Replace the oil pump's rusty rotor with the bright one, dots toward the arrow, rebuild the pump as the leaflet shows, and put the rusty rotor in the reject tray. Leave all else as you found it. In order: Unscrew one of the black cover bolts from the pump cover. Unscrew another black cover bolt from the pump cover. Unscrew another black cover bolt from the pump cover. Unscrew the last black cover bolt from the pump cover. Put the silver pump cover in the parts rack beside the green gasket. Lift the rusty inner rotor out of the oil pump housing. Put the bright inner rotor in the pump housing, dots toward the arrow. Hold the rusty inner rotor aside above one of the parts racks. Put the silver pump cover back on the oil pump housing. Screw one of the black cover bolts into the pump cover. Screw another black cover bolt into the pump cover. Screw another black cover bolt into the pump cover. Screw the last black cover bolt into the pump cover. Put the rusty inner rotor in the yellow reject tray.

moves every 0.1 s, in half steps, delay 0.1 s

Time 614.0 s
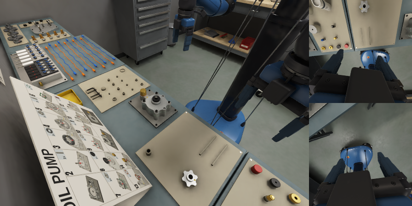C547 R534582426500600500459500591094e595547472 L562570299500600500458500591094e618535351

hold
B501499501
B504498503
B508496507
B511493510
B515491513
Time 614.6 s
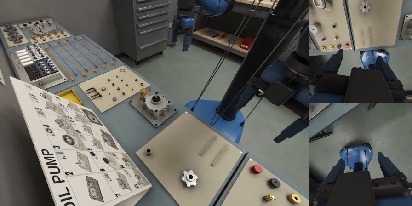C547 R532582424500600500457500590094e593547471 L562570297500600500457500590094e617535351

B519489516
B522488519
B525486522
B528485524
B530483527
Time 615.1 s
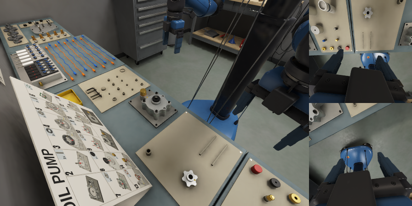C547 R519582417500600500451500587094e578547469 L559570293500600500451500587094e610535350

B532482528
B534481529
B535481530
B535481532
B536480532
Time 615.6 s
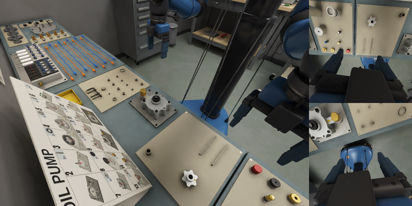C547 R502582404500600500441500581094e555547462 L554570285500600500441500581094e600535347

B537480532
B536480531
B535481530
B533482529
B532482528
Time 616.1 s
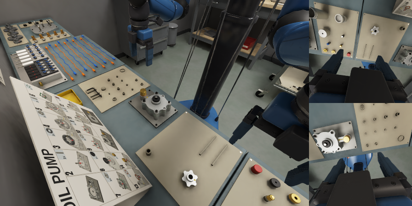C547 R484583387500600500432500573094e530547451 L551570275500600500432500573094e589535343

B530483526
B527485524
B524486522
B522488519
L502498502 B519490516
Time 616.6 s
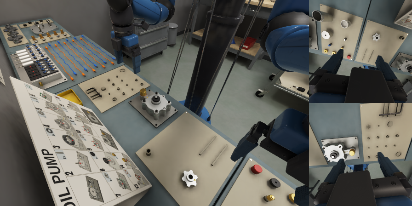C547 R473583373500600500425500567094e511547440 L550570268500600500425500566094e580535339

B515491513
B511493510
B508496507
hold
hold
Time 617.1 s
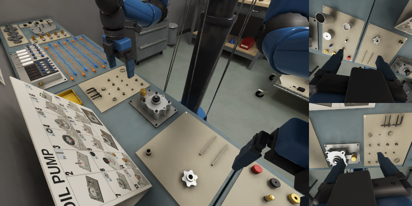C547 R468583366500600500423500564094e503547434 L549570264500600500423500563094e576535336

hold
R502498502
hold
hold
hold
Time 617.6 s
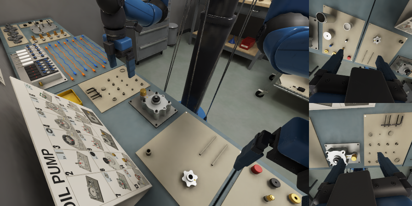C547 R468582366500600500423500564094e503547434 L550570265500600500423500563094e577535336

hold
hold
R499502506 L498500504500500500460
R489516527496504504500 L484510526500502500460
R477532553493508507500 L469520551500502500460
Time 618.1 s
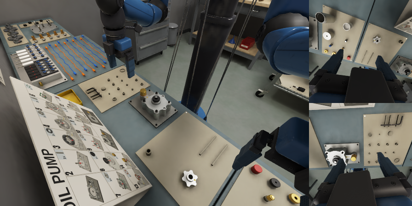C547 R468583367499600500423500564094e503547435 L549571265500600500423500563094e576535336

R469544573489508509500 L459526570500504500500
R466550586487510511500 L452530581500504500460
R465552590487512513500 L450532585500504500460
R466550584489510513500 L452534583500504500460
R471544569491508511500 L452536581500504502470
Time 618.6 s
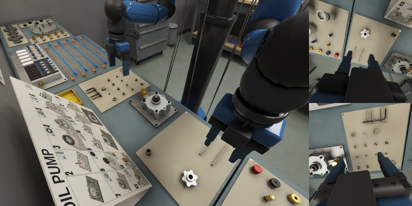C547 R459596389490599490429500571094e514548454 L536579286500600500425501566040e576541350

R477532553493506509500 L450536579500506502500
R489516529496504504500 L450534579
R497506508 L450534581502504500500
L452534581502506500500
L450534581
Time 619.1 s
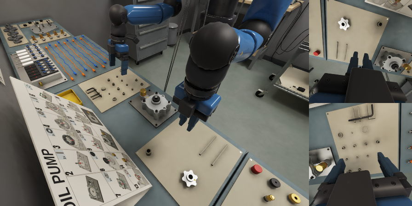C547 R455602398485598486432500574094e523546461 L523589309501600500428501569017e577545364

L450534581500504502500
L452534581500506502500
L452534581
L452532579502504500500
L460528566
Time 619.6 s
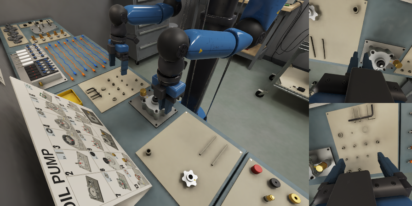C547 R455602398485598486432500574094e522546461 L509599332500600499431501572017e578546371

L471520549500502502500
L484510526500502502500
L495502509
hold
hold
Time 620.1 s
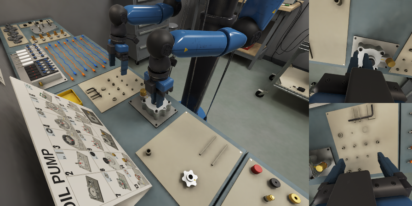C547 R455602398485598486432500574094e522546461 L503602341500600500432500574017e576546373

L500514498500516500500
L500528498500532500500
L500532500500538500500
L500532500500538500500
L500532500500538500500
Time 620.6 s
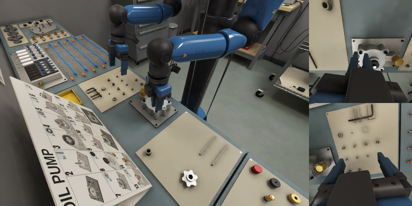C547 R455602398485598486432500574094e522546461 L503608340500600500451500587017e576546373

L500526500500538500500
L500514500500534500500
L498504500500528502483
L500500500500522502500
L502500500500516500500
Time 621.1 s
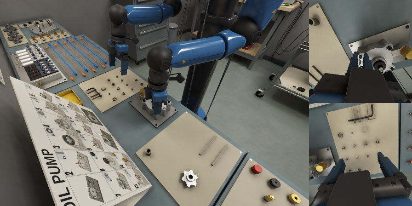C547 R455602398485598486432500574094e522546461 L503613340500600500481500598017e576546373

hold
hold
hold
hold
hold
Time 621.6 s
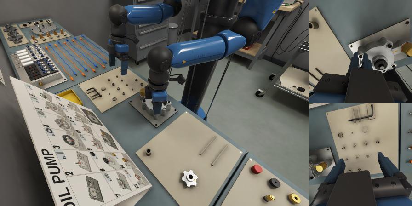C547 R455602398485598486432500574094e522546461 L503613340500600500486500599010e576546373

hold
hold
L500498500500458500500
L500498500500414500500
L500498498500398500500
L500498498500396500500
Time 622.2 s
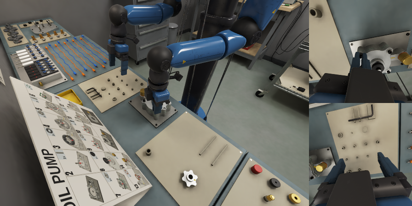C547 R455602398485598486432500574094e522546461 L503613340500600500455500590009e576546373

L500498498500398500500
L500498498500398500500
L500498498500398500500
L500498498500398500500
L500498498500398500500
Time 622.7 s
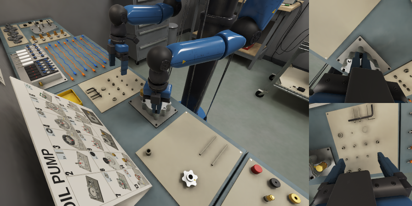C547 R455602398485598486432500574094e522546461 L503613341500600500401500512009e576546373

L500498498500398500500
L500498498500398500500
L502498498500398500500
L502498498500398500500
L502498498500398500500
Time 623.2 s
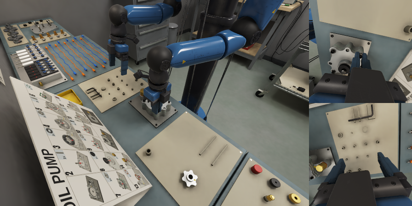C547 R455602398485598486432500574094e522546461 L503613341500600500435500424009e576546373

L502498498500398500500
L502498500500404500510
L502498500500434500508
L502498500500468500500
hold
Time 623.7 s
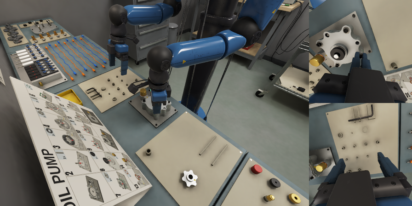C547 R455602398485598486432500574094e522546461 L503613340499600500516500401009e576546373

L500498500500498498500
L500500500
L500500500500500500500
hold
hold
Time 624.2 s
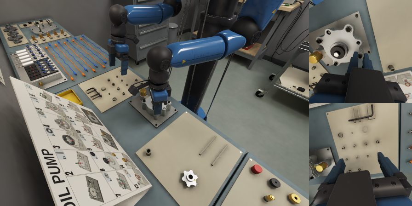C547 R455602398485598486432500574094e522546461 L503613340500600500521500402017e576546373

hold
L500500500500546500500
L500500500500592500500
L500500500500606500500
L500500500500608500500
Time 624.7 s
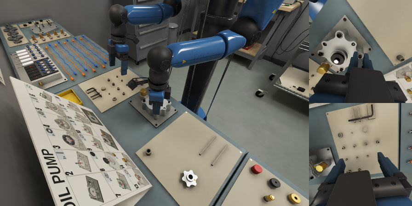C547 R455602398485598486432500574094e522546461 L503613340500600500476500403017e576546373

L500500500500608500500
L500500500500608500500
L500498500500608500500
L500498500500608500500
L500500502500608500500
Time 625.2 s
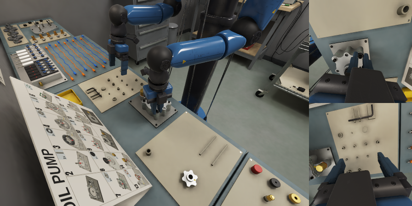C547 R455602398485598486432500574094e522546461 L503613340500600500404500471017e576546373

L500500502500608500500
L500500500500608500500
L500500500500606500500
L500500500500606500500
L500500500500608500500
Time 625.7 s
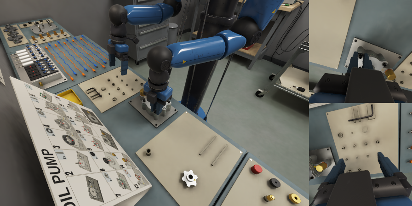C547 R455602398485598486432500574094e522546461 L503613340500600500426499568017e576546373

L500500500498608500500
L500500500498608500500
L502500500500608500500
L500498500500608500500
L500498500500606500500
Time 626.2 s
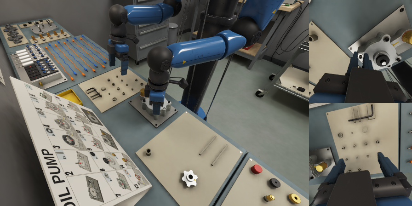C547 R455602398485598486432500574094e522546461 L503613340499600500521500598017e576546373

L500500500498606500500
L500500500498608500500
L500500500500608498500
L500500500500608498500
L500500500500608500500
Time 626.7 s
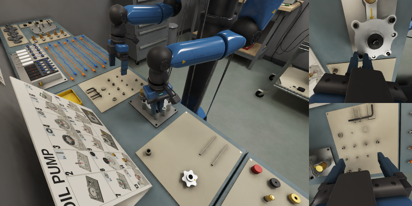C547 R455602398485598486432500574094e522546461 L503613340500600500595500532017e576546373

L500500500500608500500
L500500500500606500500
L500500500500608500500
L500500500500602500483
L500498500500568500500
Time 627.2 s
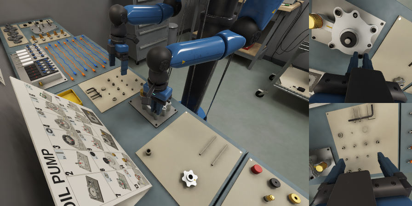C547 R455602398485598486432500574094e522546461 L503613340500600500576500435017e576546373

L500498500500532500500
hold
L502500500500502500500
hold
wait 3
L502500500500454500500
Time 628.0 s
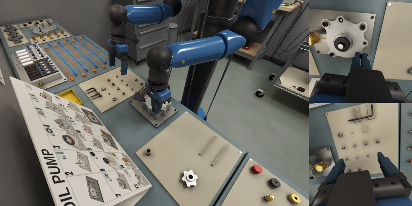C547 R455602398485598486432500574094e522546461 L503613340500600500559500419008e576546373

L502500500500408500500
L502500500500394500500
L502500500500392500500
L500500500500392500500
L500500500500394500500
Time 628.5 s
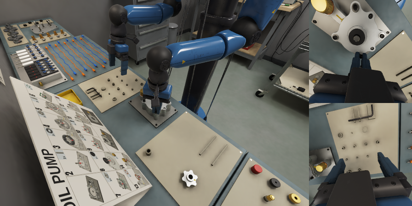C547 R455602398485598486432500574094e522546461 L503613340500600500598500482008e576546373

L500500500500392500500
L500500500500392502500
L500500500500392500500
L500500500500392500500
L500500500500392500500
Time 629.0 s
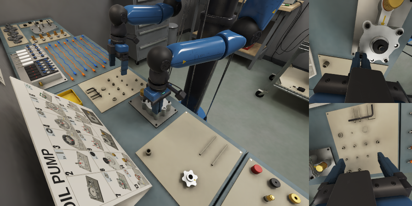C547 R455602398485598486432500574094e523546461 L503613340500600500566500575008e576546373

L500500500500394500500
L500500500500394500500
L498500500500392500500
L498500498500392500500
L500500498500392500500
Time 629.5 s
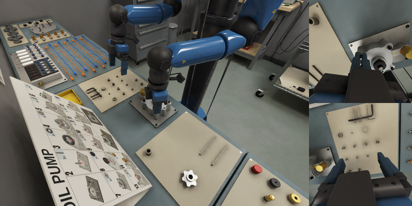C547 R455602398485598486432500574094e522546461 L503613341500600500469500595008e576546373

L500500498500392500500
L500500498500392500500
L500500498500392500500
L500500498498392500500
L500500498498392500500
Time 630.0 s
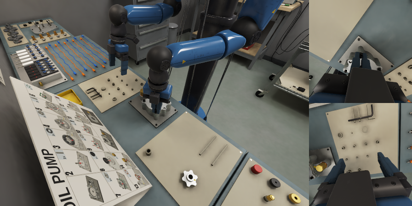C547 R455602398485598486432500574094e522546461 L503613341500600500402500522008e576546373

L500500498500392500500
L500500498500394500500
L502500498500394500500
L502498498500392500500
L502498498500392500500
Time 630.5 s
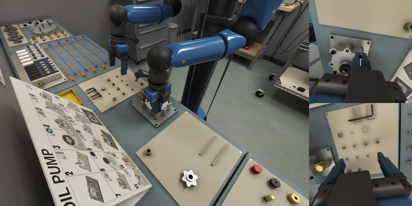C547 R455602398485598486432500574094e522546461 L503613341500600500431500427008e576546373

L502498498500392500500
L502498498500398500510
L502498500500432500509
L502498500500468498500
L500500500500488500500
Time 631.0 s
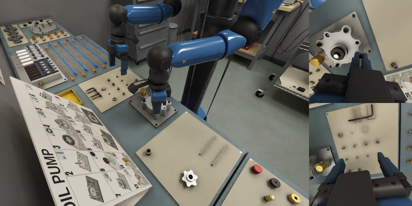C547 R455602398485598486432500574094e522546461 L503613340499600500515500401018e576546373

hold
L500500500
hold
hold
hold
L500500500500546500500
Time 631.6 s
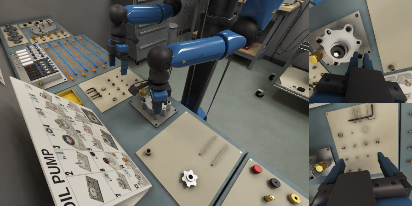C547 R455602398485598486432500574094e522546461 L503613340499600500520500402017e576546373

L500500500500592500500
L500498500500606500500
L500498500498608500500
L500500500498608500500
L502500500500608500500
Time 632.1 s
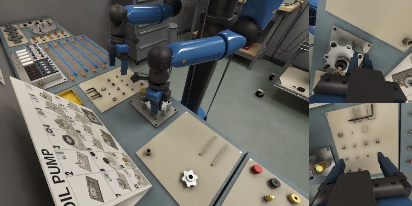C547 R455602398485598486432500574094e522546461 L503613340499600500439499421017e576546373

L500500500500608500500
L500500500500606498500
L500500500500608498500
L500498500500608500500
L500498500500608500500
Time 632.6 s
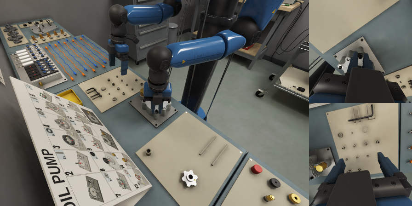C547 R455602398485598486432500574094e522546461 L503613340500600500401500512017e576546373

L500500500500608500500
L500500502500608500500
L500500500500606500500
L500500500500606500500
L500500500500608500500
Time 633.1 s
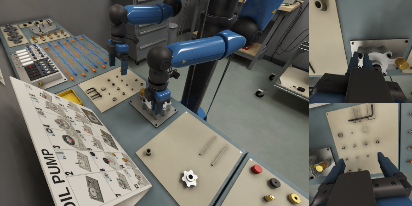C547 R455602398485598486432500574094e522546461 L503613340500600500460500592017e576546373

L500500500500608500500
L502498500500608500500
L500498500498608500500
L500500500498608500500
L500500500500606500500
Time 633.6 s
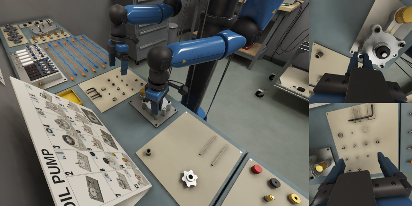C547 R455602398485598486432500574094e522546461 L503613340500600500558501581017e576546373

L500500500500606500500
L500500500500608500500
L500500502500608500500
L500498500500608500500
L500498500498608500500
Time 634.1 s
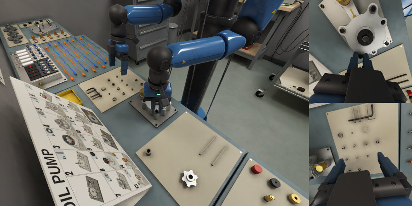C547 R455602398485598486432500574094e522546461 L503613340500600500600500491017e576546373

L500500500498606500500
L502500500500600500483
L500500500500568500500
L500500500500534500500
hold
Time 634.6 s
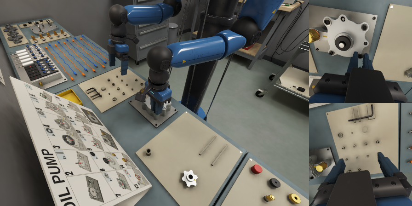C547 R455602398485598486432500574094e522546461 L503613340500600500561500421016e576546373

hold
hold
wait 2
L500498500500454500500
L500498500500408500500
L500498500500394500500
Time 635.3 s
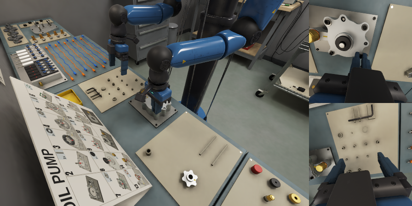C547 R455602398485598486432500574094e522546461 L503613340500600500570500429009e576546373

L500498500500394500500
L500498500500394500500
L500498500500392500500
L500498500500392500500
L500498500500392500500
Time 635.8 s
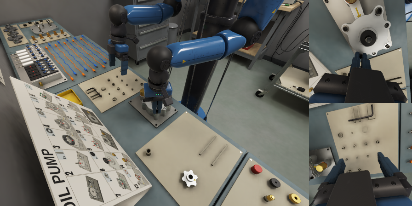C547 R455602398485598486432500574094e522546461 L503613340500600500597500523009e576546373

L500498500500392500500
L500498500500392500500
L500498500500394500500
L500498500500392502500
L500498500500392502500
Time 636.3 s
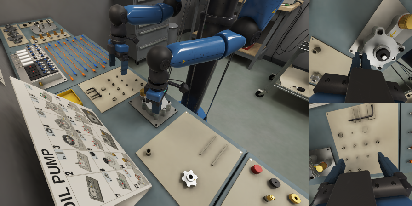C547 R455602398485598486432500574094e522546461 L503613340500600500530500595009e576546373

L500498500500392500500
L500498500500394500500
L500498498500394500500
L500498498500392500500
L500498498500392500500
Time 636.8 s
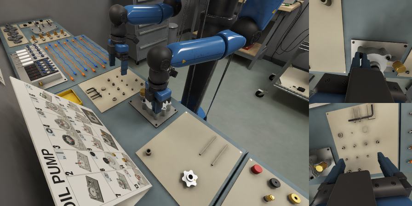C547 R455602398485598486432500574094e522546461 L503613340500600500433500574009e576546373

L500498498500392500500
L500498498500392500500
L500498498500392502500
L500498498500392500500
L500498498500392500500
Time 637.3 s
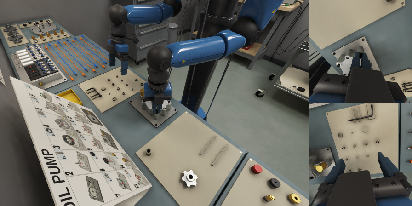C547 R455602398485598486432500574094e522546461 L503613341500600500402500480009e576546373

L500498498498394500500
L500498498498392500500
L500498498500392500500
L502498498500392500500
L502498498498398500510
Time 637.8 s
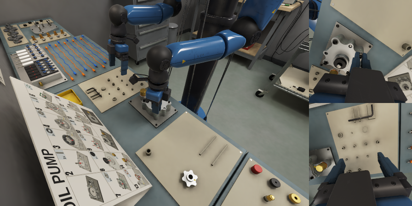C547 R455602398485598486432500574094e522546461 L503613340500600500467500406009e576546373

L502498500498432500508
L502498500500468500500
L502498500500488500500
L500498500
hold
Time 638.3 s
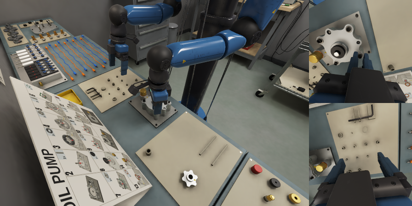C547 R455602398485598486432500574094e522546461 L503612340500600500521500402017e576546373

hold
hold
hold
L502500500500546500500
L502500500500592500500
L500500500500608500500
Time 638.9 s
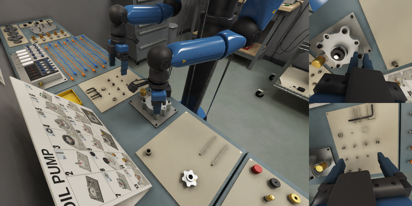C547 R455602398485598486432500574094e522546461 L503612340500600500497500400017e576546373

L500500500500608500500
L500500500500608500500
L500500500500608500500
L500500500500608500500
L500500500500608500500
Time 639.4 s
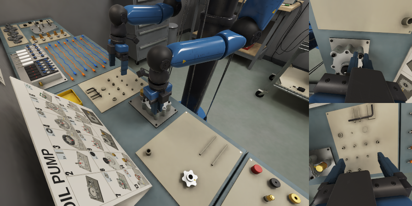C547 R455602398485598486432500574094e522546461 L503612340500600500412500452017e576546373

L500498500500608500500
L500498500500608500500
L500500500500608500500
L500500500500606500500
L500500500500606500500
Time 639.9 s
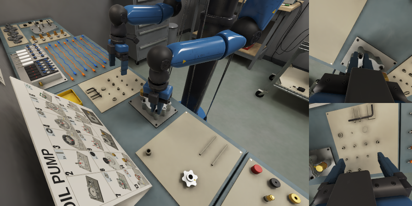C547 R455602398485598486432500574094e522546461 L503612340500600500414500551017e576546373

L500500500500608500500
L500500500498608500500
L500500502498608500500
L500500502500608500500
L500500500500608500500
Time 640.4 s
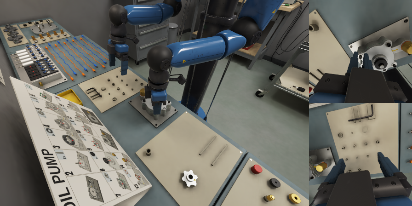C547 R455602398485598486432500574094e522546461 L503613340499600500500500600017e576546373

L500500500500608500500
L500500500500606500500
L500498500500608500500
L502498500498608500500
L500500500498608500500
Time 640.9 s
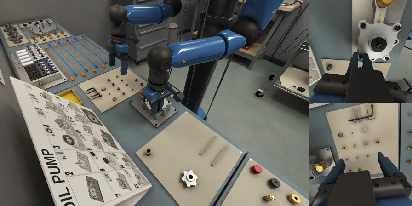C547 R455602398485598486432500574094e522546461 L503612340500600500586500551017e576546373

L500500500500608500500
L500500500500606500500
L500500500500606500500
L500500500500608500500
L500500500500602500483
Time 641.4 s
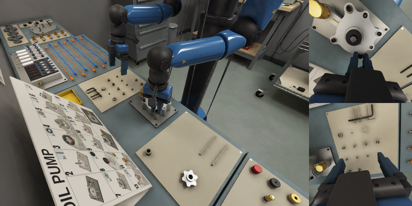C547 R455602398485598486432500574094e522546461 L503613340500600500588500452017e576546373

L500500500498568500500
L500498500498532500500
L500498500500512500500
hold
L502500500
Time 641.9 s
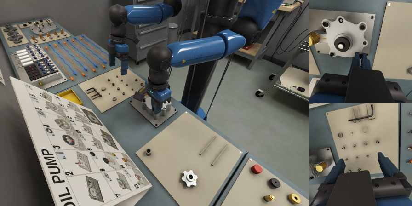C547 R455602398485598486432500574094e522546461 L503613340500600500558500419009e576546373

hold
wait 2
L502500500500454500500
L502500500500408500500
L502500500500394500500
L500500500500392500500
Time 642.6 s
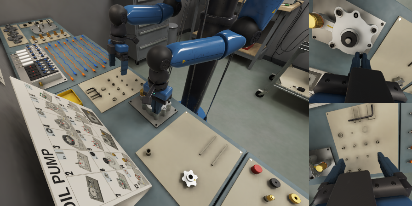C547 R455602398485598486432500574094e522546461 L503613340500600500588500452009e576546373

L500500500500392500500
L500500500500392500500
L500500500500392500500
L500500500500394502500
L500500500500394502500
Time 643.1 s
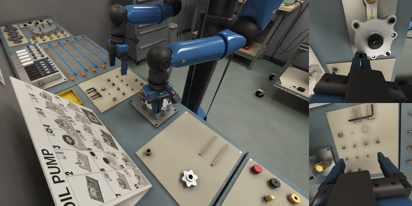C547 R455602398485598486432500574094e522546461 L503613340500600500586500552009e576546373

L500500500500392500500
L500500500500392500500
L500500500500392500500
L500500500500392500500
L500500500500392502500
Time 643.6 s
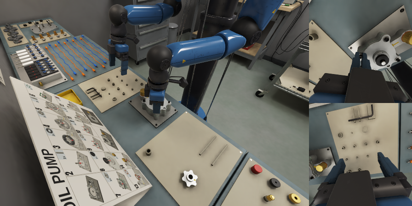C547 R455602398485598486432500574094e523546461 L503612340500600500499500600009e576546373

L500500500500392502500
L500500498500392500500
L500500498500394500500
L500500498500394500500
L500500498500392500500
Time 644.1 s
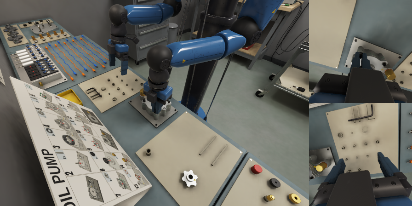C547 R455602398485598486432500574094e522546461 L503612341500600500414500551009e576546373

L500500498500392500500
L500500498500392502500
L500500498500392502500
L500500498500392500500
L500500498500392500500
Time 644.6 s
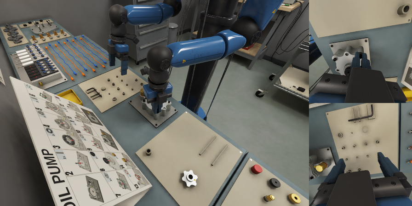C547 R455602398485598486432500574094e522546461 L503612341500600500412500452009e576546373

L502498498500392500500
L502498498500392500500
L502498498500392500500
L502498500500400500510
L502498500500432500509
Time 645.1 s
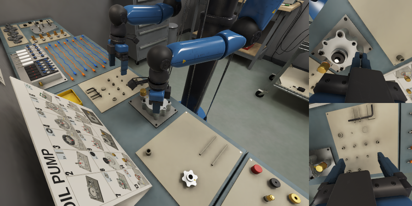C547 R455602398485598486432500574094e522546461 L503612340499600500497500400009e576546373

L502500500500468498500
L502500500500488498500
L500498500
hold
hold
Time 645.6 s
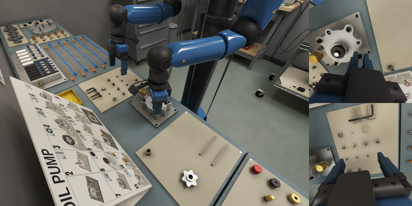C547 R455602398485598486432500574094e522546461 L503612340500600500521500402018e576546373

hold
hold
L500500500500546500500
L500500500500592500500
L500500500500608500500
L500500500500608500500
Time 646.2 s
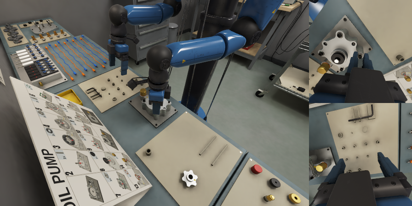C547 R455602398485598486432500574094e522546461 L503612340500600500476500403018e576546373

L500500500500608500500
L500500500500608500500
L500498500500606500500
L502498500500608500500
L502500500500608500500
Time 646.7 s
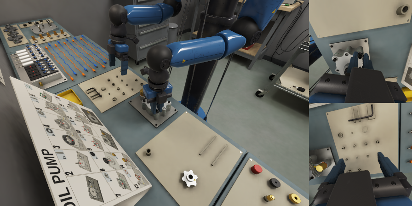C547 R455602398485598486432500574094e522546461 L503612340500600500404500471018e576546373

L500500500500608500500
L500500502500608500500
L500500502500608500500
L500500500500608498500
L500500500500608498500
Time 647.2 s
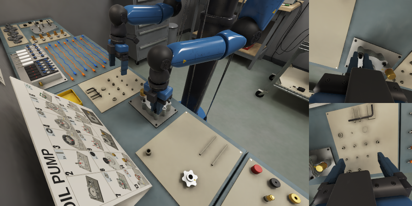C547 R455602398485598486432500574094e522546461 L503612340499600500427500568018e576546373

L500498500500606500500
L500498500500608500500
L500500500500608500500
L500500500500608500500
L500500500500606500500
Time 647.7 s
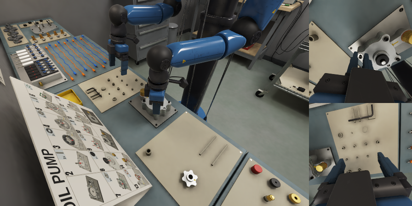C547 R455602398485598486432500574094e522546461 L503612340500600500521500598018e576546373

L500500500500606500500
L500500500500608500500
L500498500500608500500
L500498500500608500500
L500500500500608500500
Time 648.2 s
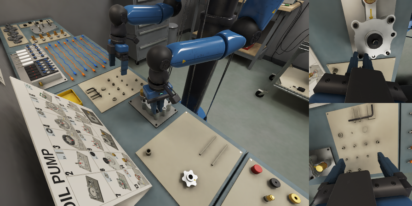C547 R455602398485598486432500574094e522546461 L503612340500600500595500532018e576546373

L500500500500608500500
L500500500500608502500
L500498500500608502500
L500498500498600500483
L500500500498568500500
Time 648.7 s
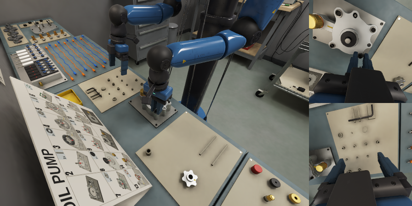C547 R455602398485598486432500574094e522546461 L503612340500600500576500435018e576546373

L500500500500532500500
L502500500500512500500
hold
hold
hold
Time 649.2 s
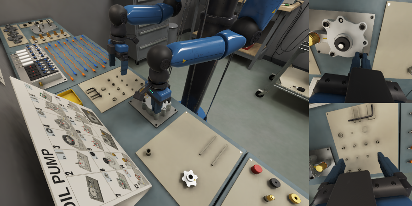C547 R455602398485598486432500574094e522546461 L503612340499600500558500419009e576546373

hold
L502500500500454500500
L502500500500408500500
L502500500502392500500
L500500500502392500500
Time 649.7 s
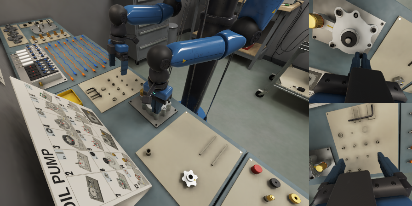C547 R455602398485598486432500574094e522546461 L503612340500600500588500452009e576546373

L500500500500392500500
L500500500500392500500
L500500500500392500500
L500500500500394500500
L500500500500394500500
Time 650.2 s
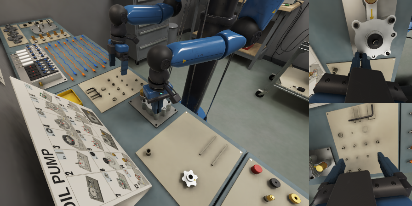C547 R455602398485598486432500574094e522546461 L503612340500600500586500551009e576546373

L500500500500392500500
L500500500500392500500
L500500500500392500500
L500500500500392500500
L500500500500392500500
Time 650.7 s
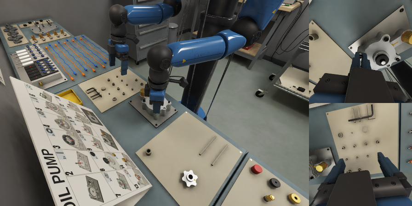C547 R455602398485598486432500574094e523546461 L503612340500600500500500600009e576546373

L500500498500392500500
L500498498500392502500
L500498498500394502500
L500498498500394500500
L500498498500392500500
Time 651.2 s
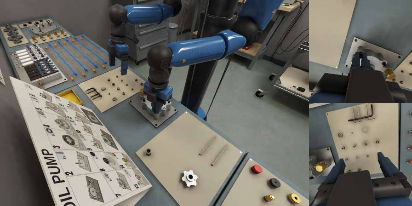C547 R455602398485598486432500574094e522546461 L503612341500600500414500551009e576546373

L500498498500392500500
L500498498500392500500
L500498498500392500500
L500498498500392500500
L502498498500392500500
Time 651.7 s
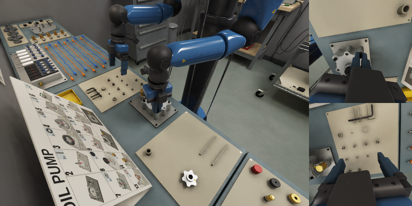C547 R455602398485598486432500574094e522546461 L503612341500600500412500452009e576546373

L502498498500392500500
L500498498500392500500
L500498500498392500500
L502498500498400500500
L502498500500438500500
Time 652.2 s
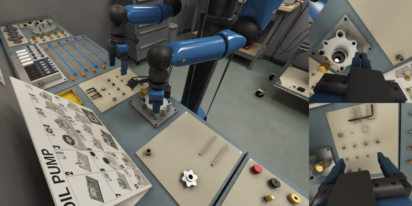C547 R455602398485598486432500574094e522546461 L503612340500600500496500400009e576546373

hold
hold
hold
L500502500
L500504500500500500510
L500504500500500500508
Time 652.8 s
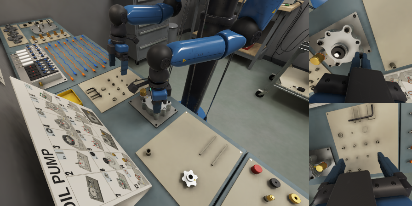C547 R455602398485598486432500574094e522546461 L503612340500600500514500401009e576546373

hold
hold
hold
hold
L502494502500502500500
L507476505500516500500
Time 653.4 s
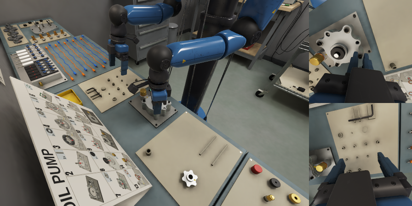C547 R455602398485598486432500574094e522546461 L503612340500600500514500401017e576546373

L516464515500530500500
L538476534500536500500
L555496551500538500500
L558504552500538500500
L548504541500544500500
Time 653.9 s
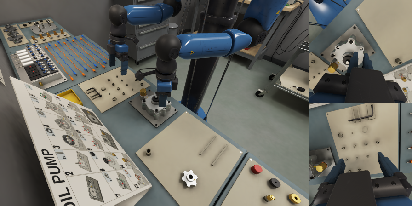C547 R455602398485598486432500574094e522546461 L511607347500600500487500401017e585548377

L526506523500568500500
L507506507502594498500
R498500500 L498504500502606498500
L498504498500608500500
L500504500500608500500
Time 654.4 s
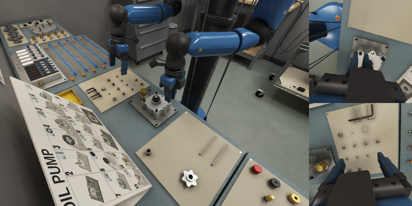C547 R455602398485598486432500574094e523546461 L517608353500600500424500435017e592548380

L502504500500608500500
L502502500500608500500
L502502500500608500500
L500504500500608500500
L500504500500610500500
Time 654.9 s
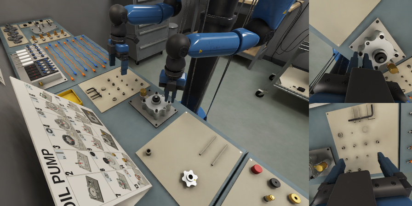C547 R455602398485598486432500574094e523546461 L517609353500600500405500532017e593548380

L500504500500610500500
L500504500500608500500
L500502500498608500500
L500502500498608500500
L500504502500608500500
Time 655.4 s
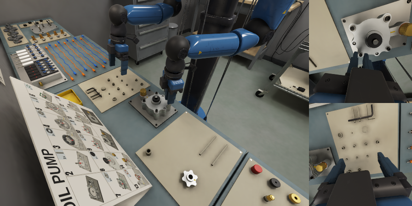C547 R455602398485598486432500574094e523546461 L517611353500600500480500598017e593548380

L500504500500608500500
L500502500500608500500
L500502500500608500500
L500504500500610500500
L500504500498610500500
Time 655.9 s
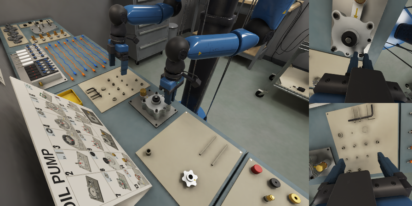C547 R455602398485598486432500574094e523546461 L517611353500600500575500566017e592548380

L500504500498608500500
L500504500500608500500
L500502500500608500500
L500502500500602500483
L500502500500568500500
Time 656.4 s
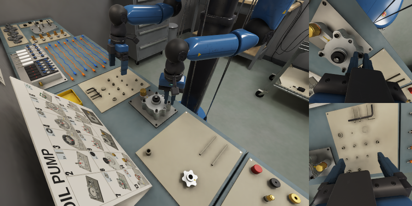C547 R455602398485598486432500574094e523546461 L517613353500600500595500468017e592548380

L500500500500532500500
L500500500500512500500
hold
hold
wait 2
L502500500500454500500
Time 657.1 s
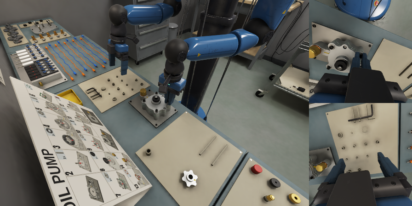C547 R455602398485598486432500574094e523546461 L517613353500600500579500439009e592548380

L502500500500406500500
L502500500500392500500
L500500500500392500500
L500498500500392500500
L500498500500392500500
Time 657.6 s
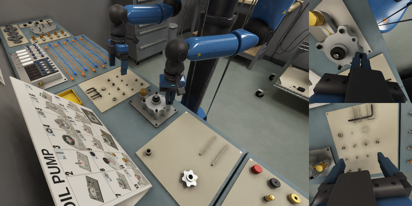C547 R455602398485598486432500574094e523546461 L517613353500600500599500511009e592548380

L500498500500390500500
L500498500500390500500
L500498500500392500500
L500498500500392500500
L500498500500392500500
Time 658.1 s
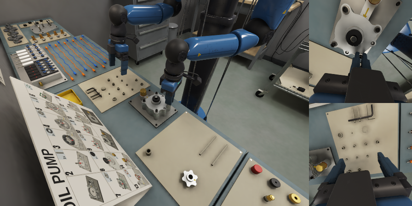C547 R455602398485598486432500574094e523546461 L517613353500600500540500591009e592548380

L500498500500390500500
L500498498500390500500
L500498498500392500500
L500498498500392500500
L500498498500390500500
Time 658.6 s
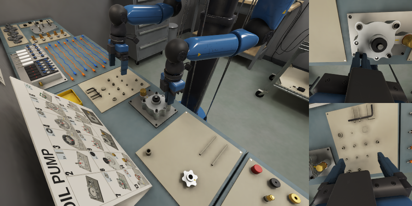C547 R455602398485598486432500574094e523546461 L517613353500600500441500581009e592548380

L500498498500390500500
L500498498500392500500
L500498498500392500500
L500498498500392500500
L500498498500392500500
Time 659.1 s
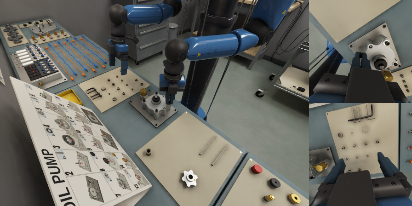C547 R455602398485598486432500574094e523546461 L517613353500600500401500489009e592548380

L500498498498390500500
L502498498498390500500
L502498498500392500500
L502498498500392500500
L502498498500398500510
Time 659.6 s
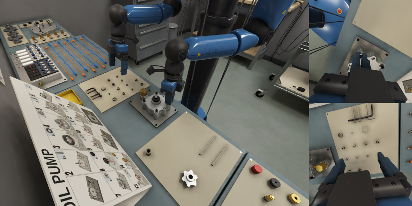C547 R455602398485598486432500574094e523546461 L517613353500600500459500409009e592548380

L502498498500430500509
L502498498500468500500
L502498500500488500500
hold
hold
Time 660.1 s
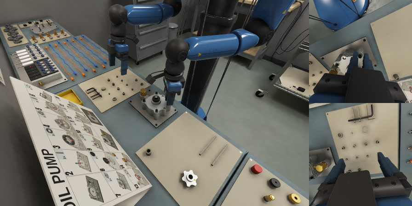C547 R455602398485598486432500574094e523546461 L517612353499600500513500401018e592548380

L500500500
hold
hold
L500500500500548500500
L500500500498594500500
L500500500498606500500
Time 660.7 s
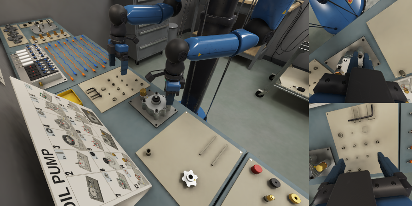C547 R455602398485598486432500574094e523546461 L517613353500600500488500401018e592548380

L500500500500608500500
L500500500500610500500
L500500500500608500500
L500500500500608500500
L500500500500608500500
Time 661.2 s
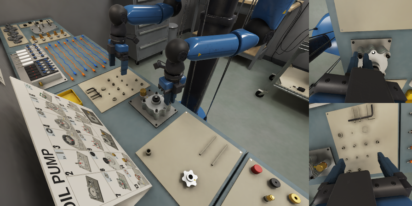C547 R455602398485598486432500574094e523546461 L517613353499600500408499460018e592548380

L500500500500608500500
L500498500500608500500
L500498500500610500500
L500500500498610500500
L500500500498608500500
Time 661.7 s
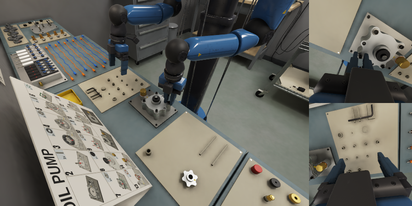C547 R455602398485598486432500574094e523546461 L517613353499600500420499560018e592548380

L502500500500608500500
L500500500500608498500
L500500500500608498500
L500500500500608500500
L500500500500608500500
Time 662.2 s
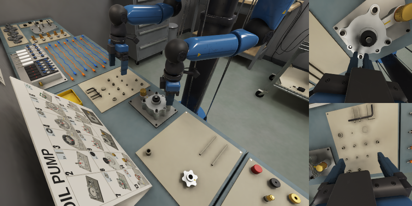C547 R455602398485598486432500574094e523546461 L517613353500600500511500599018e592548380

L500500502500608500500
L500500502500610500500
L502500500500610500500
L502500500500608500500
L500500500500608500500
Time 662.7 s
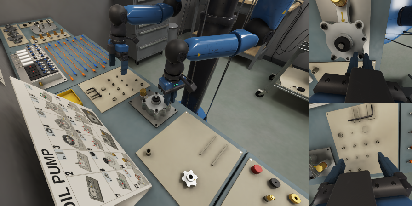C547 R455602398485598486432500574094e523546461 L517613353500600500592500540018e592548380

L500498500500602502483
L500498500500570502500
L500500500498532500500
L500500500498510500500
L500500500500502500500
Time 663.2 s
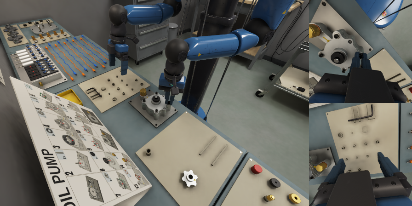C547 R455602398485598486432500574094e523546461 L517613353499600500597500477009e592548380

hold
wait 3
L500500500500454500500
L500500500500408500500
L500500500500394500500
L500500500500392500500
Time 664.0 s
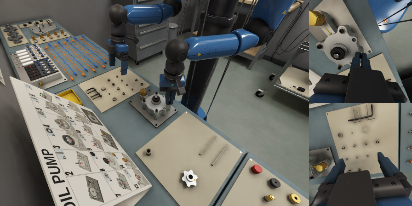C547 R455602398485598486432500574094e523546461 L517613353500600500599500511009e592548380

L500500500500390500500
L500500500502390500500
L500500500502392500500
L500500500500392500500
L500500500500392500500
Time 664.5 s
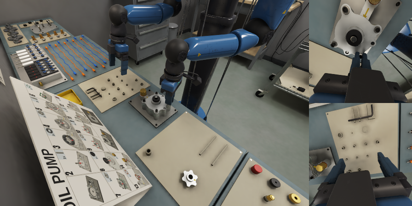C547 R455602398485598486432500574094e523546461 L517613353500600500540500592009e592548380

L500500500500390500500
L500500498500390500500
L500500498500392500500
L500500498500392500500
L500500498500392500500
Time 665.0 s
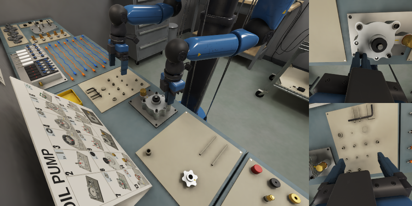C547 R455602398485598486432500574094e523546461 L517613353500600500441500581009e592548380

L500500498500392500500
L500500498500390500500
L500498498500390500500
L500498498500392500500
L500498498500392500500
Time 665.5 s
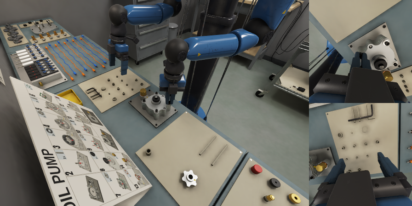C547 R455602398485598486432500574094e523546461 L517613353500600500401500489009e592548380

L500498498500392500500
L500498498500392500500
L502498498500390500500
L502498498500390500500
L502498498500398500510
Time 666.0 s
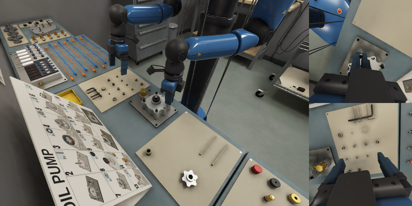C547 R455602398485598486432500574094e523546461 L517613353500600500460500409009e592548380

L502498498500430500508
L502498500500468500500
L502498500500490500500
L500500500
hold
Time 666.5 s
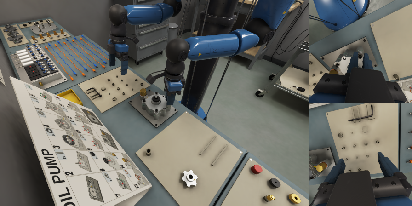C547 R455602398485598486432500574094e523546461 L517612353499600500513500401017e593548380

hold
hold
hold
L500500500500546500500
L500500500500592500500
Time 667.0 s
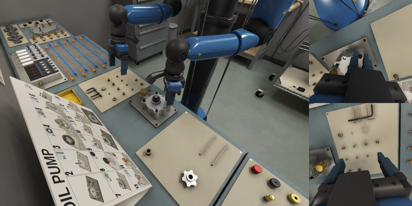C547 R455602398485598486432500574094e523546461 L517613353499600500508500400017e593548380

L500500500500606500500
L500500500498608500500
L500500500498608500500
L500498500500608500500
L500498500500608500500
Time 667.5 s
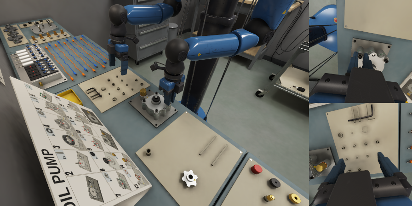C547 R455602398485598486432500574094e523546461 L517613353499600500419499442017e593548380

L500500500500610500500
L502500500500608498500
L500500500500608500500
L500500500500608500500
L500500500500608500500
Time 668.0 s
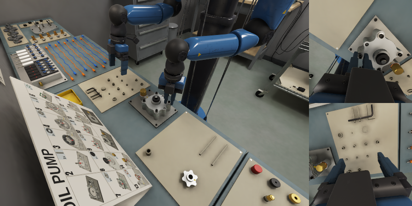C547 R455602398485598486432500574094e523546461 L517613353500600500409499541017e592548380

L500498500500610500500
L500498500500608500500
L500500500498608500500
L500500500498608500500
L502500500500608500500
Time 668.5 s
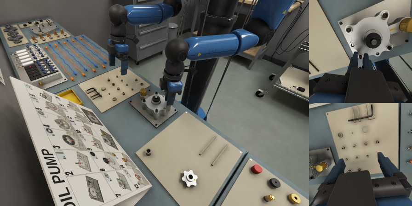C547 R455602398485598486432500574094e523546461 L517613353500600500490500599017e592548380

L500500500500610500500
L500500502500608500500
L500500500500608500500
L500500500500608500500
L500498500498608500500
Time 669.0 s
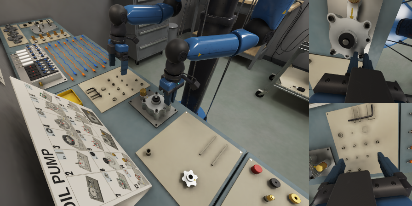C547 R455602398485598486432500574094e523546461 L517613353500600500581500559017e592548380

L500498500498610500500
L500500500500610500500
L500500500500608500500
L500500500500600500483
L500500500500570500500
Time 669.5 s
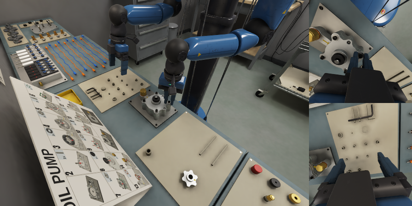C547 R455602398485598486432500574094e523546461 L517613353500600500592500460017e592548380

L500500500500534500500
hold
hold
hold
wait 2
L502498500500454500500
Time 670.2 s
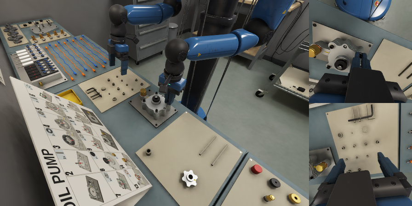C547 R455602398485598486432500574094e523546461 L517613353500600500580500440009e592548380

L502498500500408500500
L502498500500392500500
L500498500500392500500
L500498500500392500500
L500498500500392500500
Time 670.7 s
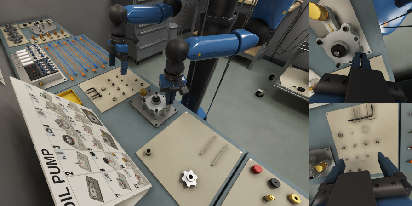C547 R455602398485598486432500574094e523546461 L517613353500600500598500522009e592548380

L500498500500392500500
L500498500500392500500
L500498500500390500500
L500498500500390500500
L500498500500392500500
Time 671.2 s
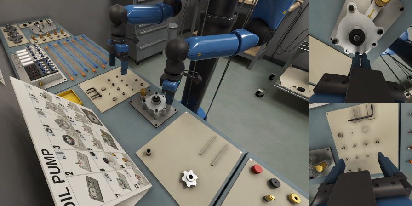C547 R455602398485598486432500574094e523546461 L517613353500600500530500595009e592548380

L500498500500392500500
L498498498500390500500
L498498498500390502500
L500498498500392502500
L500498498500392500500
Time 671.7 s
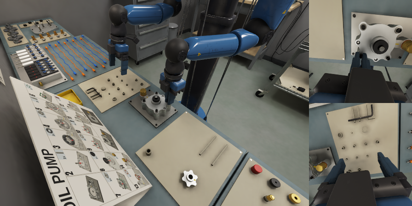C547 R455602398485598486432500574094e523546461 L517613353500600500432500573009e592548380

L500498498500392500500
L500498498500390500500
L500498498500390500500
L500498498500392500500
L500498498500392500500
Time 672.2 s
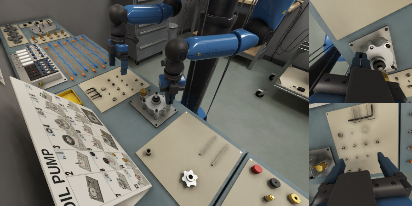C547 R455602398485598486432500574094e523546461 L517613353500600500402500478009e592548380

L500498498498390500500
L502498498498392500500
L502498498500392500500
L502498498500390500500
L502498498500398500510
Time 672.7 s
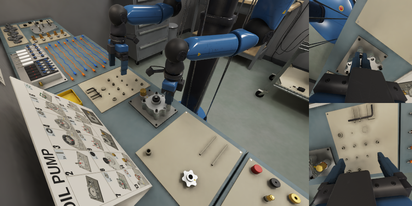C547 R455602398485598486432500574094e523546461 L517612353500600500470500405009e592548380

L502498498500432500509
L502498498500466500500
hold
hold
hold
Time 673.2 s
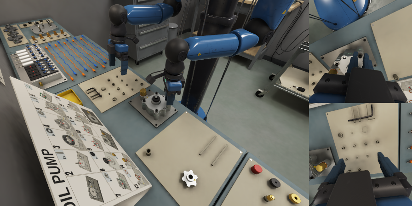C547 R455602398485598486432500574094e523546461 L517612353499600500514500401018e592548380

hold
L500500502
hold
hold
hold
L500500500500546500500
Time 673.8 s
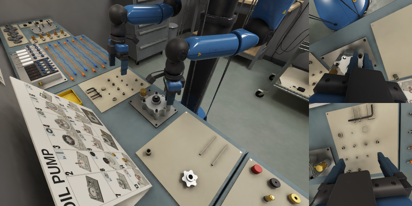C547 R455602398485598486432500574094e523546461 L517612353500600500513500401018e592548380

L500500500500592500500
L500500500500608500500
L500500500498608500500
L500500500498608500500
L500498500500608500500
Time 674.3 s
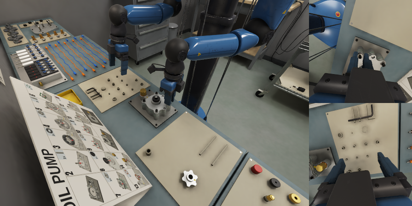C547 R455602398485598486432500574094e523546461 L517612353500600500433499426018e592548380

L500498500500608500500
L500500500500608500500
L502500500500610500500
L500500500500610500500
L500500500500608500500
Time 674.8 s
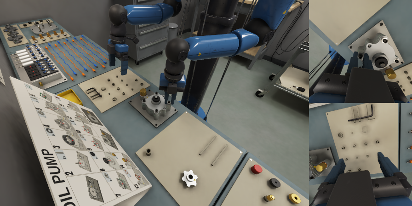C547 R455602398485598486432500574094e523546461 L517612353499600500402499521018e593548380

L500500500500608500500
L500500500500608500500
L500500500498608500500
L500500500498610500500
L500500500500610498500
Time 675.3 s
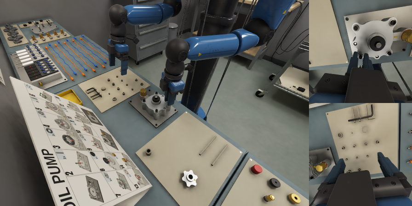C547 R455602398485598486432500574094e523546461 L517612353499600500469500595018e593548380

L500500500500608498500
L500500500500608500500
L500500500500608500500
L500498500500608500500
L500498502500608500500
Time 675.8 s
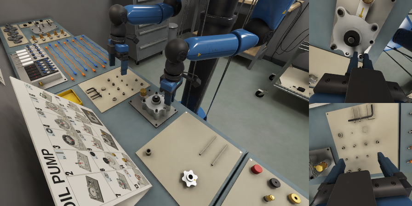C547 R455602398485598486432500574094e523546461 L517613353500600500567500575018e592548380

L500500500500608500500
L502500500500610500500
L500500500500604500483
L500500500500568500500
L500500500500532502500
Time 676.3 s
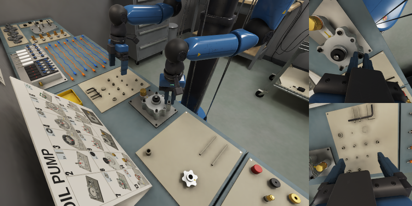C547 R455602398485598486432500574094e523546461 L517613353500600500599500485018e592548380

L500500500500512502500
hold
hold
hold
hold
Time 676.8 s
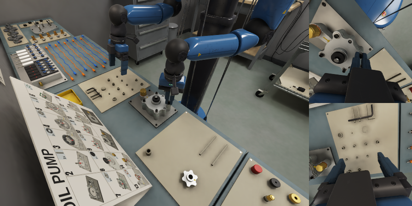C547 R455602398485598486432500574094e523546461 L517613353500600500597500477009e592548380

L500500500500452500500
L500500500500406500500
L500500500500394500500
L500498500500392500500
L500498500500392500500
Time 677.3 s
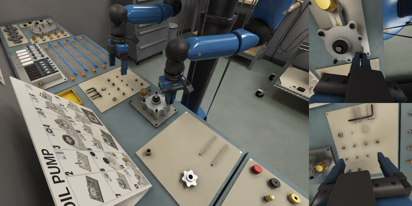C547 R455602398485598486432500574094e523546461 L517613353500600500591500542009e592548380

L500498500500392500500
L500498500500390500500
L500498500500392500500
L500498500500392500500
L500498500500392500500
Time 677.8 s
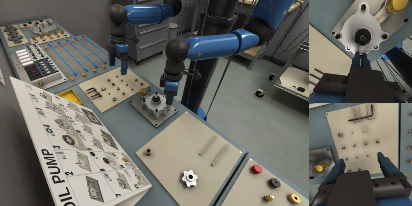C547 R455602398485598486432500574094e523546461 L517613353500600500510500600009e593548380

L500498498500390500500
L500498498500392500500
L500498498500392500500
L500498498500390500500
L500498498500390500500
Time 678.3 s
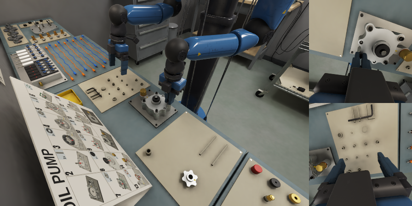C547 R455602398485598486432500574094e523546461 L517612353500600500419500558009e592548380

L500498498500392500500
L500498498500392500500
L500498498500390500500
L500498498500390500500
L502498498500392500500
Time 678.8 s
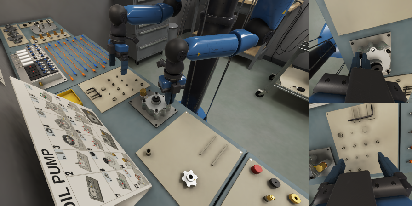C547 R455602398485598486432500574094e523546461 L517612353500600500409500458009e592548380

L502498498500392500500
L502498498500392500500
L502498498500392500500
L502498498500396500510
L502498498500430500508
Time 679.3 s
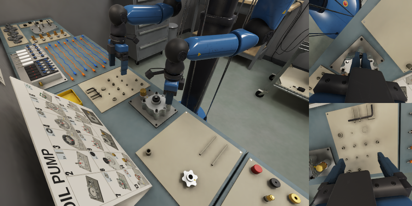C547 R455602398485598486432500574094e523546461 L517612353500600500490500401009e592548380

L502498500500468500500
L502498500500488500500
L502500500
hold
hold
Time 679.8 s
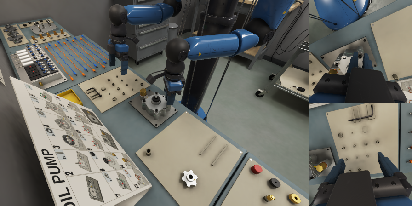C547 R455602398485598486432500574094e523546461 L517612353499600500514500401017e593548380

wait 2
L500500500500548500500
L500500500500594500500
L500500500498606500500
L500498500498608500500
L500498500500610500500
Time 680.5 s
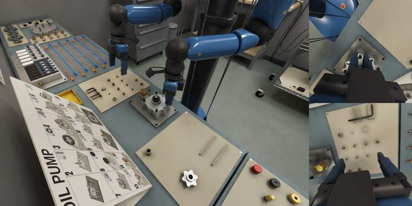C547 R455602398485598486432500574094e523546461 L517612353500600500460500409017e592548380

L500500500500608500500
L500500500500608500500
L500500500500610498500
L500500500500608500500
L500500500500608500500
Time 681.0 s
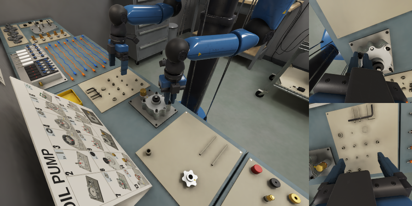C547 R455602398485598486432500574094e523546461 L517612353500600500401500490017e592548380

L500500500500608500500
L500498500500608500500
L500498500500608500500
L500500500500608500500
L500500500500610500500
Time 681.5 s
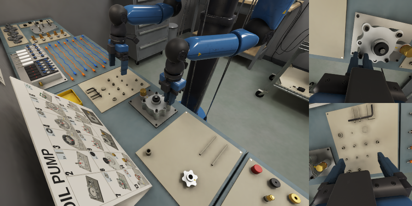C547 R455602398485598486432500574094e523546461 L517612353500600500440500580017e592548380

L500500500498610500500
L500500500498608500500
L502500502500608500500
L502498500500608500500
L500498500500608500500
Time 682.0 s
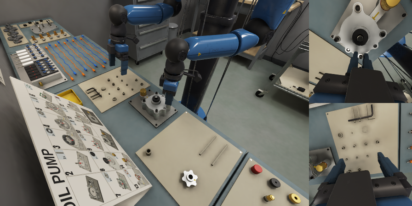C547 R455602398485598486432500574094e523546461 L517612353500600500540500592017e592548380

L500500500500608500500
L500500500500608500500
L500500500498610500500
L500500500498610500500
L500500500500608500500
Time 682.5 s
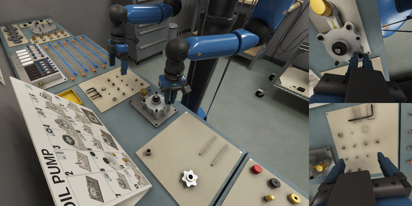C547 R455602398485598486432500574094e523546461 L517612353500600500599500511017e592548380

L500500500500602500483
L500498500500568500500
L500498500500532500500
L500500500500512500500
hold
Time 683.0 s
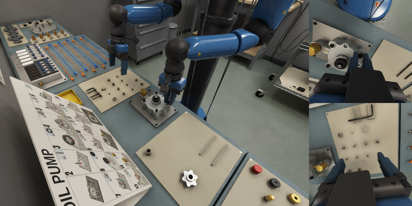C547 R455602398485598486432500574094e523546461 L517612353500600500581500441013e592548380

hold
hold
hold
L502500500500454500500
L502500500500406500500
L502500500500392500500
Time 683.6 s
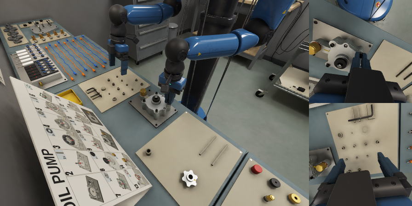C547 R455602398485598486432500574094e523546461 L517612353499600500588500452008e592548380

L500500500500392500500
L500500500500392500500
L500500500500392500500
L500500500500392500500
L500500500500392500500
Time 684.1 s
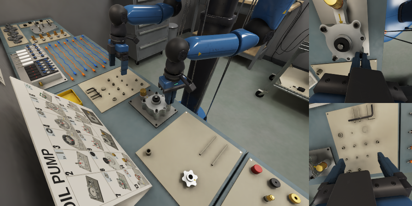C547 R455602398485598486432500574094e523546461 L517612353500600500586500552008e592548380

L500500500500392500500
L500500500500392500500
L500500500500390500500
L500500500500392502500
L500500498500392502500
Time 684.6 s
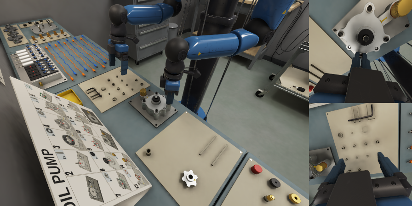C547 R455602398485598486432500574094e523546461 L517612353500600500498500600008e592548380

L500500498500392500500
L500500498500392500500
L500500498500390500500
L500500498500390500500
L500500498500392500500
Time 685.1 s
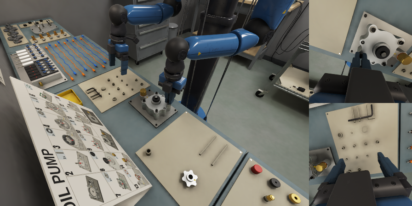C547 R455602398485598486432500574094e523546461 L517612353500600500413500549008e592548380

L500500498500392502500
L500500498500392502500
L500500498500392500500
L502500498500392500500
L502498498500392500500
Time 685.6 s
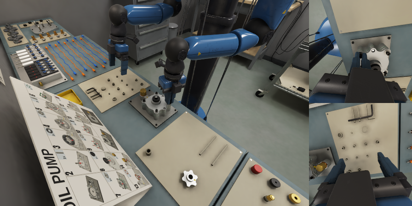C547 R455602398485598486432500574094e523546461 L517612353500600500414500450008e592548380

L502498498500392500500
L502498498500392500500
L502498500500398500500
L502498500500438500500
L502498500500480498500
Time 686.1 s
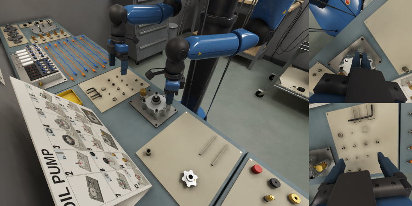C547 R455602398485598486432500574094e523546461 L517612353499600500498500400008e593548380

L502500500500496498500
L500500500
hold
hold
L500502500
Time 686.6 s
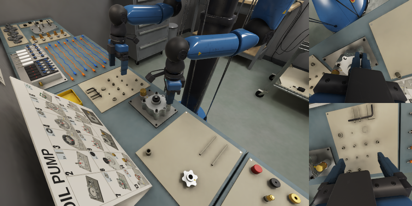C547 R455602398485598486432500574094e523546461 L517612353500600500508500400008e592548380

L500504500500500500510
L500502500500500500509
hold
hold
hold
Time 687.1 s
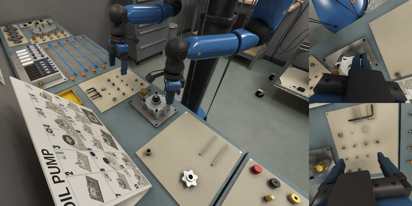C547 R455602398485598486432500574094e523546461 L517612353500600500507500400009e592548380

hold
L500496500500504500500
L495478507500516500500
L484462518500530500500
L464474540500538500500
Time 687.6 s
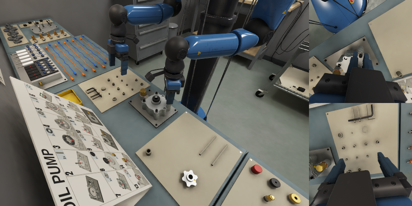C547 R455602398485598486432500574094e523546461 L517610354500600500502500400017e592548380

L448496560500538500500
L446506560500538500500
L455504549500542500500
L477504526502564500500
L493504507502590500500
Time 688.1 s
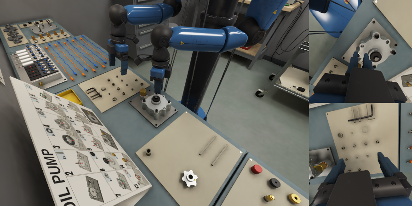C547 R455602398485598486432500574094e523546461 L505608367500600499465500406017e584547379

L500504500502600502500
L500502500500602502500
L500502500500604500500
L500502500500602500500
L500502500500602500500
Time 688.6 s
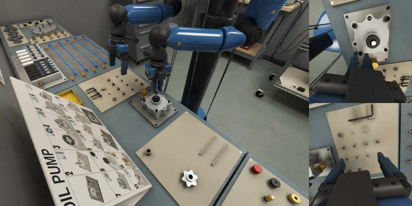C547 R455602398485598486432500574094e523546461 L504609368500600500404500473017e583547379

L500504500500604500500
L500504500500602500500
L502502500500602500500
L502502500500604500500
L500504500500602500500
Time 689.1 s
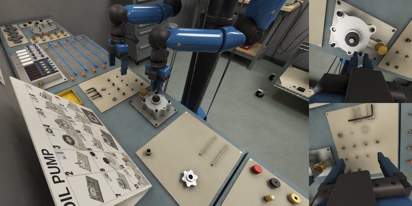C547 R455602398485598486432500574094e523546461 L504610368500600500424500565017e583547379

L500504500500602500500
L500504500500604500500
L500504500500602500500
L500502500500602500500
L500502500500604500500
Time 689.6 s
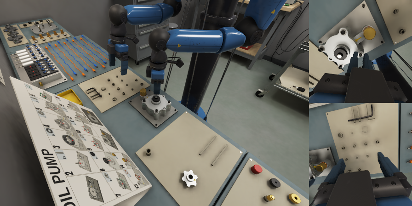C547 R455602398485598486432500574094e523546461 L504611368500600500513500599017e583547379

L500502500500604500500
L500502500500602500500
L500504500500602500500
L500504500500604500500
L500502500500602500500
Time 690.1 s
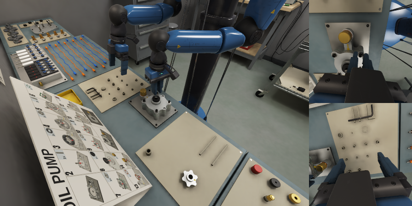C547 R455602398485598486432500574094e523546461 L504612368500600500590500543017e583547379

L500502500500602502500
L500504502500604502500
L500504502500602500500
L500502500500596500483
L500500500500566500500
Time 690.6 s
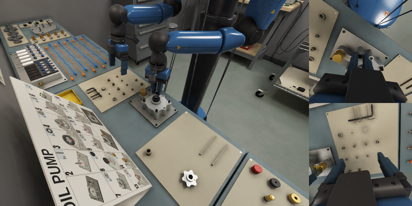C547 R455602398485598486432500574094e523546461 L504613368500600500586500449017e582547379

L500500500500532500500
hold
hold
hold
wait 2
L500500500500454500500
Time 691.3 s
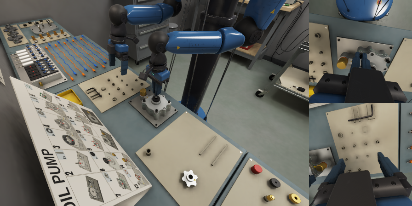C547 R455602398485598486432500574094e523546461 L504613368500600500565500424008e582547379

L500500500500408500500
L500500500498392500500
L500500500498392500500
L500500500500392500500
L500500500500392500500
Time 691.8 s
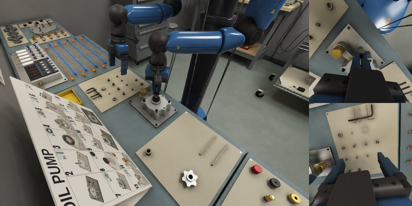C547 R455602398485598486432500574094e523546461 L504613368500600500600500491008e583547379

L502500500500392500500
L502500500500392500500
L502500500500390500500
L502500500500392500500
L502500500500392500500
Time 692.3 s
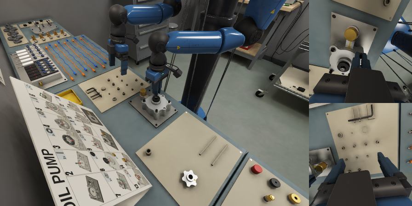C547 R455602398485598486432500574094e523546461 L503613368500600500558500581008e583547379

L502500500500390500500
L502500500500390500500
L502500500500392500500
L502500500500392500500
L502500500500392500500
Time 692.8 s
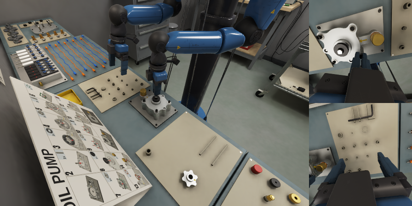C547 R455602398485598486432500574094e523546461 L503613368500600500459500591008e583547379

L502500500500392500500
L502500500502392500500
L502500502502390500500
L502500502500390500500
L502500502500392500500
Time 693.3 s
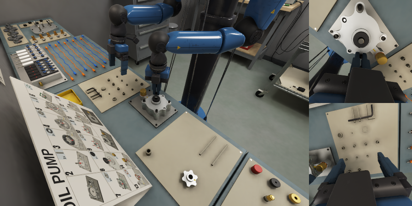C547 R455602398485598486432500574094e523546461 L504613368500600500401500510008e583547379

L500500502500392500500
L500498500500392500500
L500498500500392500500
L500498500500390500500
L500498500500398500510
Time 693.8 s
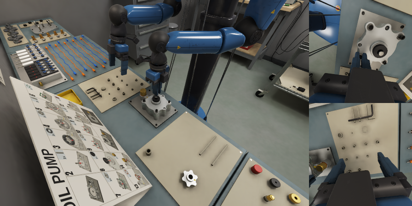C547 R455602398485598486432500574094e523546461 L504613368500600500441500419008e583547379

L500498500500430500509
L500500500500468500500
L500500500500488500500
hold
hold
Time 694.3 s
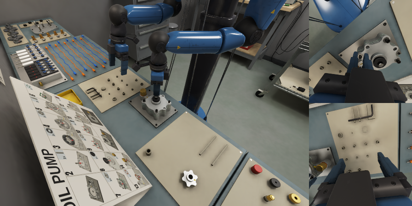C547 R455602398485598486432500574094e523546461 L504613368500600500493500400017e583547379

hold
hold
L500498500500544500500
L500498500500586500500
L500500500500600500500
L500500500500600500500
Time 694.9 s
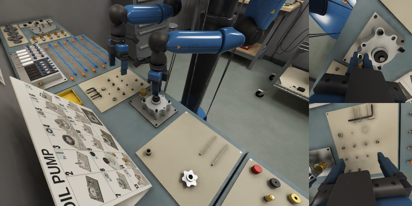C547 R455602398485598486432500574094e523546461 L504613368500600500452500412017e583547379

L500500500500600500500
L500500500500600500500
L502500500500600500500
L502500502500600500500
L500500500500600500500
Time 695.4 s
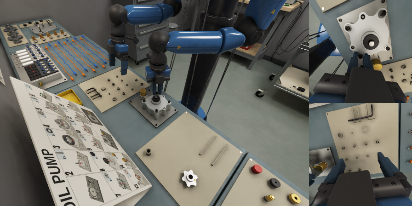C547 R455602398485598486432500574094e523546461 L504613368500600500401500489017e583547379

L500500500500600500500
L500500500500600500500
L500500500500600500500
L500498500500600498500
L500498500500600498500
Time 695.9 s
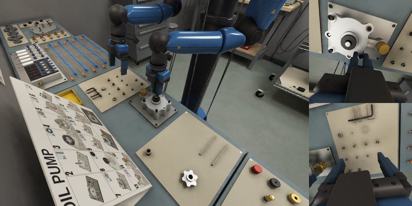C547 R455602398485598486432500574094e523546461 L504613368500600500434500575017e583547379

L500500500500602500500
L500500500500600500500
L500500500500600500500
L500500500500600500500
L500500500500600500500
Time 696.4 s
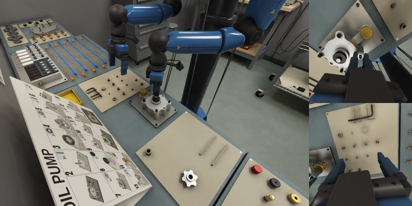C547 R455602398485598486432500574094e523546461 L504613368500600500525500597017e583547379

L500498500500600500500
L500498500500600500500
L500500500500600500500
L500500500500600500500
L500500500500600500500
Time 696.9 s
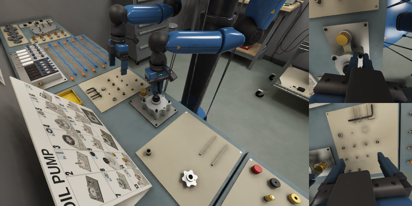C547 R455602398485598486432500574094e523546461 L504613368500600500594500535017e582547379

L500500500500600500500
L500500502500596500483
L500498502500564500500
L500498500500530500500
L500500500500512500500
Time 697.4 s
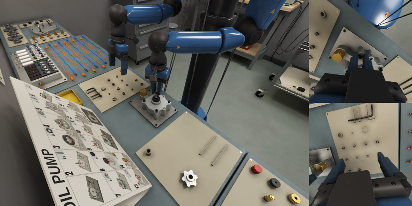C547 R455602398485598486432500574094e523546461 L504613368500600500591500459017e582547379

hold
hold
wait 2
L500500500500454500500
L500500500500406502500
L500500500500392502500
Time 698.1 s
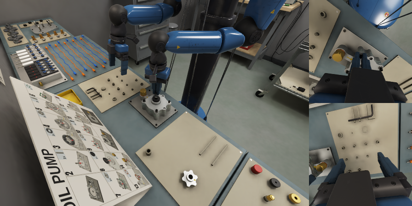C547 R455602398485598486432500574094e523546461 L504613368500600500595500470009e582547379

L500500500500392500500
L502500500500390500500
L502500500500392500500
L502500500500392500500
L502500500500392500500
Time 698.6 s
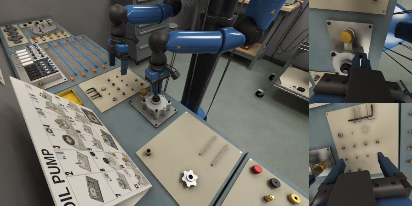C547 R455602398485598486432500574094e523546461 L504613368500600500574500567009e583547379

L502500500500392500500
L502500500500390500500
L502500500500390500500
L502500500502392500500
L502500500502392500500
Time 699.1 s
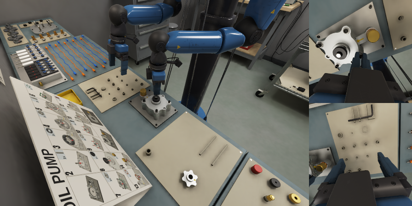C547 R455602398485598486432500574094e523546461 L503613368500600500479500598009e583547379

L502500500500392500500
L502500500500392500500
L502500500500390500500
L502500500500390500500
L502500500500392500500
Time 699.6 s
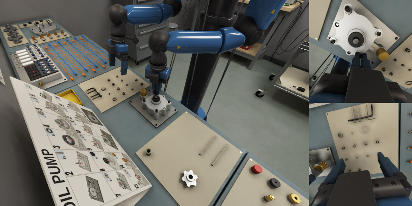C547 R455602398485598486432500574094e523546461 L504612368500600500405500530009e583547379

L500500500500392500500
L500500500500392500500
L500500500500392500500
L500500500500392500500
L500500500500392500500
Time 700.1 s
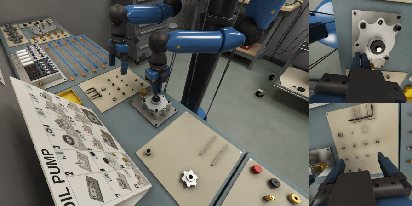C547 R455602398485598486432500574094e523546461 L504612368500600500426500433009e583547379

L500500500500398500510
L500500500500430500508
L500500500500466500500
hold
L500498500
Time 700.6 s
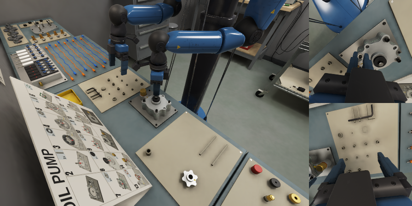C547 R455602398485598486432500574094e523546461 L504613368500600500491500400019e583547379

hold
hold
hold
hold
L500500500500546500500
L500500500500592500500
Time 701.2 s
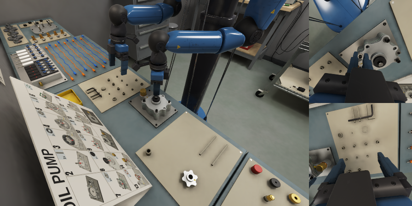C547 R455602398485598486432500574094e523546461 L504612368500600500487500401017e583547379

L500500500500606500500
L500500500500608500500
L500500500500610500500
L500500500500608500500
L500500500500608500500
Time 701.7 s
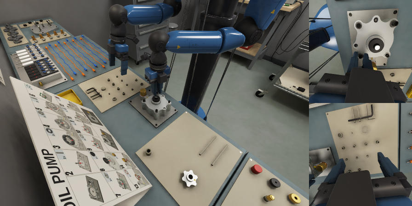C547 R455602398485598486432500574094e523546461 L504612368500600500408500460017e583547379

L500500500500608500500
L500500500500608500500
L500500500500608500500
L500500500500608500500
L502500500500610500500
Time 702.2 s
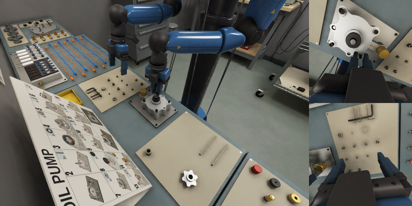C547 R455602398485598486432500574094e523546461 L504613368500600500419500559017e583547379

L502500500500610498500
L500498500500608498500
L498498502500608500500
L500500502500608500500
L500500500500608500500
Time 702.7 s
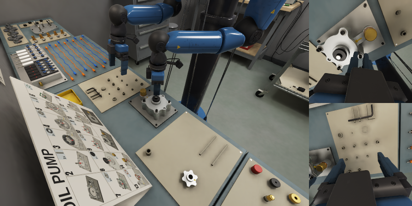C547 R455602398485598486432500574094e523546461 L504612368500600500511500599017e583547379

L500500500500608500500
L500500500500610500500
L500500500500610500500
L500500500500608500500
L500500500500608500500
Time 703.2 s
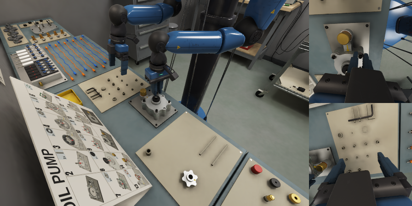C547 R455602398485598486432500574094e523546461 L504613368500600500592500540017e583547379

L500500500500608500500
L500498500500608500500
L500498500500608500500
L500500500500602500484
L500500500500568500500
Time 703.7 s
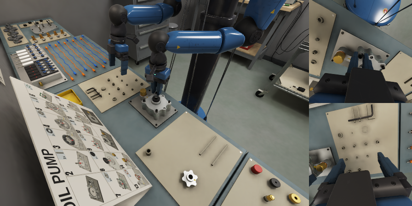C547 R455602398485598486432500574094e523546461 L504613368500600500581500442017e582547379

L500500500500532500500
L500500500500512502500
hold
hold
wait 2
L500500500500454500500
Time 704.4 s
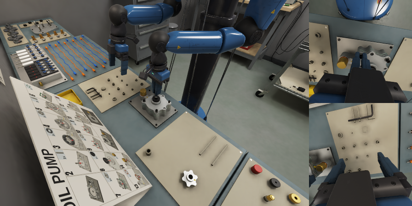C547 R455602398485598486432500574094e523546461 L504613368500600500565500424008e583547379

L500500500500406500500
L500500500500392500500
L502500500500392500500
L502500500500392500500
L502500500502392500500
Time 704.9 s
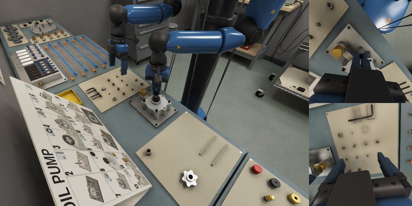C547 R455602398485598486432500574094e523546461 L504613368500600500600500491008e583547379

L502500500502392500500
L502498500500392500500
L502498500500390500500
L502498500500390498500
L502498500500392498500
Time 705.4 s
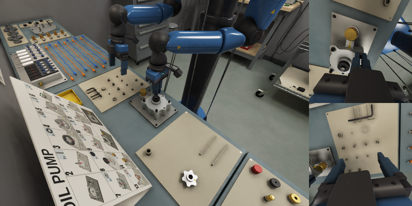C547 R455602398485598486432500574094e523546461 L504613368499600500558500581008e583547379

L502498500500392500500
L502498500500390500500
L502498500500390500500
L502498500500392500500
L502498500500392500500
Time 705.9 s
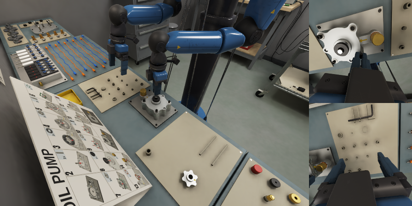C547 R455602398485598486432500574094e523546461 L504613368500600500458500591008e583547379

L500498500500392500500
L500498500500392500500
L500498500500392500500
L500498500500392500500
L500498500500390500500
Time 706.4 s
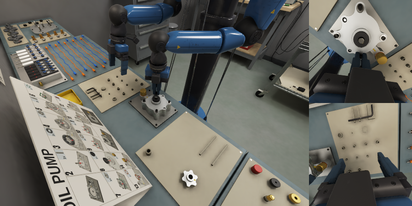C547 R455602398485598486432500574094e523546461 L504613368500600500401500510008e583547379

L500498500500390500500
L500498500500392500500
L500498500500392500500
L500498500500390500500
L500498500500398500510
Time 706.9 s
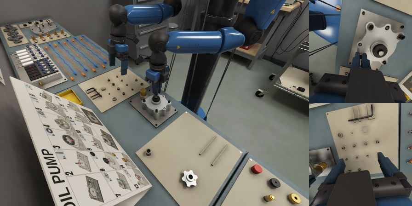C547 R455602398485598486432500574094e523546461 L504613368500600500442500419008e582547379

L500498500500432500509
L500498500500468500500
L500498500500488500500
hold
hold
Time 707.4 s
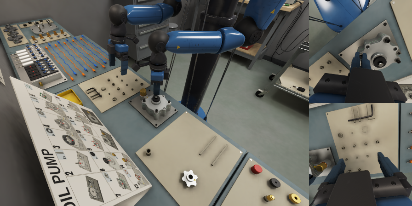C547 R455602398485598486432500574094e523546461 L504612368500600500493500400008e582547379

hold
hold
hold
L502500500500542500500
L502500500500586500500
L500500500500600500500
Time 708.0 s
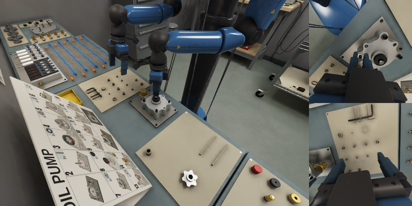C547 R455602398485598486432500574094e523546461 L504612368500600500471500404017e583547379

L500500500500600500500
L500500500500600500500
L500500500500600500500
L500500500500600500500
L500500500500600500500
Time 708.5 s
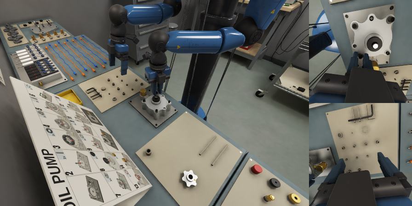C547 R455602398485598486432500574094e523546461 L504612368500600500405500470017e583547379

L500500500500600500500
L500500500500600500500
L500500500500600500500
L500500500500600500500
L500500500500600500500
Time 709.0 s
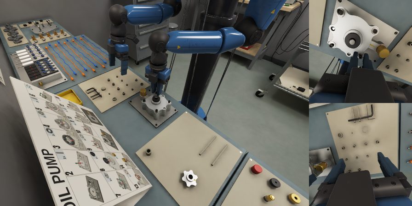C547 R455602398485598486432500574094e523546461 L504613368500600500421500561017e583547379

L500500500500600500500
L500500500500600500500
L500500500500600500500
L500498502500600500500
L500498502500600500500
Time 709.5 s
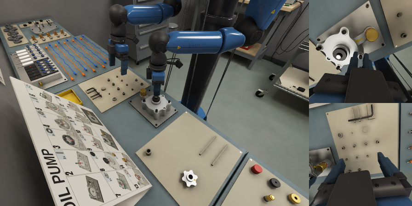C547 R455602398485598486432500574094e523546461 L504613368500600500505500600017e583547379

L502500500500600500500
L502500500500600500500
L500500500500600500500
L500500500498600500500
L500500500498600500500
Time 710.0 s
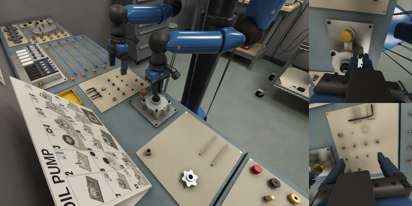C547 R455602398485598486432500574094e523546461 L504613368500600500585500552017e583547379

L500500500500600500500
L500500500500600500500
L500500500500596500483
L500500500500564500500
L500498500500530500500
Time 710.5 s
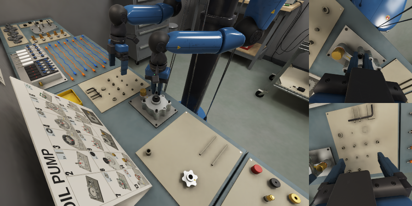C547 R455602398485598486432500574094e523546461 L504613368500600500594500465017e583547379

L500498500500512500500
hold
hold
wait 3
L500500500500452500500
L500500500500406500500
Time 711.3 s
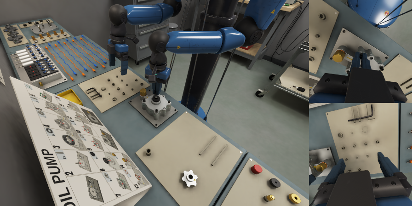C547 R455602398485598486432500574094e523546461 L504613368500600500590500457009e583547379

L500500500500394500500
L502500500500392500500
L502500500500390500500
L502500500500392500500
L502500500500392500500
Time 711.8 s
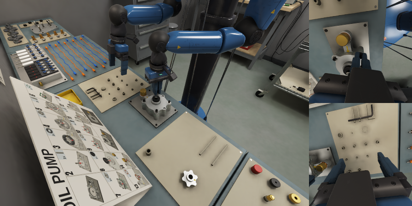C547 R455602398485598486432500574094e523546461 L504613368500600500586500551009e583547379

L502500500500392500500
L502500500500392500500
L502500500500392500500
L502500500500392500500
L502500500500390500500
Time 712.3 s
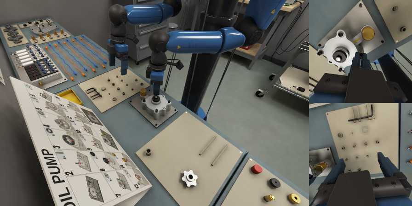C547 R455602398485598486432500574094e523546461 L504613368500600500499500600009e583547379

L502500500502390500500
L502500500502392500500
L502500500500392500500
L502500500500392500500
L502500500500392500500
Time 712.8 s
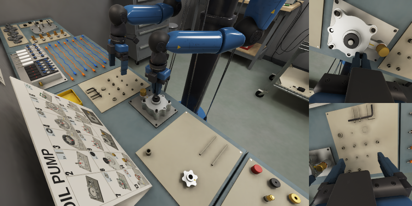C547 R455602398485598486432500574094e523546461 L504612368500600500413500549009e583547379

L502500500500392500500
L502500500500390500500
L500500500500390500500
L500500500500392500500
L500500500500392500500
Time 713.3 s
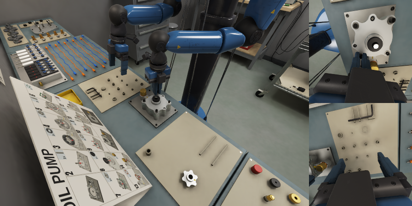C547 R455602398485598486432500574094e523546461 L504612368500600500414500449009e583547379

L500500500500390500500
L502500500500398500510
L500500500500432500509
L500500500500468500500
L500500500500488500500
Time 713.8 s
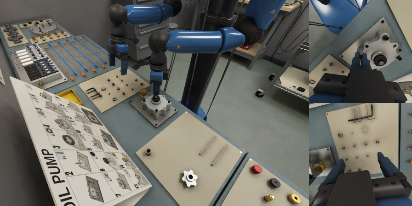C547 R455602398485598486432500574094e523546461 L504612368500600500487500401009e583547379

hold
hold
hold
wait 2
L500498500500546500500
L500498500500594500500
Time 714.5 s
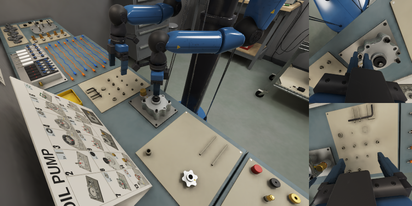C547 R455602398485598486432500574094e523546461 L504612368500600500493500400018e583547379

L500500500500608500500
L502500500500608500500
L502500500500608500500
L500500500500608500500
L500500500500608500500
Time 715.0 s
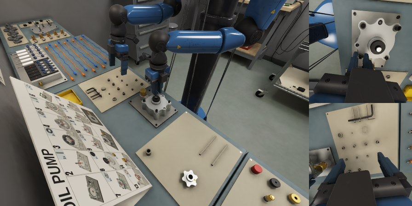C547 R455602398485598486432500574094e523546461 L504612368500600500413500450018e583547379

L500500500500608500500
L500500500500608500500
L500500500500608498500
L500500500500608498500
L500498500500608500500
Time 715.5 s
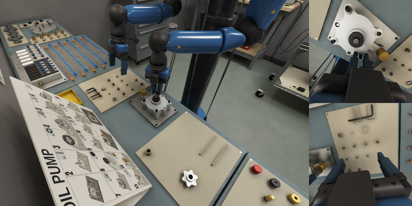C547 R455602398485598486432500574094e523546461 L504612368500600500413500550018e583547379

L500498500500608500500
L500500500500610500500
L500500502500610500500
L500500500500608500500
L500500500500608500500
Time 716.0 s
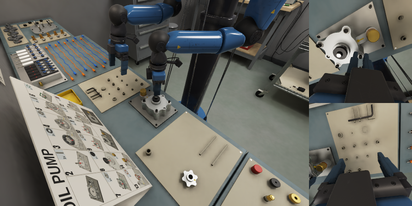C547 R455602398485598486432500574094e523546461 L504612368500600500500500600018e583547379

L500500500500608500500
L500500500500608500500
L500498500500608500500
L500498500500608500500
L500500500500608500500
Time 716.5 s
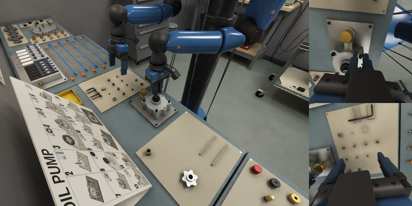C547 R455602398485598486432500574094e523546461 L504612368500600500586500551018e583547379

L500500500500610500500
L500500500500608500500
L500500500500608500500
L500500500500602500483
L500498500500568500500
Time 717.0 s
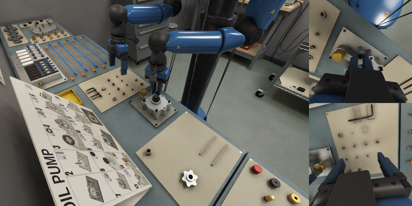C547 R455602398485598486432500574094e523546461 L504613368500600500587500451018e582547379

L500498502500532502500
L500500502500512502500
L502500500
hold
hold
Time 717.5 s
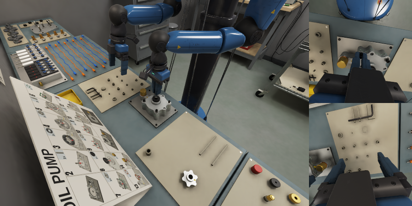C547 R455602398485598486432500574094e523546461 L504612368500600500566500425009e583547379

hold
hold
L500500500500454500500
L500500500500408498500
L500500500500392500500
L500500500500392500500
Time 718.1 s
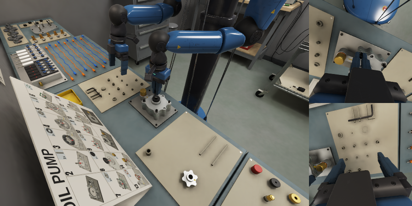C547 R455602398485598486432500574094e523546461 L504612368500600500588500452008e583547379

L502500500500392500500
L502500500500392500500
L502500500500392498500
L502500500500392500500
L502500500500392500500
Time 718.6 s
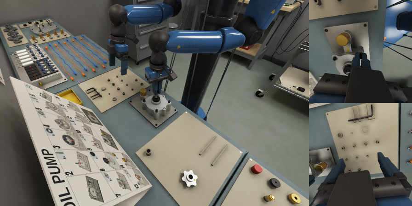C547 R455602398485598486432500574094e523546461 L504612368500600500586500551008e583547379

L502500500502392500500
L502500500502390500500
L502500500500392498500
L502500500500392498500
L502500500500392500500
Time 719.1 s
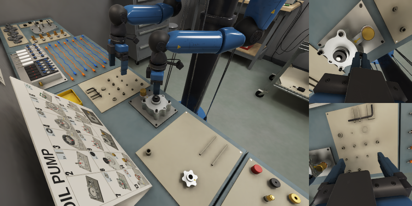C547 R455602398485598486432500574094e523546461 L504612368500600500499500600008e583547379

L502500500500392500500
L502500500500390500500
L502500500500392500500
L502500500500392500500
L500500500500392500500
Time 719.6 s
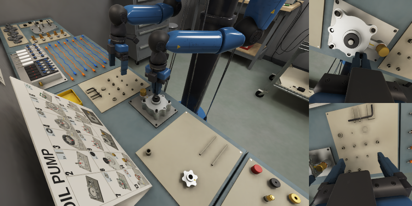C547 R455602398485598486432500574094e523546461 L504612368500600500413500550008e583547379

L500500500500392500500
L500498500500390500500
L500498500500392500500
L500498500500392500500
L500498500500392502500
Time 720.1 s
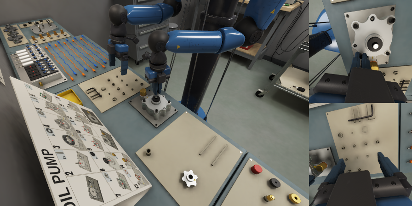C547 R455602398485598486432500574094e523546461 L504612368500600500414500450008e582547379

L500496500500392502500
L500498500500400500500
L500498500500438500500
L500498500500478500500
hold
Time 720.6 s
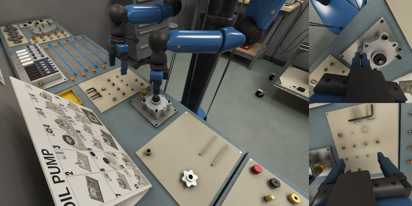C547 R455602398485598486432500574094e523546461 L504612368500600500485500401008e583547379

hold
L500502500
L500504502500500500510
L500504500500500500509
hold
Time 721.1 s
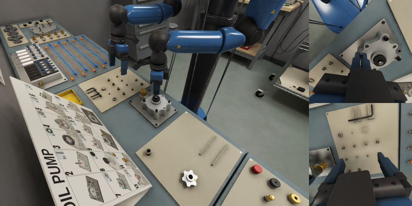C547 R455602398485598486432500574094e523546461 L504612368500600500487500401008e583547379

L500500500
hold
hold
L500496498500504500500
L491478491500516500500
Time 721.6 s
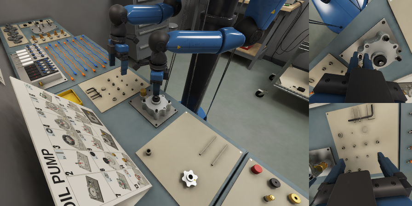C547 R455602398485598486432500574094e523546461 L504612368500600500486500401017e583547379

L478460480500530500500
L454470460500538500500
L438492446500538500500
L445506451500538500500
L464512465498542500500
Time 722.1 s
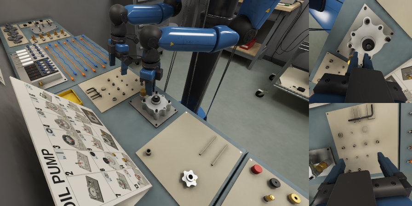C547 R455602398485598486432500574094e523546461 L495607360500600501460500408017e573546376

L484510483498566500500
L496504496500592500500
L502502502500602500500
L502502502500604500500
L500502500500604500500
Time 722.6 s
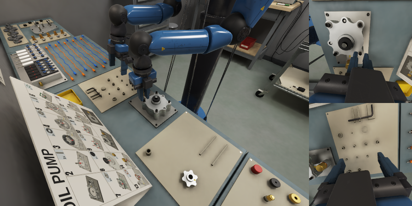C547 R455602398485598486432500574094e523546461 L490609355500600500410500456017e567544374

L498504500500604500500
L500504500500604500500
L500502500500604500500
L500502500500606500500
L500502500500606500500
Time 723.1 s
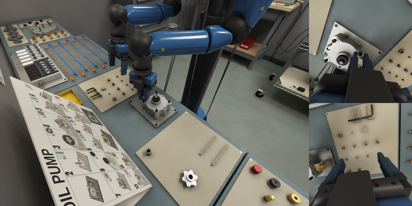C547 R455602398485598486432500574094e523546461 L489610355500600500415500552017e567544374

L500502500500604500500
L500504500500604500500
L502504500500604500500
L502502500500604500500
L500502500500604500500
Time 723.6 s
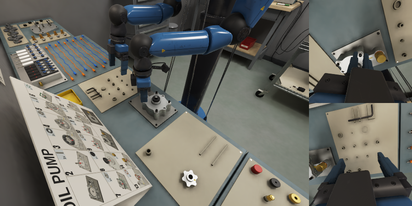C547 R455602398485598486432500574094e523546461 L490611355500600500499500600017e567544374

L500504502500604500500
L500502502500606500500
L500502500500606500500
L500504500500604500500
L500504500500604500500
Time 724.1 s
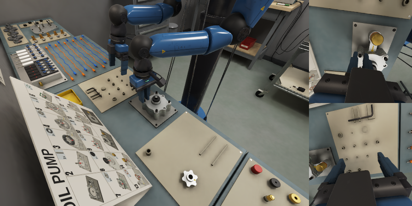C547 R455602398485598486432500574094e523546461 L490612355500600500584500554017e567544374

L500502500500604500500
L500502500500604500500
L500502500500604500500
L500502500500598500483
L500502500500568500500
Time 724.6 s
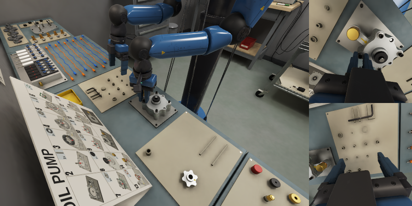C547 R455602398485598486432500574094e523546461 L490613355500600500591500458017e567544374

L500500500500532502500
L500498500500510502500
L500500500500502500500
hold
hold
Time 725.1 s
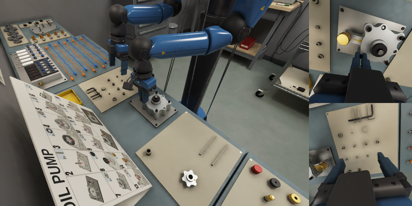C547 R455602398485598486432500574094e523546461 L490613355500600500572500431008e567544374

hold
L500500500
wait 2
L500500500500454500500
L500500500500406500500
L500500500500392500500
L500500500500392500500
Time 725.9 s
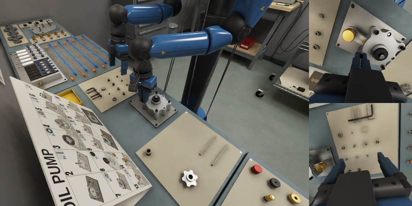C547 R455602398485598486432500574094e523546461 L490613355500600500592500460008e567544374

L500500500500392500500
L500500500500392500500
L500500500500392500500
L500500500500390500500
L500500500500390500500
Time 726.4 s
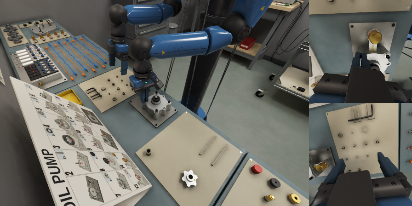C547 R455602398485598486432500574094e523546461 L490613355500600500581500559008e567544374

L500500500500392500500
L500500500500392500500
L500500502500392500500
L500500502500392500500
L500500502502392500500
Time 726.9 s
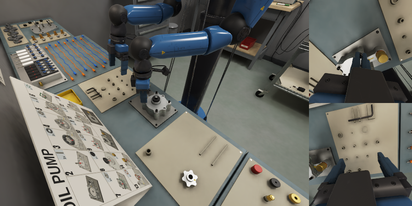C547 R455602398485598486432500574094e523546461 L489613355500600500489500599008e567544374

L500500502502392500500
L500500502500392500500
L500500502500390500500
L500500502500390500500
L500500502500392500500
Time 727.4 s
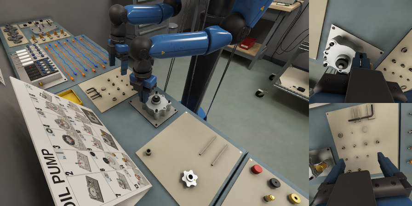C547 R455602398485598486432500574094e523546461 L490613355500600500408500540008e567544374

L500500502500392500500
L500500502500392500500
L500500502500390500500
L500500502500392500500
L500500502500392500500
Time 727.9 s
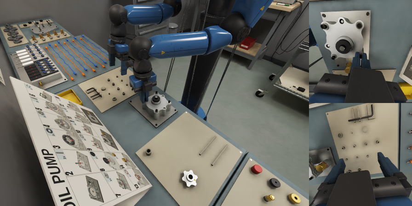C547 R455602398485598486432500574094e523546461 L490613355500600500419500441008e566544374

L500500502500392500500
L500500502500398500510
L500500502500430500509
L500500502500466500500
L500500500
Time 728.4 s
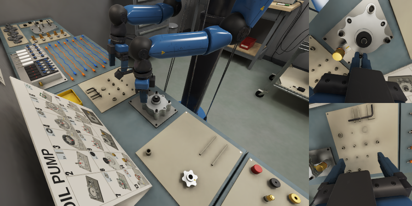C547 R455602398485598486432500574094e523546461 L490612355500600500497500400018e567544374

hold
hold
hold
hold
L500500500500544502500
L500500500500590502500
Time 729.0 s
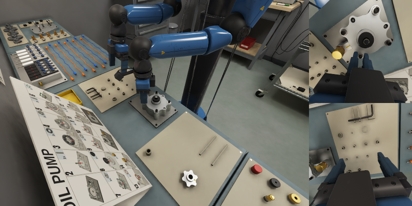C547 R455602398485598486432500574094e523546461 L490612355500600500497500400017e566544374

L500500500500606500500
L500500500500608500500
L500500500500608500500
L500500500500608500500
L500500500500608500500
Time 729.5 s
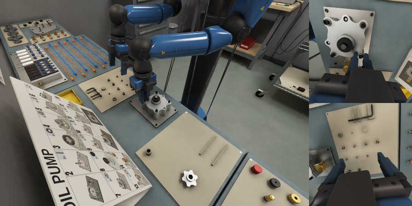C547 R455602398485598486432500574094e523546461 L490613355500600500414500450017e567544374

L500500502500608500500
L500498500500608500500
L502498500500608500500
L500500500500606500500
L500500500500606500500
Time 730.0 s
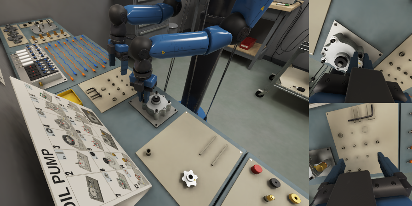C547 R455602398485598486432500574094e523546461 L490613355500600500413500549017e567544374

L500500500500608500500
L500500500500608500500
L500500500500606500500
L500500500500608500500
L500500500500608500500
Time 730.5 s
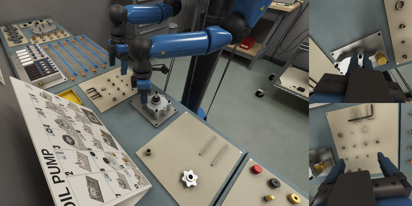C547 R455602398485598486432500574094e523546461 L490613355500600500497500600017e567544374

L500500500500608500500
L500500500500608500500
L500500500500608500500
L500498500500606500500
L502498500500606500500
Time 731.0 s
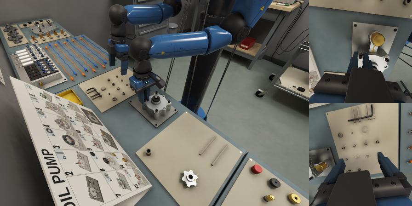C547 R455602398485598486432500574094e523546461 L489613355500600500585500553017e566544374

L500500500500608500500
L500500500500608500500
L500500502500608502500
L500500502500608500500
L500500500500608500500
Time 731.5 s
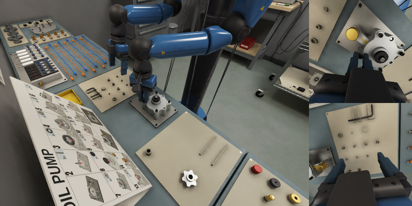C547 R455602398485598486432500574094e523546461 L490613355500600500589500454017e567544374

L500500500500600500483
L502500500500568500500
L500500500500532500500
L500500500500510500500
hold
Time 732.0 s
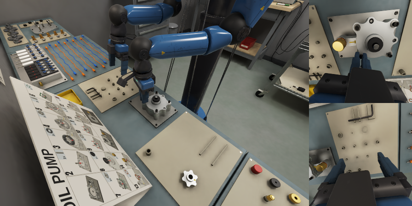C547 R455602398485598486432500574094e523546461 L490613355500600500544500410009e567544374

L500500500500500500500
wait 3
L500498500500454500500
L500498500500408500500
L500498500500394500500
L500498500500392500500
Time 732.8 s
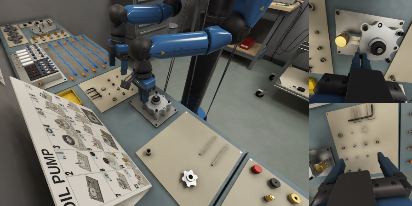C547 R455602398485598486432500574094e523546461 L490613355500600500572500430009e567544374

L500498500500392500500
L500498500500394500500
L500498500500392500500
L500498500500392500500
L500498500500392500500
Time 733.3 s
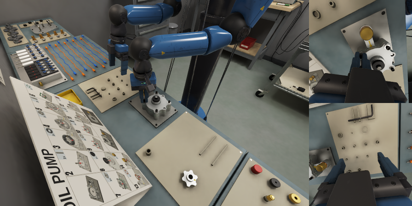C547 R455602398485598486432500574094e523546461 L490613355500600500596500526009e567544374

L500498500500392500500
L500498500500394500500
L500498500500394500500
L502498500500392500500
L502498500500392500500
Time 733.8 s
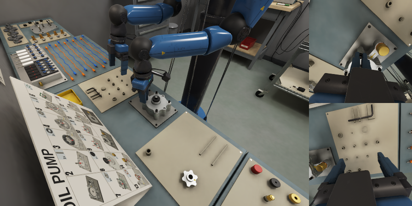C547 R455602398485598486432500574094e523546461 L489613355500600500527500596009e567544374

L502498502500392498500
L500498502500392498500
L500498502500394500500
L500498502500394500500
L500498502500392500500
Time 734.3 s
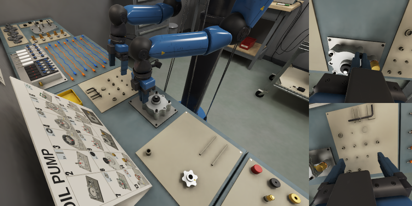C547 R455602398485598486432500574094e523546461 L489613355500600500431500572009e567544374

L500498502500392500500
L500498502500392500500
L500498502500392500500
L500498502500392500500
L500498502500392500500
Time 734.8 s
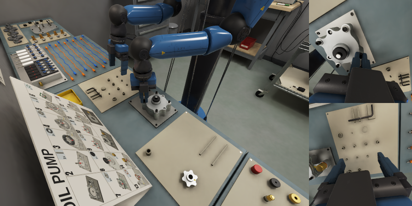C547 R455602398485598486432500574094e523546461 L490613355500600500403500477009e567544374

L500498502500392500500
L500498502500394500500
L500498502500394500500
L500498502500398500510
L500498502500430500508
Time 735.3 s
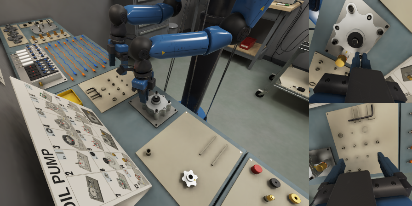C547 R455602398485598486432500574094e523546461 L490613355500600500470500405009e567544374

L500498502500468500500
hold
L500500500500498500500
hold
hold
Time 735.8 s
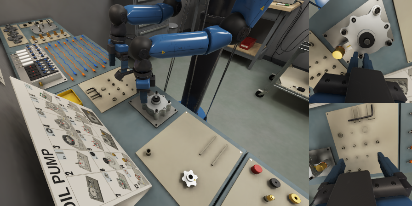C547 R455602398485598486432500574094e523546461 L490613356500600500503500400017e567544374

hold
hold
L500498500500544500500
L500498500500586500500
L500500500500600500500
L500500500500600500500
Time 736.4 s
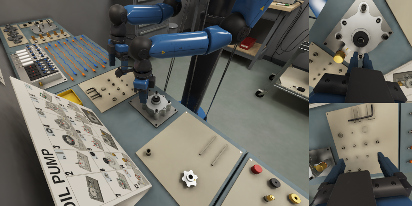C547 R455602398485598486432500574094e523546461 L490612355500600500471500404017e567544374

L500500500500600500500
L500500500500602500500
L500500500500602500500
L500500500500602500500
L502498500500600500500
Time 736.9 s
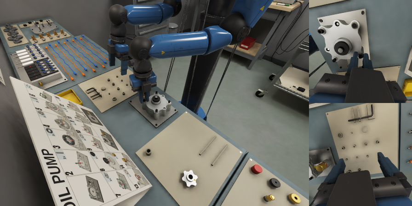C547 R455602398485598486432500574094e523546461 L489613355500600500405500470017e567544374

L502498500500600500500
L500500500500600500500
L500500500500602500500
L500500500500602500500
L500500500500600498500
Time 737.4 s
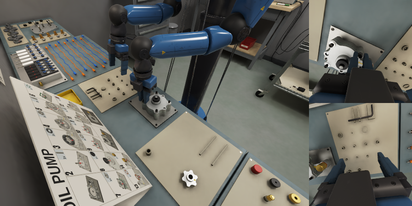C547 R455602398485598486432500574094e523546461 L490612355500600500422500562017e567544374

L500500500500600498500
L500498502500602500500
L500498500500602500500
L500500500500600500500
L500500500500600500500
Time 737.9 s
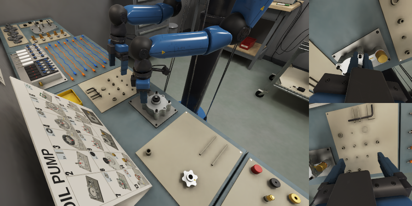C547 R455602398485598486432500574094e523546461 L490612355500600500507500600017e567544374

L500500500500600500500
L500500500500602500500
L500500500500602500500
L500498500500600500500
L500498500500600500500
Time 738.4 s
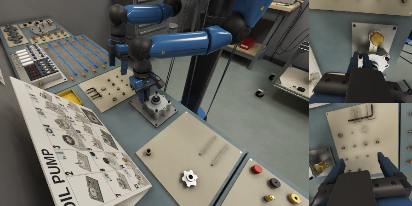C547 R455602398485598486432500574094e523546461 L490613355500600500587500550017e567544374

L500500500500602500500
L500500500500600500500
L500500500500600500500
L500500500500596500483
L500498500500564500500
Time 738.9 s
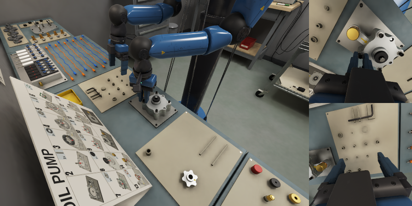C547 R455602398485598486432500574094e523546461 L489613355500600500590500457017e567544374

L500498500500530500500
L500500500500512500500
L500500502
hold
hold
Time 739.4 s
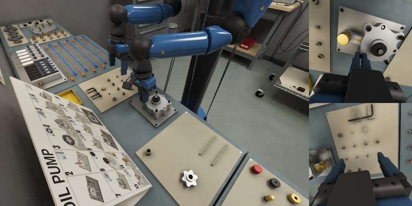C547 R455602398485598486432500574094e523546461 L490612355500600500572500431009e566544374

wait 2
L500500502500454500500
L500500502500406500500
L500500502500392500500
L500500502500390500500
L500500502500390500500
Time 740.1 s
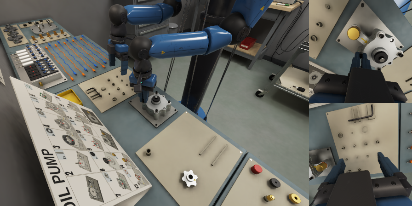C547 R455602398485598486432500574094e523546461 L490612355500600500598500479009e567544374

L500500502500390500500
L500500502500390500500
L500500502500390500500
L500500502500390500500
L500500502500388500500
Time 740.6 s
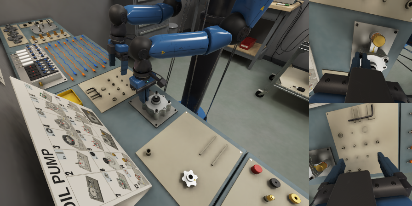C547 R455602398485598486432500574094e523546461 L490612355500600500568500574009e567544374

L500500502500388500500
L500500502500390500500
L500500502500390500500
L500500502500390500500
L500500502500390500500
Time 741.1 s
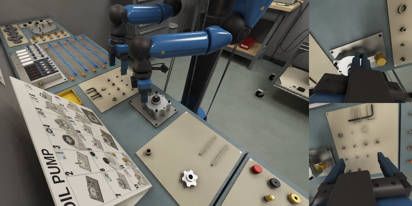C547 R455602398485598486432500574094e523546461 L490612355500600500470500595009e567544374

L500498502500390500500
L500498502500390500500
L500498502500390500500
L500498502500390500500
L500498502500392500500
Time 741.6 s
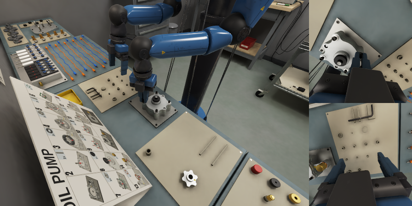C547 R455602398485598486432500574094e523546461 L490612355500600500402500521009e567544374

L500498502500392500500
L500498502500392500500
L500498502500392500500
L500498502500392500500
L500498502500392500500
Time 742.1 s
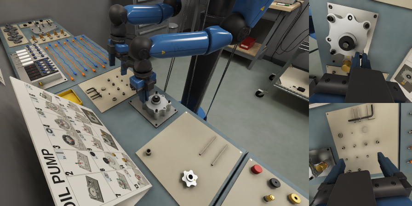C547 R455602398485598486432500574094e523546461 L490612355500600500433500426009e567544374

L500498502500398500510
L500498502500430500508
L500498502500468500500
L500498502500488500500
hold
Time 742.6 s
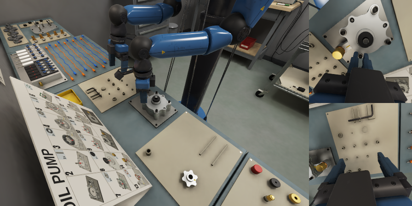C547 R455602398485598486432500574094e523546461 L489612355500600500501500400019e567544374

hold
hold
hold
L500500500500546500500
L500500500500592500500
L500500500500606500500
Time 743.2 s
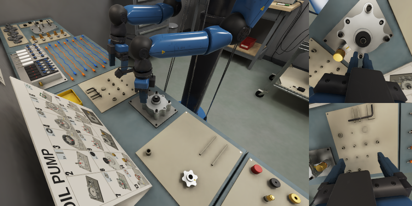C547 R455602398485598486432500574094e523546461 L490612355500600500478500402017e567544374

L500500498500608500500
L500500498500608500500
L500500500500608500500
L502500500500608500500
L502500500500608500500
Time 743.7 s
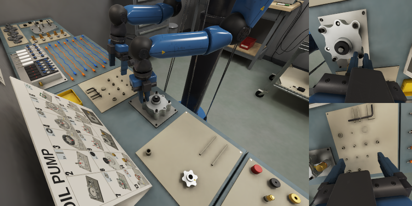C547 R455602398485598486432500574094e523546461 L489612355500600500405500469017e567544374

L500500500500608500500
L500500500500608500500
L500498500500608500500
L500498500500608498500
L500500500500608498500
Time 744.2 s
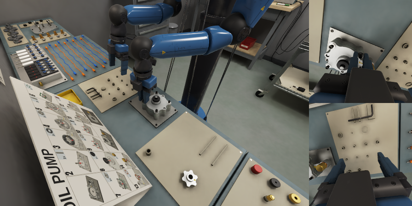C547 R455602398485598486432500574094e523546461 L490612355500600500425500566017e567544374

L500500500500606500500
L500500500500606500500
L500500500500608500500
L500500500500608500500
L500500500500608500500
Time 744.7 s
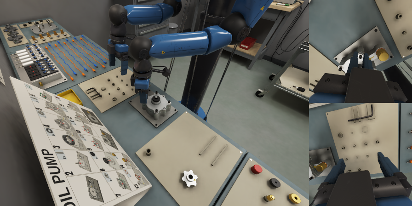C547 R455602398485598486432500574094e523546461 L490612355500600500519500598017e567544374

L500500500500608500500
L500498500500608500500
L500498500500608500500
L502500500500606500500
L502500500500608500500
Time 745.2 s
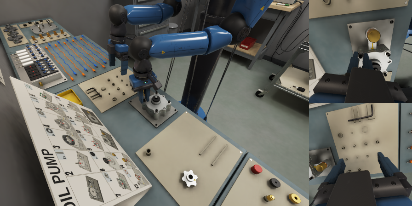C547 R455602398485598486432500574094e523546461 L490612355500600500594500534017e567544374

L500500500500608500500
L500500500500606500500
L500500500500608500500
L500500500500608500500
L500500500500600500483
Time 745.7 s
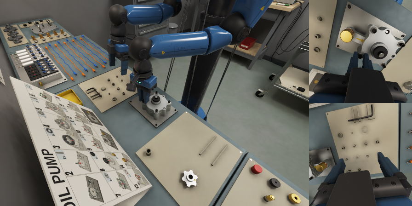C547 R455602398485598486432500574094e523546461 L490613355500600500577500436017e567544374

L500500500500568500500
L500498500500532500500
L500498500500512500500
hold
hold
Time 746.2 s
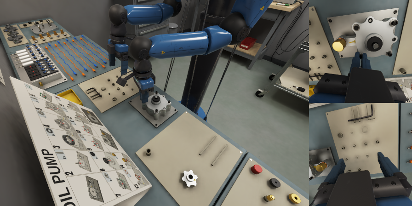C547 R455602398485598486432500574094e523546461 L490613355500600500543500409009e567544374

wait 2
L500498498500454500500
L500498498500408500500
L500498498500392500500
L500498498500390500500
L502498498500392500500
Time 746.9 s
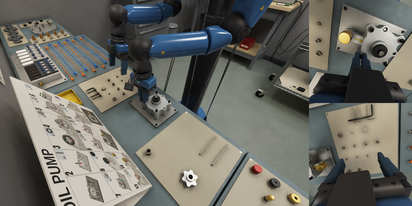C547 R455602398485598486432500574094e523546461 L490613355500600500584500445009e567544374

L502498498500392500500
L502498498498390500500
L500498498498390500500
L500498498500392500500
L500498498500392500500
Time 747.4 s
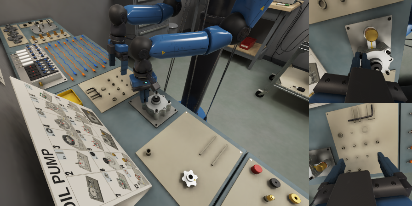C547 R455602398485598486432500574094e523546461 L490613355500600500590500544009e567544374

L502498498500390500500
L502498498500390500500
L502498498500392498500
L502498498500392498500
L502498498500390500500
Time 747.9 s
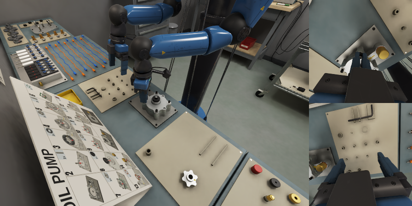C547 R455602398485598486432500574094e523546461 L490612355500600500508500600008e567544374

L502498498500390500500
L502498498500392500500
L502498498500392500500
L502498498500390500500
L502498498500390500500
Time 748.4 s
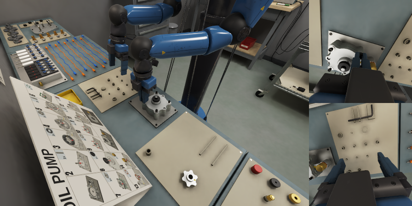C547 R455602398485598486432500574094e523546461 L490612355500600500419500558009e567544374

L502498498500392498500
L502498498500392498500
L502498498498390500500
L502498498498390500500
L500498498500390500500
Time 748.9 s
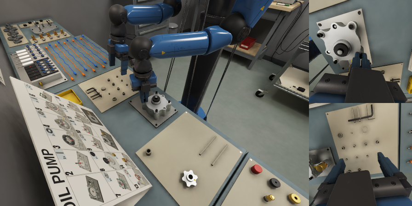C547 R455602398485598486432500574094e523546461 L490612355500600500409500459008e567544374

L500498498500390500500
L502498498500392500500
L502498498500398500510
L502498498500430498509
L502498498500466498500
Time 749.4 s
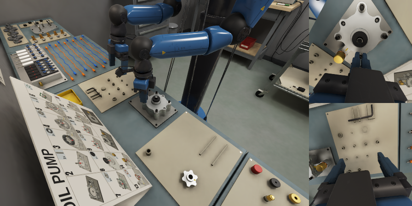C547 R455602398485598486432500574094e523546461 L490612355499600500486500401008e567544374

hold
L500498500500496500500
hold
hold
hold
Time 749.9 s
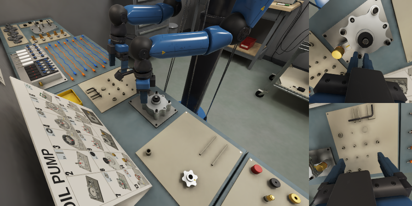C547 R455602398485598486432500574094e523546461 L490612355500600500502500400017e567544374

L500500500
hold
hold
L500500500500546500500
L500500500500590500500
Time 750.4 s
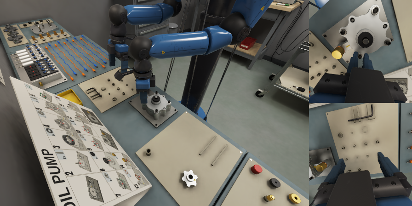C547 R455602398485598486432500574094e523546461 L490612355500600500497500400017e567544374

L500498500500604500500
L500498500500604500500
L500500500500604500500
L500500500500606500500
L500500500500606500500
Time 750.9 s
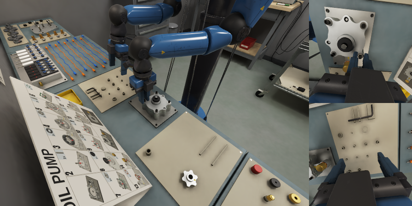C547 R455602398485598486432500574094e523546461 L490612355500600500414500448017e566544374

L500500500500606500500
L502500500500606500500
L502498500500604500500
L500498500502604500500
L500500502502606500500
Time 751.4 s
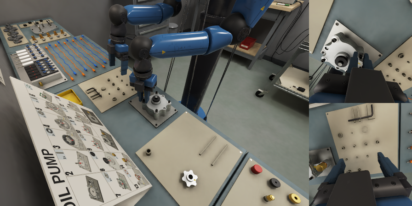C547 R455602398485598486432500574094e523546461 L490612355500600500411500545017e567544374

L500500500500606500500
L500500500500606500500
L500500500500606500500
L500500500500604500500
L500500500500604500500
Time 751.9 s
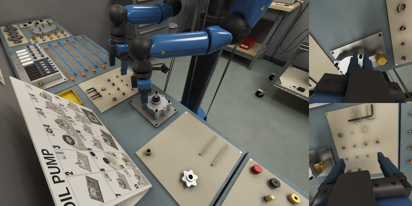C547 R455602398485598486432500574094e523546461 L490612355500600500492500600017e567544374

L500498500500606500500
L500498500500606500500
L500500500500606500500
L500500500500604500500
L500498500500604502500
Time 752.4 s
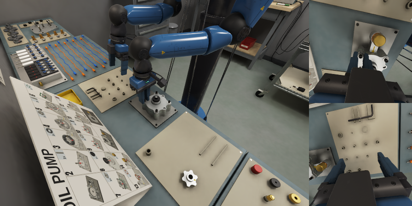C547 R455602398485598486432500574094e523546461 L490612355500600500580500560017e567544374

L500498500500606502500
L500500500500606500500
L500500500500606500500
L500500500500606500500
L500500500500604500500
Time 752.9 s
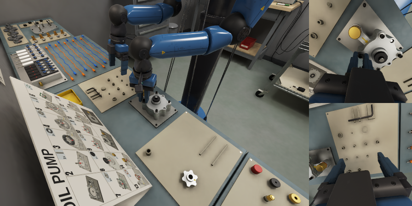C547 R455602398485598486432500574094e523546461 L490612355500600500593500463017e567544374

L500500502500598500483
L500500502500568500500
L502500500500532500500
hold
L502498498500502500500
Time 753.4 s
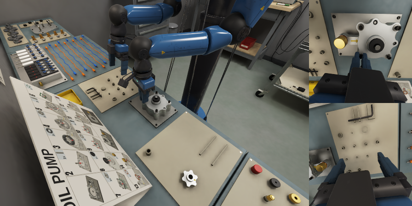C547 R455602398485598486432500574094e523546461 L490612355500600500554500416009e567544374

hold
hold
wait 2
L500498498500456500500
L500498498498414500500
L502498498498400500500
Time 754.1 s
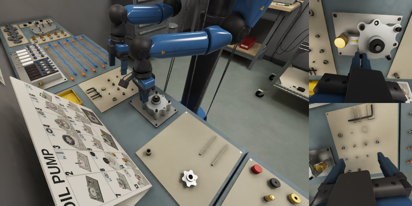C547 R455602398485598486432500574094e523546461 L490612355500600501564500423009e567544374

L502498498500398500500
L502498498500398500500
L502498498500398500500
L502498498500398500500
L502498498500398500500
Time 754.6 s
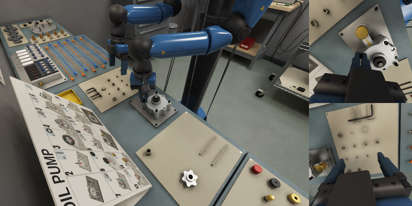C547 R455602398485598486432500574094e523546461 L490612355500600500600500508009e567544374

L502498498500398498500
L502498498500398498500
L500498498498398500500
L500498498498398500500
L502498498500398500500
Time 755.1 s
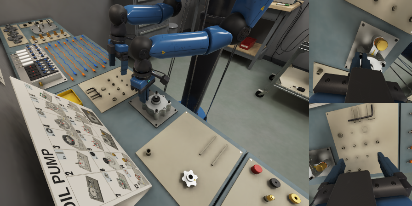C547 R455602398485598486432500574094e523546461 L490612355500600500550500587009e567544374

L502498498500398500500
L502498498500398498500
L500498498500400500500
L500496498500398500500
L502496500500398500500
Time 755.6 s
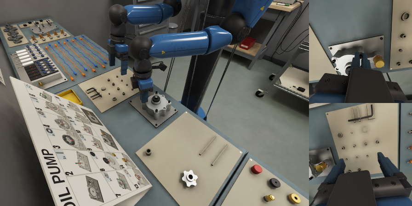C547 R455602398485598486432500574094e523546461 L490612355500600500457500590009e567544374

L500498500500400500500
L500498500500406500500
L500498500500442500500
hold
L500500500500498500500
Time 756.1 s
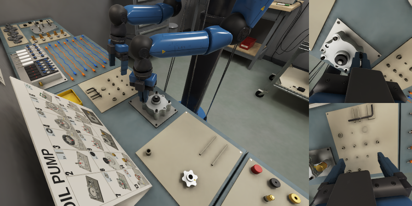C547 R455602398485598486432500574094e523546461 L490611355500600500404500529009e567544374

hold
hold
L500502500
L500504500500500500510
L500504500500500500508
hold
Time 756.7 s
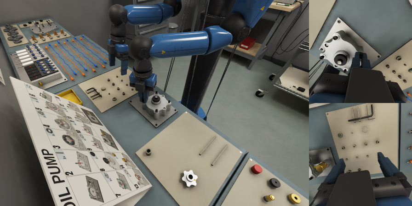C547 R455602398485598486432500574094e523546461 L490612355500600500404500528009e567544374

hold
hold
hold
L502494500500502500500
L502474500500516500500
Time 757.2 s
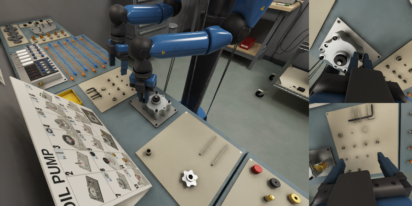C547 R455602398485598486432500574094e523546461 L490612355500600500404500528017e567544374

L508458501500530500540
L534466501500536500540
L560482498500538498540
L560494498500538498540
L546500499500538500534
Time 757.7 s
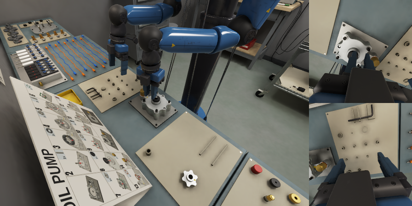C547 R455602398485598486432500574094e523546461 L498605355500600500417500555031e574546375

L524502502500534500500
L508500501500528500500
L500500500500516500500
hold
hold
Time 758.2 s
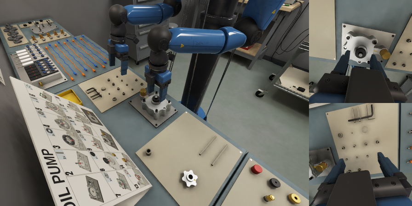C547 R455602398485598486432500574094e523546461 L503605355500600500433500574058e580547377

L500498500
hold
hold
L498514500
L498530500
L500534500
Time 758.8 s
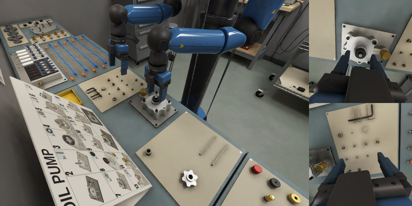C547 R455602398485598486432500574094e523546461 L503606355500600500432500574058e580547377

L500530500
L500520500
L502510500
hold
hold
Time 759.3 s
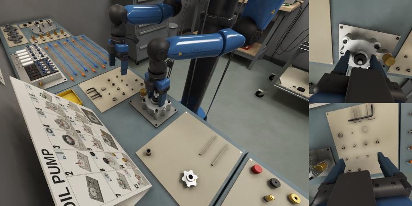C547 R455602398485598486432500574094e523546461 L503613355500600500432500574058e579547376

L500500500500500500460
L500500500500500500460
L500500500500500500460
hold
L500500500500500500460
L500500500500500500490
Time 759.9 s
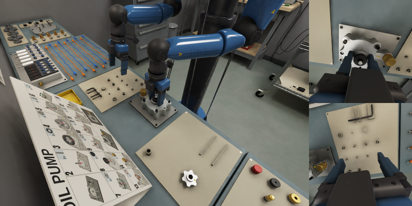C547 R455602398485598486432500574094e523546461 L503613355500600500433500574044e580547376

L500500500500500500490
L500500500500500500490
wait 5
L500474500
L500450500
L500436500
L506438495
L525456473
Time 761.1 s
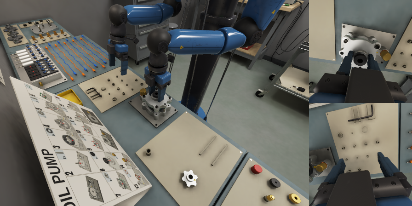C547 R455602398485598486432500574094e523546461 L503605355500600500432500574044e580547377

R506500497500500500460 L549480449
R526500477500500500460 L566496433
R552498455500500500460 L573504426
R568498439 L575512424
R577500430500500500460 L571520425
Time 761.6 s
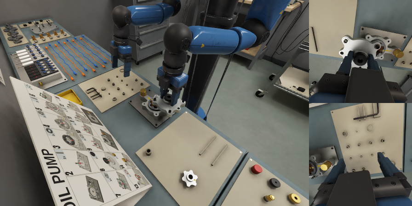C547 R461602393484598486432500574087e521546462 L516599341500600501433499574044e587548377

R581500428 L565536431
R581500428 L558552440498500498500
R581500428498500498500 L542558458
R583502427 L524556476
R583500427 L511554489
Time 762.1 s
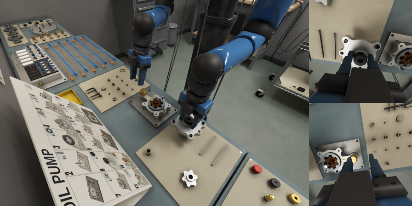C547 R483602373484598486433499574047e512547459 L533611324500600500432500574044e591548378

R579498430 L504548496
R566500441 L500530500
R552500455 L500514502500500500515
R528498477
R507498493
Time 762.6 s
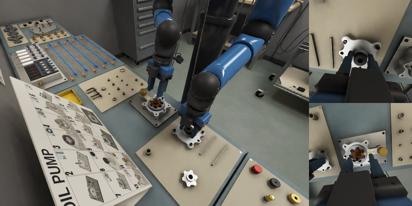C547 R502602356484598486433499574047e510548444 L534622322500600500433500574044e590548377

hold
R500500500
L500500500
hold
hold
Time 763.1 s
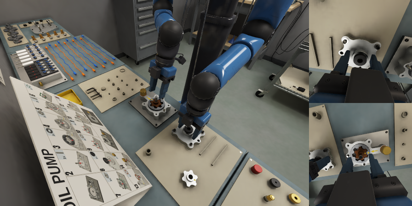C547 R503602355484598486433500574047e510548443 L534622322500600500433500574059e590548377

R498522500500500500491
R498546500
R498554500
R500548498
R500530498
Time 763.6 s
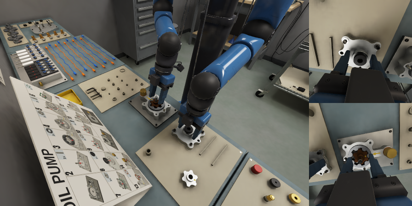C547 R503612355484598486433500574047e510548443 L534622322500600500433500574059e590548377

R500512500
hold
hold
R500500500500500500460
hold
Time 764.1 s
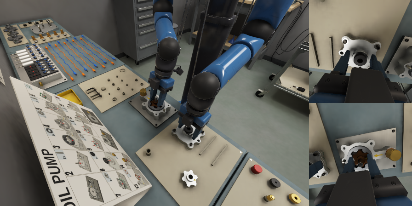C547 R503615355484598486432500574031e510548442 L534622322500600500433500574059e590548377

R500500500
hold
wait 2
R500478500 L500474500
R500454500 L500448498500502500500
R500444500 L498446482500516500500
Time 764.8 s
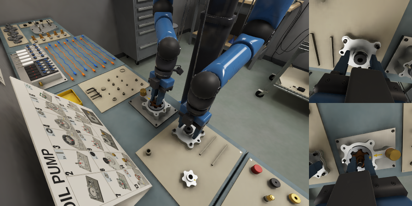C547 R503613355484598486432500574023e510548443 L534620322500600500433500574059e590548378

R500444502 L496458464500532500500
R498446502 L493474446500538500500
R491452507 L489490435500538500500
R467474527 L489496431500538500500
R443496550 L489494431500538498500
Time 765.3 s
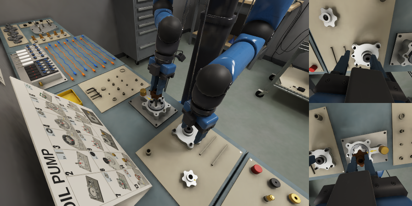C547 R502598356484598486432500574023e510548444 L533610311500600500455500589059e585547371

R428506566 L491492433498536498500
R423506572 L491494435498536500500
R423508572 L491494433500538500500
R423508570 L491494433500538500500
R423508570 L492496439498538500500
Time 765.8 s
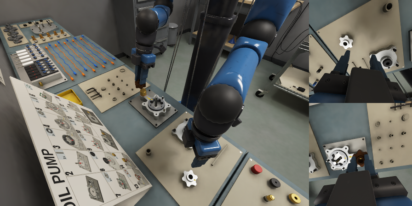C547 R483599373485598486432501574023e512547458 L530609292500600500490500600059e576543356

R423508570 L493496450498540500500
R423510570 L497496472500556500500
R424508568 L499498494500568500500
R436506559 L500498502500546500500
R452504545
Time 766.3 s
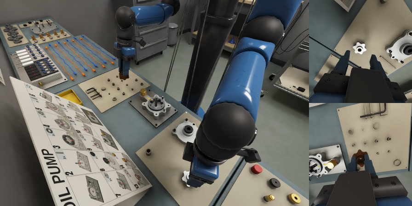C547 R461602392485598485432501574023e521546462 L529608281500600500538500592059e572539347

R474502523 L500500500
R492500505
hold
hold
L502526498498500500481
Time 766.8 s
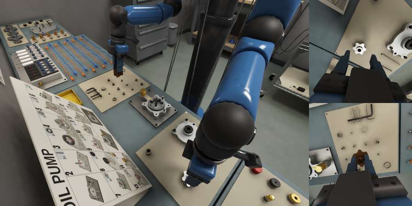C547 R455603398484598486432500574023e523546461 L529608281500600500544500590059e572539348

L503550494
L503556494
L502548496
L500530500
L500512500
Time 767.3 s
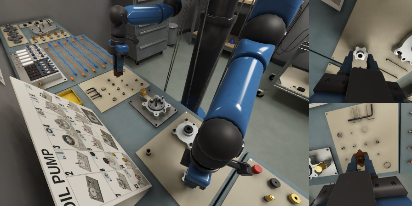C547 R455603398484598486432500574023e523546461 L529620280500600500544500590040e570537345

L500502500
hold
L500500502500500500461
L500500500
hold
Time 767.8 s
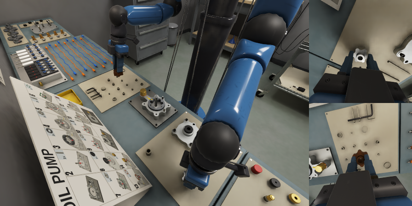C547 R455603398484598486432500574023e523546461 L529621280500600499544501590040e570537344

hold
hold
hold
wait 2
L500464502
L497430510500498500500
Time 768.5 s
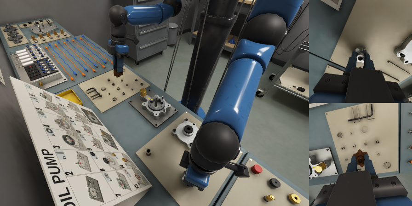C547 R455603398485598486432500574023e523546461 L529621280500600500544500590024e570537344

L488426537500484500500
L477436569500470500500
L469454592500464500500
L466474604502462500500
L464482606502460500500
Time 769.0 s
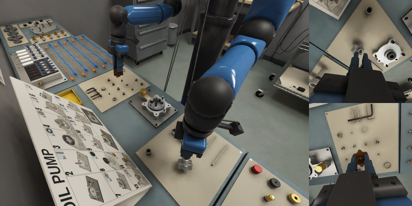C547 R455603398484598486432500574023e523546461 L523604296500600499523501597006e574543356

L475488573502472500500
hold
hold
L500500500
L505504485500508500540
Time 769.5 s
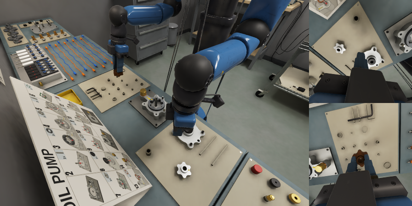C547 R455603398485598486432500574023e523546461 L519602308500600499507501600000e576545364

L512510461500522500540
L518516438500530500540
L522520421500532500540
L522522423498534500540
L518518440498534500540
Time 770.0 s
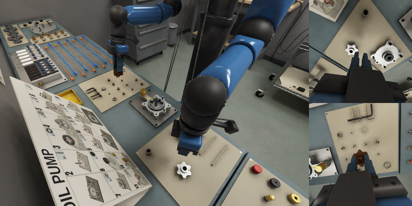C547 R455603398485598486432500574023e523546461 L523606293500600500530500595019e574543357

L512510463500526500532
L505502485
L500498498498502500500
hold
hold
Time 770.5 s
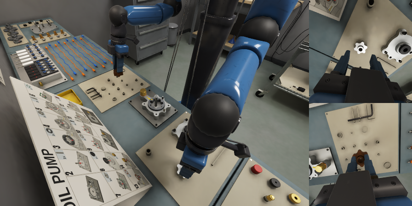C547 R455603398485598486432500574023e523546461 L525608286500600499545501590059e572540351

L500524500500500500481
L500548500
L500554500
L500550500
L500532500
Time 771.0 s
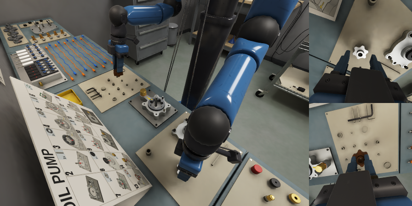C547 R455603398484598486432500574023e523546461 L525618286500600499545500590059e571540350

L498512500
hold
hold
L502500500502500500460
hold
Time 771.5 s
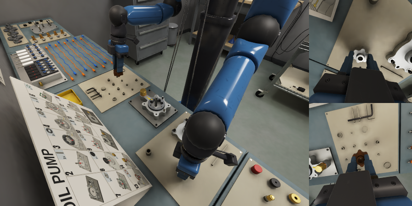C547 R455603398484598486432500574023e523546461 L525621286500600499545501590033e570539348

hold
hold
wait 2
L500468502
L499436508500496500500
L489426531500484500500
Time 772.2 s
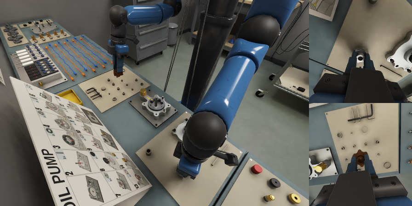C547 R455603398485598486432500574023e523546461 L525619286500600500545500590023e570539349

L482432558500470500500
L474450579500462500500
L469470592500462500500
L468478598500462500500
L468480598502462500500
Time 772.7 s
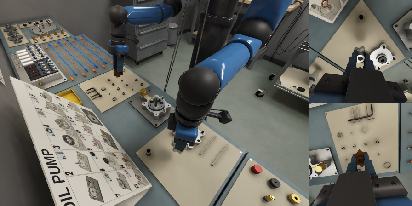C547 R455603398484598486432500574023e523546461 L520604303500600499519501598023e575544361

L469480596502462502500
L470482598500462502500
L468484600500462500500
L468488600502460500500
L468494598502460502500
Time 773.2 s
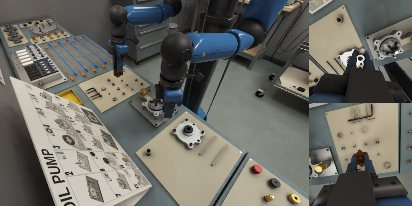C547 R455603398484598486432500574023e523546461 L511599330500600499483501599023e579546372

L467498596502462500500
L472498585502462500500
L479498566500458502500
L488500537500440502500
L495502513502420500500
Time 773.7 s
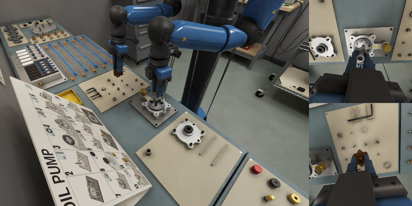C547 R455603398485598486432500574023e523546461 L503598353500600499447501585023e580547376

L498502500502412500500
L500502498500410500500
L500502500500410500500
L500502502500412502500
L500502502498412502500
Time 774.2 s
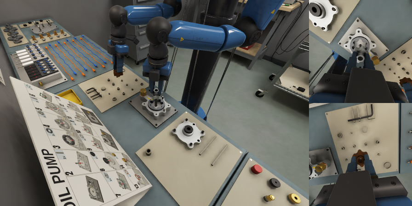C547 R455603398485598486432500574023e523546461 L503599355500600500402500519023e579547376

L502502500500418500500
L500500500500448500500
L500498500
hold
hold
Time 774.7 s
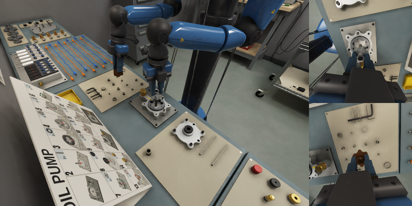C547 R455603398485598486432500574023e523546461 L503600355500600500407500463023e580547377

L500500502500502500500
L500502502500504500500
L500506502500504500500
L500510500
L502512500
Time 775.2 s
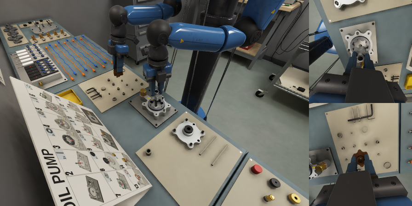C547 R455603398485598486432500574023e523546461 L503601355500600500406500465023e580547377

L500510500
hold
L500500500
hold
hold
L502512502
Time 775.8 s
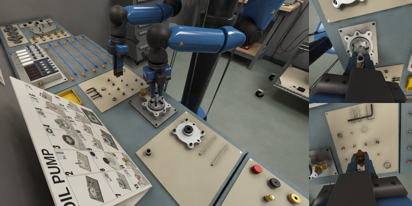C547 R455603398485598486432500574023e523546461 L503603355500600500406500465023e580547377

L502528502
L500534500
L500532500
L500532500
L500528500
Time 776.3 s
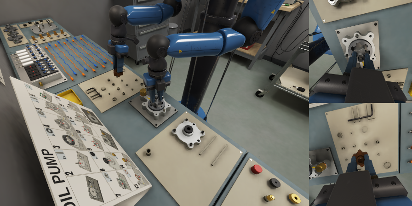C547 R455603398485598486432500574023e523546461 L503612355500600500406500465023e580547377

L500518500
L500510500500500500524
hold
hold
hold
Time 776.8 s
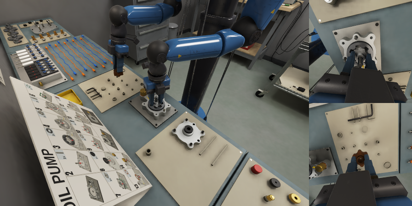C547 R455603398484598486432500574023e523546461 L503615355500600500406500465039e579547376

hold
hold
L502500502
hold
hold
hold
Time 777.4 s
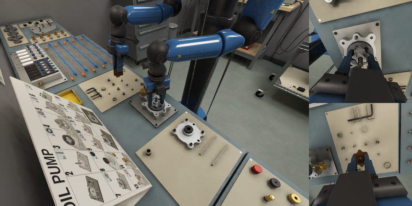C547 R455603398484598486432500574023e523546461 L503616355500600500406500465047e579547376

L500468500
L504440496500502500511
L518440480500516500500
L536456462500532500500
L555482444500538500500
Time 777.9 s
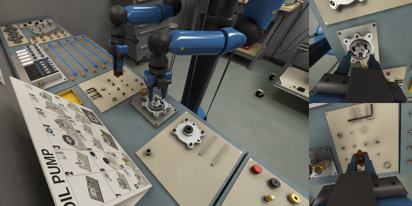C547 R455603398485598486432500574023e523546461 L504606353500600500405500470057e581547377

L566506433500538500500
L569516429500538498500
L567516429500538498500
L567514429500538500500
L565514431498538500500
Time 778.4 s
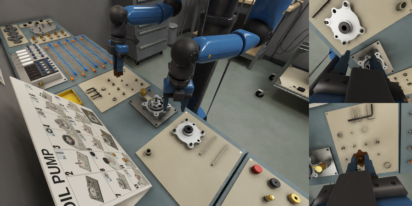C547 R455603398484598486432500574023e523546461 L521606335500600501400500506058e589548378

L556512442498538500500
L542510456498540498500
L522506476498546498500
L505500493498554500500
L500498500500558500500
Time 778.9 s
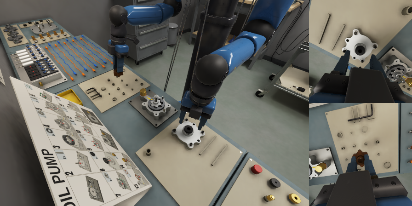C547 R455603398484598486432500574023e523546461 L534609322500600500410500544058e591548378

L500500500500554498500
L500500500500534500500
hold
hold
hold
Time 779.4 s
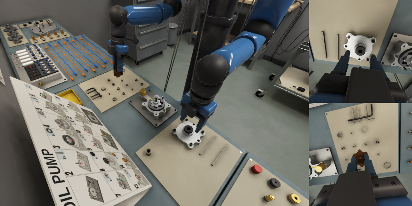C547 R455603398485598486432500574023e523546461 L534609322500600500433499574058e591548378

L500524500
L500548500
L502554500
L502548500
L500530500498500500500
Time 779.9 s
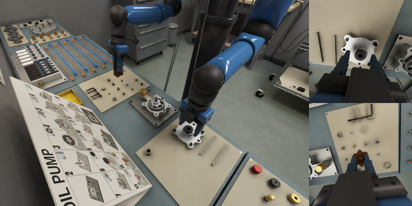C547 R455603398485598486432500574023e523546461 L534617322500600500433500574058e590548378

L500512500
hold
hold
L500500500500500500460
L500500500500500500460
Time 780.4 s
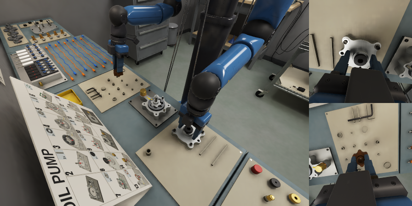C547 R455603398485598486432500574023e523546461 L534622322500600500433500574058e590548377

L500500500500500500460
L500500500500500500460
L500500502500500500460
L500500502500500500490
L500500500500500500490
L500500500500498500490
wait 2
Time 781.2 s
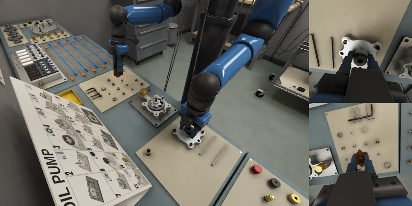C547 R455603398484598486432500574023e523546461 L534622322500600500432500574044e590548377

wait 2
L502468500
L498436502
L485418516
L471416531
L453432549
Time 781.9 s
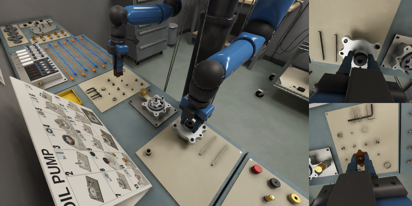C547 R455603398485598486432500574023e523546461 L533611323500600500432500573044e591548379

L438452563
L431468569
L429480571
L429488573
L431494573
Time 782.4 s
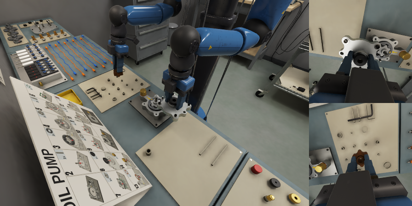C547 R455603398484598486432500574023e523546461 L517599340500600499432501573044e587548377

L440496562
L453498549
L473504529
L491510509
hold
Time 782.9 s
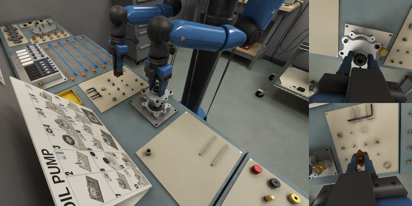C547 R455603398485598486432500574023e523546461 L503599355500600499432501573044e580547377

hold
hold
hold
L500500502500502500500
L500504502
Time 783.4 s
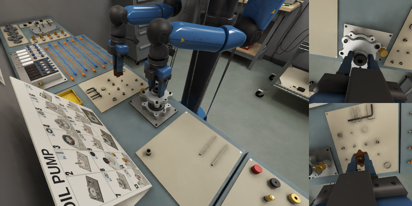C547 R455603398485598486432500574023e523546461 L503600355500600500432500573044e580547377

L500518502
L500530502
L502534500
L502532500
L500518500
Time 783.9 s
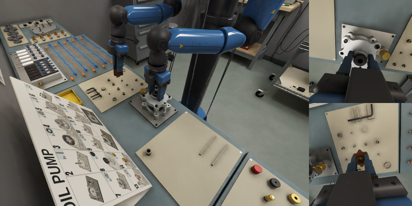C547 R455603398485598486432500574023e523546461 L503606355500600500433500574044e580547377

hold
hold
hold
L502506502
L502512502
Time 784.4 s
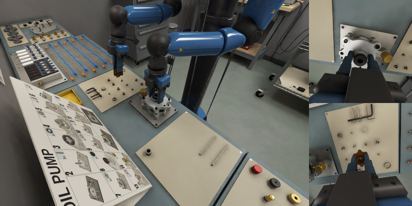C547 R455603398485598486432500574023e523546461 L502609355500600500433500574044e580547377

L500514500
L500512500
L500510500
L500508500500500500515
hold
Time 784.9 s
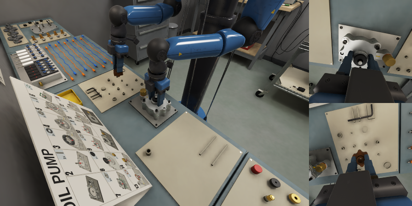C547 R455603398485598486432500574023e523546461 L503613355500600500433500574044e579547377

hold
hold
hold
hold
hold
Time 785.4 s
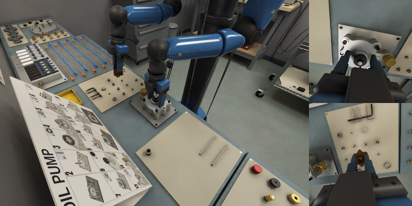C547 R455603398485598486432500574023e523546461 L503614355500600500433500574059e579547376

hold
L502478500500484500500
L496456500500468500460
L472458501500462500460
L448474503500462500460
L442492504500462498500
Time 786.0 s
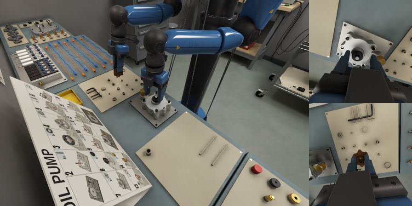C547 R455603398484598486432500574023e523546461 L499606355500600500417500556052e577546376

L448504501500464500473
L470514499500472502500
L492522501500480500500
L502526502500482500500
L502522500500484502483
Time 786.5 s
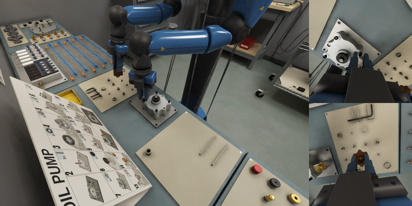C547 R455603398485598486432500574023e523546461 L490610355501600500405501531018e567544374

L500512500500484502500
L500508500500486500500
L500508500500492500500
hold
hold
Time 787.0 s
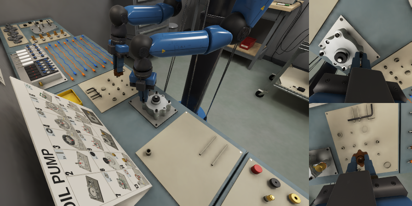C547 R455603398484598486432500574023e523546461 L490611355500600500402500520009e567544374

L500508500500544500500
L500508500500588500500
L500508500500604500500
L500508500500606500500
L500508500500606498500
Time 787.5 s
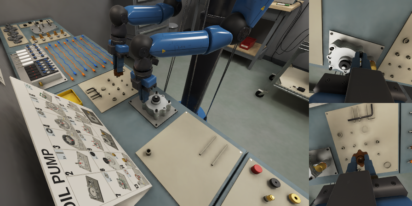C547 R455603398484598486432500574023e523546461 L490611355500600500432500574009e567544374

L500508500500606498500
L500508500500606500500
L500508500502606500500
L500508500500606500500
L500508500500606500500
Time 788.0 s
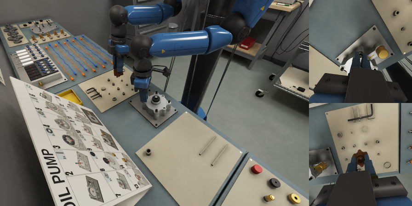C547 R455603398484598486432500574023e523546461 L490611355500600500525500597009e567544374

L500508500500606500500
L500508502500606500500
L500508502500606500500
L500508502502606500500
L500508502502606498500
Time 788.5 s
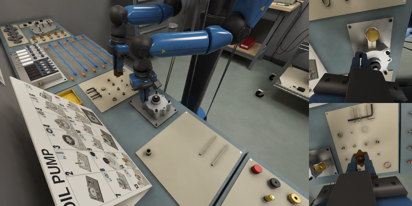C547 R455603398484598486432500574023e523546461 L490611355500600500595500531009e567544374

L500508502500606500500
L500508500500606500500
L500508500500606500500
L500508500500606500500
L500508500500600500510
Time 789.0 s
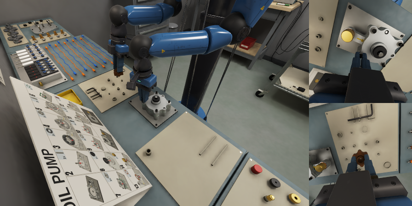C547 R455603398484598486432500574023e523546461 L490611355500600499577499437008e567544374

L500508500500568500500
L500508500500534500500
L500508500502514500500
hold
hold
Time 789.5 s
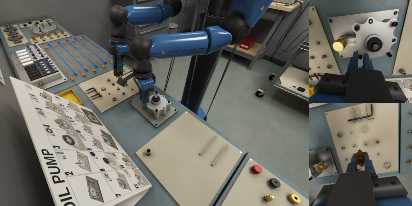C547 R455603398485598486432500574023e523546461 L490613355500600500544500410018e567544374

hold
hold
hold
hold
hold
L500500500500454500500
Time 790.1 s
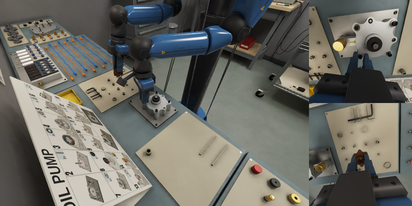C547 R455603398484598486432500574023e523546461 L490612355500600500543500410018e567544374

L500500500498408500500
L500498500498394500500
L502498500500392500500
L502500500500392500500
L500500500500392500500
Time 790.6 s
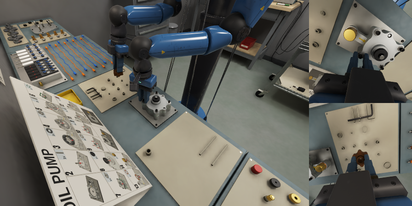C547 R455603398485598486432500574023e523546461 L490612355500600500594500465018e567544374

L500500500500392500500
L500500500500394500500
L500500502500394500500
L500498500500392500500
L500498500500392500500
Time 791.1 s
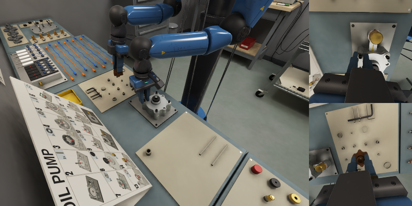C547 R455603398485598486432500574023e523546461 L490613355500600500578500562018e567544374

L500498500500392500500
L500500500498392500500
L500500500498392500500
L502500502500392500500
L502498500500392500500
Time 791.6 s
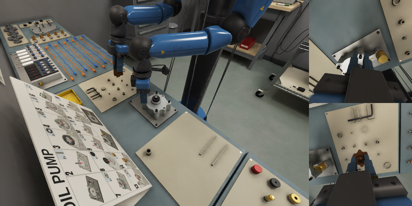C547 R455603398485598486432500574023e523546461 L490612355500600499486501599018e567544374

L500498500500392500500
L500500500500394502500
L500500500500394502500
L500500500500392500500
L500498500500392500500
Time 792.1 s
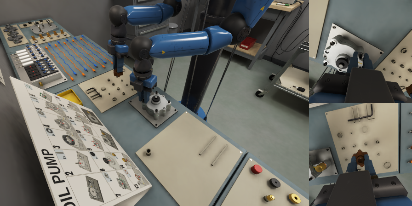C547 R455603398485598486432500574023e523546461 L490612355500600500408500539018e567544374

L500498500500392500500
L500500500500392500500
L500500500500392500500
L500498500500394500500
L500498500498394500500
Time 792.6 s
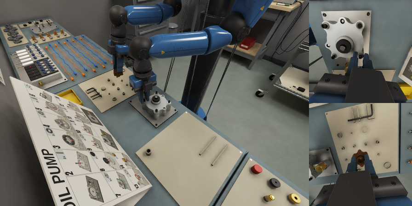C547 R455603398485598486432500574023e523546461 L490612355500600500420500440018e566544374

L500500502498392500500
L502500502500398502482
L502500500500432500500
L500500500500468500500
hold
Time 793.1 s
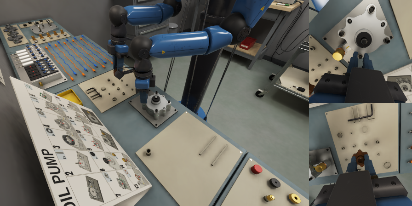C547 R455603398485598486432500574023e523546461 L490612355500600500498500400018e567544374

L500498500500498500500
hold
hold
hold
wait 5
L502496500500546500500
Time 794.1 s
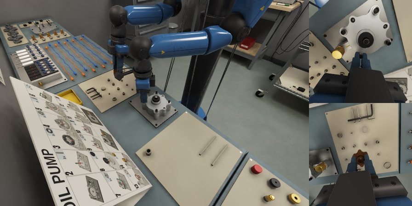C547 R455603398485598486432500574023e523546461 L490612355500600500503500400009e567544374

L502496500500592500500
L500496500500606500500
L500496502500606500500
L500496500500606500500
L502496500500608500500
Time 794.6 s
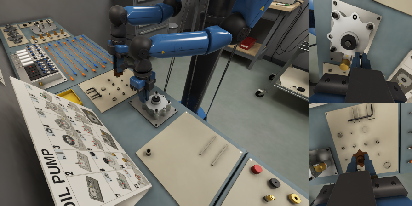C547 R455603398485598486432500574023e523546461 L490612355500600500426500433009e567544374

L502496500500608500500
L502496500500608498500
L502496500500608500500
L500496500500608500500
L500496500500606498500
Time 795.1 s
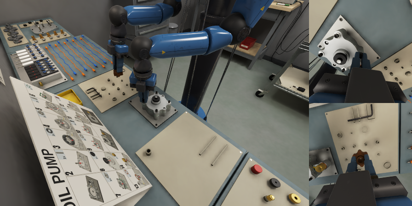C547 R455603398485598486432500574023e523546461 L490612355500600500405500530009e567544374

L500496500500608498500
L502496500500608500500
L502498500500606500500
L502498500500608500500
L500498500500608500500
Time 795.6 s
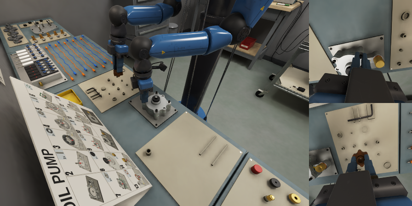C547 R455603398485598486432500574023e523546461 L490612355500600500477500597009e567544374

L500498500500608500500
L500498500500608500500
L502498500500608500500
L502498500500608500500
L502498500500608498500
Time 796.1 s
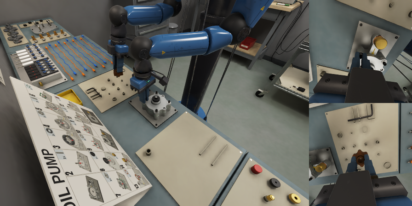C547 R455603398485598486432500574023e523546461 L490612355500600500572500569009e567544374

L502498500500606498500
L500498500500606500500
L500498500500608500500
L500498500500608500500
L500498500500608500500
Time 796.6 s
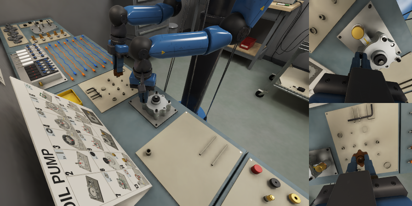C547 R455603398485598486432500574023e523546461 L490612355500600500596500474009e567544374

L502498500500608500500
L502498500500600500510
L502498500500568500508
L500498500500532500500
L500498500500512500500
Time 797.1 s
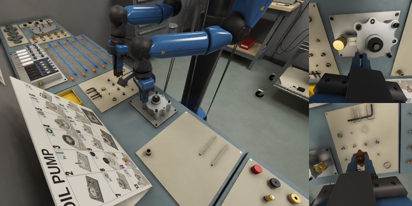C547 R455603398485598486432500574023e523546461 L490612355500600500546500411009e567544374

hold
hold
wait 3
L502498502
L502498502500492500500
L500500500500454500500
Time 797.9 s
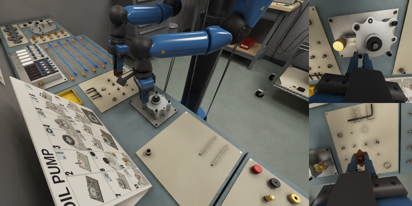C547 R455603398485598486432500574023e523546461 L490612355500600500544500410017e567544374

L500500500500414500500
L500500500500396500500
L500500500500392500500
L500500500500392500500
L500498500500392500500
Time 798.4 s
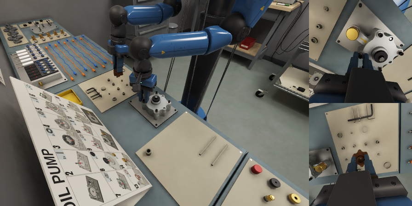C547 R455603398485598486432500574023e523546461 L490612355500600500597500475017e567544374

L500498500500392500500
L500500500500392500500
L502500500498392500500
L502500500498394500500
L500500502500394500500
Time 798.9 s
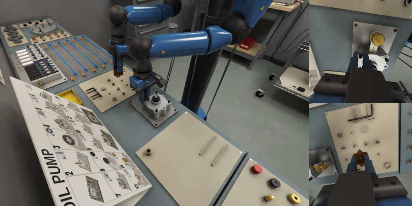C547 R455603398485598486432500574023e523546461 L490612355500600499571500570017e567544374

L500500500500392500500
L500498500500392500500
L500500500500392500500
L500500500500392500500
L500500500500392502500
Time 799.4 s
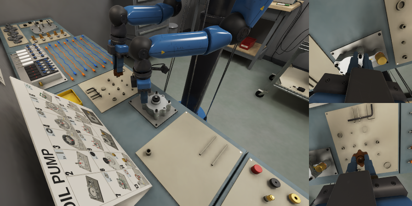C547 R455603398485598486432500574023e523546461 L490613355501600500476500597017e567544374

L500498500500394502500
L502498500500394500500
L502500500500392500500
L500500500500392500500
L500500502500392500500
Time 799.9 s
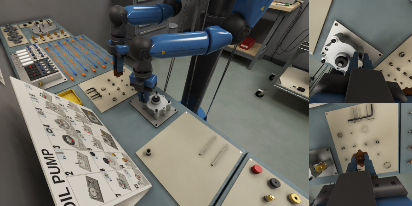C547 R455603398484598486432500574023e523546461 L490612355500600500404500529017e567544374

L500500502500392500500
L500500500500392500500
L500498500500394500500
L500498500500394500500
L500500500498392500500
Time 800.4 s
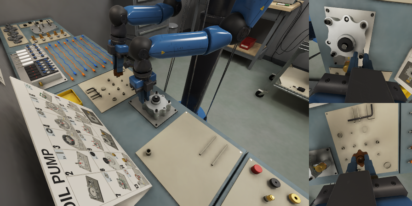C547 R455603398485598486432500574023e523546461 L490612355501600500426501432017e566544374

L500500500498392500500
L500500500500398502483
L502500500500432502500
L502500500500468500500
hold
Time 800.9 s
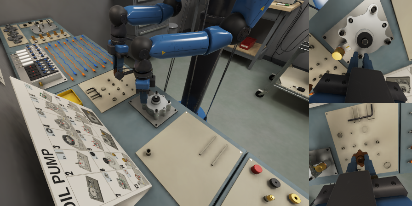C547 R455603398485598486432500574023e523546461 L490613355500600500500500400016e567544374

L500498500500498500500
hold
hold
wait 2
L500500500500546500500
L500500500500592500500
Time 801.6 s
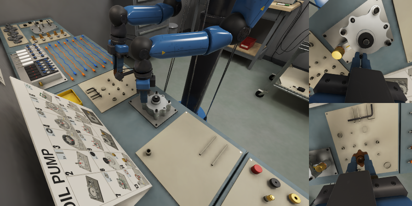C547 R455603398485598486432500574023e523546461 L490613355500600500497500400009e567544374

L500500500500606500500
L500500502500606500500
L500500502500608500500
L500500502500608500500
L500500502500608498500
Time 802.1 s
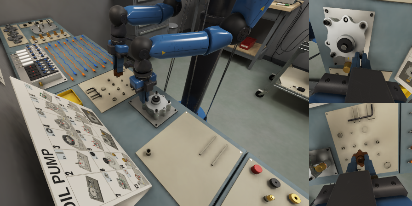C547 R455603398485598486432500574023e523546461 L490613355500600500414500450009e567544374

L500500502500608498500
L500500502500608500500
L502500502502606500500
L502500502502606500500
L502500502500608500500
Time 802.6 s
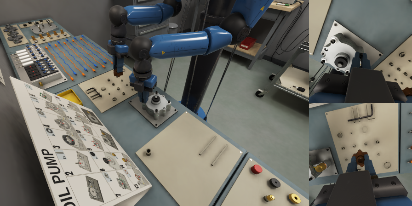C547 R455603398485598486432500574023e523546461 L490613355500600500412500548009e567544374

L502500502500608500500
L502500502500608498500
L502500502500608498500
L502500502500608498500
L502500502500608498500
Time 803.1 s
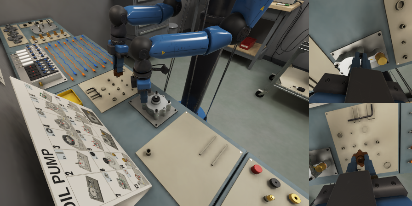C547 R455603398485598486432500574023e523546461 L489613355500600500497500600009e567544374

L502500500500608500500
L502500500500608500500
L502500500500606498500
L502500500500608498500
L502500500500608500500
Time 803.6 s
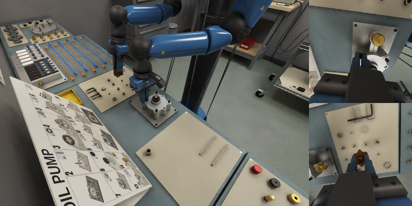C547 R455603398485598486432500574023e523546461 L489613355500600500585500553009e567544374

L502500500500608500500
L502500500500608500500
L502500500500608500500
L500500500500606498500
L500500500500606498500
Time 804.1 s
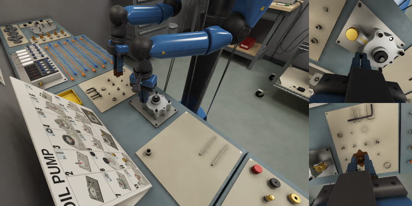C547 R455603398485598486432500574023e523546461 L490613355500600500589500454009e567544374

L500500500500602500510
L500500500500570500508
L500500500500532500500
hold
L500500500500502500500
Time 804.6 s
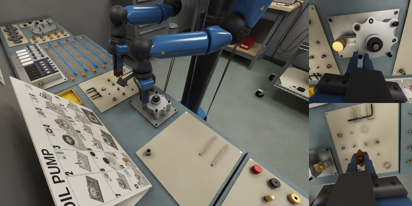C547 R455603398485598486432500574023e523546461 L490613355500600500544499410019e567544374

hold
hold
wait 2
L500498500500454500500
L500498500500408500500
L502498500500394500500
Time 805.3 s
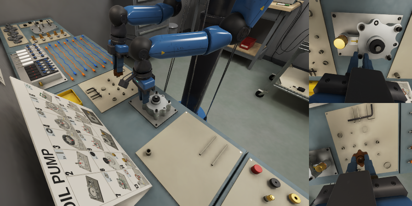C547 R455603398485598486432500574023e523546461 L490613355500600500564499423017e567544374

L502500500500392500500
L500500500500392500500
L500500500500392500500
L500498500500392500500
L500498502498394500500
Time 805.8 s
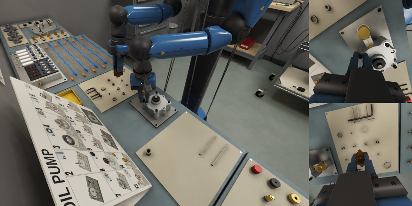C547 R455603398485598486432500574023e523546461 L490613355500600500599500516017e566544374

L500500502498394500500
L500500500500392500500
L502500500500392500500
L500498500500392500500
L500498500500394500500
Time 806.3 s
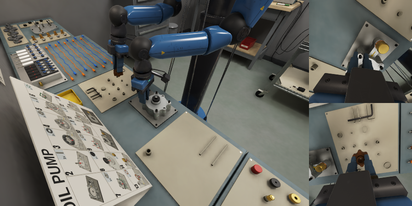C547 R455603398485598486432500574023e523546461 L490613355501600500537500593017e567544374

L500500500500392500500
L500500500500392500500
L500498500498392500500
L500498500498392500500
L502500500500394502500
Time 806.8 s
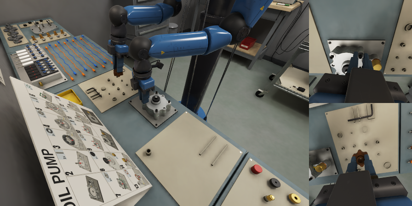C547 R455603398485598486432500574023e523546461 L490613355501600500439501579017e566544374

L502500500500394502500
L500500500500392500500
L500498502500392500500
L500498502500392500500
L500500500500392500500
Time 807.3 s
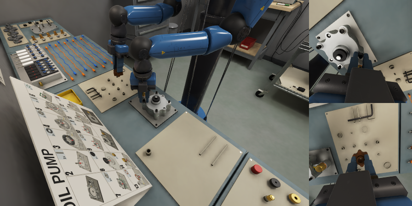C547 R455603398485598486432500574023e523546461 L490613355500600500401500488017e567544374

L500500500500392500500
L500498500500394500500
L500498500498394500500
L500500500498392500500
L500500500500398502484
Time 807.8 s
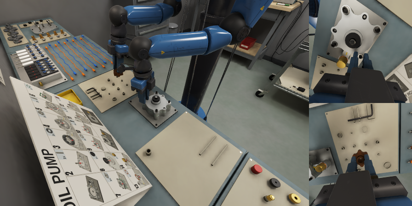C547 R455603398485598486432500574023e523546461 L490613355501600500460500408017e566544374

L502498500500432502500
L502498500500468500500
hold
L500500500500498500500
hold
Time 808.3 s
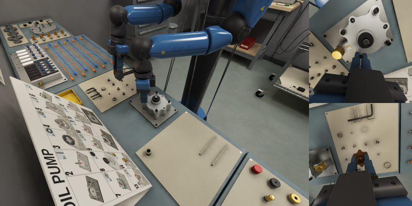C547 R455603398484598486432500574023e523546461 L490612355500600500502500400009e567544374

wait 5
L500502500
hold
hold
L500502500500546500500
L500502500500592500500
L500502500500606500500
L500502500500608500500
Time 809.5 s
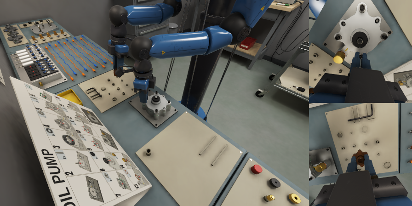C547 R455603398484598486432500574023e523546461 L490612355500600500468500405009e567544374

L500502502500608500500
L500502502500608500500
L500502502500610500500
L500502502500610500500
L500504502500608500500
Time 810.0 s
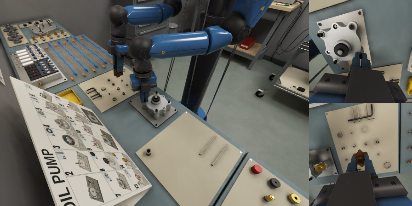C547 R455603398484598486432500574023e523546461 L490612355500600500402500478009e567544374

L500504502500608498500
L500504502500610498500
L502504502500610500500
L502504502502608500500
L502504502502608498500
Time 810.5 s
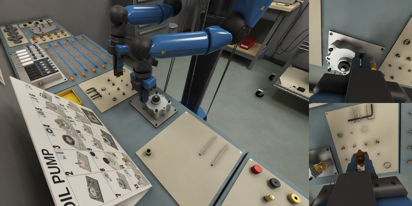C547 R455603398484598486432500574023e523546461 L489613355500600499432500573009e567544374

L502504502500608498500
L502504502500610500500
L502504502500610500500
L502504500500608498500
L502504500500608498500
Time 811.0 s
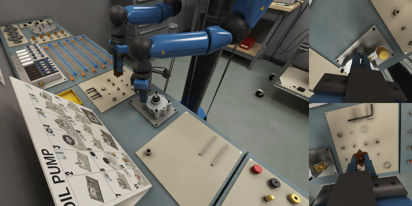C547 R455603398484598486432500574023e523546461 L489613355500600500528500596009e567544374

L502504500500608500500
L502504500500608500500
L502504500500610500500
L502504500500610500500
L502504500500608498500
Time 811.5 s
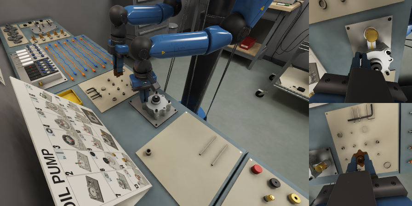C547 R455603398484598486432500574023e523546461 L490613355500600500597500525009e567544374

L500504500500608498500
L500504500500608500500
L500504500500610500500
L500504500500604500510
L500504500500570500508
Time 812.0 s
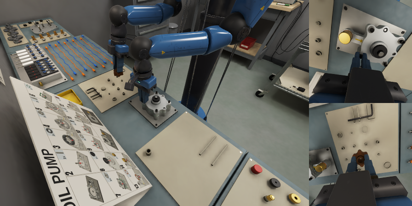C547 R455603398484598486432500574023e523546461 L490613355500600500571500430009e567544374

L500504500500532500500
L500504500500512500500
hold
hold
hold
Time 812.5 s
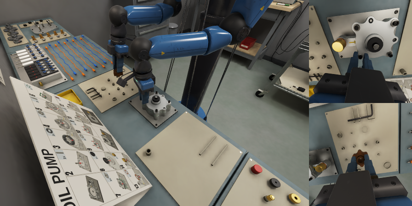C547 R455603398485598486432500574023e523546461 L489613355500600500543500410017e567544374

hold
hold
L500498500500454500500
L500498500500408500500
L500500500500394500500
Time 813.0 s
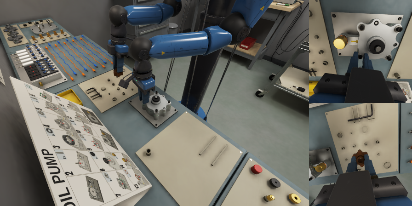C547 R455603398485598486432500574023e523546461 L490613355500600500564500423017e567544374

L500500500500394500500
L500498500500392500500
L502498500500392500500
L500500500500392500500
L500500500500392500500
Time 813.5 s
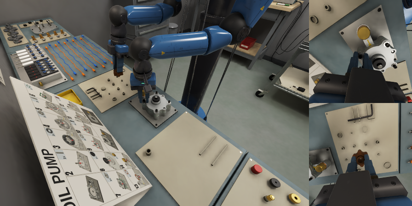C547 R455603398485598486432500574023e523546461 L490613355500600500599500515017e567544374

L500500500498392500500
L502500502498394500500
L502498502500394500500
L500498500500392500500
L500500500500392500500
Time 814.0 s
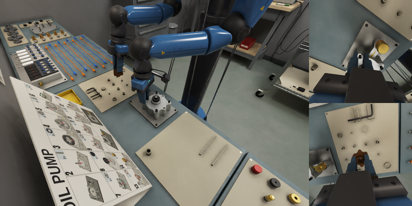C547 R455603398485598486432500574023e523546461 L490613355500600500537500593017e567544374

L500500500500392502500
L500500500500392502500
L500498500500394500500
L500498500500392500500
L500500500500392500500
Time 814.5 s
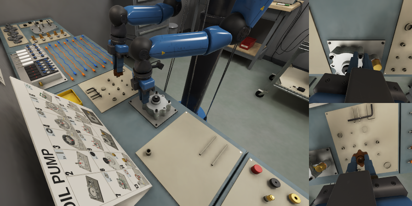C547 R455603398484598486432500574023e523546461 L490613355500600500439500579017e567544374

L502500500500392500500
L500498500500392500500
L500498500500394500500
L500500500500394500500
L500500500500392500500
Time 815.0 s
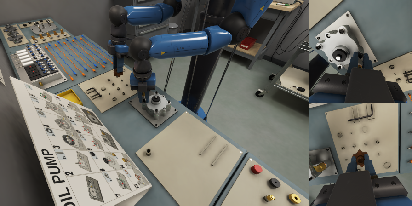C547 R455603398485598486432500574023e523546461 L490613355500600500401500488017e566544374

L500498500500392500500
L502498502498392500500
L500500502498392500500
L500500500500392502500
L500498500500400502483
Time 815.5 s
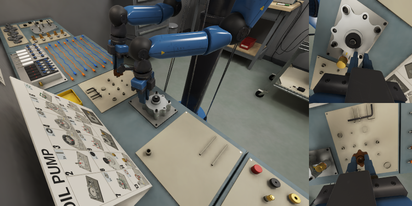C547 R455603398485598486432500574023e523546461 L489613355500600500460500408017e566544374

L502500500500432500500
L500500500500468500500
L500500500500488500500
hold
hold
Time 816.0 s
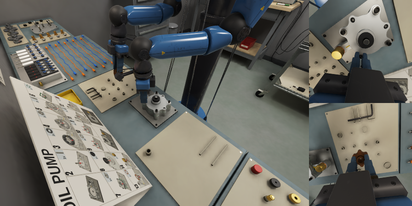C547 R455603398485598486432500574023e523546461 L490613355500600500503500400009e567544374

hold
hold
L500500500500548500500
L500500500500594500500
L500498500500606500500
L500498500500606500500
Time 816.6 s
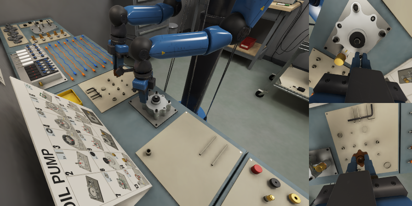C547 R455603398484598486432500574023e523546461 L490613355500600500458500409009e567544374

L500498500500608500500
L500498500500608500500
L500498500500608500500
L500498500500608500500
L500498500500606500500
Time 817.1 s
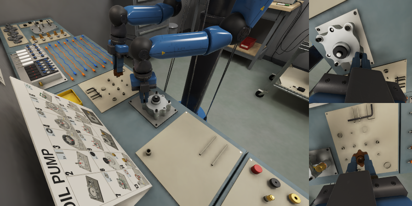C547 R455603398485598486432500574023e523546461 L490613355500600500401500490009e567544374

L500498500500606500500
L500498500500608500500
L500498500500608500500
L500498500500608498500
L500498500500608500500
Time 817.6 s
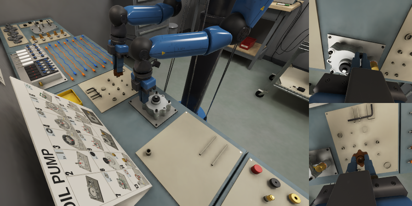C547 R455603398485598486432500574023e523546461 L490613355500600500440500580009e567544374

L500498500500606500500
L500498500500608500500
L500498500500608500500
L500498500500608500500
L500498500500608500500
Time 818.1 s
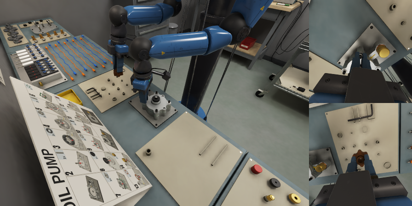C547 R455603398485598486432500574023e523546461 L490613355500600500538500592009e567544374

L500498500500606500500
L500498500500606500500
L500498500500608500500
L500498500500608500500
L500498500500608500500
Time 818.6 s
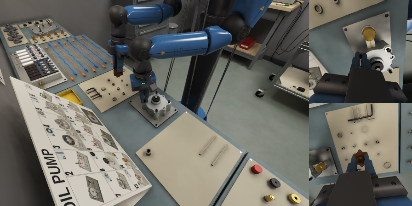C547 R455603398485598486432500574023e523546461 L490613355500600500599500515009e567544374

L500498500500610500500
L500498500500610500500
L500498502500610500500
L502498502500602500510
L500498500500568500508
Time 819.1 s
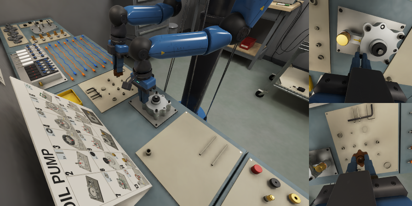C547 R455603398485598486432500574023e523546461 L490613355500600500563499423009e566544374

L500498500500532500500
L502500500500512500500
L502500500
hold
hold
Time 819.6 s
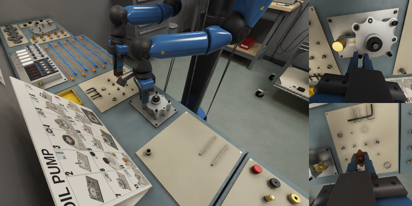C547 R455603398485598486432500574023e523546461 L490613355500600499543499410017e567544374

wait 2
L506468501500484500500
L516442500500468500500
L552458497500462500500
L588486493502462500500
L604498492502462500500
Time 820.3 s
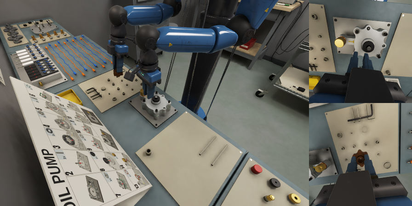C547 R455603398485598486432500574023e523546461 L497605355500600500562500422017e572545375

L600502494500460500500
L574510497500462498500
L542518498500458498500
L518516498500432498500
L504508500500406498500
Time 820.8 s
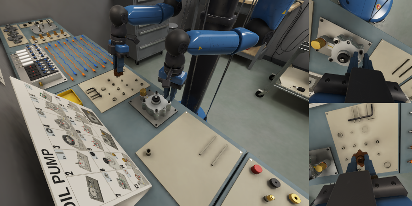C547 R455603398484598486432500574023e523546461 L517607353500600500589500454017e592548380

L500504500500396500500
L500504500498394500500
L502504500500392500500
L502502500500392500500
L502502500500392500500
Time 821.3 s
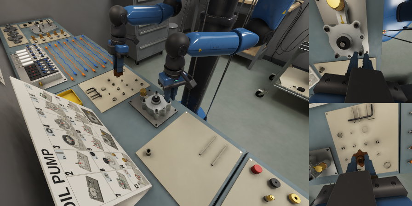C547 R455603398484598486432500574023e523546461 L517608353500600500586500551017e592548380

L500504502500392500500
L500504500500392500500
L500504500500394498500
L500502500500392498500
L500502500500392500500
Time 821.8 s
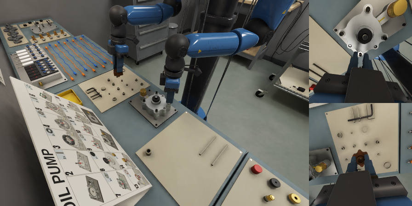C547 R455603398485598486432500574023e523546461 L517609353501600500501500600017e592548380

L500504500500394500500
L500504502500394500500
L500502500498392500500
L502502500498392500500
L502504500500392500500
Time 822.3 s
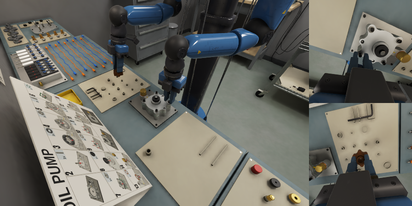C547 R455603398485598486432500574023e523546461 L517610353500600500414500552017e592548380

L500504500500392500500
L500502500500394500500
L500502500500394500500
L500504500500392500500
L500504500498392500500
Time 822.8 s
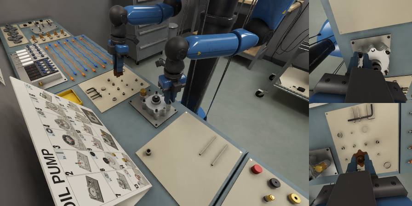C547 R455603398485598486432500574023e523546461 L517611353501600500412501453017e592548380

L500504502498392500500
L500502502500400500483
L500500500500432500500
L500500500500468500500
L502500500500490500500
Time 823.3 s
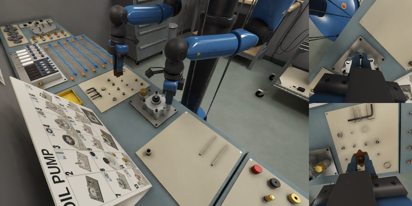C547 R455603398484598486432500574023e523546461 L517612353501600500475500403009e592548380

L502500500500498500500
hold
hold
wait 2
L500500500500546500500
L500500500500592500500
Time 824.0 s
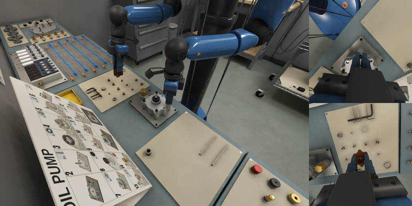C547 R455603398485598486432500574023e523546461 L517612353500600500477500403009e592548380

L500500500500608500500
L502500500500608500500
L502500500500608500500
L502500500502608500500
L500500500502608500500
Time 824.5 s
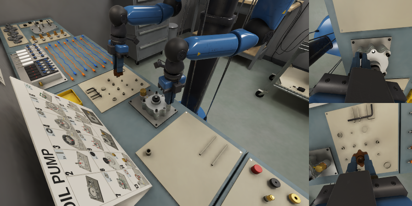C547 R455603398485598486432500574023e523546461 L517612353500600500407500464009e592548380

L500500500500610500500
L500500500500610500500
L500500500500608500500
L500500500500608500500
L500500500502608500500
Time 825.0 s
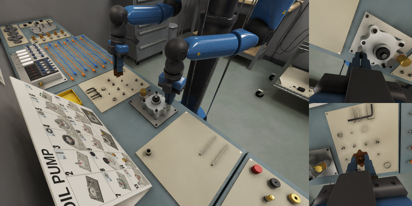C547 R455603398484598486432500574023e523546461 L517612353500600500422500563009e592548380

L500500500502610500500
L500500500500610500500
L500500500500608500500
L500500500502608500500
L500500500502608500500
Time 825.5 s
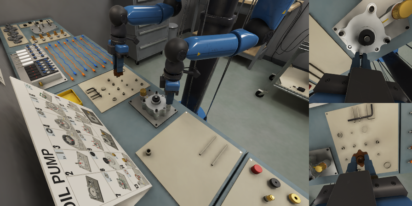C547 R455603398484598486432500574023e523546461 L517612353501600500516500599009e592548380

L500500500500608500500
L500500500500608502500
L500500500502610502500
L500500502500610500500
L500500502500608500500
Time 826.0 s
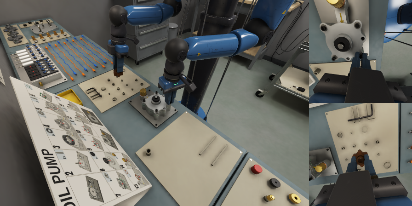C547 R455603398484598486432500574023e523546461 L517612353500600501593500536009e592548380

L500502502500608500500
L500502502500608500500
L500502500502610500500
L500502500502602500510
L500502500500568500508
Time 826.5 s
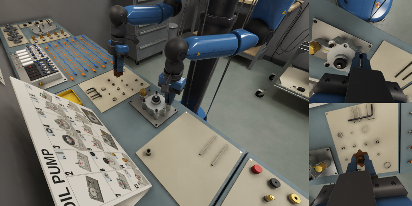C547 R455603398484598486432500574023e523546461 L517612353501600500578500437009e592548380

L502500502500532500500
L502500502500512500500
hold
L500500500
hold
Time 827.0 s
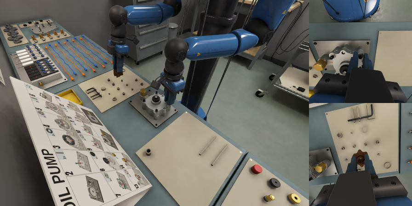C547 R455603398485598486432500574023e523546461 L517612353501600500552499415017e592548380

hold
hold
L500500500500454500500
L500500500500406500500
L500498500500392500500
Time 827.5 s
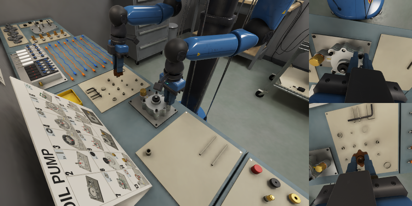C547 R455603398485598486432500574023e523546461 L517613353501600500572499430017e592548380

L500498500500392500500
L500498500500392500500
L500500500498392500500
L500500500498392500500
L502500502500390500500
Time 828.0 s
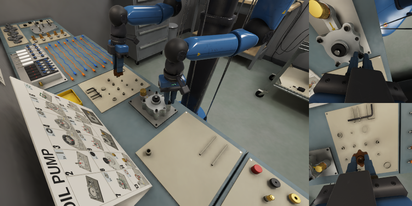C547 R455603398485598486432500574023e523546461 L517612353500600500596500527017e592548380

L502500500500392500500
L500498500500392500500
L500498500500392500500
L500500500500392500500
L500500500500392500500
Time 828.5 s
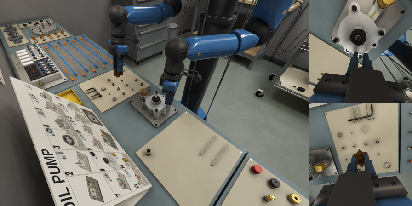C547 R455603398484598486432500574023e523546461 L517612353500600500525500597017e592548380

L500500500500390500500
L500498500500390500500
L500498500500392500500
L500500500500392500500
L502500502500392500500
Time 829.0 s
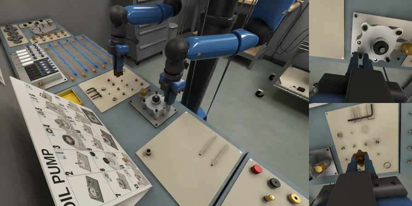C547 R455603398485598486432500574023e523546461 L517612353500600500429500570017e592548380

L502498502500392500500
L500498500500390500500
L500500500500392500500
L500500500500392500500
L500500500500392498500
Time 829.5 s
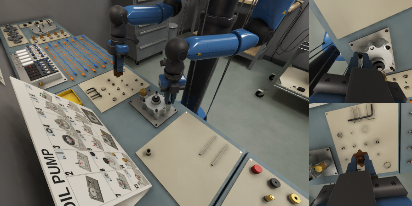C547 R455603398485598486432500574023e523546461 L517612353500600500404500474017e592548380

L500500500500390500500
L500498500498390500500
L502498500500398500483
L500500500500432500500
L500500500500468500500
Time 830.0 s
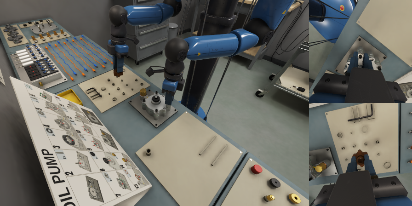C547 R455603398485598486432500574023e523546461 L517612353500600500469501405017e592548380

L500500500500488500500
hold
hold
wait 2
L500500500500548500500
L500500500500594500500
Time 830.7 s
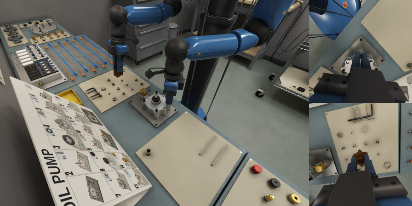C547 R455603398485598486432500574023e523546461 L517612353500600500477500403008e592548380

L500500500500606500500
L500500500500608500500
L500500500500608500500
L500500500500608500500
L500500500502610500500
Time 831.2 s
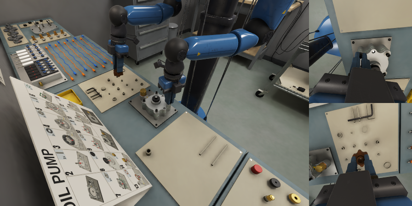C547 R455603398484598486432500574023e523546461 L517612353500600500407500464008e592548380

L500500500502610500500
L500500500500608500500
L500500500500608500500
L500500500502608500500
L500500500502608500500
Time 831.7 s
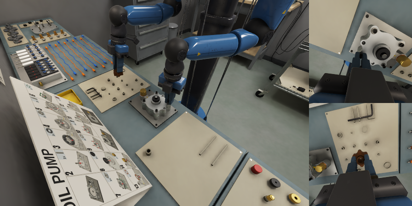C547 R455603398484598486432500574023e523546461 L517612353500600500422500563008e592548380

L500500500500610500500
L500500500500610502500
L500500500500608502500
L500500500500608500500
L500500500500610500500
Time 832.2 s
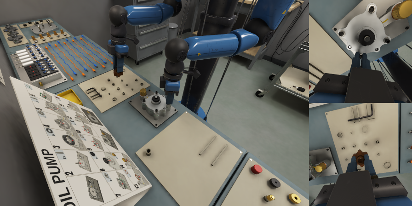C547 R455603398484598486432500574023e523546461 L517612353500600500516500599008e592548380

L500500500500610500500
L500500500500608500500
L500500500500608500500
L500500500500608500500
L500500500502608500500
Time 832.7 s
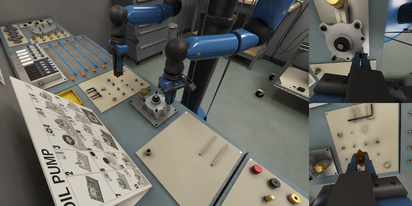C547 R455603398484598486432500574023e523546461 L517612353500600500593500536008e592548380

L500500500502608500500
L500500500500608500500
L500500500500610500500
L500500500500604500510
L500500500500568500509
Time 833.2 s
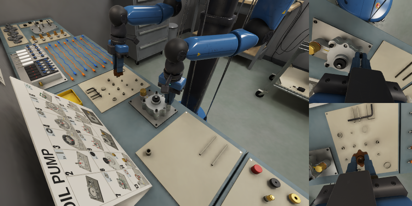C547 R455603398484598486432500574023e523546461 L517612353501600500578500437008e592548380

L500500500500532500500
hold
L500500500500502500500
hold
hold
hold
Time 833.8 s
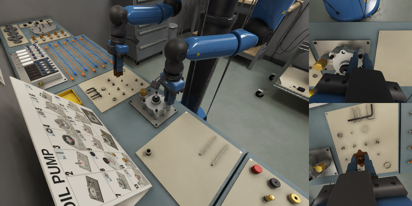C547 R455603398485598486432500574023e523546461 L517613353501600500552500415017e592548380

hold
L502500502500454500500
L502500502500408500500
L500500500500392500500
L500498500500390500500
L500498500498392500500
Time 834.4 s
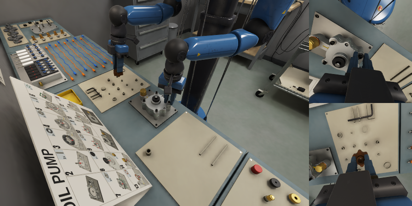C547 R455603398484598486432500574023e523546461 L517613353501600500594500465017e592548380

L500500500498392500500
L500500500500392500500
L502500500500392500500
L500500500500390500500
L500500500500390500500
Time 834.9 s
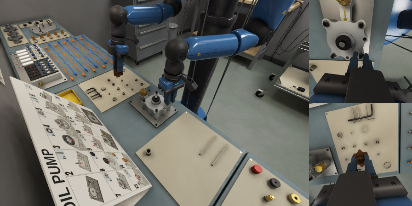C547 R455603398485598486432500574023e523546461 L517613353500600500577500564017e592548380

L500498500500392500500
L500498500500392500500
L500500500500392500500
L500500500500392500500
L500500500500392500500
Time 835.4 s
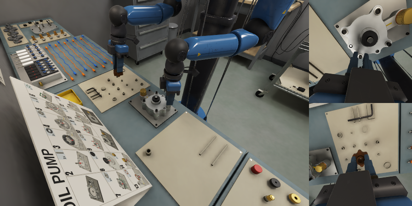C547 R455603398485598486432500574023e523546461 L517613353500600500483500599017e592548380

L502500502500392500500
L502500502500390500500
L500498500500392500500
L500498500500392500500
L500500500500392500500
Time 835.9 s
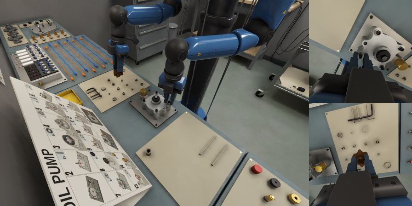C547 R455603398484598486432500574023e523546461 L517612353500600500406500535017e592548380

L500500500500392500500
L500500500500392500500
L500500500500390500500
L500500500500390500500
L500498500500392500500
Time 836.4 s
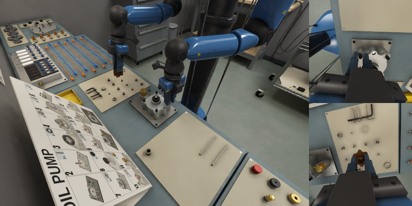C547 R455603398485598486432500574023e523546461 L517613353500600500423500436017e592548380

L500498500500398500483
L500500500500430500500
L502500500500468500500
L502500500500490500500
hold
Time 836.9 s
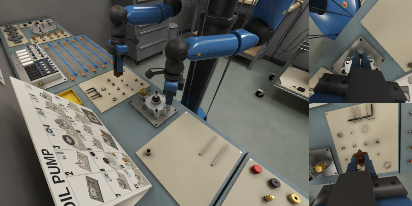C547 R455603398485598486432500574023e523546461 L517613353500600501477500403009e592548380

hold
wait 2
L502500500500546500500
L502500500500592500500
L502500500500606500500
L502500500500608500500
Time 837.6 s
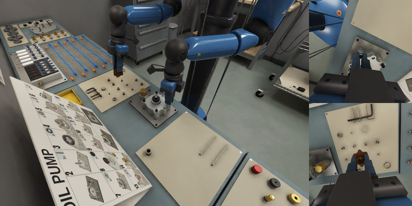C547 R455603398485598486432500574023e523546461 L517613353500600501437500423009e592548380

L500500500500608500500
L500500500500610500500
L500500500500610500500
L500500500500608500500
L500500500500608500500
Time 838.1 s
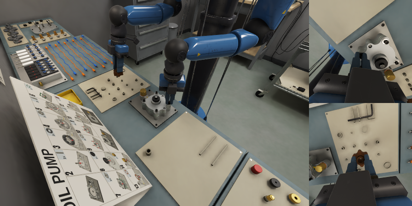C547 R455603398484598486432500574023e523546461 L517613353500600500401500516009e592548380

L500500500500608500500
L500500500500608500500
L500500500502610500500
L500500500502610500500
L500500500500608500500
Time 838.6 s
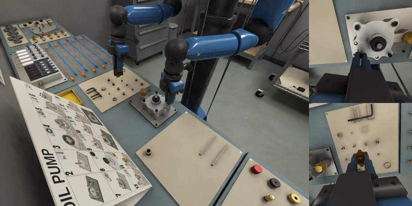C547 R455603398484598486432500574023e523546461 L517613353501600500465500594009e592548380

L500500500500608500500
L500500500500608500500
L500500500502608500500
L500500500502610500500
L500500500500610502500
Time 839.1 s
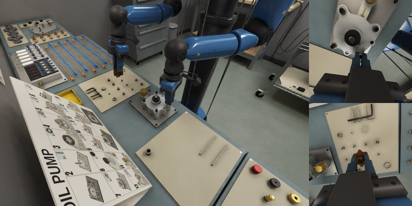C547 R455603398484598486432500574023e523546461 L517613353501600500563499578009e592548380

L500500502500608502500
L500500502500608500500
L500500502500608500500
L500500502502608500500
L500500502502610500500
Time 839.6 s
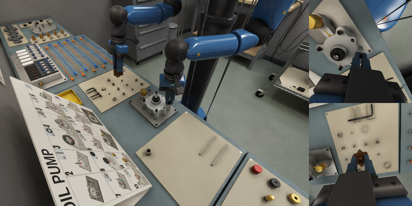C547 R455603398484598486432500574023e523546461 L517613353500600500599500485009e592548380

L500500502500610500500
L500500502500602500510
L502500502502568500508
L502500502502532500500
L500500500500512500500
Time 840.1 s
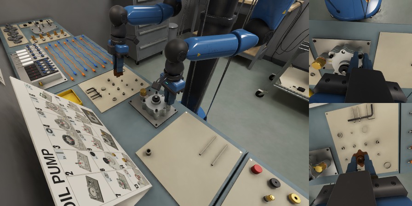C547 R455603398485598486432500574023e523546461 L517613353500600500555500416019e592548380

hold
hold
hold
hold
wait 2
L500498500500456500500
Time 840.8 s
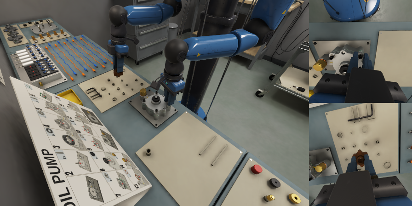C547 R455603398485598486432500574023e523546461 L517613353500600500552500415017e592548380

L500498500500414500500
L500500500500400500500
L502500500500398500500
L502500500500400500500
L500498500500400500500
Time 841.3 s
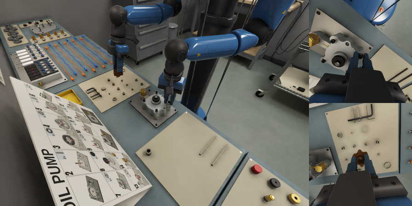C547 R455603398485598486432500574023e523546461 L517613353500600500595500470017e592548380

L500498500500398498500
L500500500498398498500
L500500502498400500500
L500500502500400500500
L500498500500398500500
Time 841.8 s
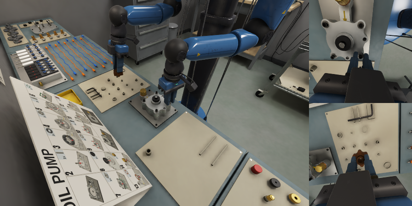C547 R455603398485598486432500574023e523546461 L517613353500600500579500562017e592548380

L500498500500398500500
L502500500500400500500
L502500500500400500500
L500500500500398500500
L500498500500400500500
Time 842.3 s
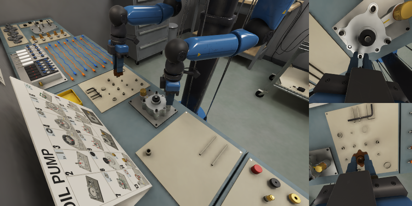C547 R455603398485598486432500574023e523546461 L517613353500600500493500600017e592548380

L500498500500400500500
L500500500500398500500
L500500500500400500500
L500500500500400500500
L500498500500398500500
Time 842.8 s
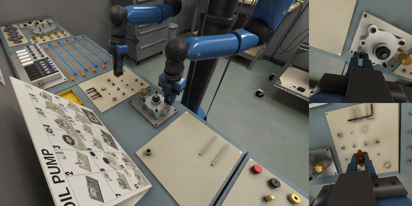C547 R455603398485598486432500574023e523546461 L517613353500600500414500551017e592548380

L500498500500398500500
L500500500500400500500
L500500502500400498500
L500498502500400498500
L502498500498398500500
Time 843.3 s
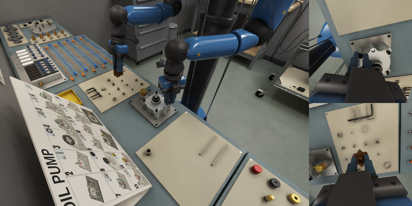C547 R455603398484598486432500574023e523546461 L517613353501600501410501457017e592548380

L502500500498398500500
L500500500500406500484
L500500500500436500500
L500500500500470500500
L500500500500490500500
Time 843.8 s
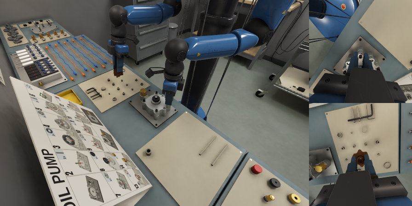C547 R455603398484598486432500574023e523546461 L517613353501600500473501404017e592548380

hold
hold
hold
hold
L500498500500546500500
L500498500500592500500
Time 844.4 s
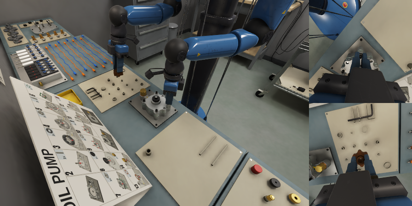C547 R455603398485598486432500574023e523546461 L517613353501600500472501404009e592548380

L500498500500608500500
L500498500500608500500
L500498500500608500500
L500498500502608500500
L500500500502608500500
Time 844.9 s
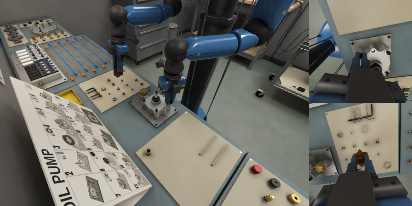C547 R455603398484598486432500574023e523546461 L517613353501600500403501474009e592548380

L500500500502608500500
L500500500500610500500
L500500500500610500500
L500500500500608500500
L500500500502608500500
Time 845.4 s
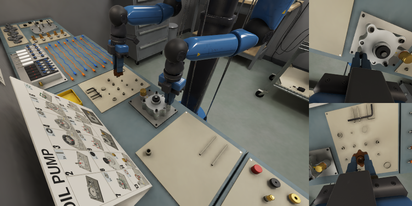C547 R455603398484598486432500574023e523546461 L517613353501600500429501571009e592548380

L500500500502608500500
L500500500500608500500
L500500500500610502500
L500500500500610502500
L500500500500608500500
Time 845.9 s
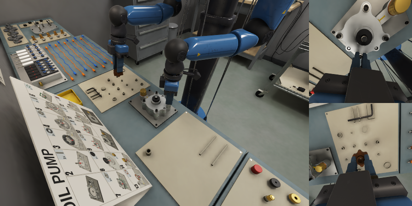C547 R455603398485598486432500574023e523546461 L517613353500600500526500597009e592548380

L500500500500608500500
L500500500500610500500
L500500500500610500500
L500500500502608500500
L500500500502608500500
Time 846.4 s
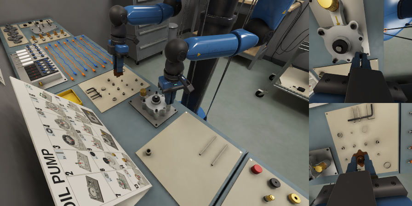C547 R455603398484598486432500574023e523546461 L517613353500600500597500526009e592548380

L500500500500608500500
L500500500500608500500
L500500500500610500500
L500500500500604500510
L500500500500568500508
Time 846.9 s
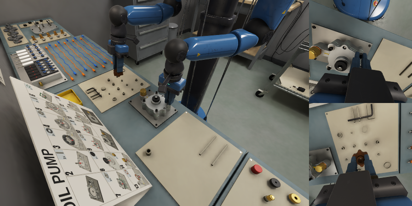C547 R455603398484598486432500574023e523546461 L517613353501600500571500430009e592548380

L500500500500532500500
L500500500500512500500
hold
hold
hold
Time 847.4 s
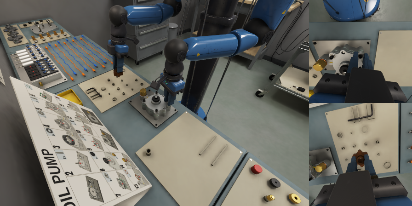C547 R455603398484598486432500574023e523546461 L517613353501600500553500415017e592548380

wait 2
L502498500500454500500
L502498500500406500500
L500500502500392500500
L500500502500392500500
L500500500500392500500
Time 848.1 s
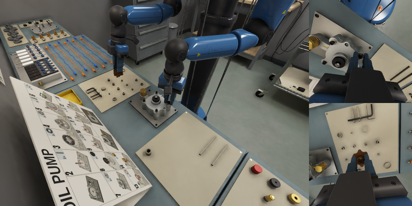C547 R455603398485598486432500574023e523546461 L517613353501600500594500465017e592548380

L500500500500392500500
L500498500498392500500
L500498500498392500500
L500500500500390500500
L502500500500390500500
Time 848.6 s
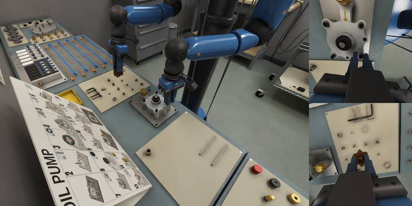C547 R455603398485598486432500574023e523546461 L517613353500600500577500564017e592548380

L500498500500392500500
L500498500500392500500
L500500500500392500500
L500500500500392500500
L500500500500392500500
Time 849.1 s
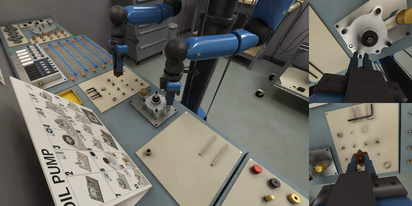C547 R455603398485598486432500574023e523546461 L517613353500600500484500599017e592548380

L502498500500392500500
L502498500500392500500
L500500502500390500500
L500500502500392500500
L500498500500392500500
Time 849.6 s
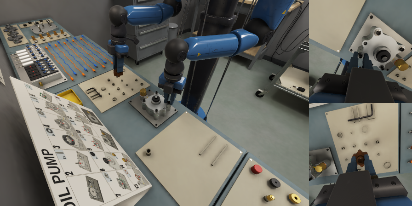C547 R455603398484598486432500574023e523546461 L517613353500600500406500535017e592548380

L500498500500392500500
L500500500500392500500
L500500500500390500500
L500500500500390500500
L500498500500392500500
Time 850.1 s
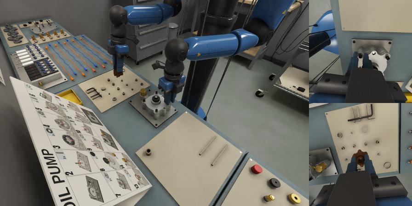C547 R455603398485598486432500574023e523546461 L517613353500600500423501436017e592548380

L500498500498398500483
L502500500498432500500
L502500500500468500500
L500500500500488500500
hold
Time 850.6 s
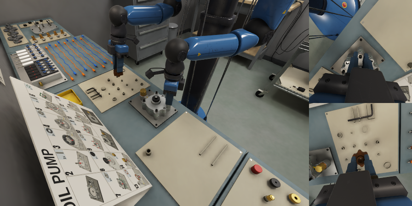C547 R455603398485598486432500574023e523546461 L517612353500600500477500403011e592548380

hold
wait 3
L500500500500546500500
L500500500500592500500
L500500500502608500500
L500500502502608500500
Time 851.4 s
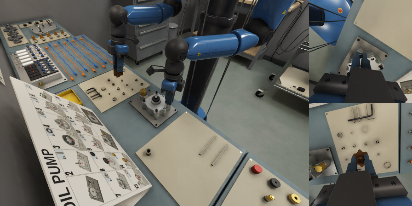C547 R455603398484598486432500574023e523546461 L517613353500600500445500416009e592548380

L500500502500608500500
L500500502500608500500
L500500502502610500500
L500500502502610500500
L500500502500608500500
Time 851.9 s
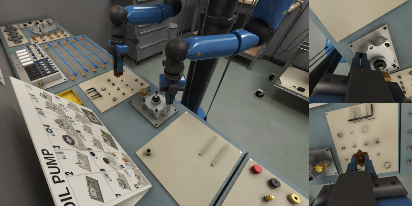C547 R455603398484598486432500574023e523546461 L517613353500600500400500506009e592548380

L500500502500608500500
L500500502500608500500
L502498502502608498500
L502498502502610498500
L502498502500610500500
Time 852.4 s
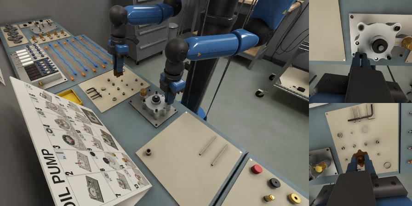C547 R455603398485598486432500574023e523546461 L517613353500600500455500589009e592548380

L502498500500608500500
L502498500500608500500
L502498500500608500500
L502498500500610500500
L502498500500610500500
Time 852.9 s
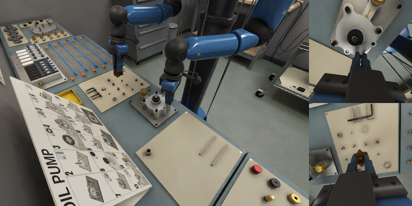C547 R455603398485598486432500574023e523546461 L517613353500600500554500584009e592548380

L500498502502610500500
L500498502502608500500
L500498502500608500500
L500498502500610500500
L500498502500612500500
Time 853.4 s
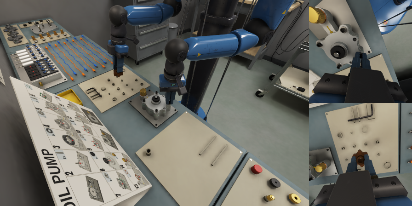C547 R455603398485598486432500574023e523546461 L517613353500600500600500496008e592548380

L500498500500610500500
L500498498500602500510
L500498500500570500508
L500498500500534500500
L500498500500512500500
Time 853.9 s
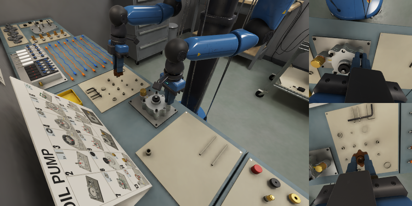C547 R455603398484598486432500574023e523546461 L517613353500600500557500418008e592548380

hold
hold
hold
hold
L495478507500484500500
L486458518500468500500
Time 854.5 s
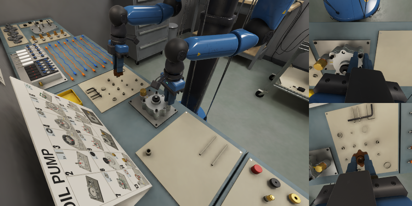C547 R455603398485598486432500574023e523546461 L517612353501600500554500416017e592548380

L464472540500462500500
L448494558500462500500
L446502560500462500500
L455504549502458500500
L475504527502434500500
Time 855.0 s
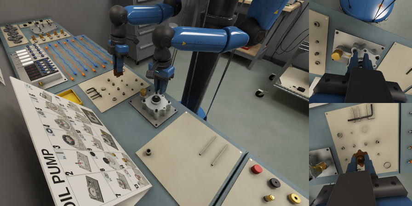C547 R455603398484598486432500574023e523546461 L506607366500600500581499441017e585548379

L493502509500408500500
L502502500500398500500
L502502500500396500500
L500502500500396500500
L498502500500396500500
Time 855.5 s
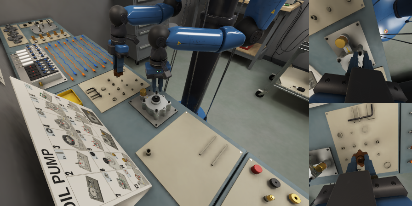C547 R455603398484598486432500574023e523546461 L504608368501600501597499525017e582547379

L500504500500396500500
L500504500498396500500
L502502500498398500500
L502502500500398500500
L500502500500396500500
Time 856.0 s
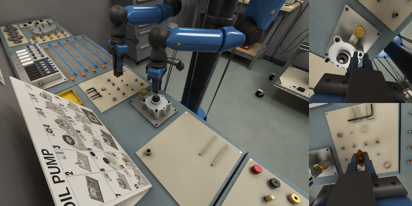C547 R455603398485598486432500574023e523546461 L504609368500600500531500595017e583547379

L500502500500396500500
L500504500500396500500
L500504500500396500500
L500502500500396500500
L500502502500396500500
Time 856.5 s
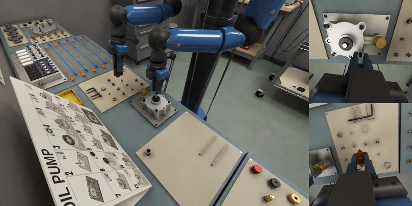C547 R455603398485598486432500574023e523546461 L504610368500600500437500577017e583547379

L500502502500396500500
L500502500500396500500
L500502500500396500500
L500504500500396500500
L500504500500396500500
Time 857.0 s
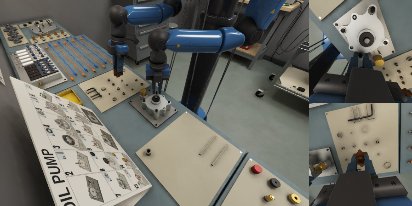C547 R455603398485598486432500574023e523546461 L504611368500600500401500489017e582547379

L502502500500396500500
L502502500500396500500
L500502500500404500483
L500502500500434500500
L500500500500468500500
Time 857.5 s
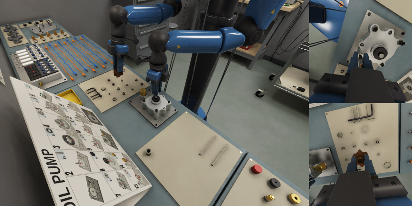C547 R455603398484598486432500574023e523546461 L504612368500600501450501413017e583547379

hold
L500500500500498500500
hold
hold
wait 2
L500500500500546500500
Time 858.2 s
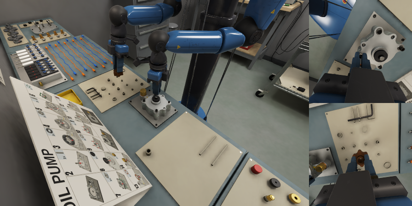C547 R455603398484598486432500574023e523546461 L504612368500600501458501409009e582547379

L500500500500592500500
L500500500500608500500
L500500500500608500500
L500500500500608500500
L500500500500610502500
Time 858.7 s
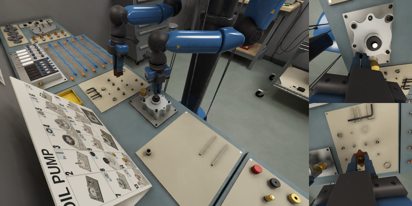C547 R455603398484598486432500574023e523546461 L504612368501600500404501473009e582547379

L500500500500610502500
L500500500500608500500
L500500500500608500500
L500500500502608500500
L502500500502608500500
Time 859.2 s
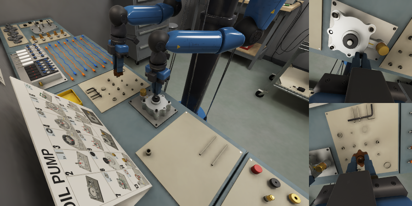C547 R455603398484598486432500574023e523546461 L504612368500600500429500570009e582547379

L502500500500608500500
L502500500500608500500
L502500500500608500500
L500500500500610500500
L500500500500610500500
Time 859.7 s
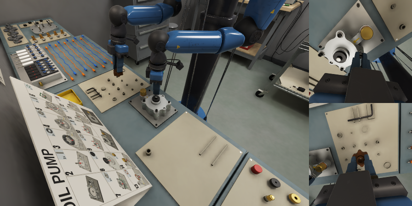C547 R455603398485598486432500574023e523546461 L504612368500600500525500597009e582547379

L500500500500608502500
L502500500502608500500
L502500500500608500500
L502500500500608500500
L500500500500610500500
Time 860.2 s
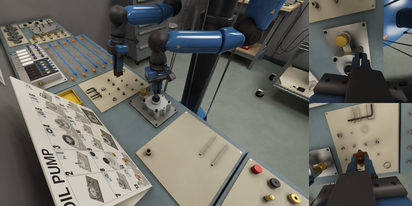C547 R455603398485598486432500574023e523546461 L504612368500600500596500527009e583547379

L500500500500610500500
L500500500500608500500
L500500500502608500500
L500500500502608500500
L500500500500602502510
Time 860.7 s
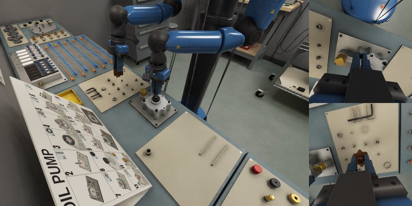C547 R455603398484598486432500574023e523546461 L504612368501600500571500430009e582547379

L500500500500570502508
L500500500500532500500
L500500500500512500500
hold
hold
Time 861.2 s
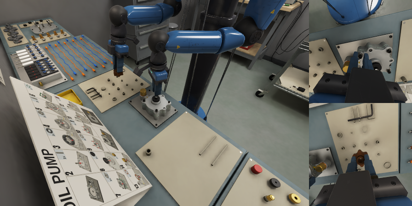C547 R455603398484598486432500574023e523546461 L504612368500600500534500406017e582547379

hold
hold
L502500500500456500500
L502500500500412500500
L500500500500400500500
L500498500500400500500
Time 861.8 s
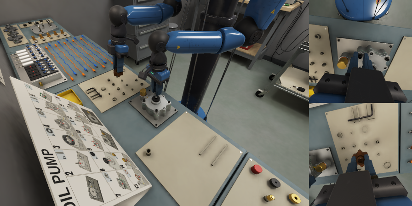C547 R455603398484598486432500574023e523546461 L504612368500600500570500429017e583547379

L500498500500400500500
L500500502500398500500
L500500502500398500500
L500500500500400498500
L500500500500400498500
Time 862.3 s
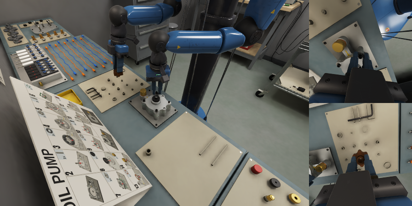C547 R455603398485598486432500574023e523546461 L504612368500600500598500518017e583547379

L500500500500400500500
L502498500500400500500
L502498500500398500500
L500500500500400500500
L500500500500400500500
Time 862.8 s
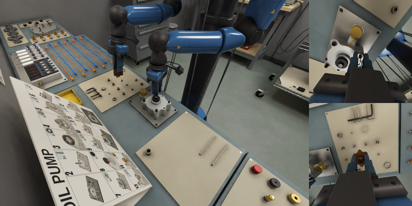C547 R455603398485598486432500574023e523546461 L504612368500600501541499591017e583547379

L500500500500400498500
L500500500500398498500
L500500500500398500500
L500498500500400500500
L500498500500400500500
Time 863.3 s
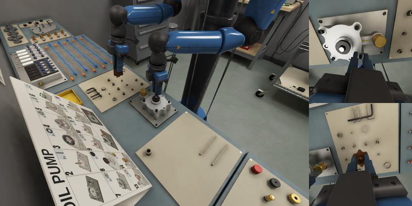C547 R455603398485598486432500574023e523546461 L504612368500600501448500585017e582547379

L500500500498398500500
L502500500500398498500
L500500502500400500500
L500500500500400500500
L500500500500400500500
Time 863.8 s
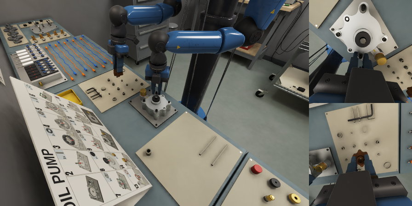C547 R455603398485598486432500574023e523546461 L504612368500600500400500505017e582547379

L500498500500400500500
L500498500500398500500
L502500500500398500500
L502500500500406500483
L500500500500436500500
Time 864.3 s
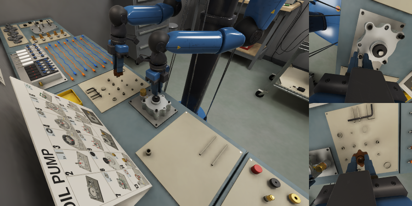C547 R455603398485598486432500574023e523546461 L504612368500600501439501421017e583547379

L500500502500470498500
L500498502500488500500
hold
L500498500500500500500
hold
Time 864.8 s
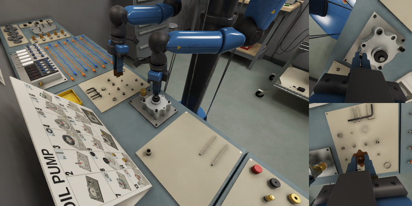C547 R455603398485598486432500574023e523546461 L504612368500600501459501409009e583547379

hold
hold
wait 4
L500498500500546500500
L500498500500594500500
L500498500500608500500
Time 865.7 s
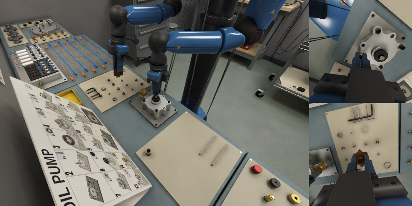C547 R455603398485598486432500574023e523546461 L504612368500600501446501416009e582547379

L500498502500608500500
L500498502500608502500
L500498502500608502500
L500498502500610500500
L500498502502608500500
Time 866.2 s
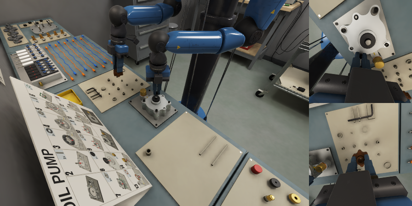C547 R455603398485598486432500574023e523546461 L504612368500600500400500504009e583547379

L502498502502608500500
L502498502500608500500
L502498502500608500500
L502498502500610500500
L502498502500608500500
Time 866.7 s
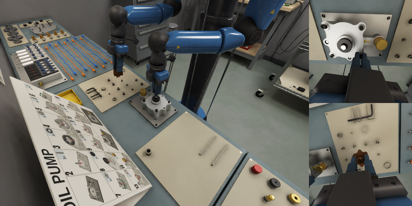C547 R455603398485598486432500574023e523546461 L503613368500600500454500589009e582547379

L502498500502608500500
L502498500502610500500
L502498500500610500500
L502498500500608500500
L502498500500608500500
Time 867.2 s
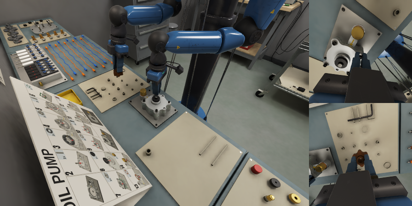C547 R455603398485598486432500574023e523546461 L503613368500600500554499584009e582547379

L502498500500608500500
L502498500500608500500
L502498500500608500500
L502498500500610500500
L500498500500608500500
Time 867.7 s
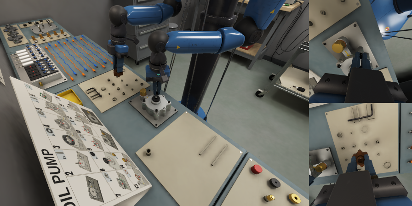C547 R455603398485598486432500574023e523546461 L504613368501600500600499496009e582547379

L500498500502608500500
L500498500502610502500
L500498500500602502510
L500498500500568500509
L500498500500532500500
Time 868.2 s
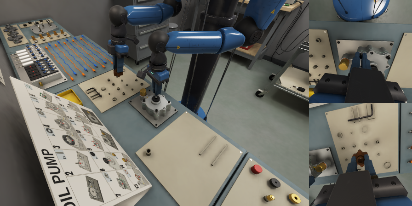C547 R455603398485598486432500574023e523546461 L504613368500600500548500412009e583547379

L500498500500512500500
hold
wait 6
L502500500
hold
L500500500
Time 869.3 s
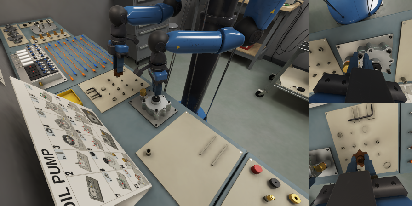C547 R455603398485598486432500574023e523546461 L504613368501600500535500406018e582547379

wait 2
L500500500500454500500
L500500500500408500500
L500500500500392500500
L500498500500392500500
L502498500500392500500
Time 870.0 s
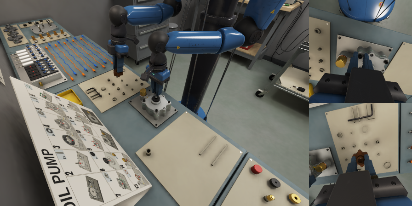C547 R455603398485598486432500574023e523546461 L504613368500600501579500439018e582547379

L502500500498390500500
L500500500498390498500
L500500502500392500500
L500500500500392500500
L500500500500392500500
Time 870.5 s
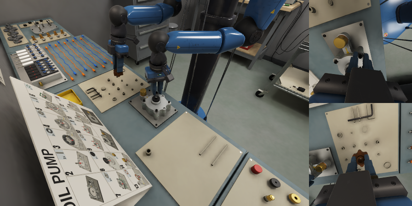C547 R455603398484598486432500574023e523546461 L504613368500600500593500538018e583547379

L500498500500392500500
L500498500500392500500
L500500500500390500500
L500500500500390500500
L502500500500392498500
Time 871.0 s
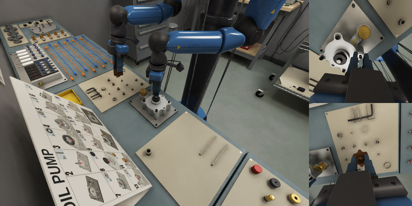C547 R455603398485598486432500574023e523546461 L504613368500600500514500599018e583547379

L502500500500392498500
L500498500500392500500
L500498502500392500500
L500500502500392500500
L500500500500390500500
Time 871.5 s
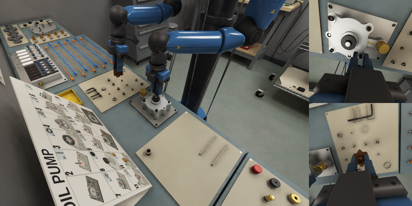C547 R455603398485598486432500574023e523546461 L504613368501600500422500562018e582547379

L500500500500390500500
L500500500500392500500
L500500500498392500500
L500498500498392500500
L502498500500392500500
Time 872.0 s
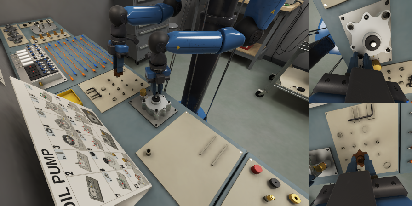C547 R455603398485598486432500574023e523546461 L504613368500600500407500463018e583547379

L502500500500398500483
L500500500500432500500
L500500500500468500500
L500500500500488500500
hold
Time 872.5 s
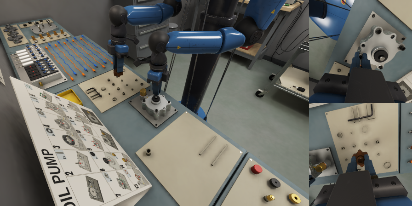C547 R455603398484598486432500574023e523546461 L504613368500600500457500410009e583547379

hold
hold
hold
L500500500500546500500
L500500500500592500500
L500500502500608500500
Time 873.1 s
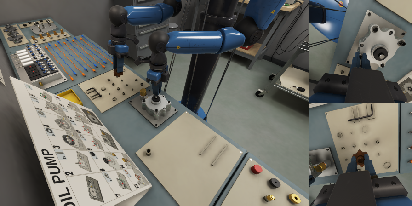C547 R455603398485598486432500574023e523546461 L504613368500600500437500422008e583547379

L500500502500610500500
L500500502502608500500
L502500502502608500500
L502500502502608500500
L502500502500610500500
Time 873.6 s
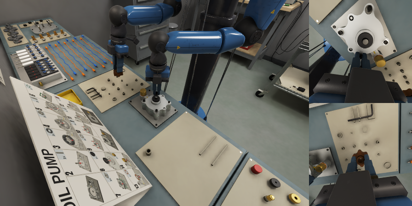C547 R455603398485598486432500574023e523546461 L504613368500600500401500515008e582547379

L502500502500608500500
L502500502502608500500
L502500502502610500500
L502500502500608500500
L504500502500608500500
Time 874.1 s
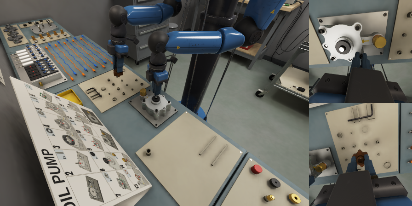C547 R455603398485598486432500574023e523546461 L503613368500600500464500593008e582547379

L504500500500608500500
L504500500500608500500
L504500500500610500500
L504500500500610500500
L504500500500608500500
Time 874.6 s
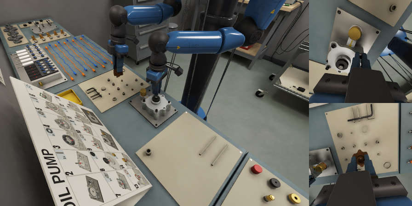C547 R455603398485598486432500574023e523546461 L503613368500600500563500578008e583547379

L504500500500608500500
L502500500500608500500
L502500498500608500500
L502500498500608500500
L502500498500608500500
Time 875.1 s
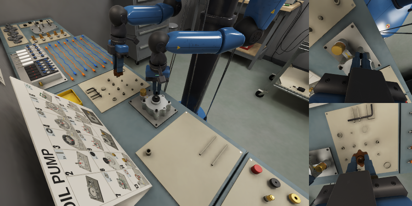C547 R455603398485598486432500574023e523546461 L504613368500600501599500485008e583547379

L502500498500608500500
L502500498500610500500
L502500500500602500510
L500500500500568500509
L500500500500534500500
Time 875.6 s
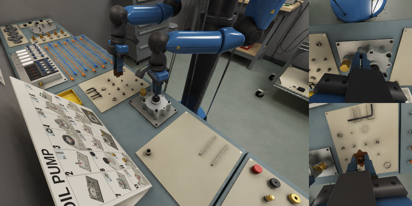C547 R455603398485598486432500574023e523546461 L504613368501600500542500409008e582547379

hold
hold
hold
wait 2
L500500500500454500500
L500500500500408500500
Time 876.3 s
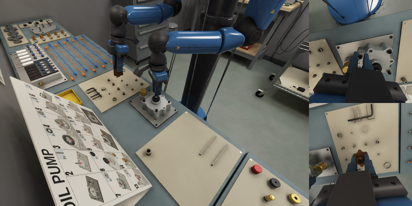C547 R455603398485598486432500574023e523546461 L504613368501600500534500406017e582547379

L500498500500392500500
L502498500500392500500
L502500500498392500500
L500500500498390500500
L500500500500390500500
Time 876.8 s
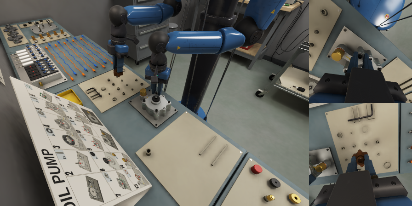C547 R455603398485598486432500574023e523546461 L504613368500600500597500475017e583547379

L500500500500392500500
L500500500500392500500
L500498500500392500500
L502498500500392498500
L502500502500392498500
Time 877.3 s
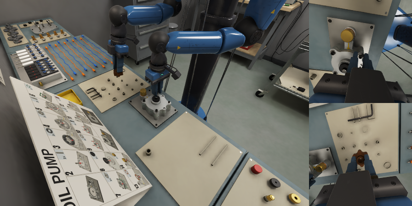C547 R455603398485598486432500574023e523546461 L504613368500600500570500572017e583547379

L500500502500390500500
L500498500500392500500
L500498500500392500500
L500500500500392500500
L500500500500392500500
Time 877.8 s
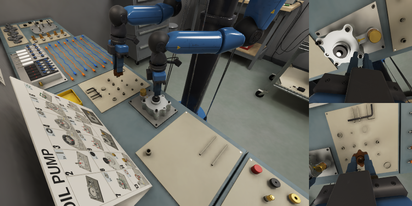C547 R455603398485598486432500574023e523546461 L504613368500600500473500596017e583547379

L500498500500392500500
L500498500500390500500
L500500500500390500500
L500500500500392500500
L502500500500392498500
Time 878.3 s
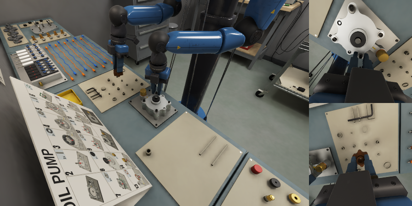C547 R455603398485598486432500574023e523546461 L504613368500600501403500524017e583547379

L502498500500392498500
L500498500498392500500
L500500500498392500500
L500500502500398500483
L500498500500430500500
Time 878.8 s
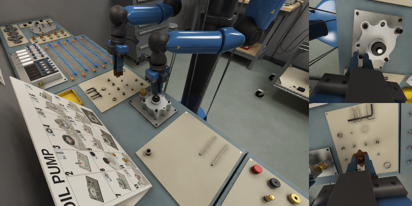C547 R455603398485598486432500574023e523546461 L504613368501600500430500429017e583547379

L500498500500466500500
L500500500
hold
hold
hold
hold
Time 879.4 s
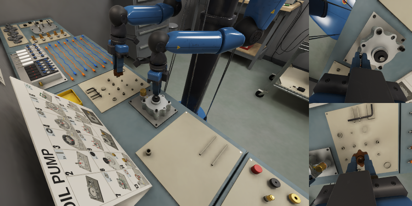C547 R455603398484598486432500574023e523546461 L504613368501600501458501409009e582547379

L500500500500546500500
L500500500500592500500
L500500502500606500500
L500500502500608502500
L500500502502610502500
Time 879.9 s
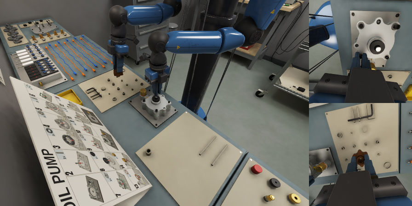C547 R455603398485598486432500574023e523546461 L504613368501600500411501454009e582547379

L502500502502610500500
L502500502500608500500
L502500502500608500500
L502500502500610500500
L502500502500610500500
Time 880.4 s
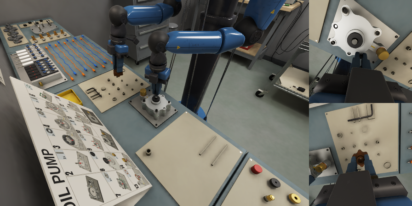C547 R455603398485598486432500574023e523546461 L503613368500600500416500554009e583547379

L502500502500608500500
L504500502502608500500
L504500502502608500500
L504500502500608500500
L504500500500608500500
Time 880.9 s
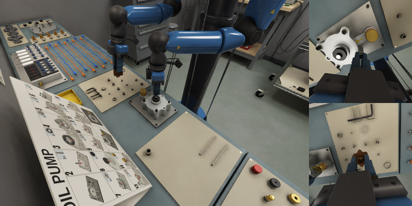C547 R455603398485598486432500574023e523546461 L503613368500600501505499600009e583547379

L504502500500610500500
L504502500500608500500
L504502500500608500500
L504502500500610500500
L504502500500608500500
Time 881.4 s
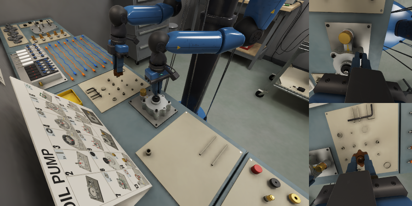C547 R455603398485598486432500574023e523546461 L503613368500600501589500546009e583547379

L502502498498608500500
L502502498498608500500
L502502498500608500500
L502502498500610500500
L502502498500610500500
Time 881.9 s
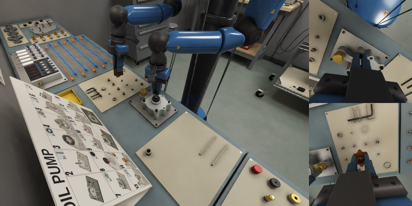C547 R455603398484598486432500574023e523546461 L504613368500600501584500446009e582547379

L502502500500602500510
L500502500500568500508
L500502500500532500500
L500502500500512500500
hold
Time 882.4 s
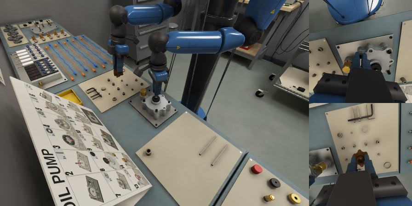C547 R455603398484598486432500574023e523546461 L504613368501600500534500406013e582547379

hold
hold
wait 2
L502498500500456502500
L500498500500414500500
L500500500500400500500
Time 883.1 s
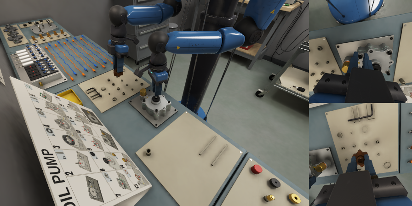C547 R455603398484598486432500574023e523546461 L504613368500600500546500411017e583547379

L500500500500398500500
L502500500500400500500
L500498500500400500500
L500498500500398498500
L500500500500400498500
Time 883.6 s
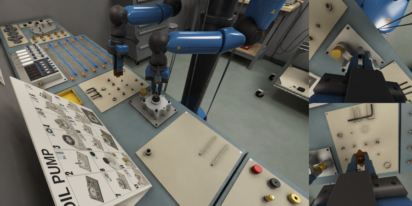C547 R455603398485598486432500574023e523546461 L504613368500600501599500488017e583547379

L500500500500400500500
L500500500500400500500
L502498500500400500500
L502498500500398498500
L500500500500398498500
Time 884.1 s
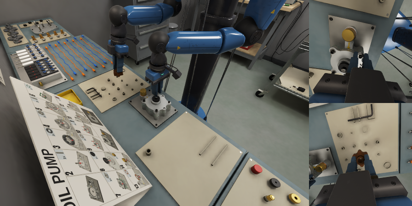C547 R455603398485598486432500574023e523546461 L504613368500600501566500575017e583547379

L500500500498400500500
L500500502498400500500
L500500502500400500500
L500498500500400500500
L500498500500398500500
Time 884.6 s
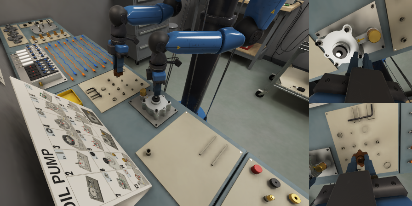C547 R455603398485598486432500574023e523546461 L504613368500600500476500597017e583547379

L500500500500398500500
L500500500500398500500
L500498500500400500500
L500498500500400500500
L500500500500400500500
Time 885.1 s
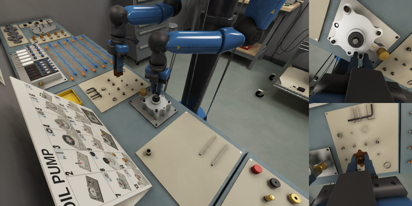C547 R455603398485598486432500574023e523546461 L504613368500600500406500534017e583547379

L502500500500400500500
L502498500500400500500
L500498500500398500500
L500500500500398500500
L500500500500406500483
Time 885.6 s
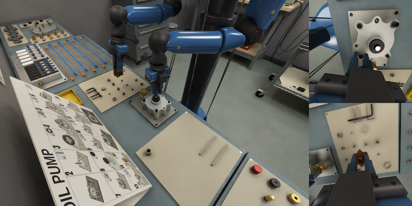C547 R455603398485598486432500574023e523546461 L504613368500600500419500441017e583547379

L500500502500436500500
L500500502500468500500
hold
hold
hold
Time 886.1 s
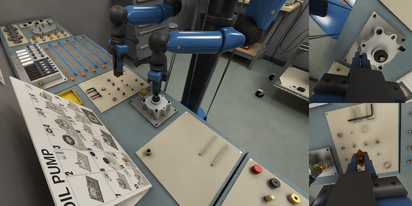C547 R455603398485598486432500574023e523546461 L504613368500600501458500409009e583547379

hold
hold
L502500500500546500500
L502500500500592500500
L502500500500606500500
L502500500500608500500
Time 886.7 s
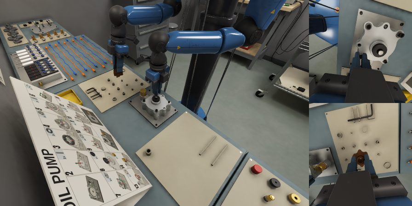C547 R455603398485598486432500574023e523546461 L504613368500600500422500437009e583547379

L502500502500608500500
L502500502500610500500
L502500502500610500500
L502500502500608500500
L502500502500608500500
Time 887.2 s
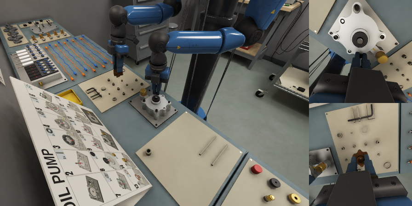C547 R455603398485598486432500574023e523546461 L504613368500600500407500536009e583547379

L502500502502608500500
L502500500502608498500
L502500500500610500500
L502500500500610500500
L502498500500608500500
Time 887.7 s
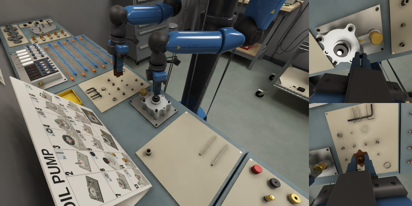C547 R455603398485598486432500574023e523546461 L503613368500600501484499599009e583547379

L502498500500608500500
L502498500500608500500
L502498500500608500500
L502498500500608500500
L502498500500610500500
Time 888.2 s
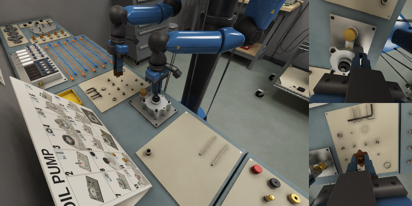C547 R455603398485598486432500574023e523546461 L504613368500600501577499564009e582547379

L502500500500610500500
L502500500500608500500
L502500502500608500500
L502500502500610500500
L502500502502612500500
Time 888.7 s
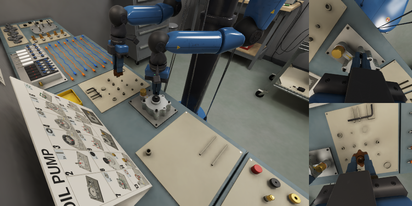C547 R455603398485598486432500574023e523546461 L504613368500600500594500466008e583547379

L502500500502610500500
L502500500500602500510
L502500500500570500508
L500500500500534500500
L500500500500512500500
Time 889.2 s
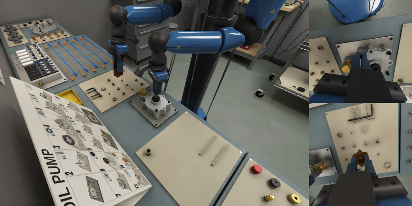C547 R455603398485598486432500574023e523546461 L504613368501600500537500407015e582547379

hold
L500498500
hold
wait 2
L500470496500484500500
L500444484500468500500
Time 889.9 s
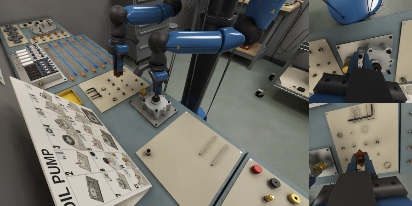C547 R455603398485598486432500574023e523546461 L504612368501600500536500407017e582547379

L499458450500462502500
L498484416500462500500
L498496402500462500500
L498500404500462500500
L499508426500462500500
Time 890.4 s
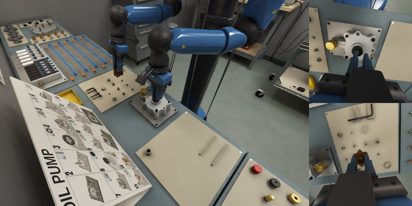C547 R455603398485598486432500574023e523546461 L503604349500600501567501426017e580547376

L499514454500458498500
L500512480498436498500
L501506494498410498500
L500504500498400500500
L500502500498398500500
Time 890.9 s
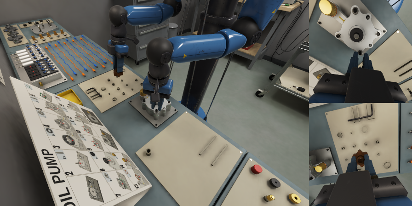C547 R455603398485598486432500574023e523546461 L503607340500600501598500480017e576546373

L500502502500398500500
L500504502500398500500
L500504500500400498500
L502502500500400498500
L500502500500398500500
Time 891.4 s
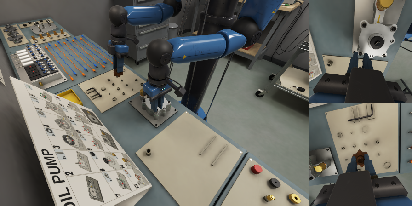C547 R455603398485598486432500574023e523546461 L503608340500600500572500570017e576546373

L500504500500398500500
L500504500500398500500
L500502500500398500500
L502502502502398500500
L502504502500398500500
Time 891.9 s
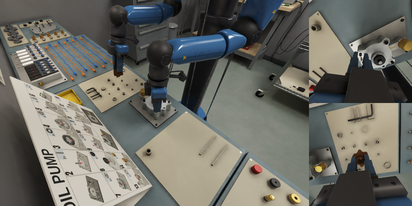C547 R455603398485598486432500574023e523546461 L503609340500600501482499598017e576546373

L500504500500398498500
L500502500500398498500
L500502500500398500500
L500504500500398500500
L500502500500398500500
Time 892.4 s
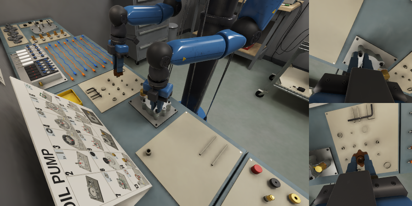C547 R455603398485598486432500574023e523546461 L503610340500600501408500539017e576546373

L500502500500400500500
L500504500500400500500
L500502500500398500500
L500502500500398500500
L502504500500398498500
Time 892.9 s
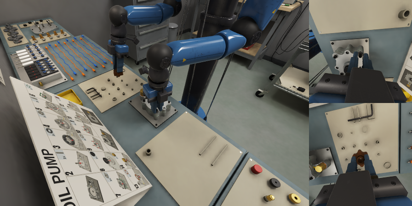C547 R455603398485598486432500574023e523546461 L503611340500600501416500446017e576546373

L502504500500398498500
L500502500500398500500
L500502502500398500500
L500502502500404500484
L500502500500436500500
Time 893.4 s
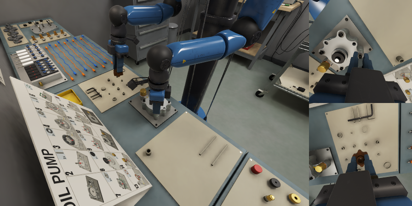C547 R455603398485598486432500574023e523546461 L503612341500600501498501400017e576546373

L500500500500470500500
L500498500500488500500
hold
hold
hold
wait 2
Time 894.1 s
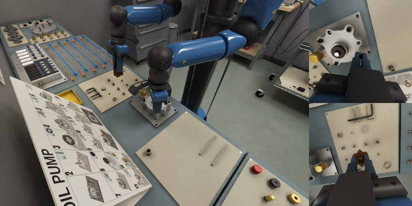C547 R455603398485598486432500574023e523546461 L503612340500600501521501402009e576546373

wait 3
L498496500500546500500
L498498500498592500500
L498498500500606502500
L498498500500608502500
L500498500500608502500
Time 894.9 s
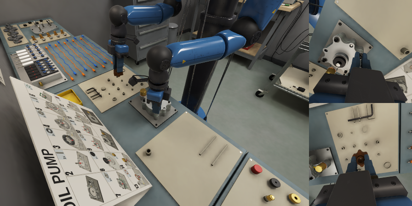C547 R455603398484598486432500574023e523546461 L503612340500600501457501410009e576546372

L500498502500608502500
L500498502500608502500
L500498502500608500500
L500498502500606500500
L500498502500606502500
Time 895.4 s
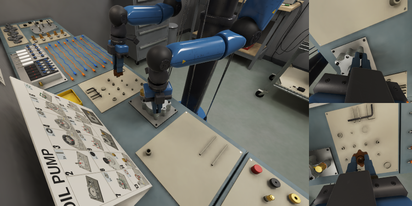C547 R455603398485598486432500574023e523546461 L503612340500600500400500491009e576546373

L500498502500608502500
L500498502500608500500
L500498502500608500500
L500498502500608500500
L500498502500608500500
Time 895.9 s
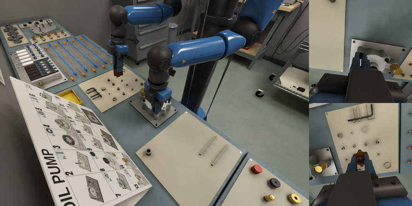C547 R455603398485598486432500574023e523546461 L503612340500600500442500581009e576546373

L500498502502608500500
L502498502500606500500
L502498500500608502500
L502498500500608502500
L500498500500606500500
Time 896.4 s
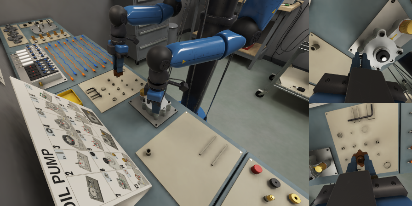C547 R455603398485598486432500574023e523546461 L503612340500600501540499591009e576546373

L500498500500608500500
L500498500500608502500
L500498500500608502500
L500498500500608500500
L500498500500608500500
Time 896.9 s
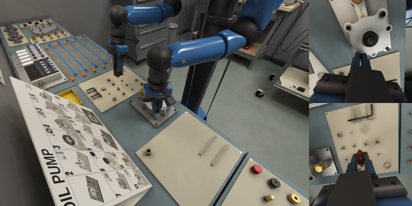C547 R455603398485598486432500574023e523546461 L503612341500600501599500512009e576546373

L500498500500606502500
L500498500500606502500
L500498500500602502510
L500498500500568502508
L500498500500532502500
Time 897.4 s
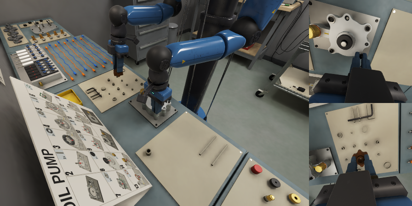C547 R455603398485598486432500574023e523546461 L503612341501600501566500425009e576546373

L500498500500512502500
hold
hold
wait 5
L500502500
hold
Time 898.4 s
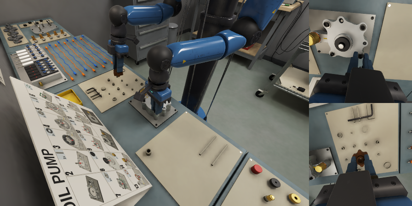C547 R455603398485598486432500574023e523546461 L503612340500600501559501419017e576546373

hold
hold
L500498500500454498500
L500498500500408498500
L500498500500394500500
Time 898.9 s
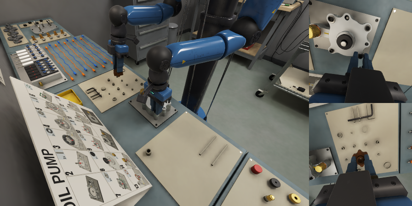C547 R455603398484598486432500574023e523546461 L503612340500600501577500436017e576546373

L502500500500392500500
L502500500500392500500
L500500502500392498500
L500498502500392498500
L500498500500392500500
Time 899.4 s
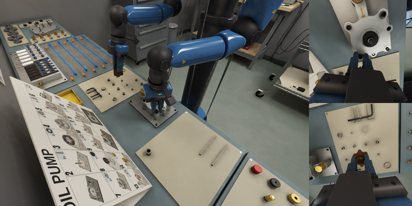C547 R455603398484598486432500574023e523546461 L503613341500600501594499533017e576546373

L500500500500392500500
L500500500500394498500
L500498500500394498500
L500498500500392500500
L500500500500392500500
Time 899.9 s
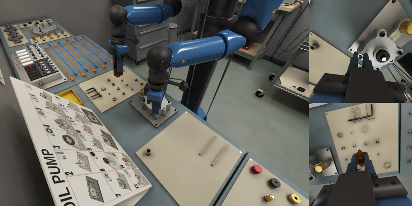C547 R455603398485598486432500574023e523546461 L503612340500600501520499598017e576546373

L502500500500392500500
L500498500500392500500
L500498500500392498500
L500500500500394498500
L500500500500394500500
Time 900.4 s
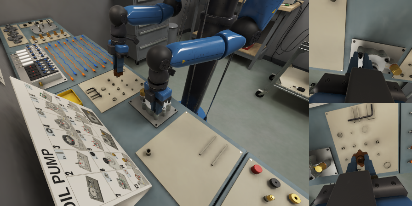C547 R455603398484598486432500574023e523546461 L503612340501600501425500567017e576546373

L500498500500392500500
L502498502500392500500
L500500502500392500500
L500500500500392500500
L500498500500392500500
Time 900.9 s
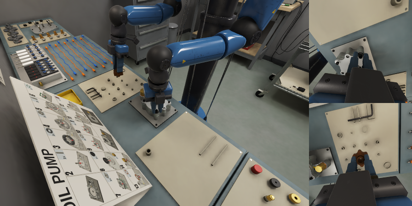C547 R455603398484598486432500574023e523546461 L503612341500600501405500470017e576546373

L500498500500394500500
L500500500500394498500
L500500500500392498500
L500498500500392500500
L502498500500398500483
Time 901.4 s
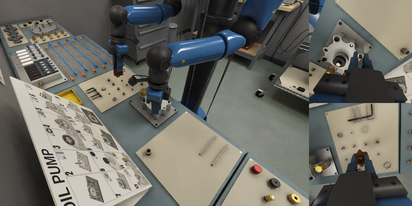C547 R455603398485598486432500574023e523546461 L503612341500600501477501403017e576546372

L502500500500432500500
L500500500500468500500
L500500500500488500500
hold
hold
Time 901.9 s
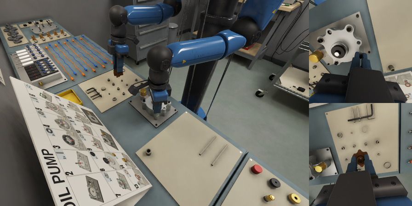C547 R455603398484598486432500574023e523546461 L503612340500600501521501402009e576546373

hold
hold
hold
L500500500500546500500
L500500500500592500500
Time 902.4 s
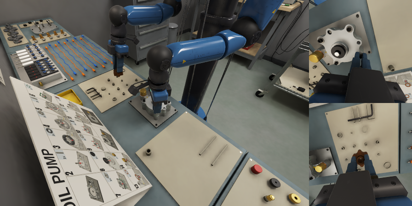C547 R455603398485598486432500574023e523546461 L503612340500600501516501401009e576546373

L500500500500608502500
L500500500500608502500
L500500500500608502500
L500500500500608500500
L500500500500606502500
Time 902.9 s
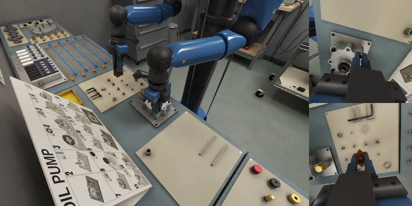C547 R455603398485598486432500574023e523546461 L503612340500600501424501435009e576546372

L500500502500606502500
L500500502500608502500
L500500502500608502500
L500500502500608502500
L500500500500608500500
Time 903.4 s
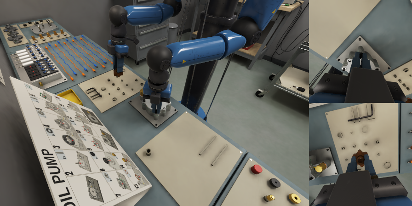C547 R455603398485598486432500574023e523546461 L503612340500600501405500532009e576546373

L500500500500608500500
L500500500500608502500
L500500500500606502500
L502500500500608500500
L502500500500608500500
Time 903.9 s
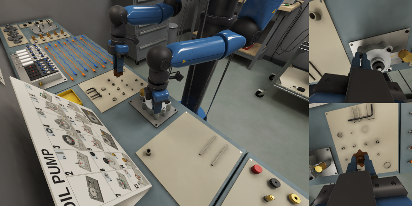C547 R455603398485598486432500574023e523546461 L503612340500600501479499598009e576546373

L500500500500606500500
L500500500500606502500
L500500500500608502500
L500500500500608500500
L500500500500608500500
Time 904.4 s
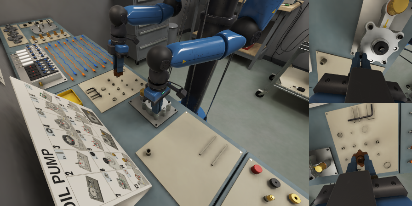C547 R455603398484598486432500574023e523546461 L503612340500600501574499568009e576546373

L500500500500608502500
L500500500500608502500
L500500500500608502500
L500500500500606502500
L500500500500606502500
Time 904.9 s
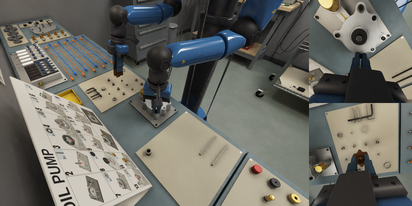C547 R455603398485598486432500574023e523546461 L503612340500600501596500471009e576546372

L500500500500602502510
L500500500500570502509
L500500500500532500500
L500500500500510500500
hold
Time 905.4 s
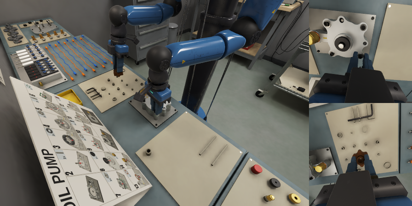C547 R455603398485598486432500574023e523546461 L503612340501600501559500420018e576546372

hold
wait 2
L502500500500454500500
L502500500500408500500
L500500500500394500500
L500498502500394498500
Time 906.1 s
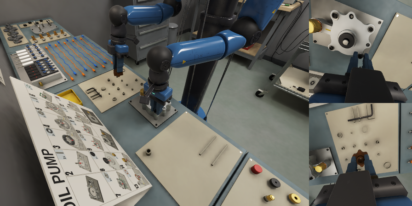C547 R455603398485598486432500574023e523546461 L503613340500600501583501445018e576546373

L500498502500392498500
L500500500500392500500
L500500500500392500500
L500500500500394498500
L500498500500394498500
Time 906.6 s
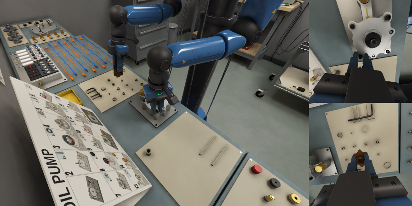C547 R455603398485598486432500574023e523546461 L503613341500600501590500543018e576546373

L500498500500392500500
L502500500500392500500
L502500500500392498500
L500500500500392498500
L500500500500394500500
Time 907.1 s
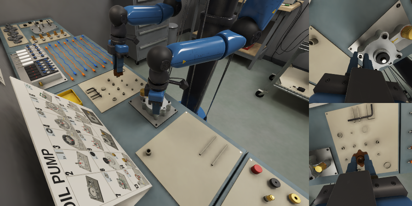C547 R455603398485598486432500574023e523546461 L503613340500600501509499600018e576546373

L500500500500392500500
L500498500500392500500
L500498502500392500500
L500500502500394500500
L500500500500394498500
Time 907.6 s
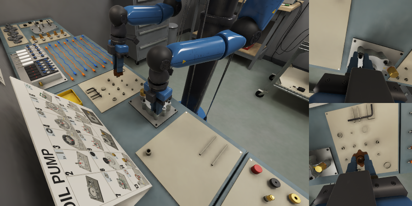C547 R455603398485598486432500574023e523546461 L503612340500600501419500559018e576546373

L500500500500392498500
L500500500500392500500
L502500500500392500500
L502498500500392500500
L500498500500392500500
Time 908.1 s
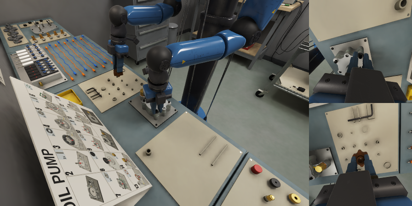C547 R455603398485598486432500574023e523546461 L503613340500600501408501461018e576546373

L500500500500392500500
L500500500500394500500
L500500500500394498500
L500498500500398498483
L500498500500432500500
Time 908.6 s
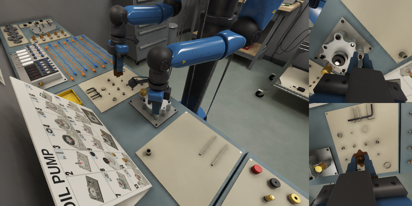C547 R455603398485598486432500574023e523546461 L503613340500600501487501401018e576546373

L500500502500468500500
L500500502500488500500
hold
hold
hold
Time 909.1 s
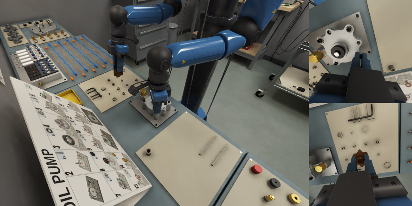C547 R455603398484598486432500574023e523546461 L503613340500600501521501402009e576546373

hold
L500500500500546500500
L500500500500592502500
L500500500500606502500
L500500500500608500500
L500500500500608500500
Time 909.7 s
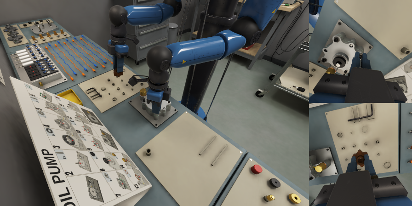C547 R455603398484598486432500574023e523546461 L503613340500600501457501410009e576546373

L500500500500608502500
L500500500500608502500
L500500500500608502500
L500500500500608500500
L500500500500606500500
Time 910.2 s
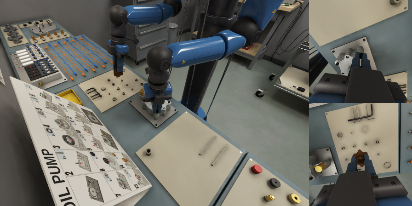C547 R455603398484598486432500574023e523546461 L503613340500600501400500492009e576546373

L500500500500606502500
L500500500500608502500
L500500500500608500500
L500500500500608500500
L500500500500608502500
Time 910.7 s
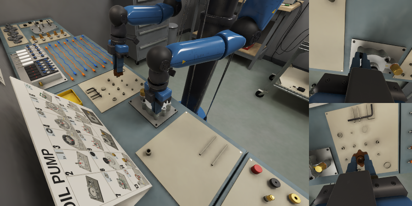C547 R455603398484598486432500574023e523546461 L503613340500600501442500582009e576546373

L500500500500608502500
L500500500500606500500
L500500500500608500500
L500500500500608502500
L500500500500608502500
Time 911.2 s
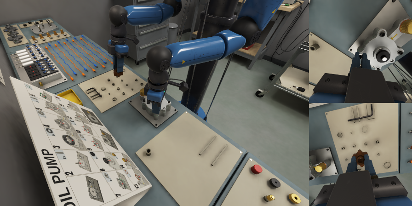C547 R455603398484598486432500574023e523546461 L503613340500600501541499591009e576546373

L500500500500608502500
L500500500500608500500
L500500500500606500500
L500500500500606502500
L500500500500608502500
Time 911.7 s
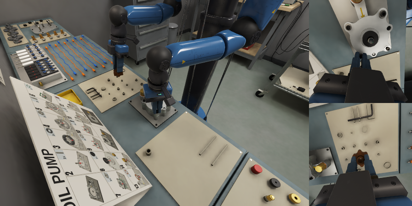C547 R455603398484598486432500574023e523546461 L503613340500600501599500512009e575546372

L500500500500608502500
L500500500500608502500
L500500500500602502510
L500500500500568502508
L500500500500532500500
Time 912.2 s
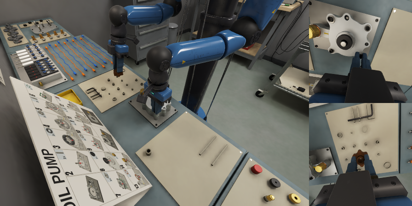C547 R455603398484598486432500574023e523546461 L503613340500600501565500424009e576546372

L500500500500512500500
hold
hold
hold
hold
L502500502500454500500
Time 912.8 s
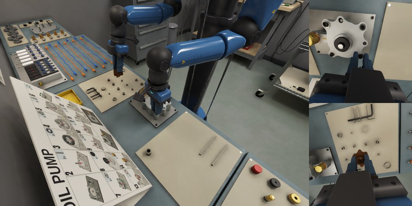C547 R455603398485598486432500574023e523546461 L503613340500600501559501419017e576546372

L502500502500408500500
L500498500500394500500
L500498500500392498500
L500500500500392498500
L500500500500392500500
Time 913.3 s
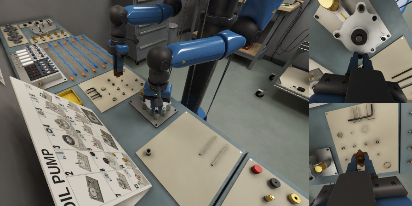C547 R455603398484598486432500574023e523546461 L503613341500600501600500492017e576546373

L500498500500392500500
L500498500500392498500
L500500500500392498500
L500500500500392500500
L500500500500392500500
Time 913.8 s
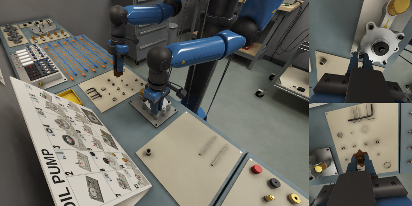C547 R455603398484598486432500574023e523546461 L503613340500600501557499582017e576546373

L502498500500394498500
L502498500500394498500
L500500500500392500500
L500500502500392500500
L500500502500392500500
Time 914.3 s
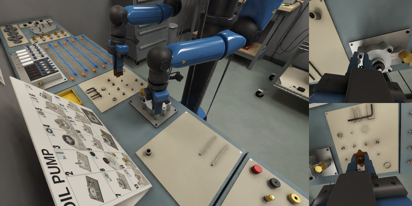C547 R455603398485598486432500574023e523546461 L503613340500600501459499591017e576546373

L500498500500392500500
L500498500500392498500
L500500500500392498500
L500500500500392500500
L500498500500394500500
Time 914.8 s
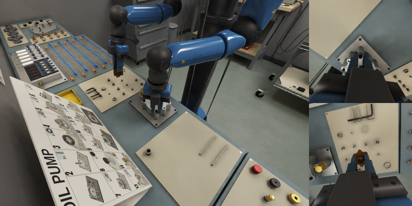C547 R455603398485598486432500574023e523546461 L503613341500600501401500510017e576546373

L502498500500394500500
L500500500500392500500
L500500500500392500500
L500498500500392500500
L500498500500392498500
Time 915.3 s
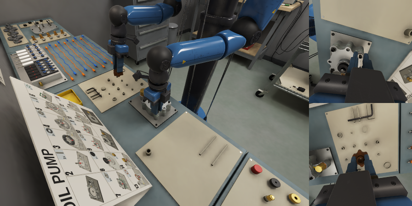C547 R455603398484598486432500574023e523546461 L503613340500600501440501420017e576546373

L500500500500392498500
L500500500500400500483
L502500502500432500500
L502498502500468500500
L500498500500488500500
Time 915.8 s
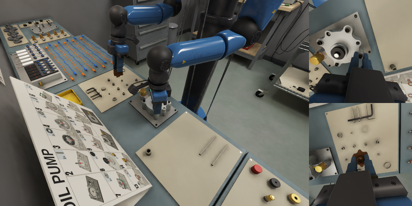C547 R455603398485598486432500574023e523546461 L503613340500600501519501402009e576546373

hold
hold
hold
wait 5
L498498500500546500500
L498498500500592500500
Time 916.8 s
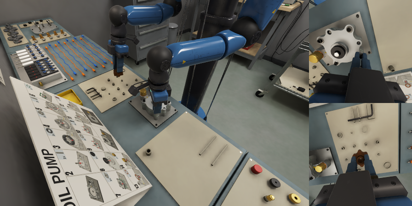C547 R455603398484598486432500574023e523546461 L503613340500600501521501402009e576546373

L498498500500608502500
L498498500500608502500
L498498500500606502500
L498498500500608502500
L498498502500608502500
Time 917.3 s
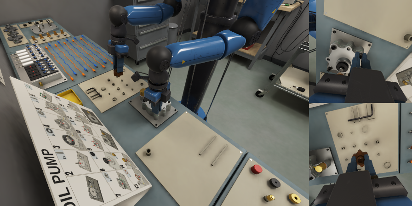C547 R455603398484598486432500574023e523546461 L503613340501600501432501427009e575546372

L500498502500608502500
L500498502502608502500
L500498502502608502500
L500498502500608502500
L500498502500606502500
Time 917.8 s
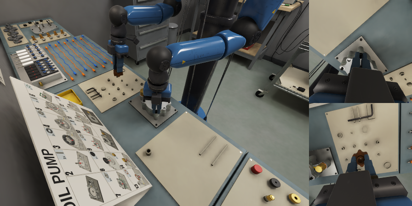C547 R455603398485598486432500574023e523546461 L503613340500600501402500522009e576546373

L500498502500606500500
L500498502500608500500
L500498502500608500500
L500498502500608502500
L500498500500608502500
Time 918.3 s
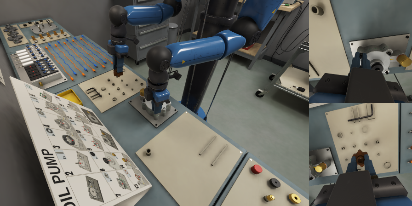C547 R455603398485598486432500574023e523546461 L503613340500600500469500595008e576546373

L500498500500608500500
L500498500500608500500
L500498500500606500500
L500498500500606500500
L500498500500608502500
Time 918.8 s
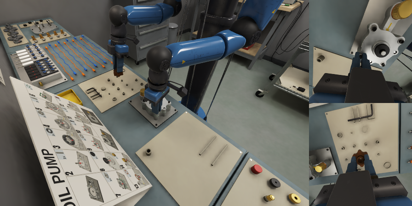C547 R455603398484598486432500574023e523546461 L503613341500600501566499575008e576546373

L500498500500608502500
L500498500500608500500
L500498500500608500500
L500498500500608502500
L500498500500608502500
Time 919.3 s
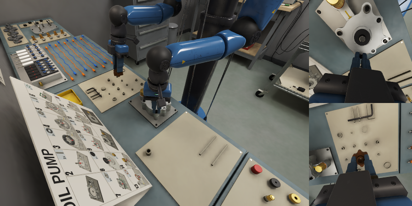C547 R455603398484598486432500574023e523546461 L503613341501600501598500481008e576546373

L500498500500600502510
L500498500500568502509
L498498500500532502500
L498498500500512500500
hold
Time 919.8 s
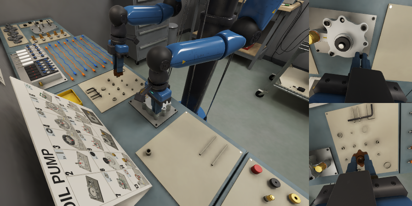C547 R455603398484598486432500574023e523546461 L503613341500600501560500420008e576546373

hold
hold
L502500500
hold
hold
hold
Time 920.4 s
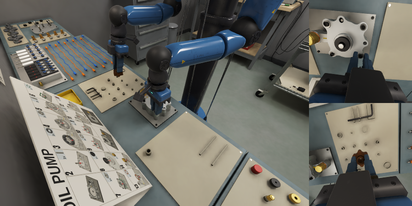C547 R455603398484598486432500574023e523546461 L503613340500600501559500419017e575546372

hold
hold
L502500500
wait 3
L500500500500454500500
L500500500500408500500
L500500502500394500500
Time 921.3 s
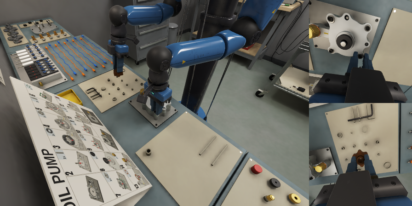C547 R455603398485598486432500574023e523546461 L503613340500600501577500436017e576546373

L500500502500392500500
L500500500500392500500
L500500500500392498500
L502498500500392498500
L500498500500392500500
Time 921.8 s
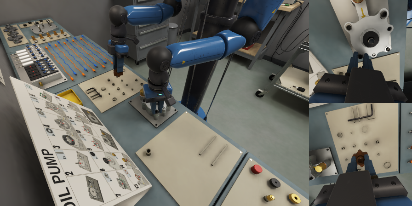C547 R455603398484598486432500574023e523546461 L503613340500600501594500534017e576546373

L500500500500394500500
L500500500500394500500
L500500500500392498500
L502500500500392498500
L500498500500392500500
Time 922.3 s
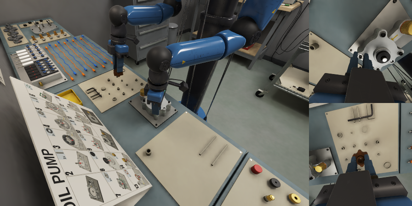C547 R455603398484598486432500574023e523546461 L503613340500600500519499598017e576546373

L500498500500392500500
L500500500500394500500
L500500502500394500500
L502500502500392500500
L502498500500392500500
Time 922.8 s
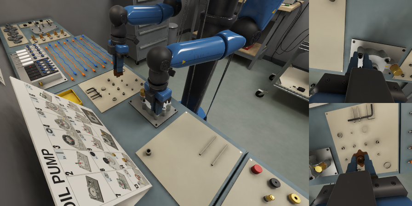C547 R455603398485598486432500574023e523546461 L503613341500600500426500567017e576546373

L500498500500392500500
L500500500502392500500
L500500500502392500500
L500500500500392498500
L500500500500394498500
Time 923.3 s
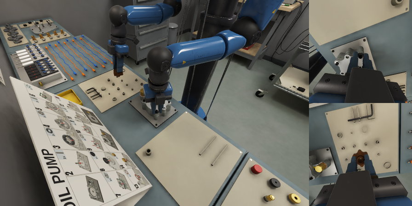C547 R455603398485598486432500574023e523546461 L503613340500600501405500470017e576546373

L500498500500394500500
L500498500500392500500
L502500500500392498500
L500500500500392498500
L500500500500398500483
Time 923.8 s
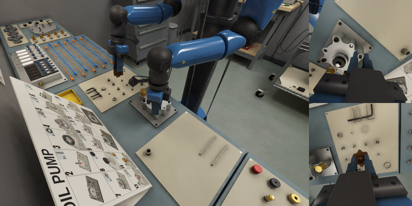C547 R455603398484598486432500574023e523546461 L503613340500600501477501403017e576546372

L500500500500432500500
L500498500500468500500
L500498502
L502500502500498500500
hold
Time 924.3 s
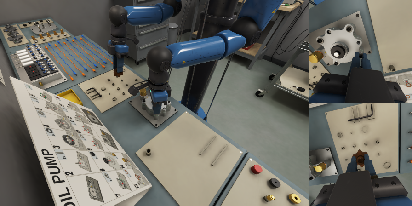C547 R455603398485598486432500574023e523546461 L503613340500600501521501402009e576546372

hold
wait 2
L502500500500544500500
L502500500500588500500
L502500500498604500500
L502500500498606500500
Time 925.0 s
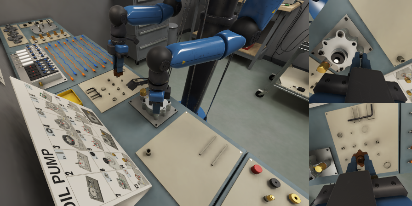C547 R455603398485598486432500574023e523546461 L503613340500600501478501402009e576546372

L502500500500604500500
L502500500500604500500
L502500500500602500500
L502500500500602502500
L502500500500604502500
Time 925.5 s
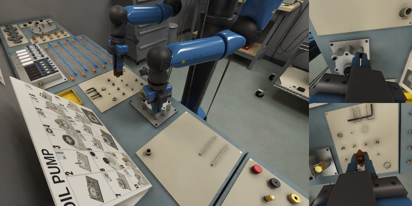C547 R455603398485598486432500574023e523546461 L503613341500600501406500466009e576546373

L500500500500604500500
L500500500500604500500
L500500500500604500500
L500500500500604500500
L500500500500606500500
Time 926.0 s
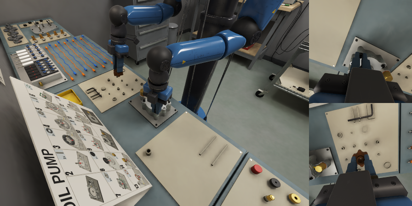C547 R455603398484598486432500574023e523546461 L503613341500600501420500560009e576546373

L500500500500604502500
L500500500500604502500
L500500500500606500500
L500500500500606500500
L500500500500604500500
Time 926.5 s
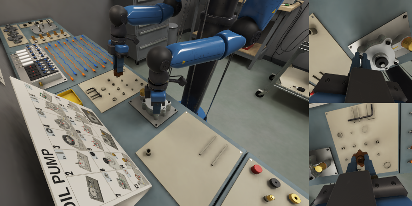C547 R455603398484598486432500574023e523546461 L503613340500600501508499600009e576546373

L500500500500598502510
L500500500500568502508
L502500500500532500500
L502500500500512500500
hold
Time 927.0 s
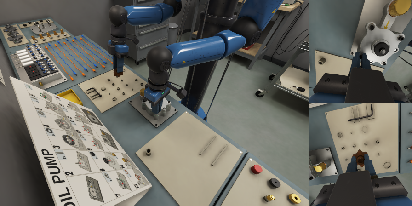C547 R455603398484598486432500574023e523546461 L503613340500600501564499576011e576546372

L500498500
hold
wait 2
R476502484 L506472497500484500500
R451504469 L516448494500468500500
R438506460 L541456486500462500500
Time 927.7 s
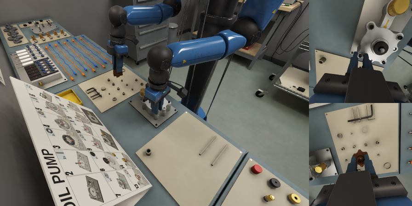C547 R453603397484598486432500574023e521547459 L504610340500600501561499579017e576546373

R431506457 L568474475500462498500
R429506455 L581484470500462498500
R431506457 L582488472500462500500
R431504457 L582490472500462500500
R431504457 L582490472500462500500
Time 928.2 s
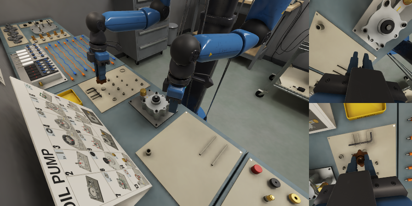C547 R434606385485598486432500574023e504548444 L521602334499600501529499596017e588548377

R431506457 L572492475500462498500
R429506457 L556494480500458498500
R429506457 L531496489500438498500
R429506455 L510500497500418498500
R431506455 L500500500500410498500
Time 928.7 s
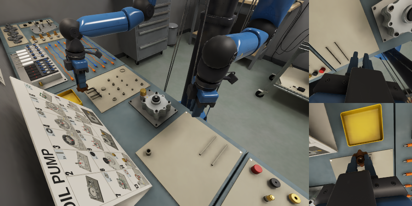C547 R414608373485598486432500574023e486543430 L537600328499600501485499599017e596548383

R433506456 L500500500500414500500
R442504464 L500500500500446500500
R455500472
R476498484
L502498500
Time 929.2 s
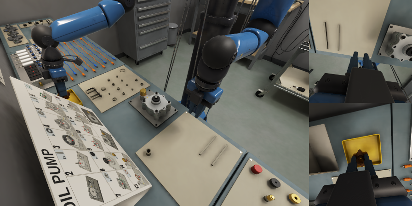C547 R397611362485598486432500574023e468531416 L537601328499600501432499574017e596548383

R502498502
hold
hold
hold
R496520504
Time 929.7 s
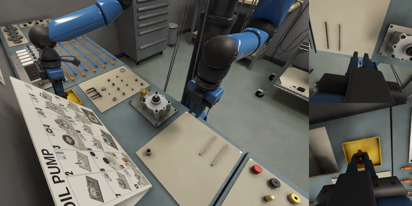C547 R396610361484598486432500574023e467530416 L538600328499600501433499574017e596548383

R495538509
R497544506
R498540502
R500526500
R500510500500500500519
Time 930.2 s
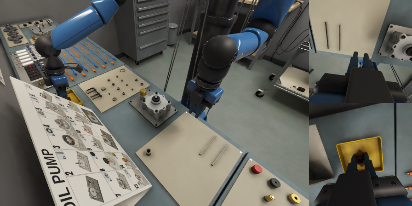C547 R396620362485598486432500574023e462526413 L537600328499600501433499574017e596548383

R500502500
hold
hold
hold
hold
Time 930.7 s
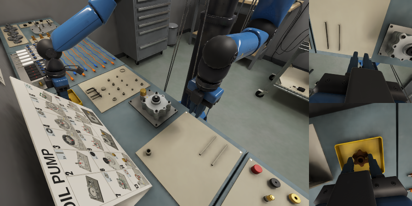C547 R395622362485598486432500574042e460524412 L538600328499600501433499574017e596548383

R500472500 L507500491500500500540
R504442502500500500540 L517500484500500500540
R522438514500500500540 L518498482500500500540
R537444524500500500540 L518498484500500500540
R552454535500500500540 L516500482500500500540
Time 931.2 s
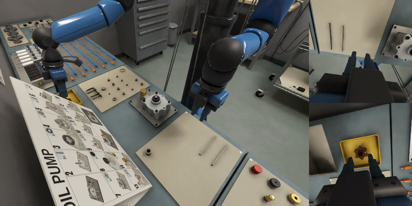C547 R398611364484598486432500574042e468532417 L540600325499600501433499574033e595548383

R567468546500500500540 L516500482500500500540
R576478553500500500537 L518498480500500500540
R578480554 L518498480
R580478554 L518500480
R580478554502500498500 L520500482
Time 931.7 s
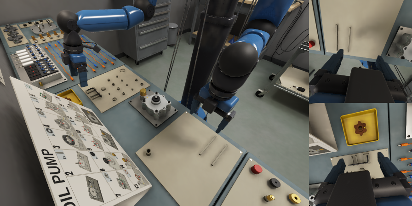C547 R417602377484598485432500574093e488544432 L545600319499600501433498574094e594548382

R578478554 L515500486
R576480555
R567482548
R554486537
R532492523
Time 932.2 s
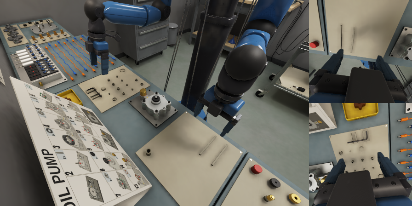C547 R437596391484598486432500574093e508548447 L548600317499600501433499574094e594548382

R513498509
hold
hold
hold
hold
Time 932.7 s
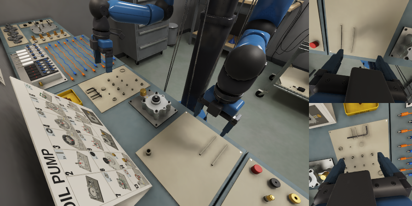C547 R440595393485598486432500574093e511548450 L548601317499600501433499574094e594548382

hold
hold
hold
hold
hold
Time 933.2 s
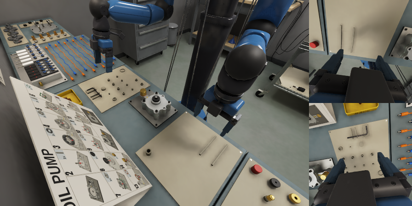C547 R440595393485598486432500574093e511548450 L548601317499600501433499574094e594548382

hold
hold
hold
hold
hold
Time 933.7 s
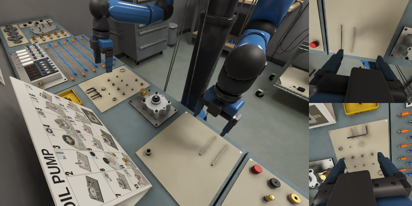C547 R440595393485598486432500574093e511548450 L548601317499600501433499574094e594548382

done
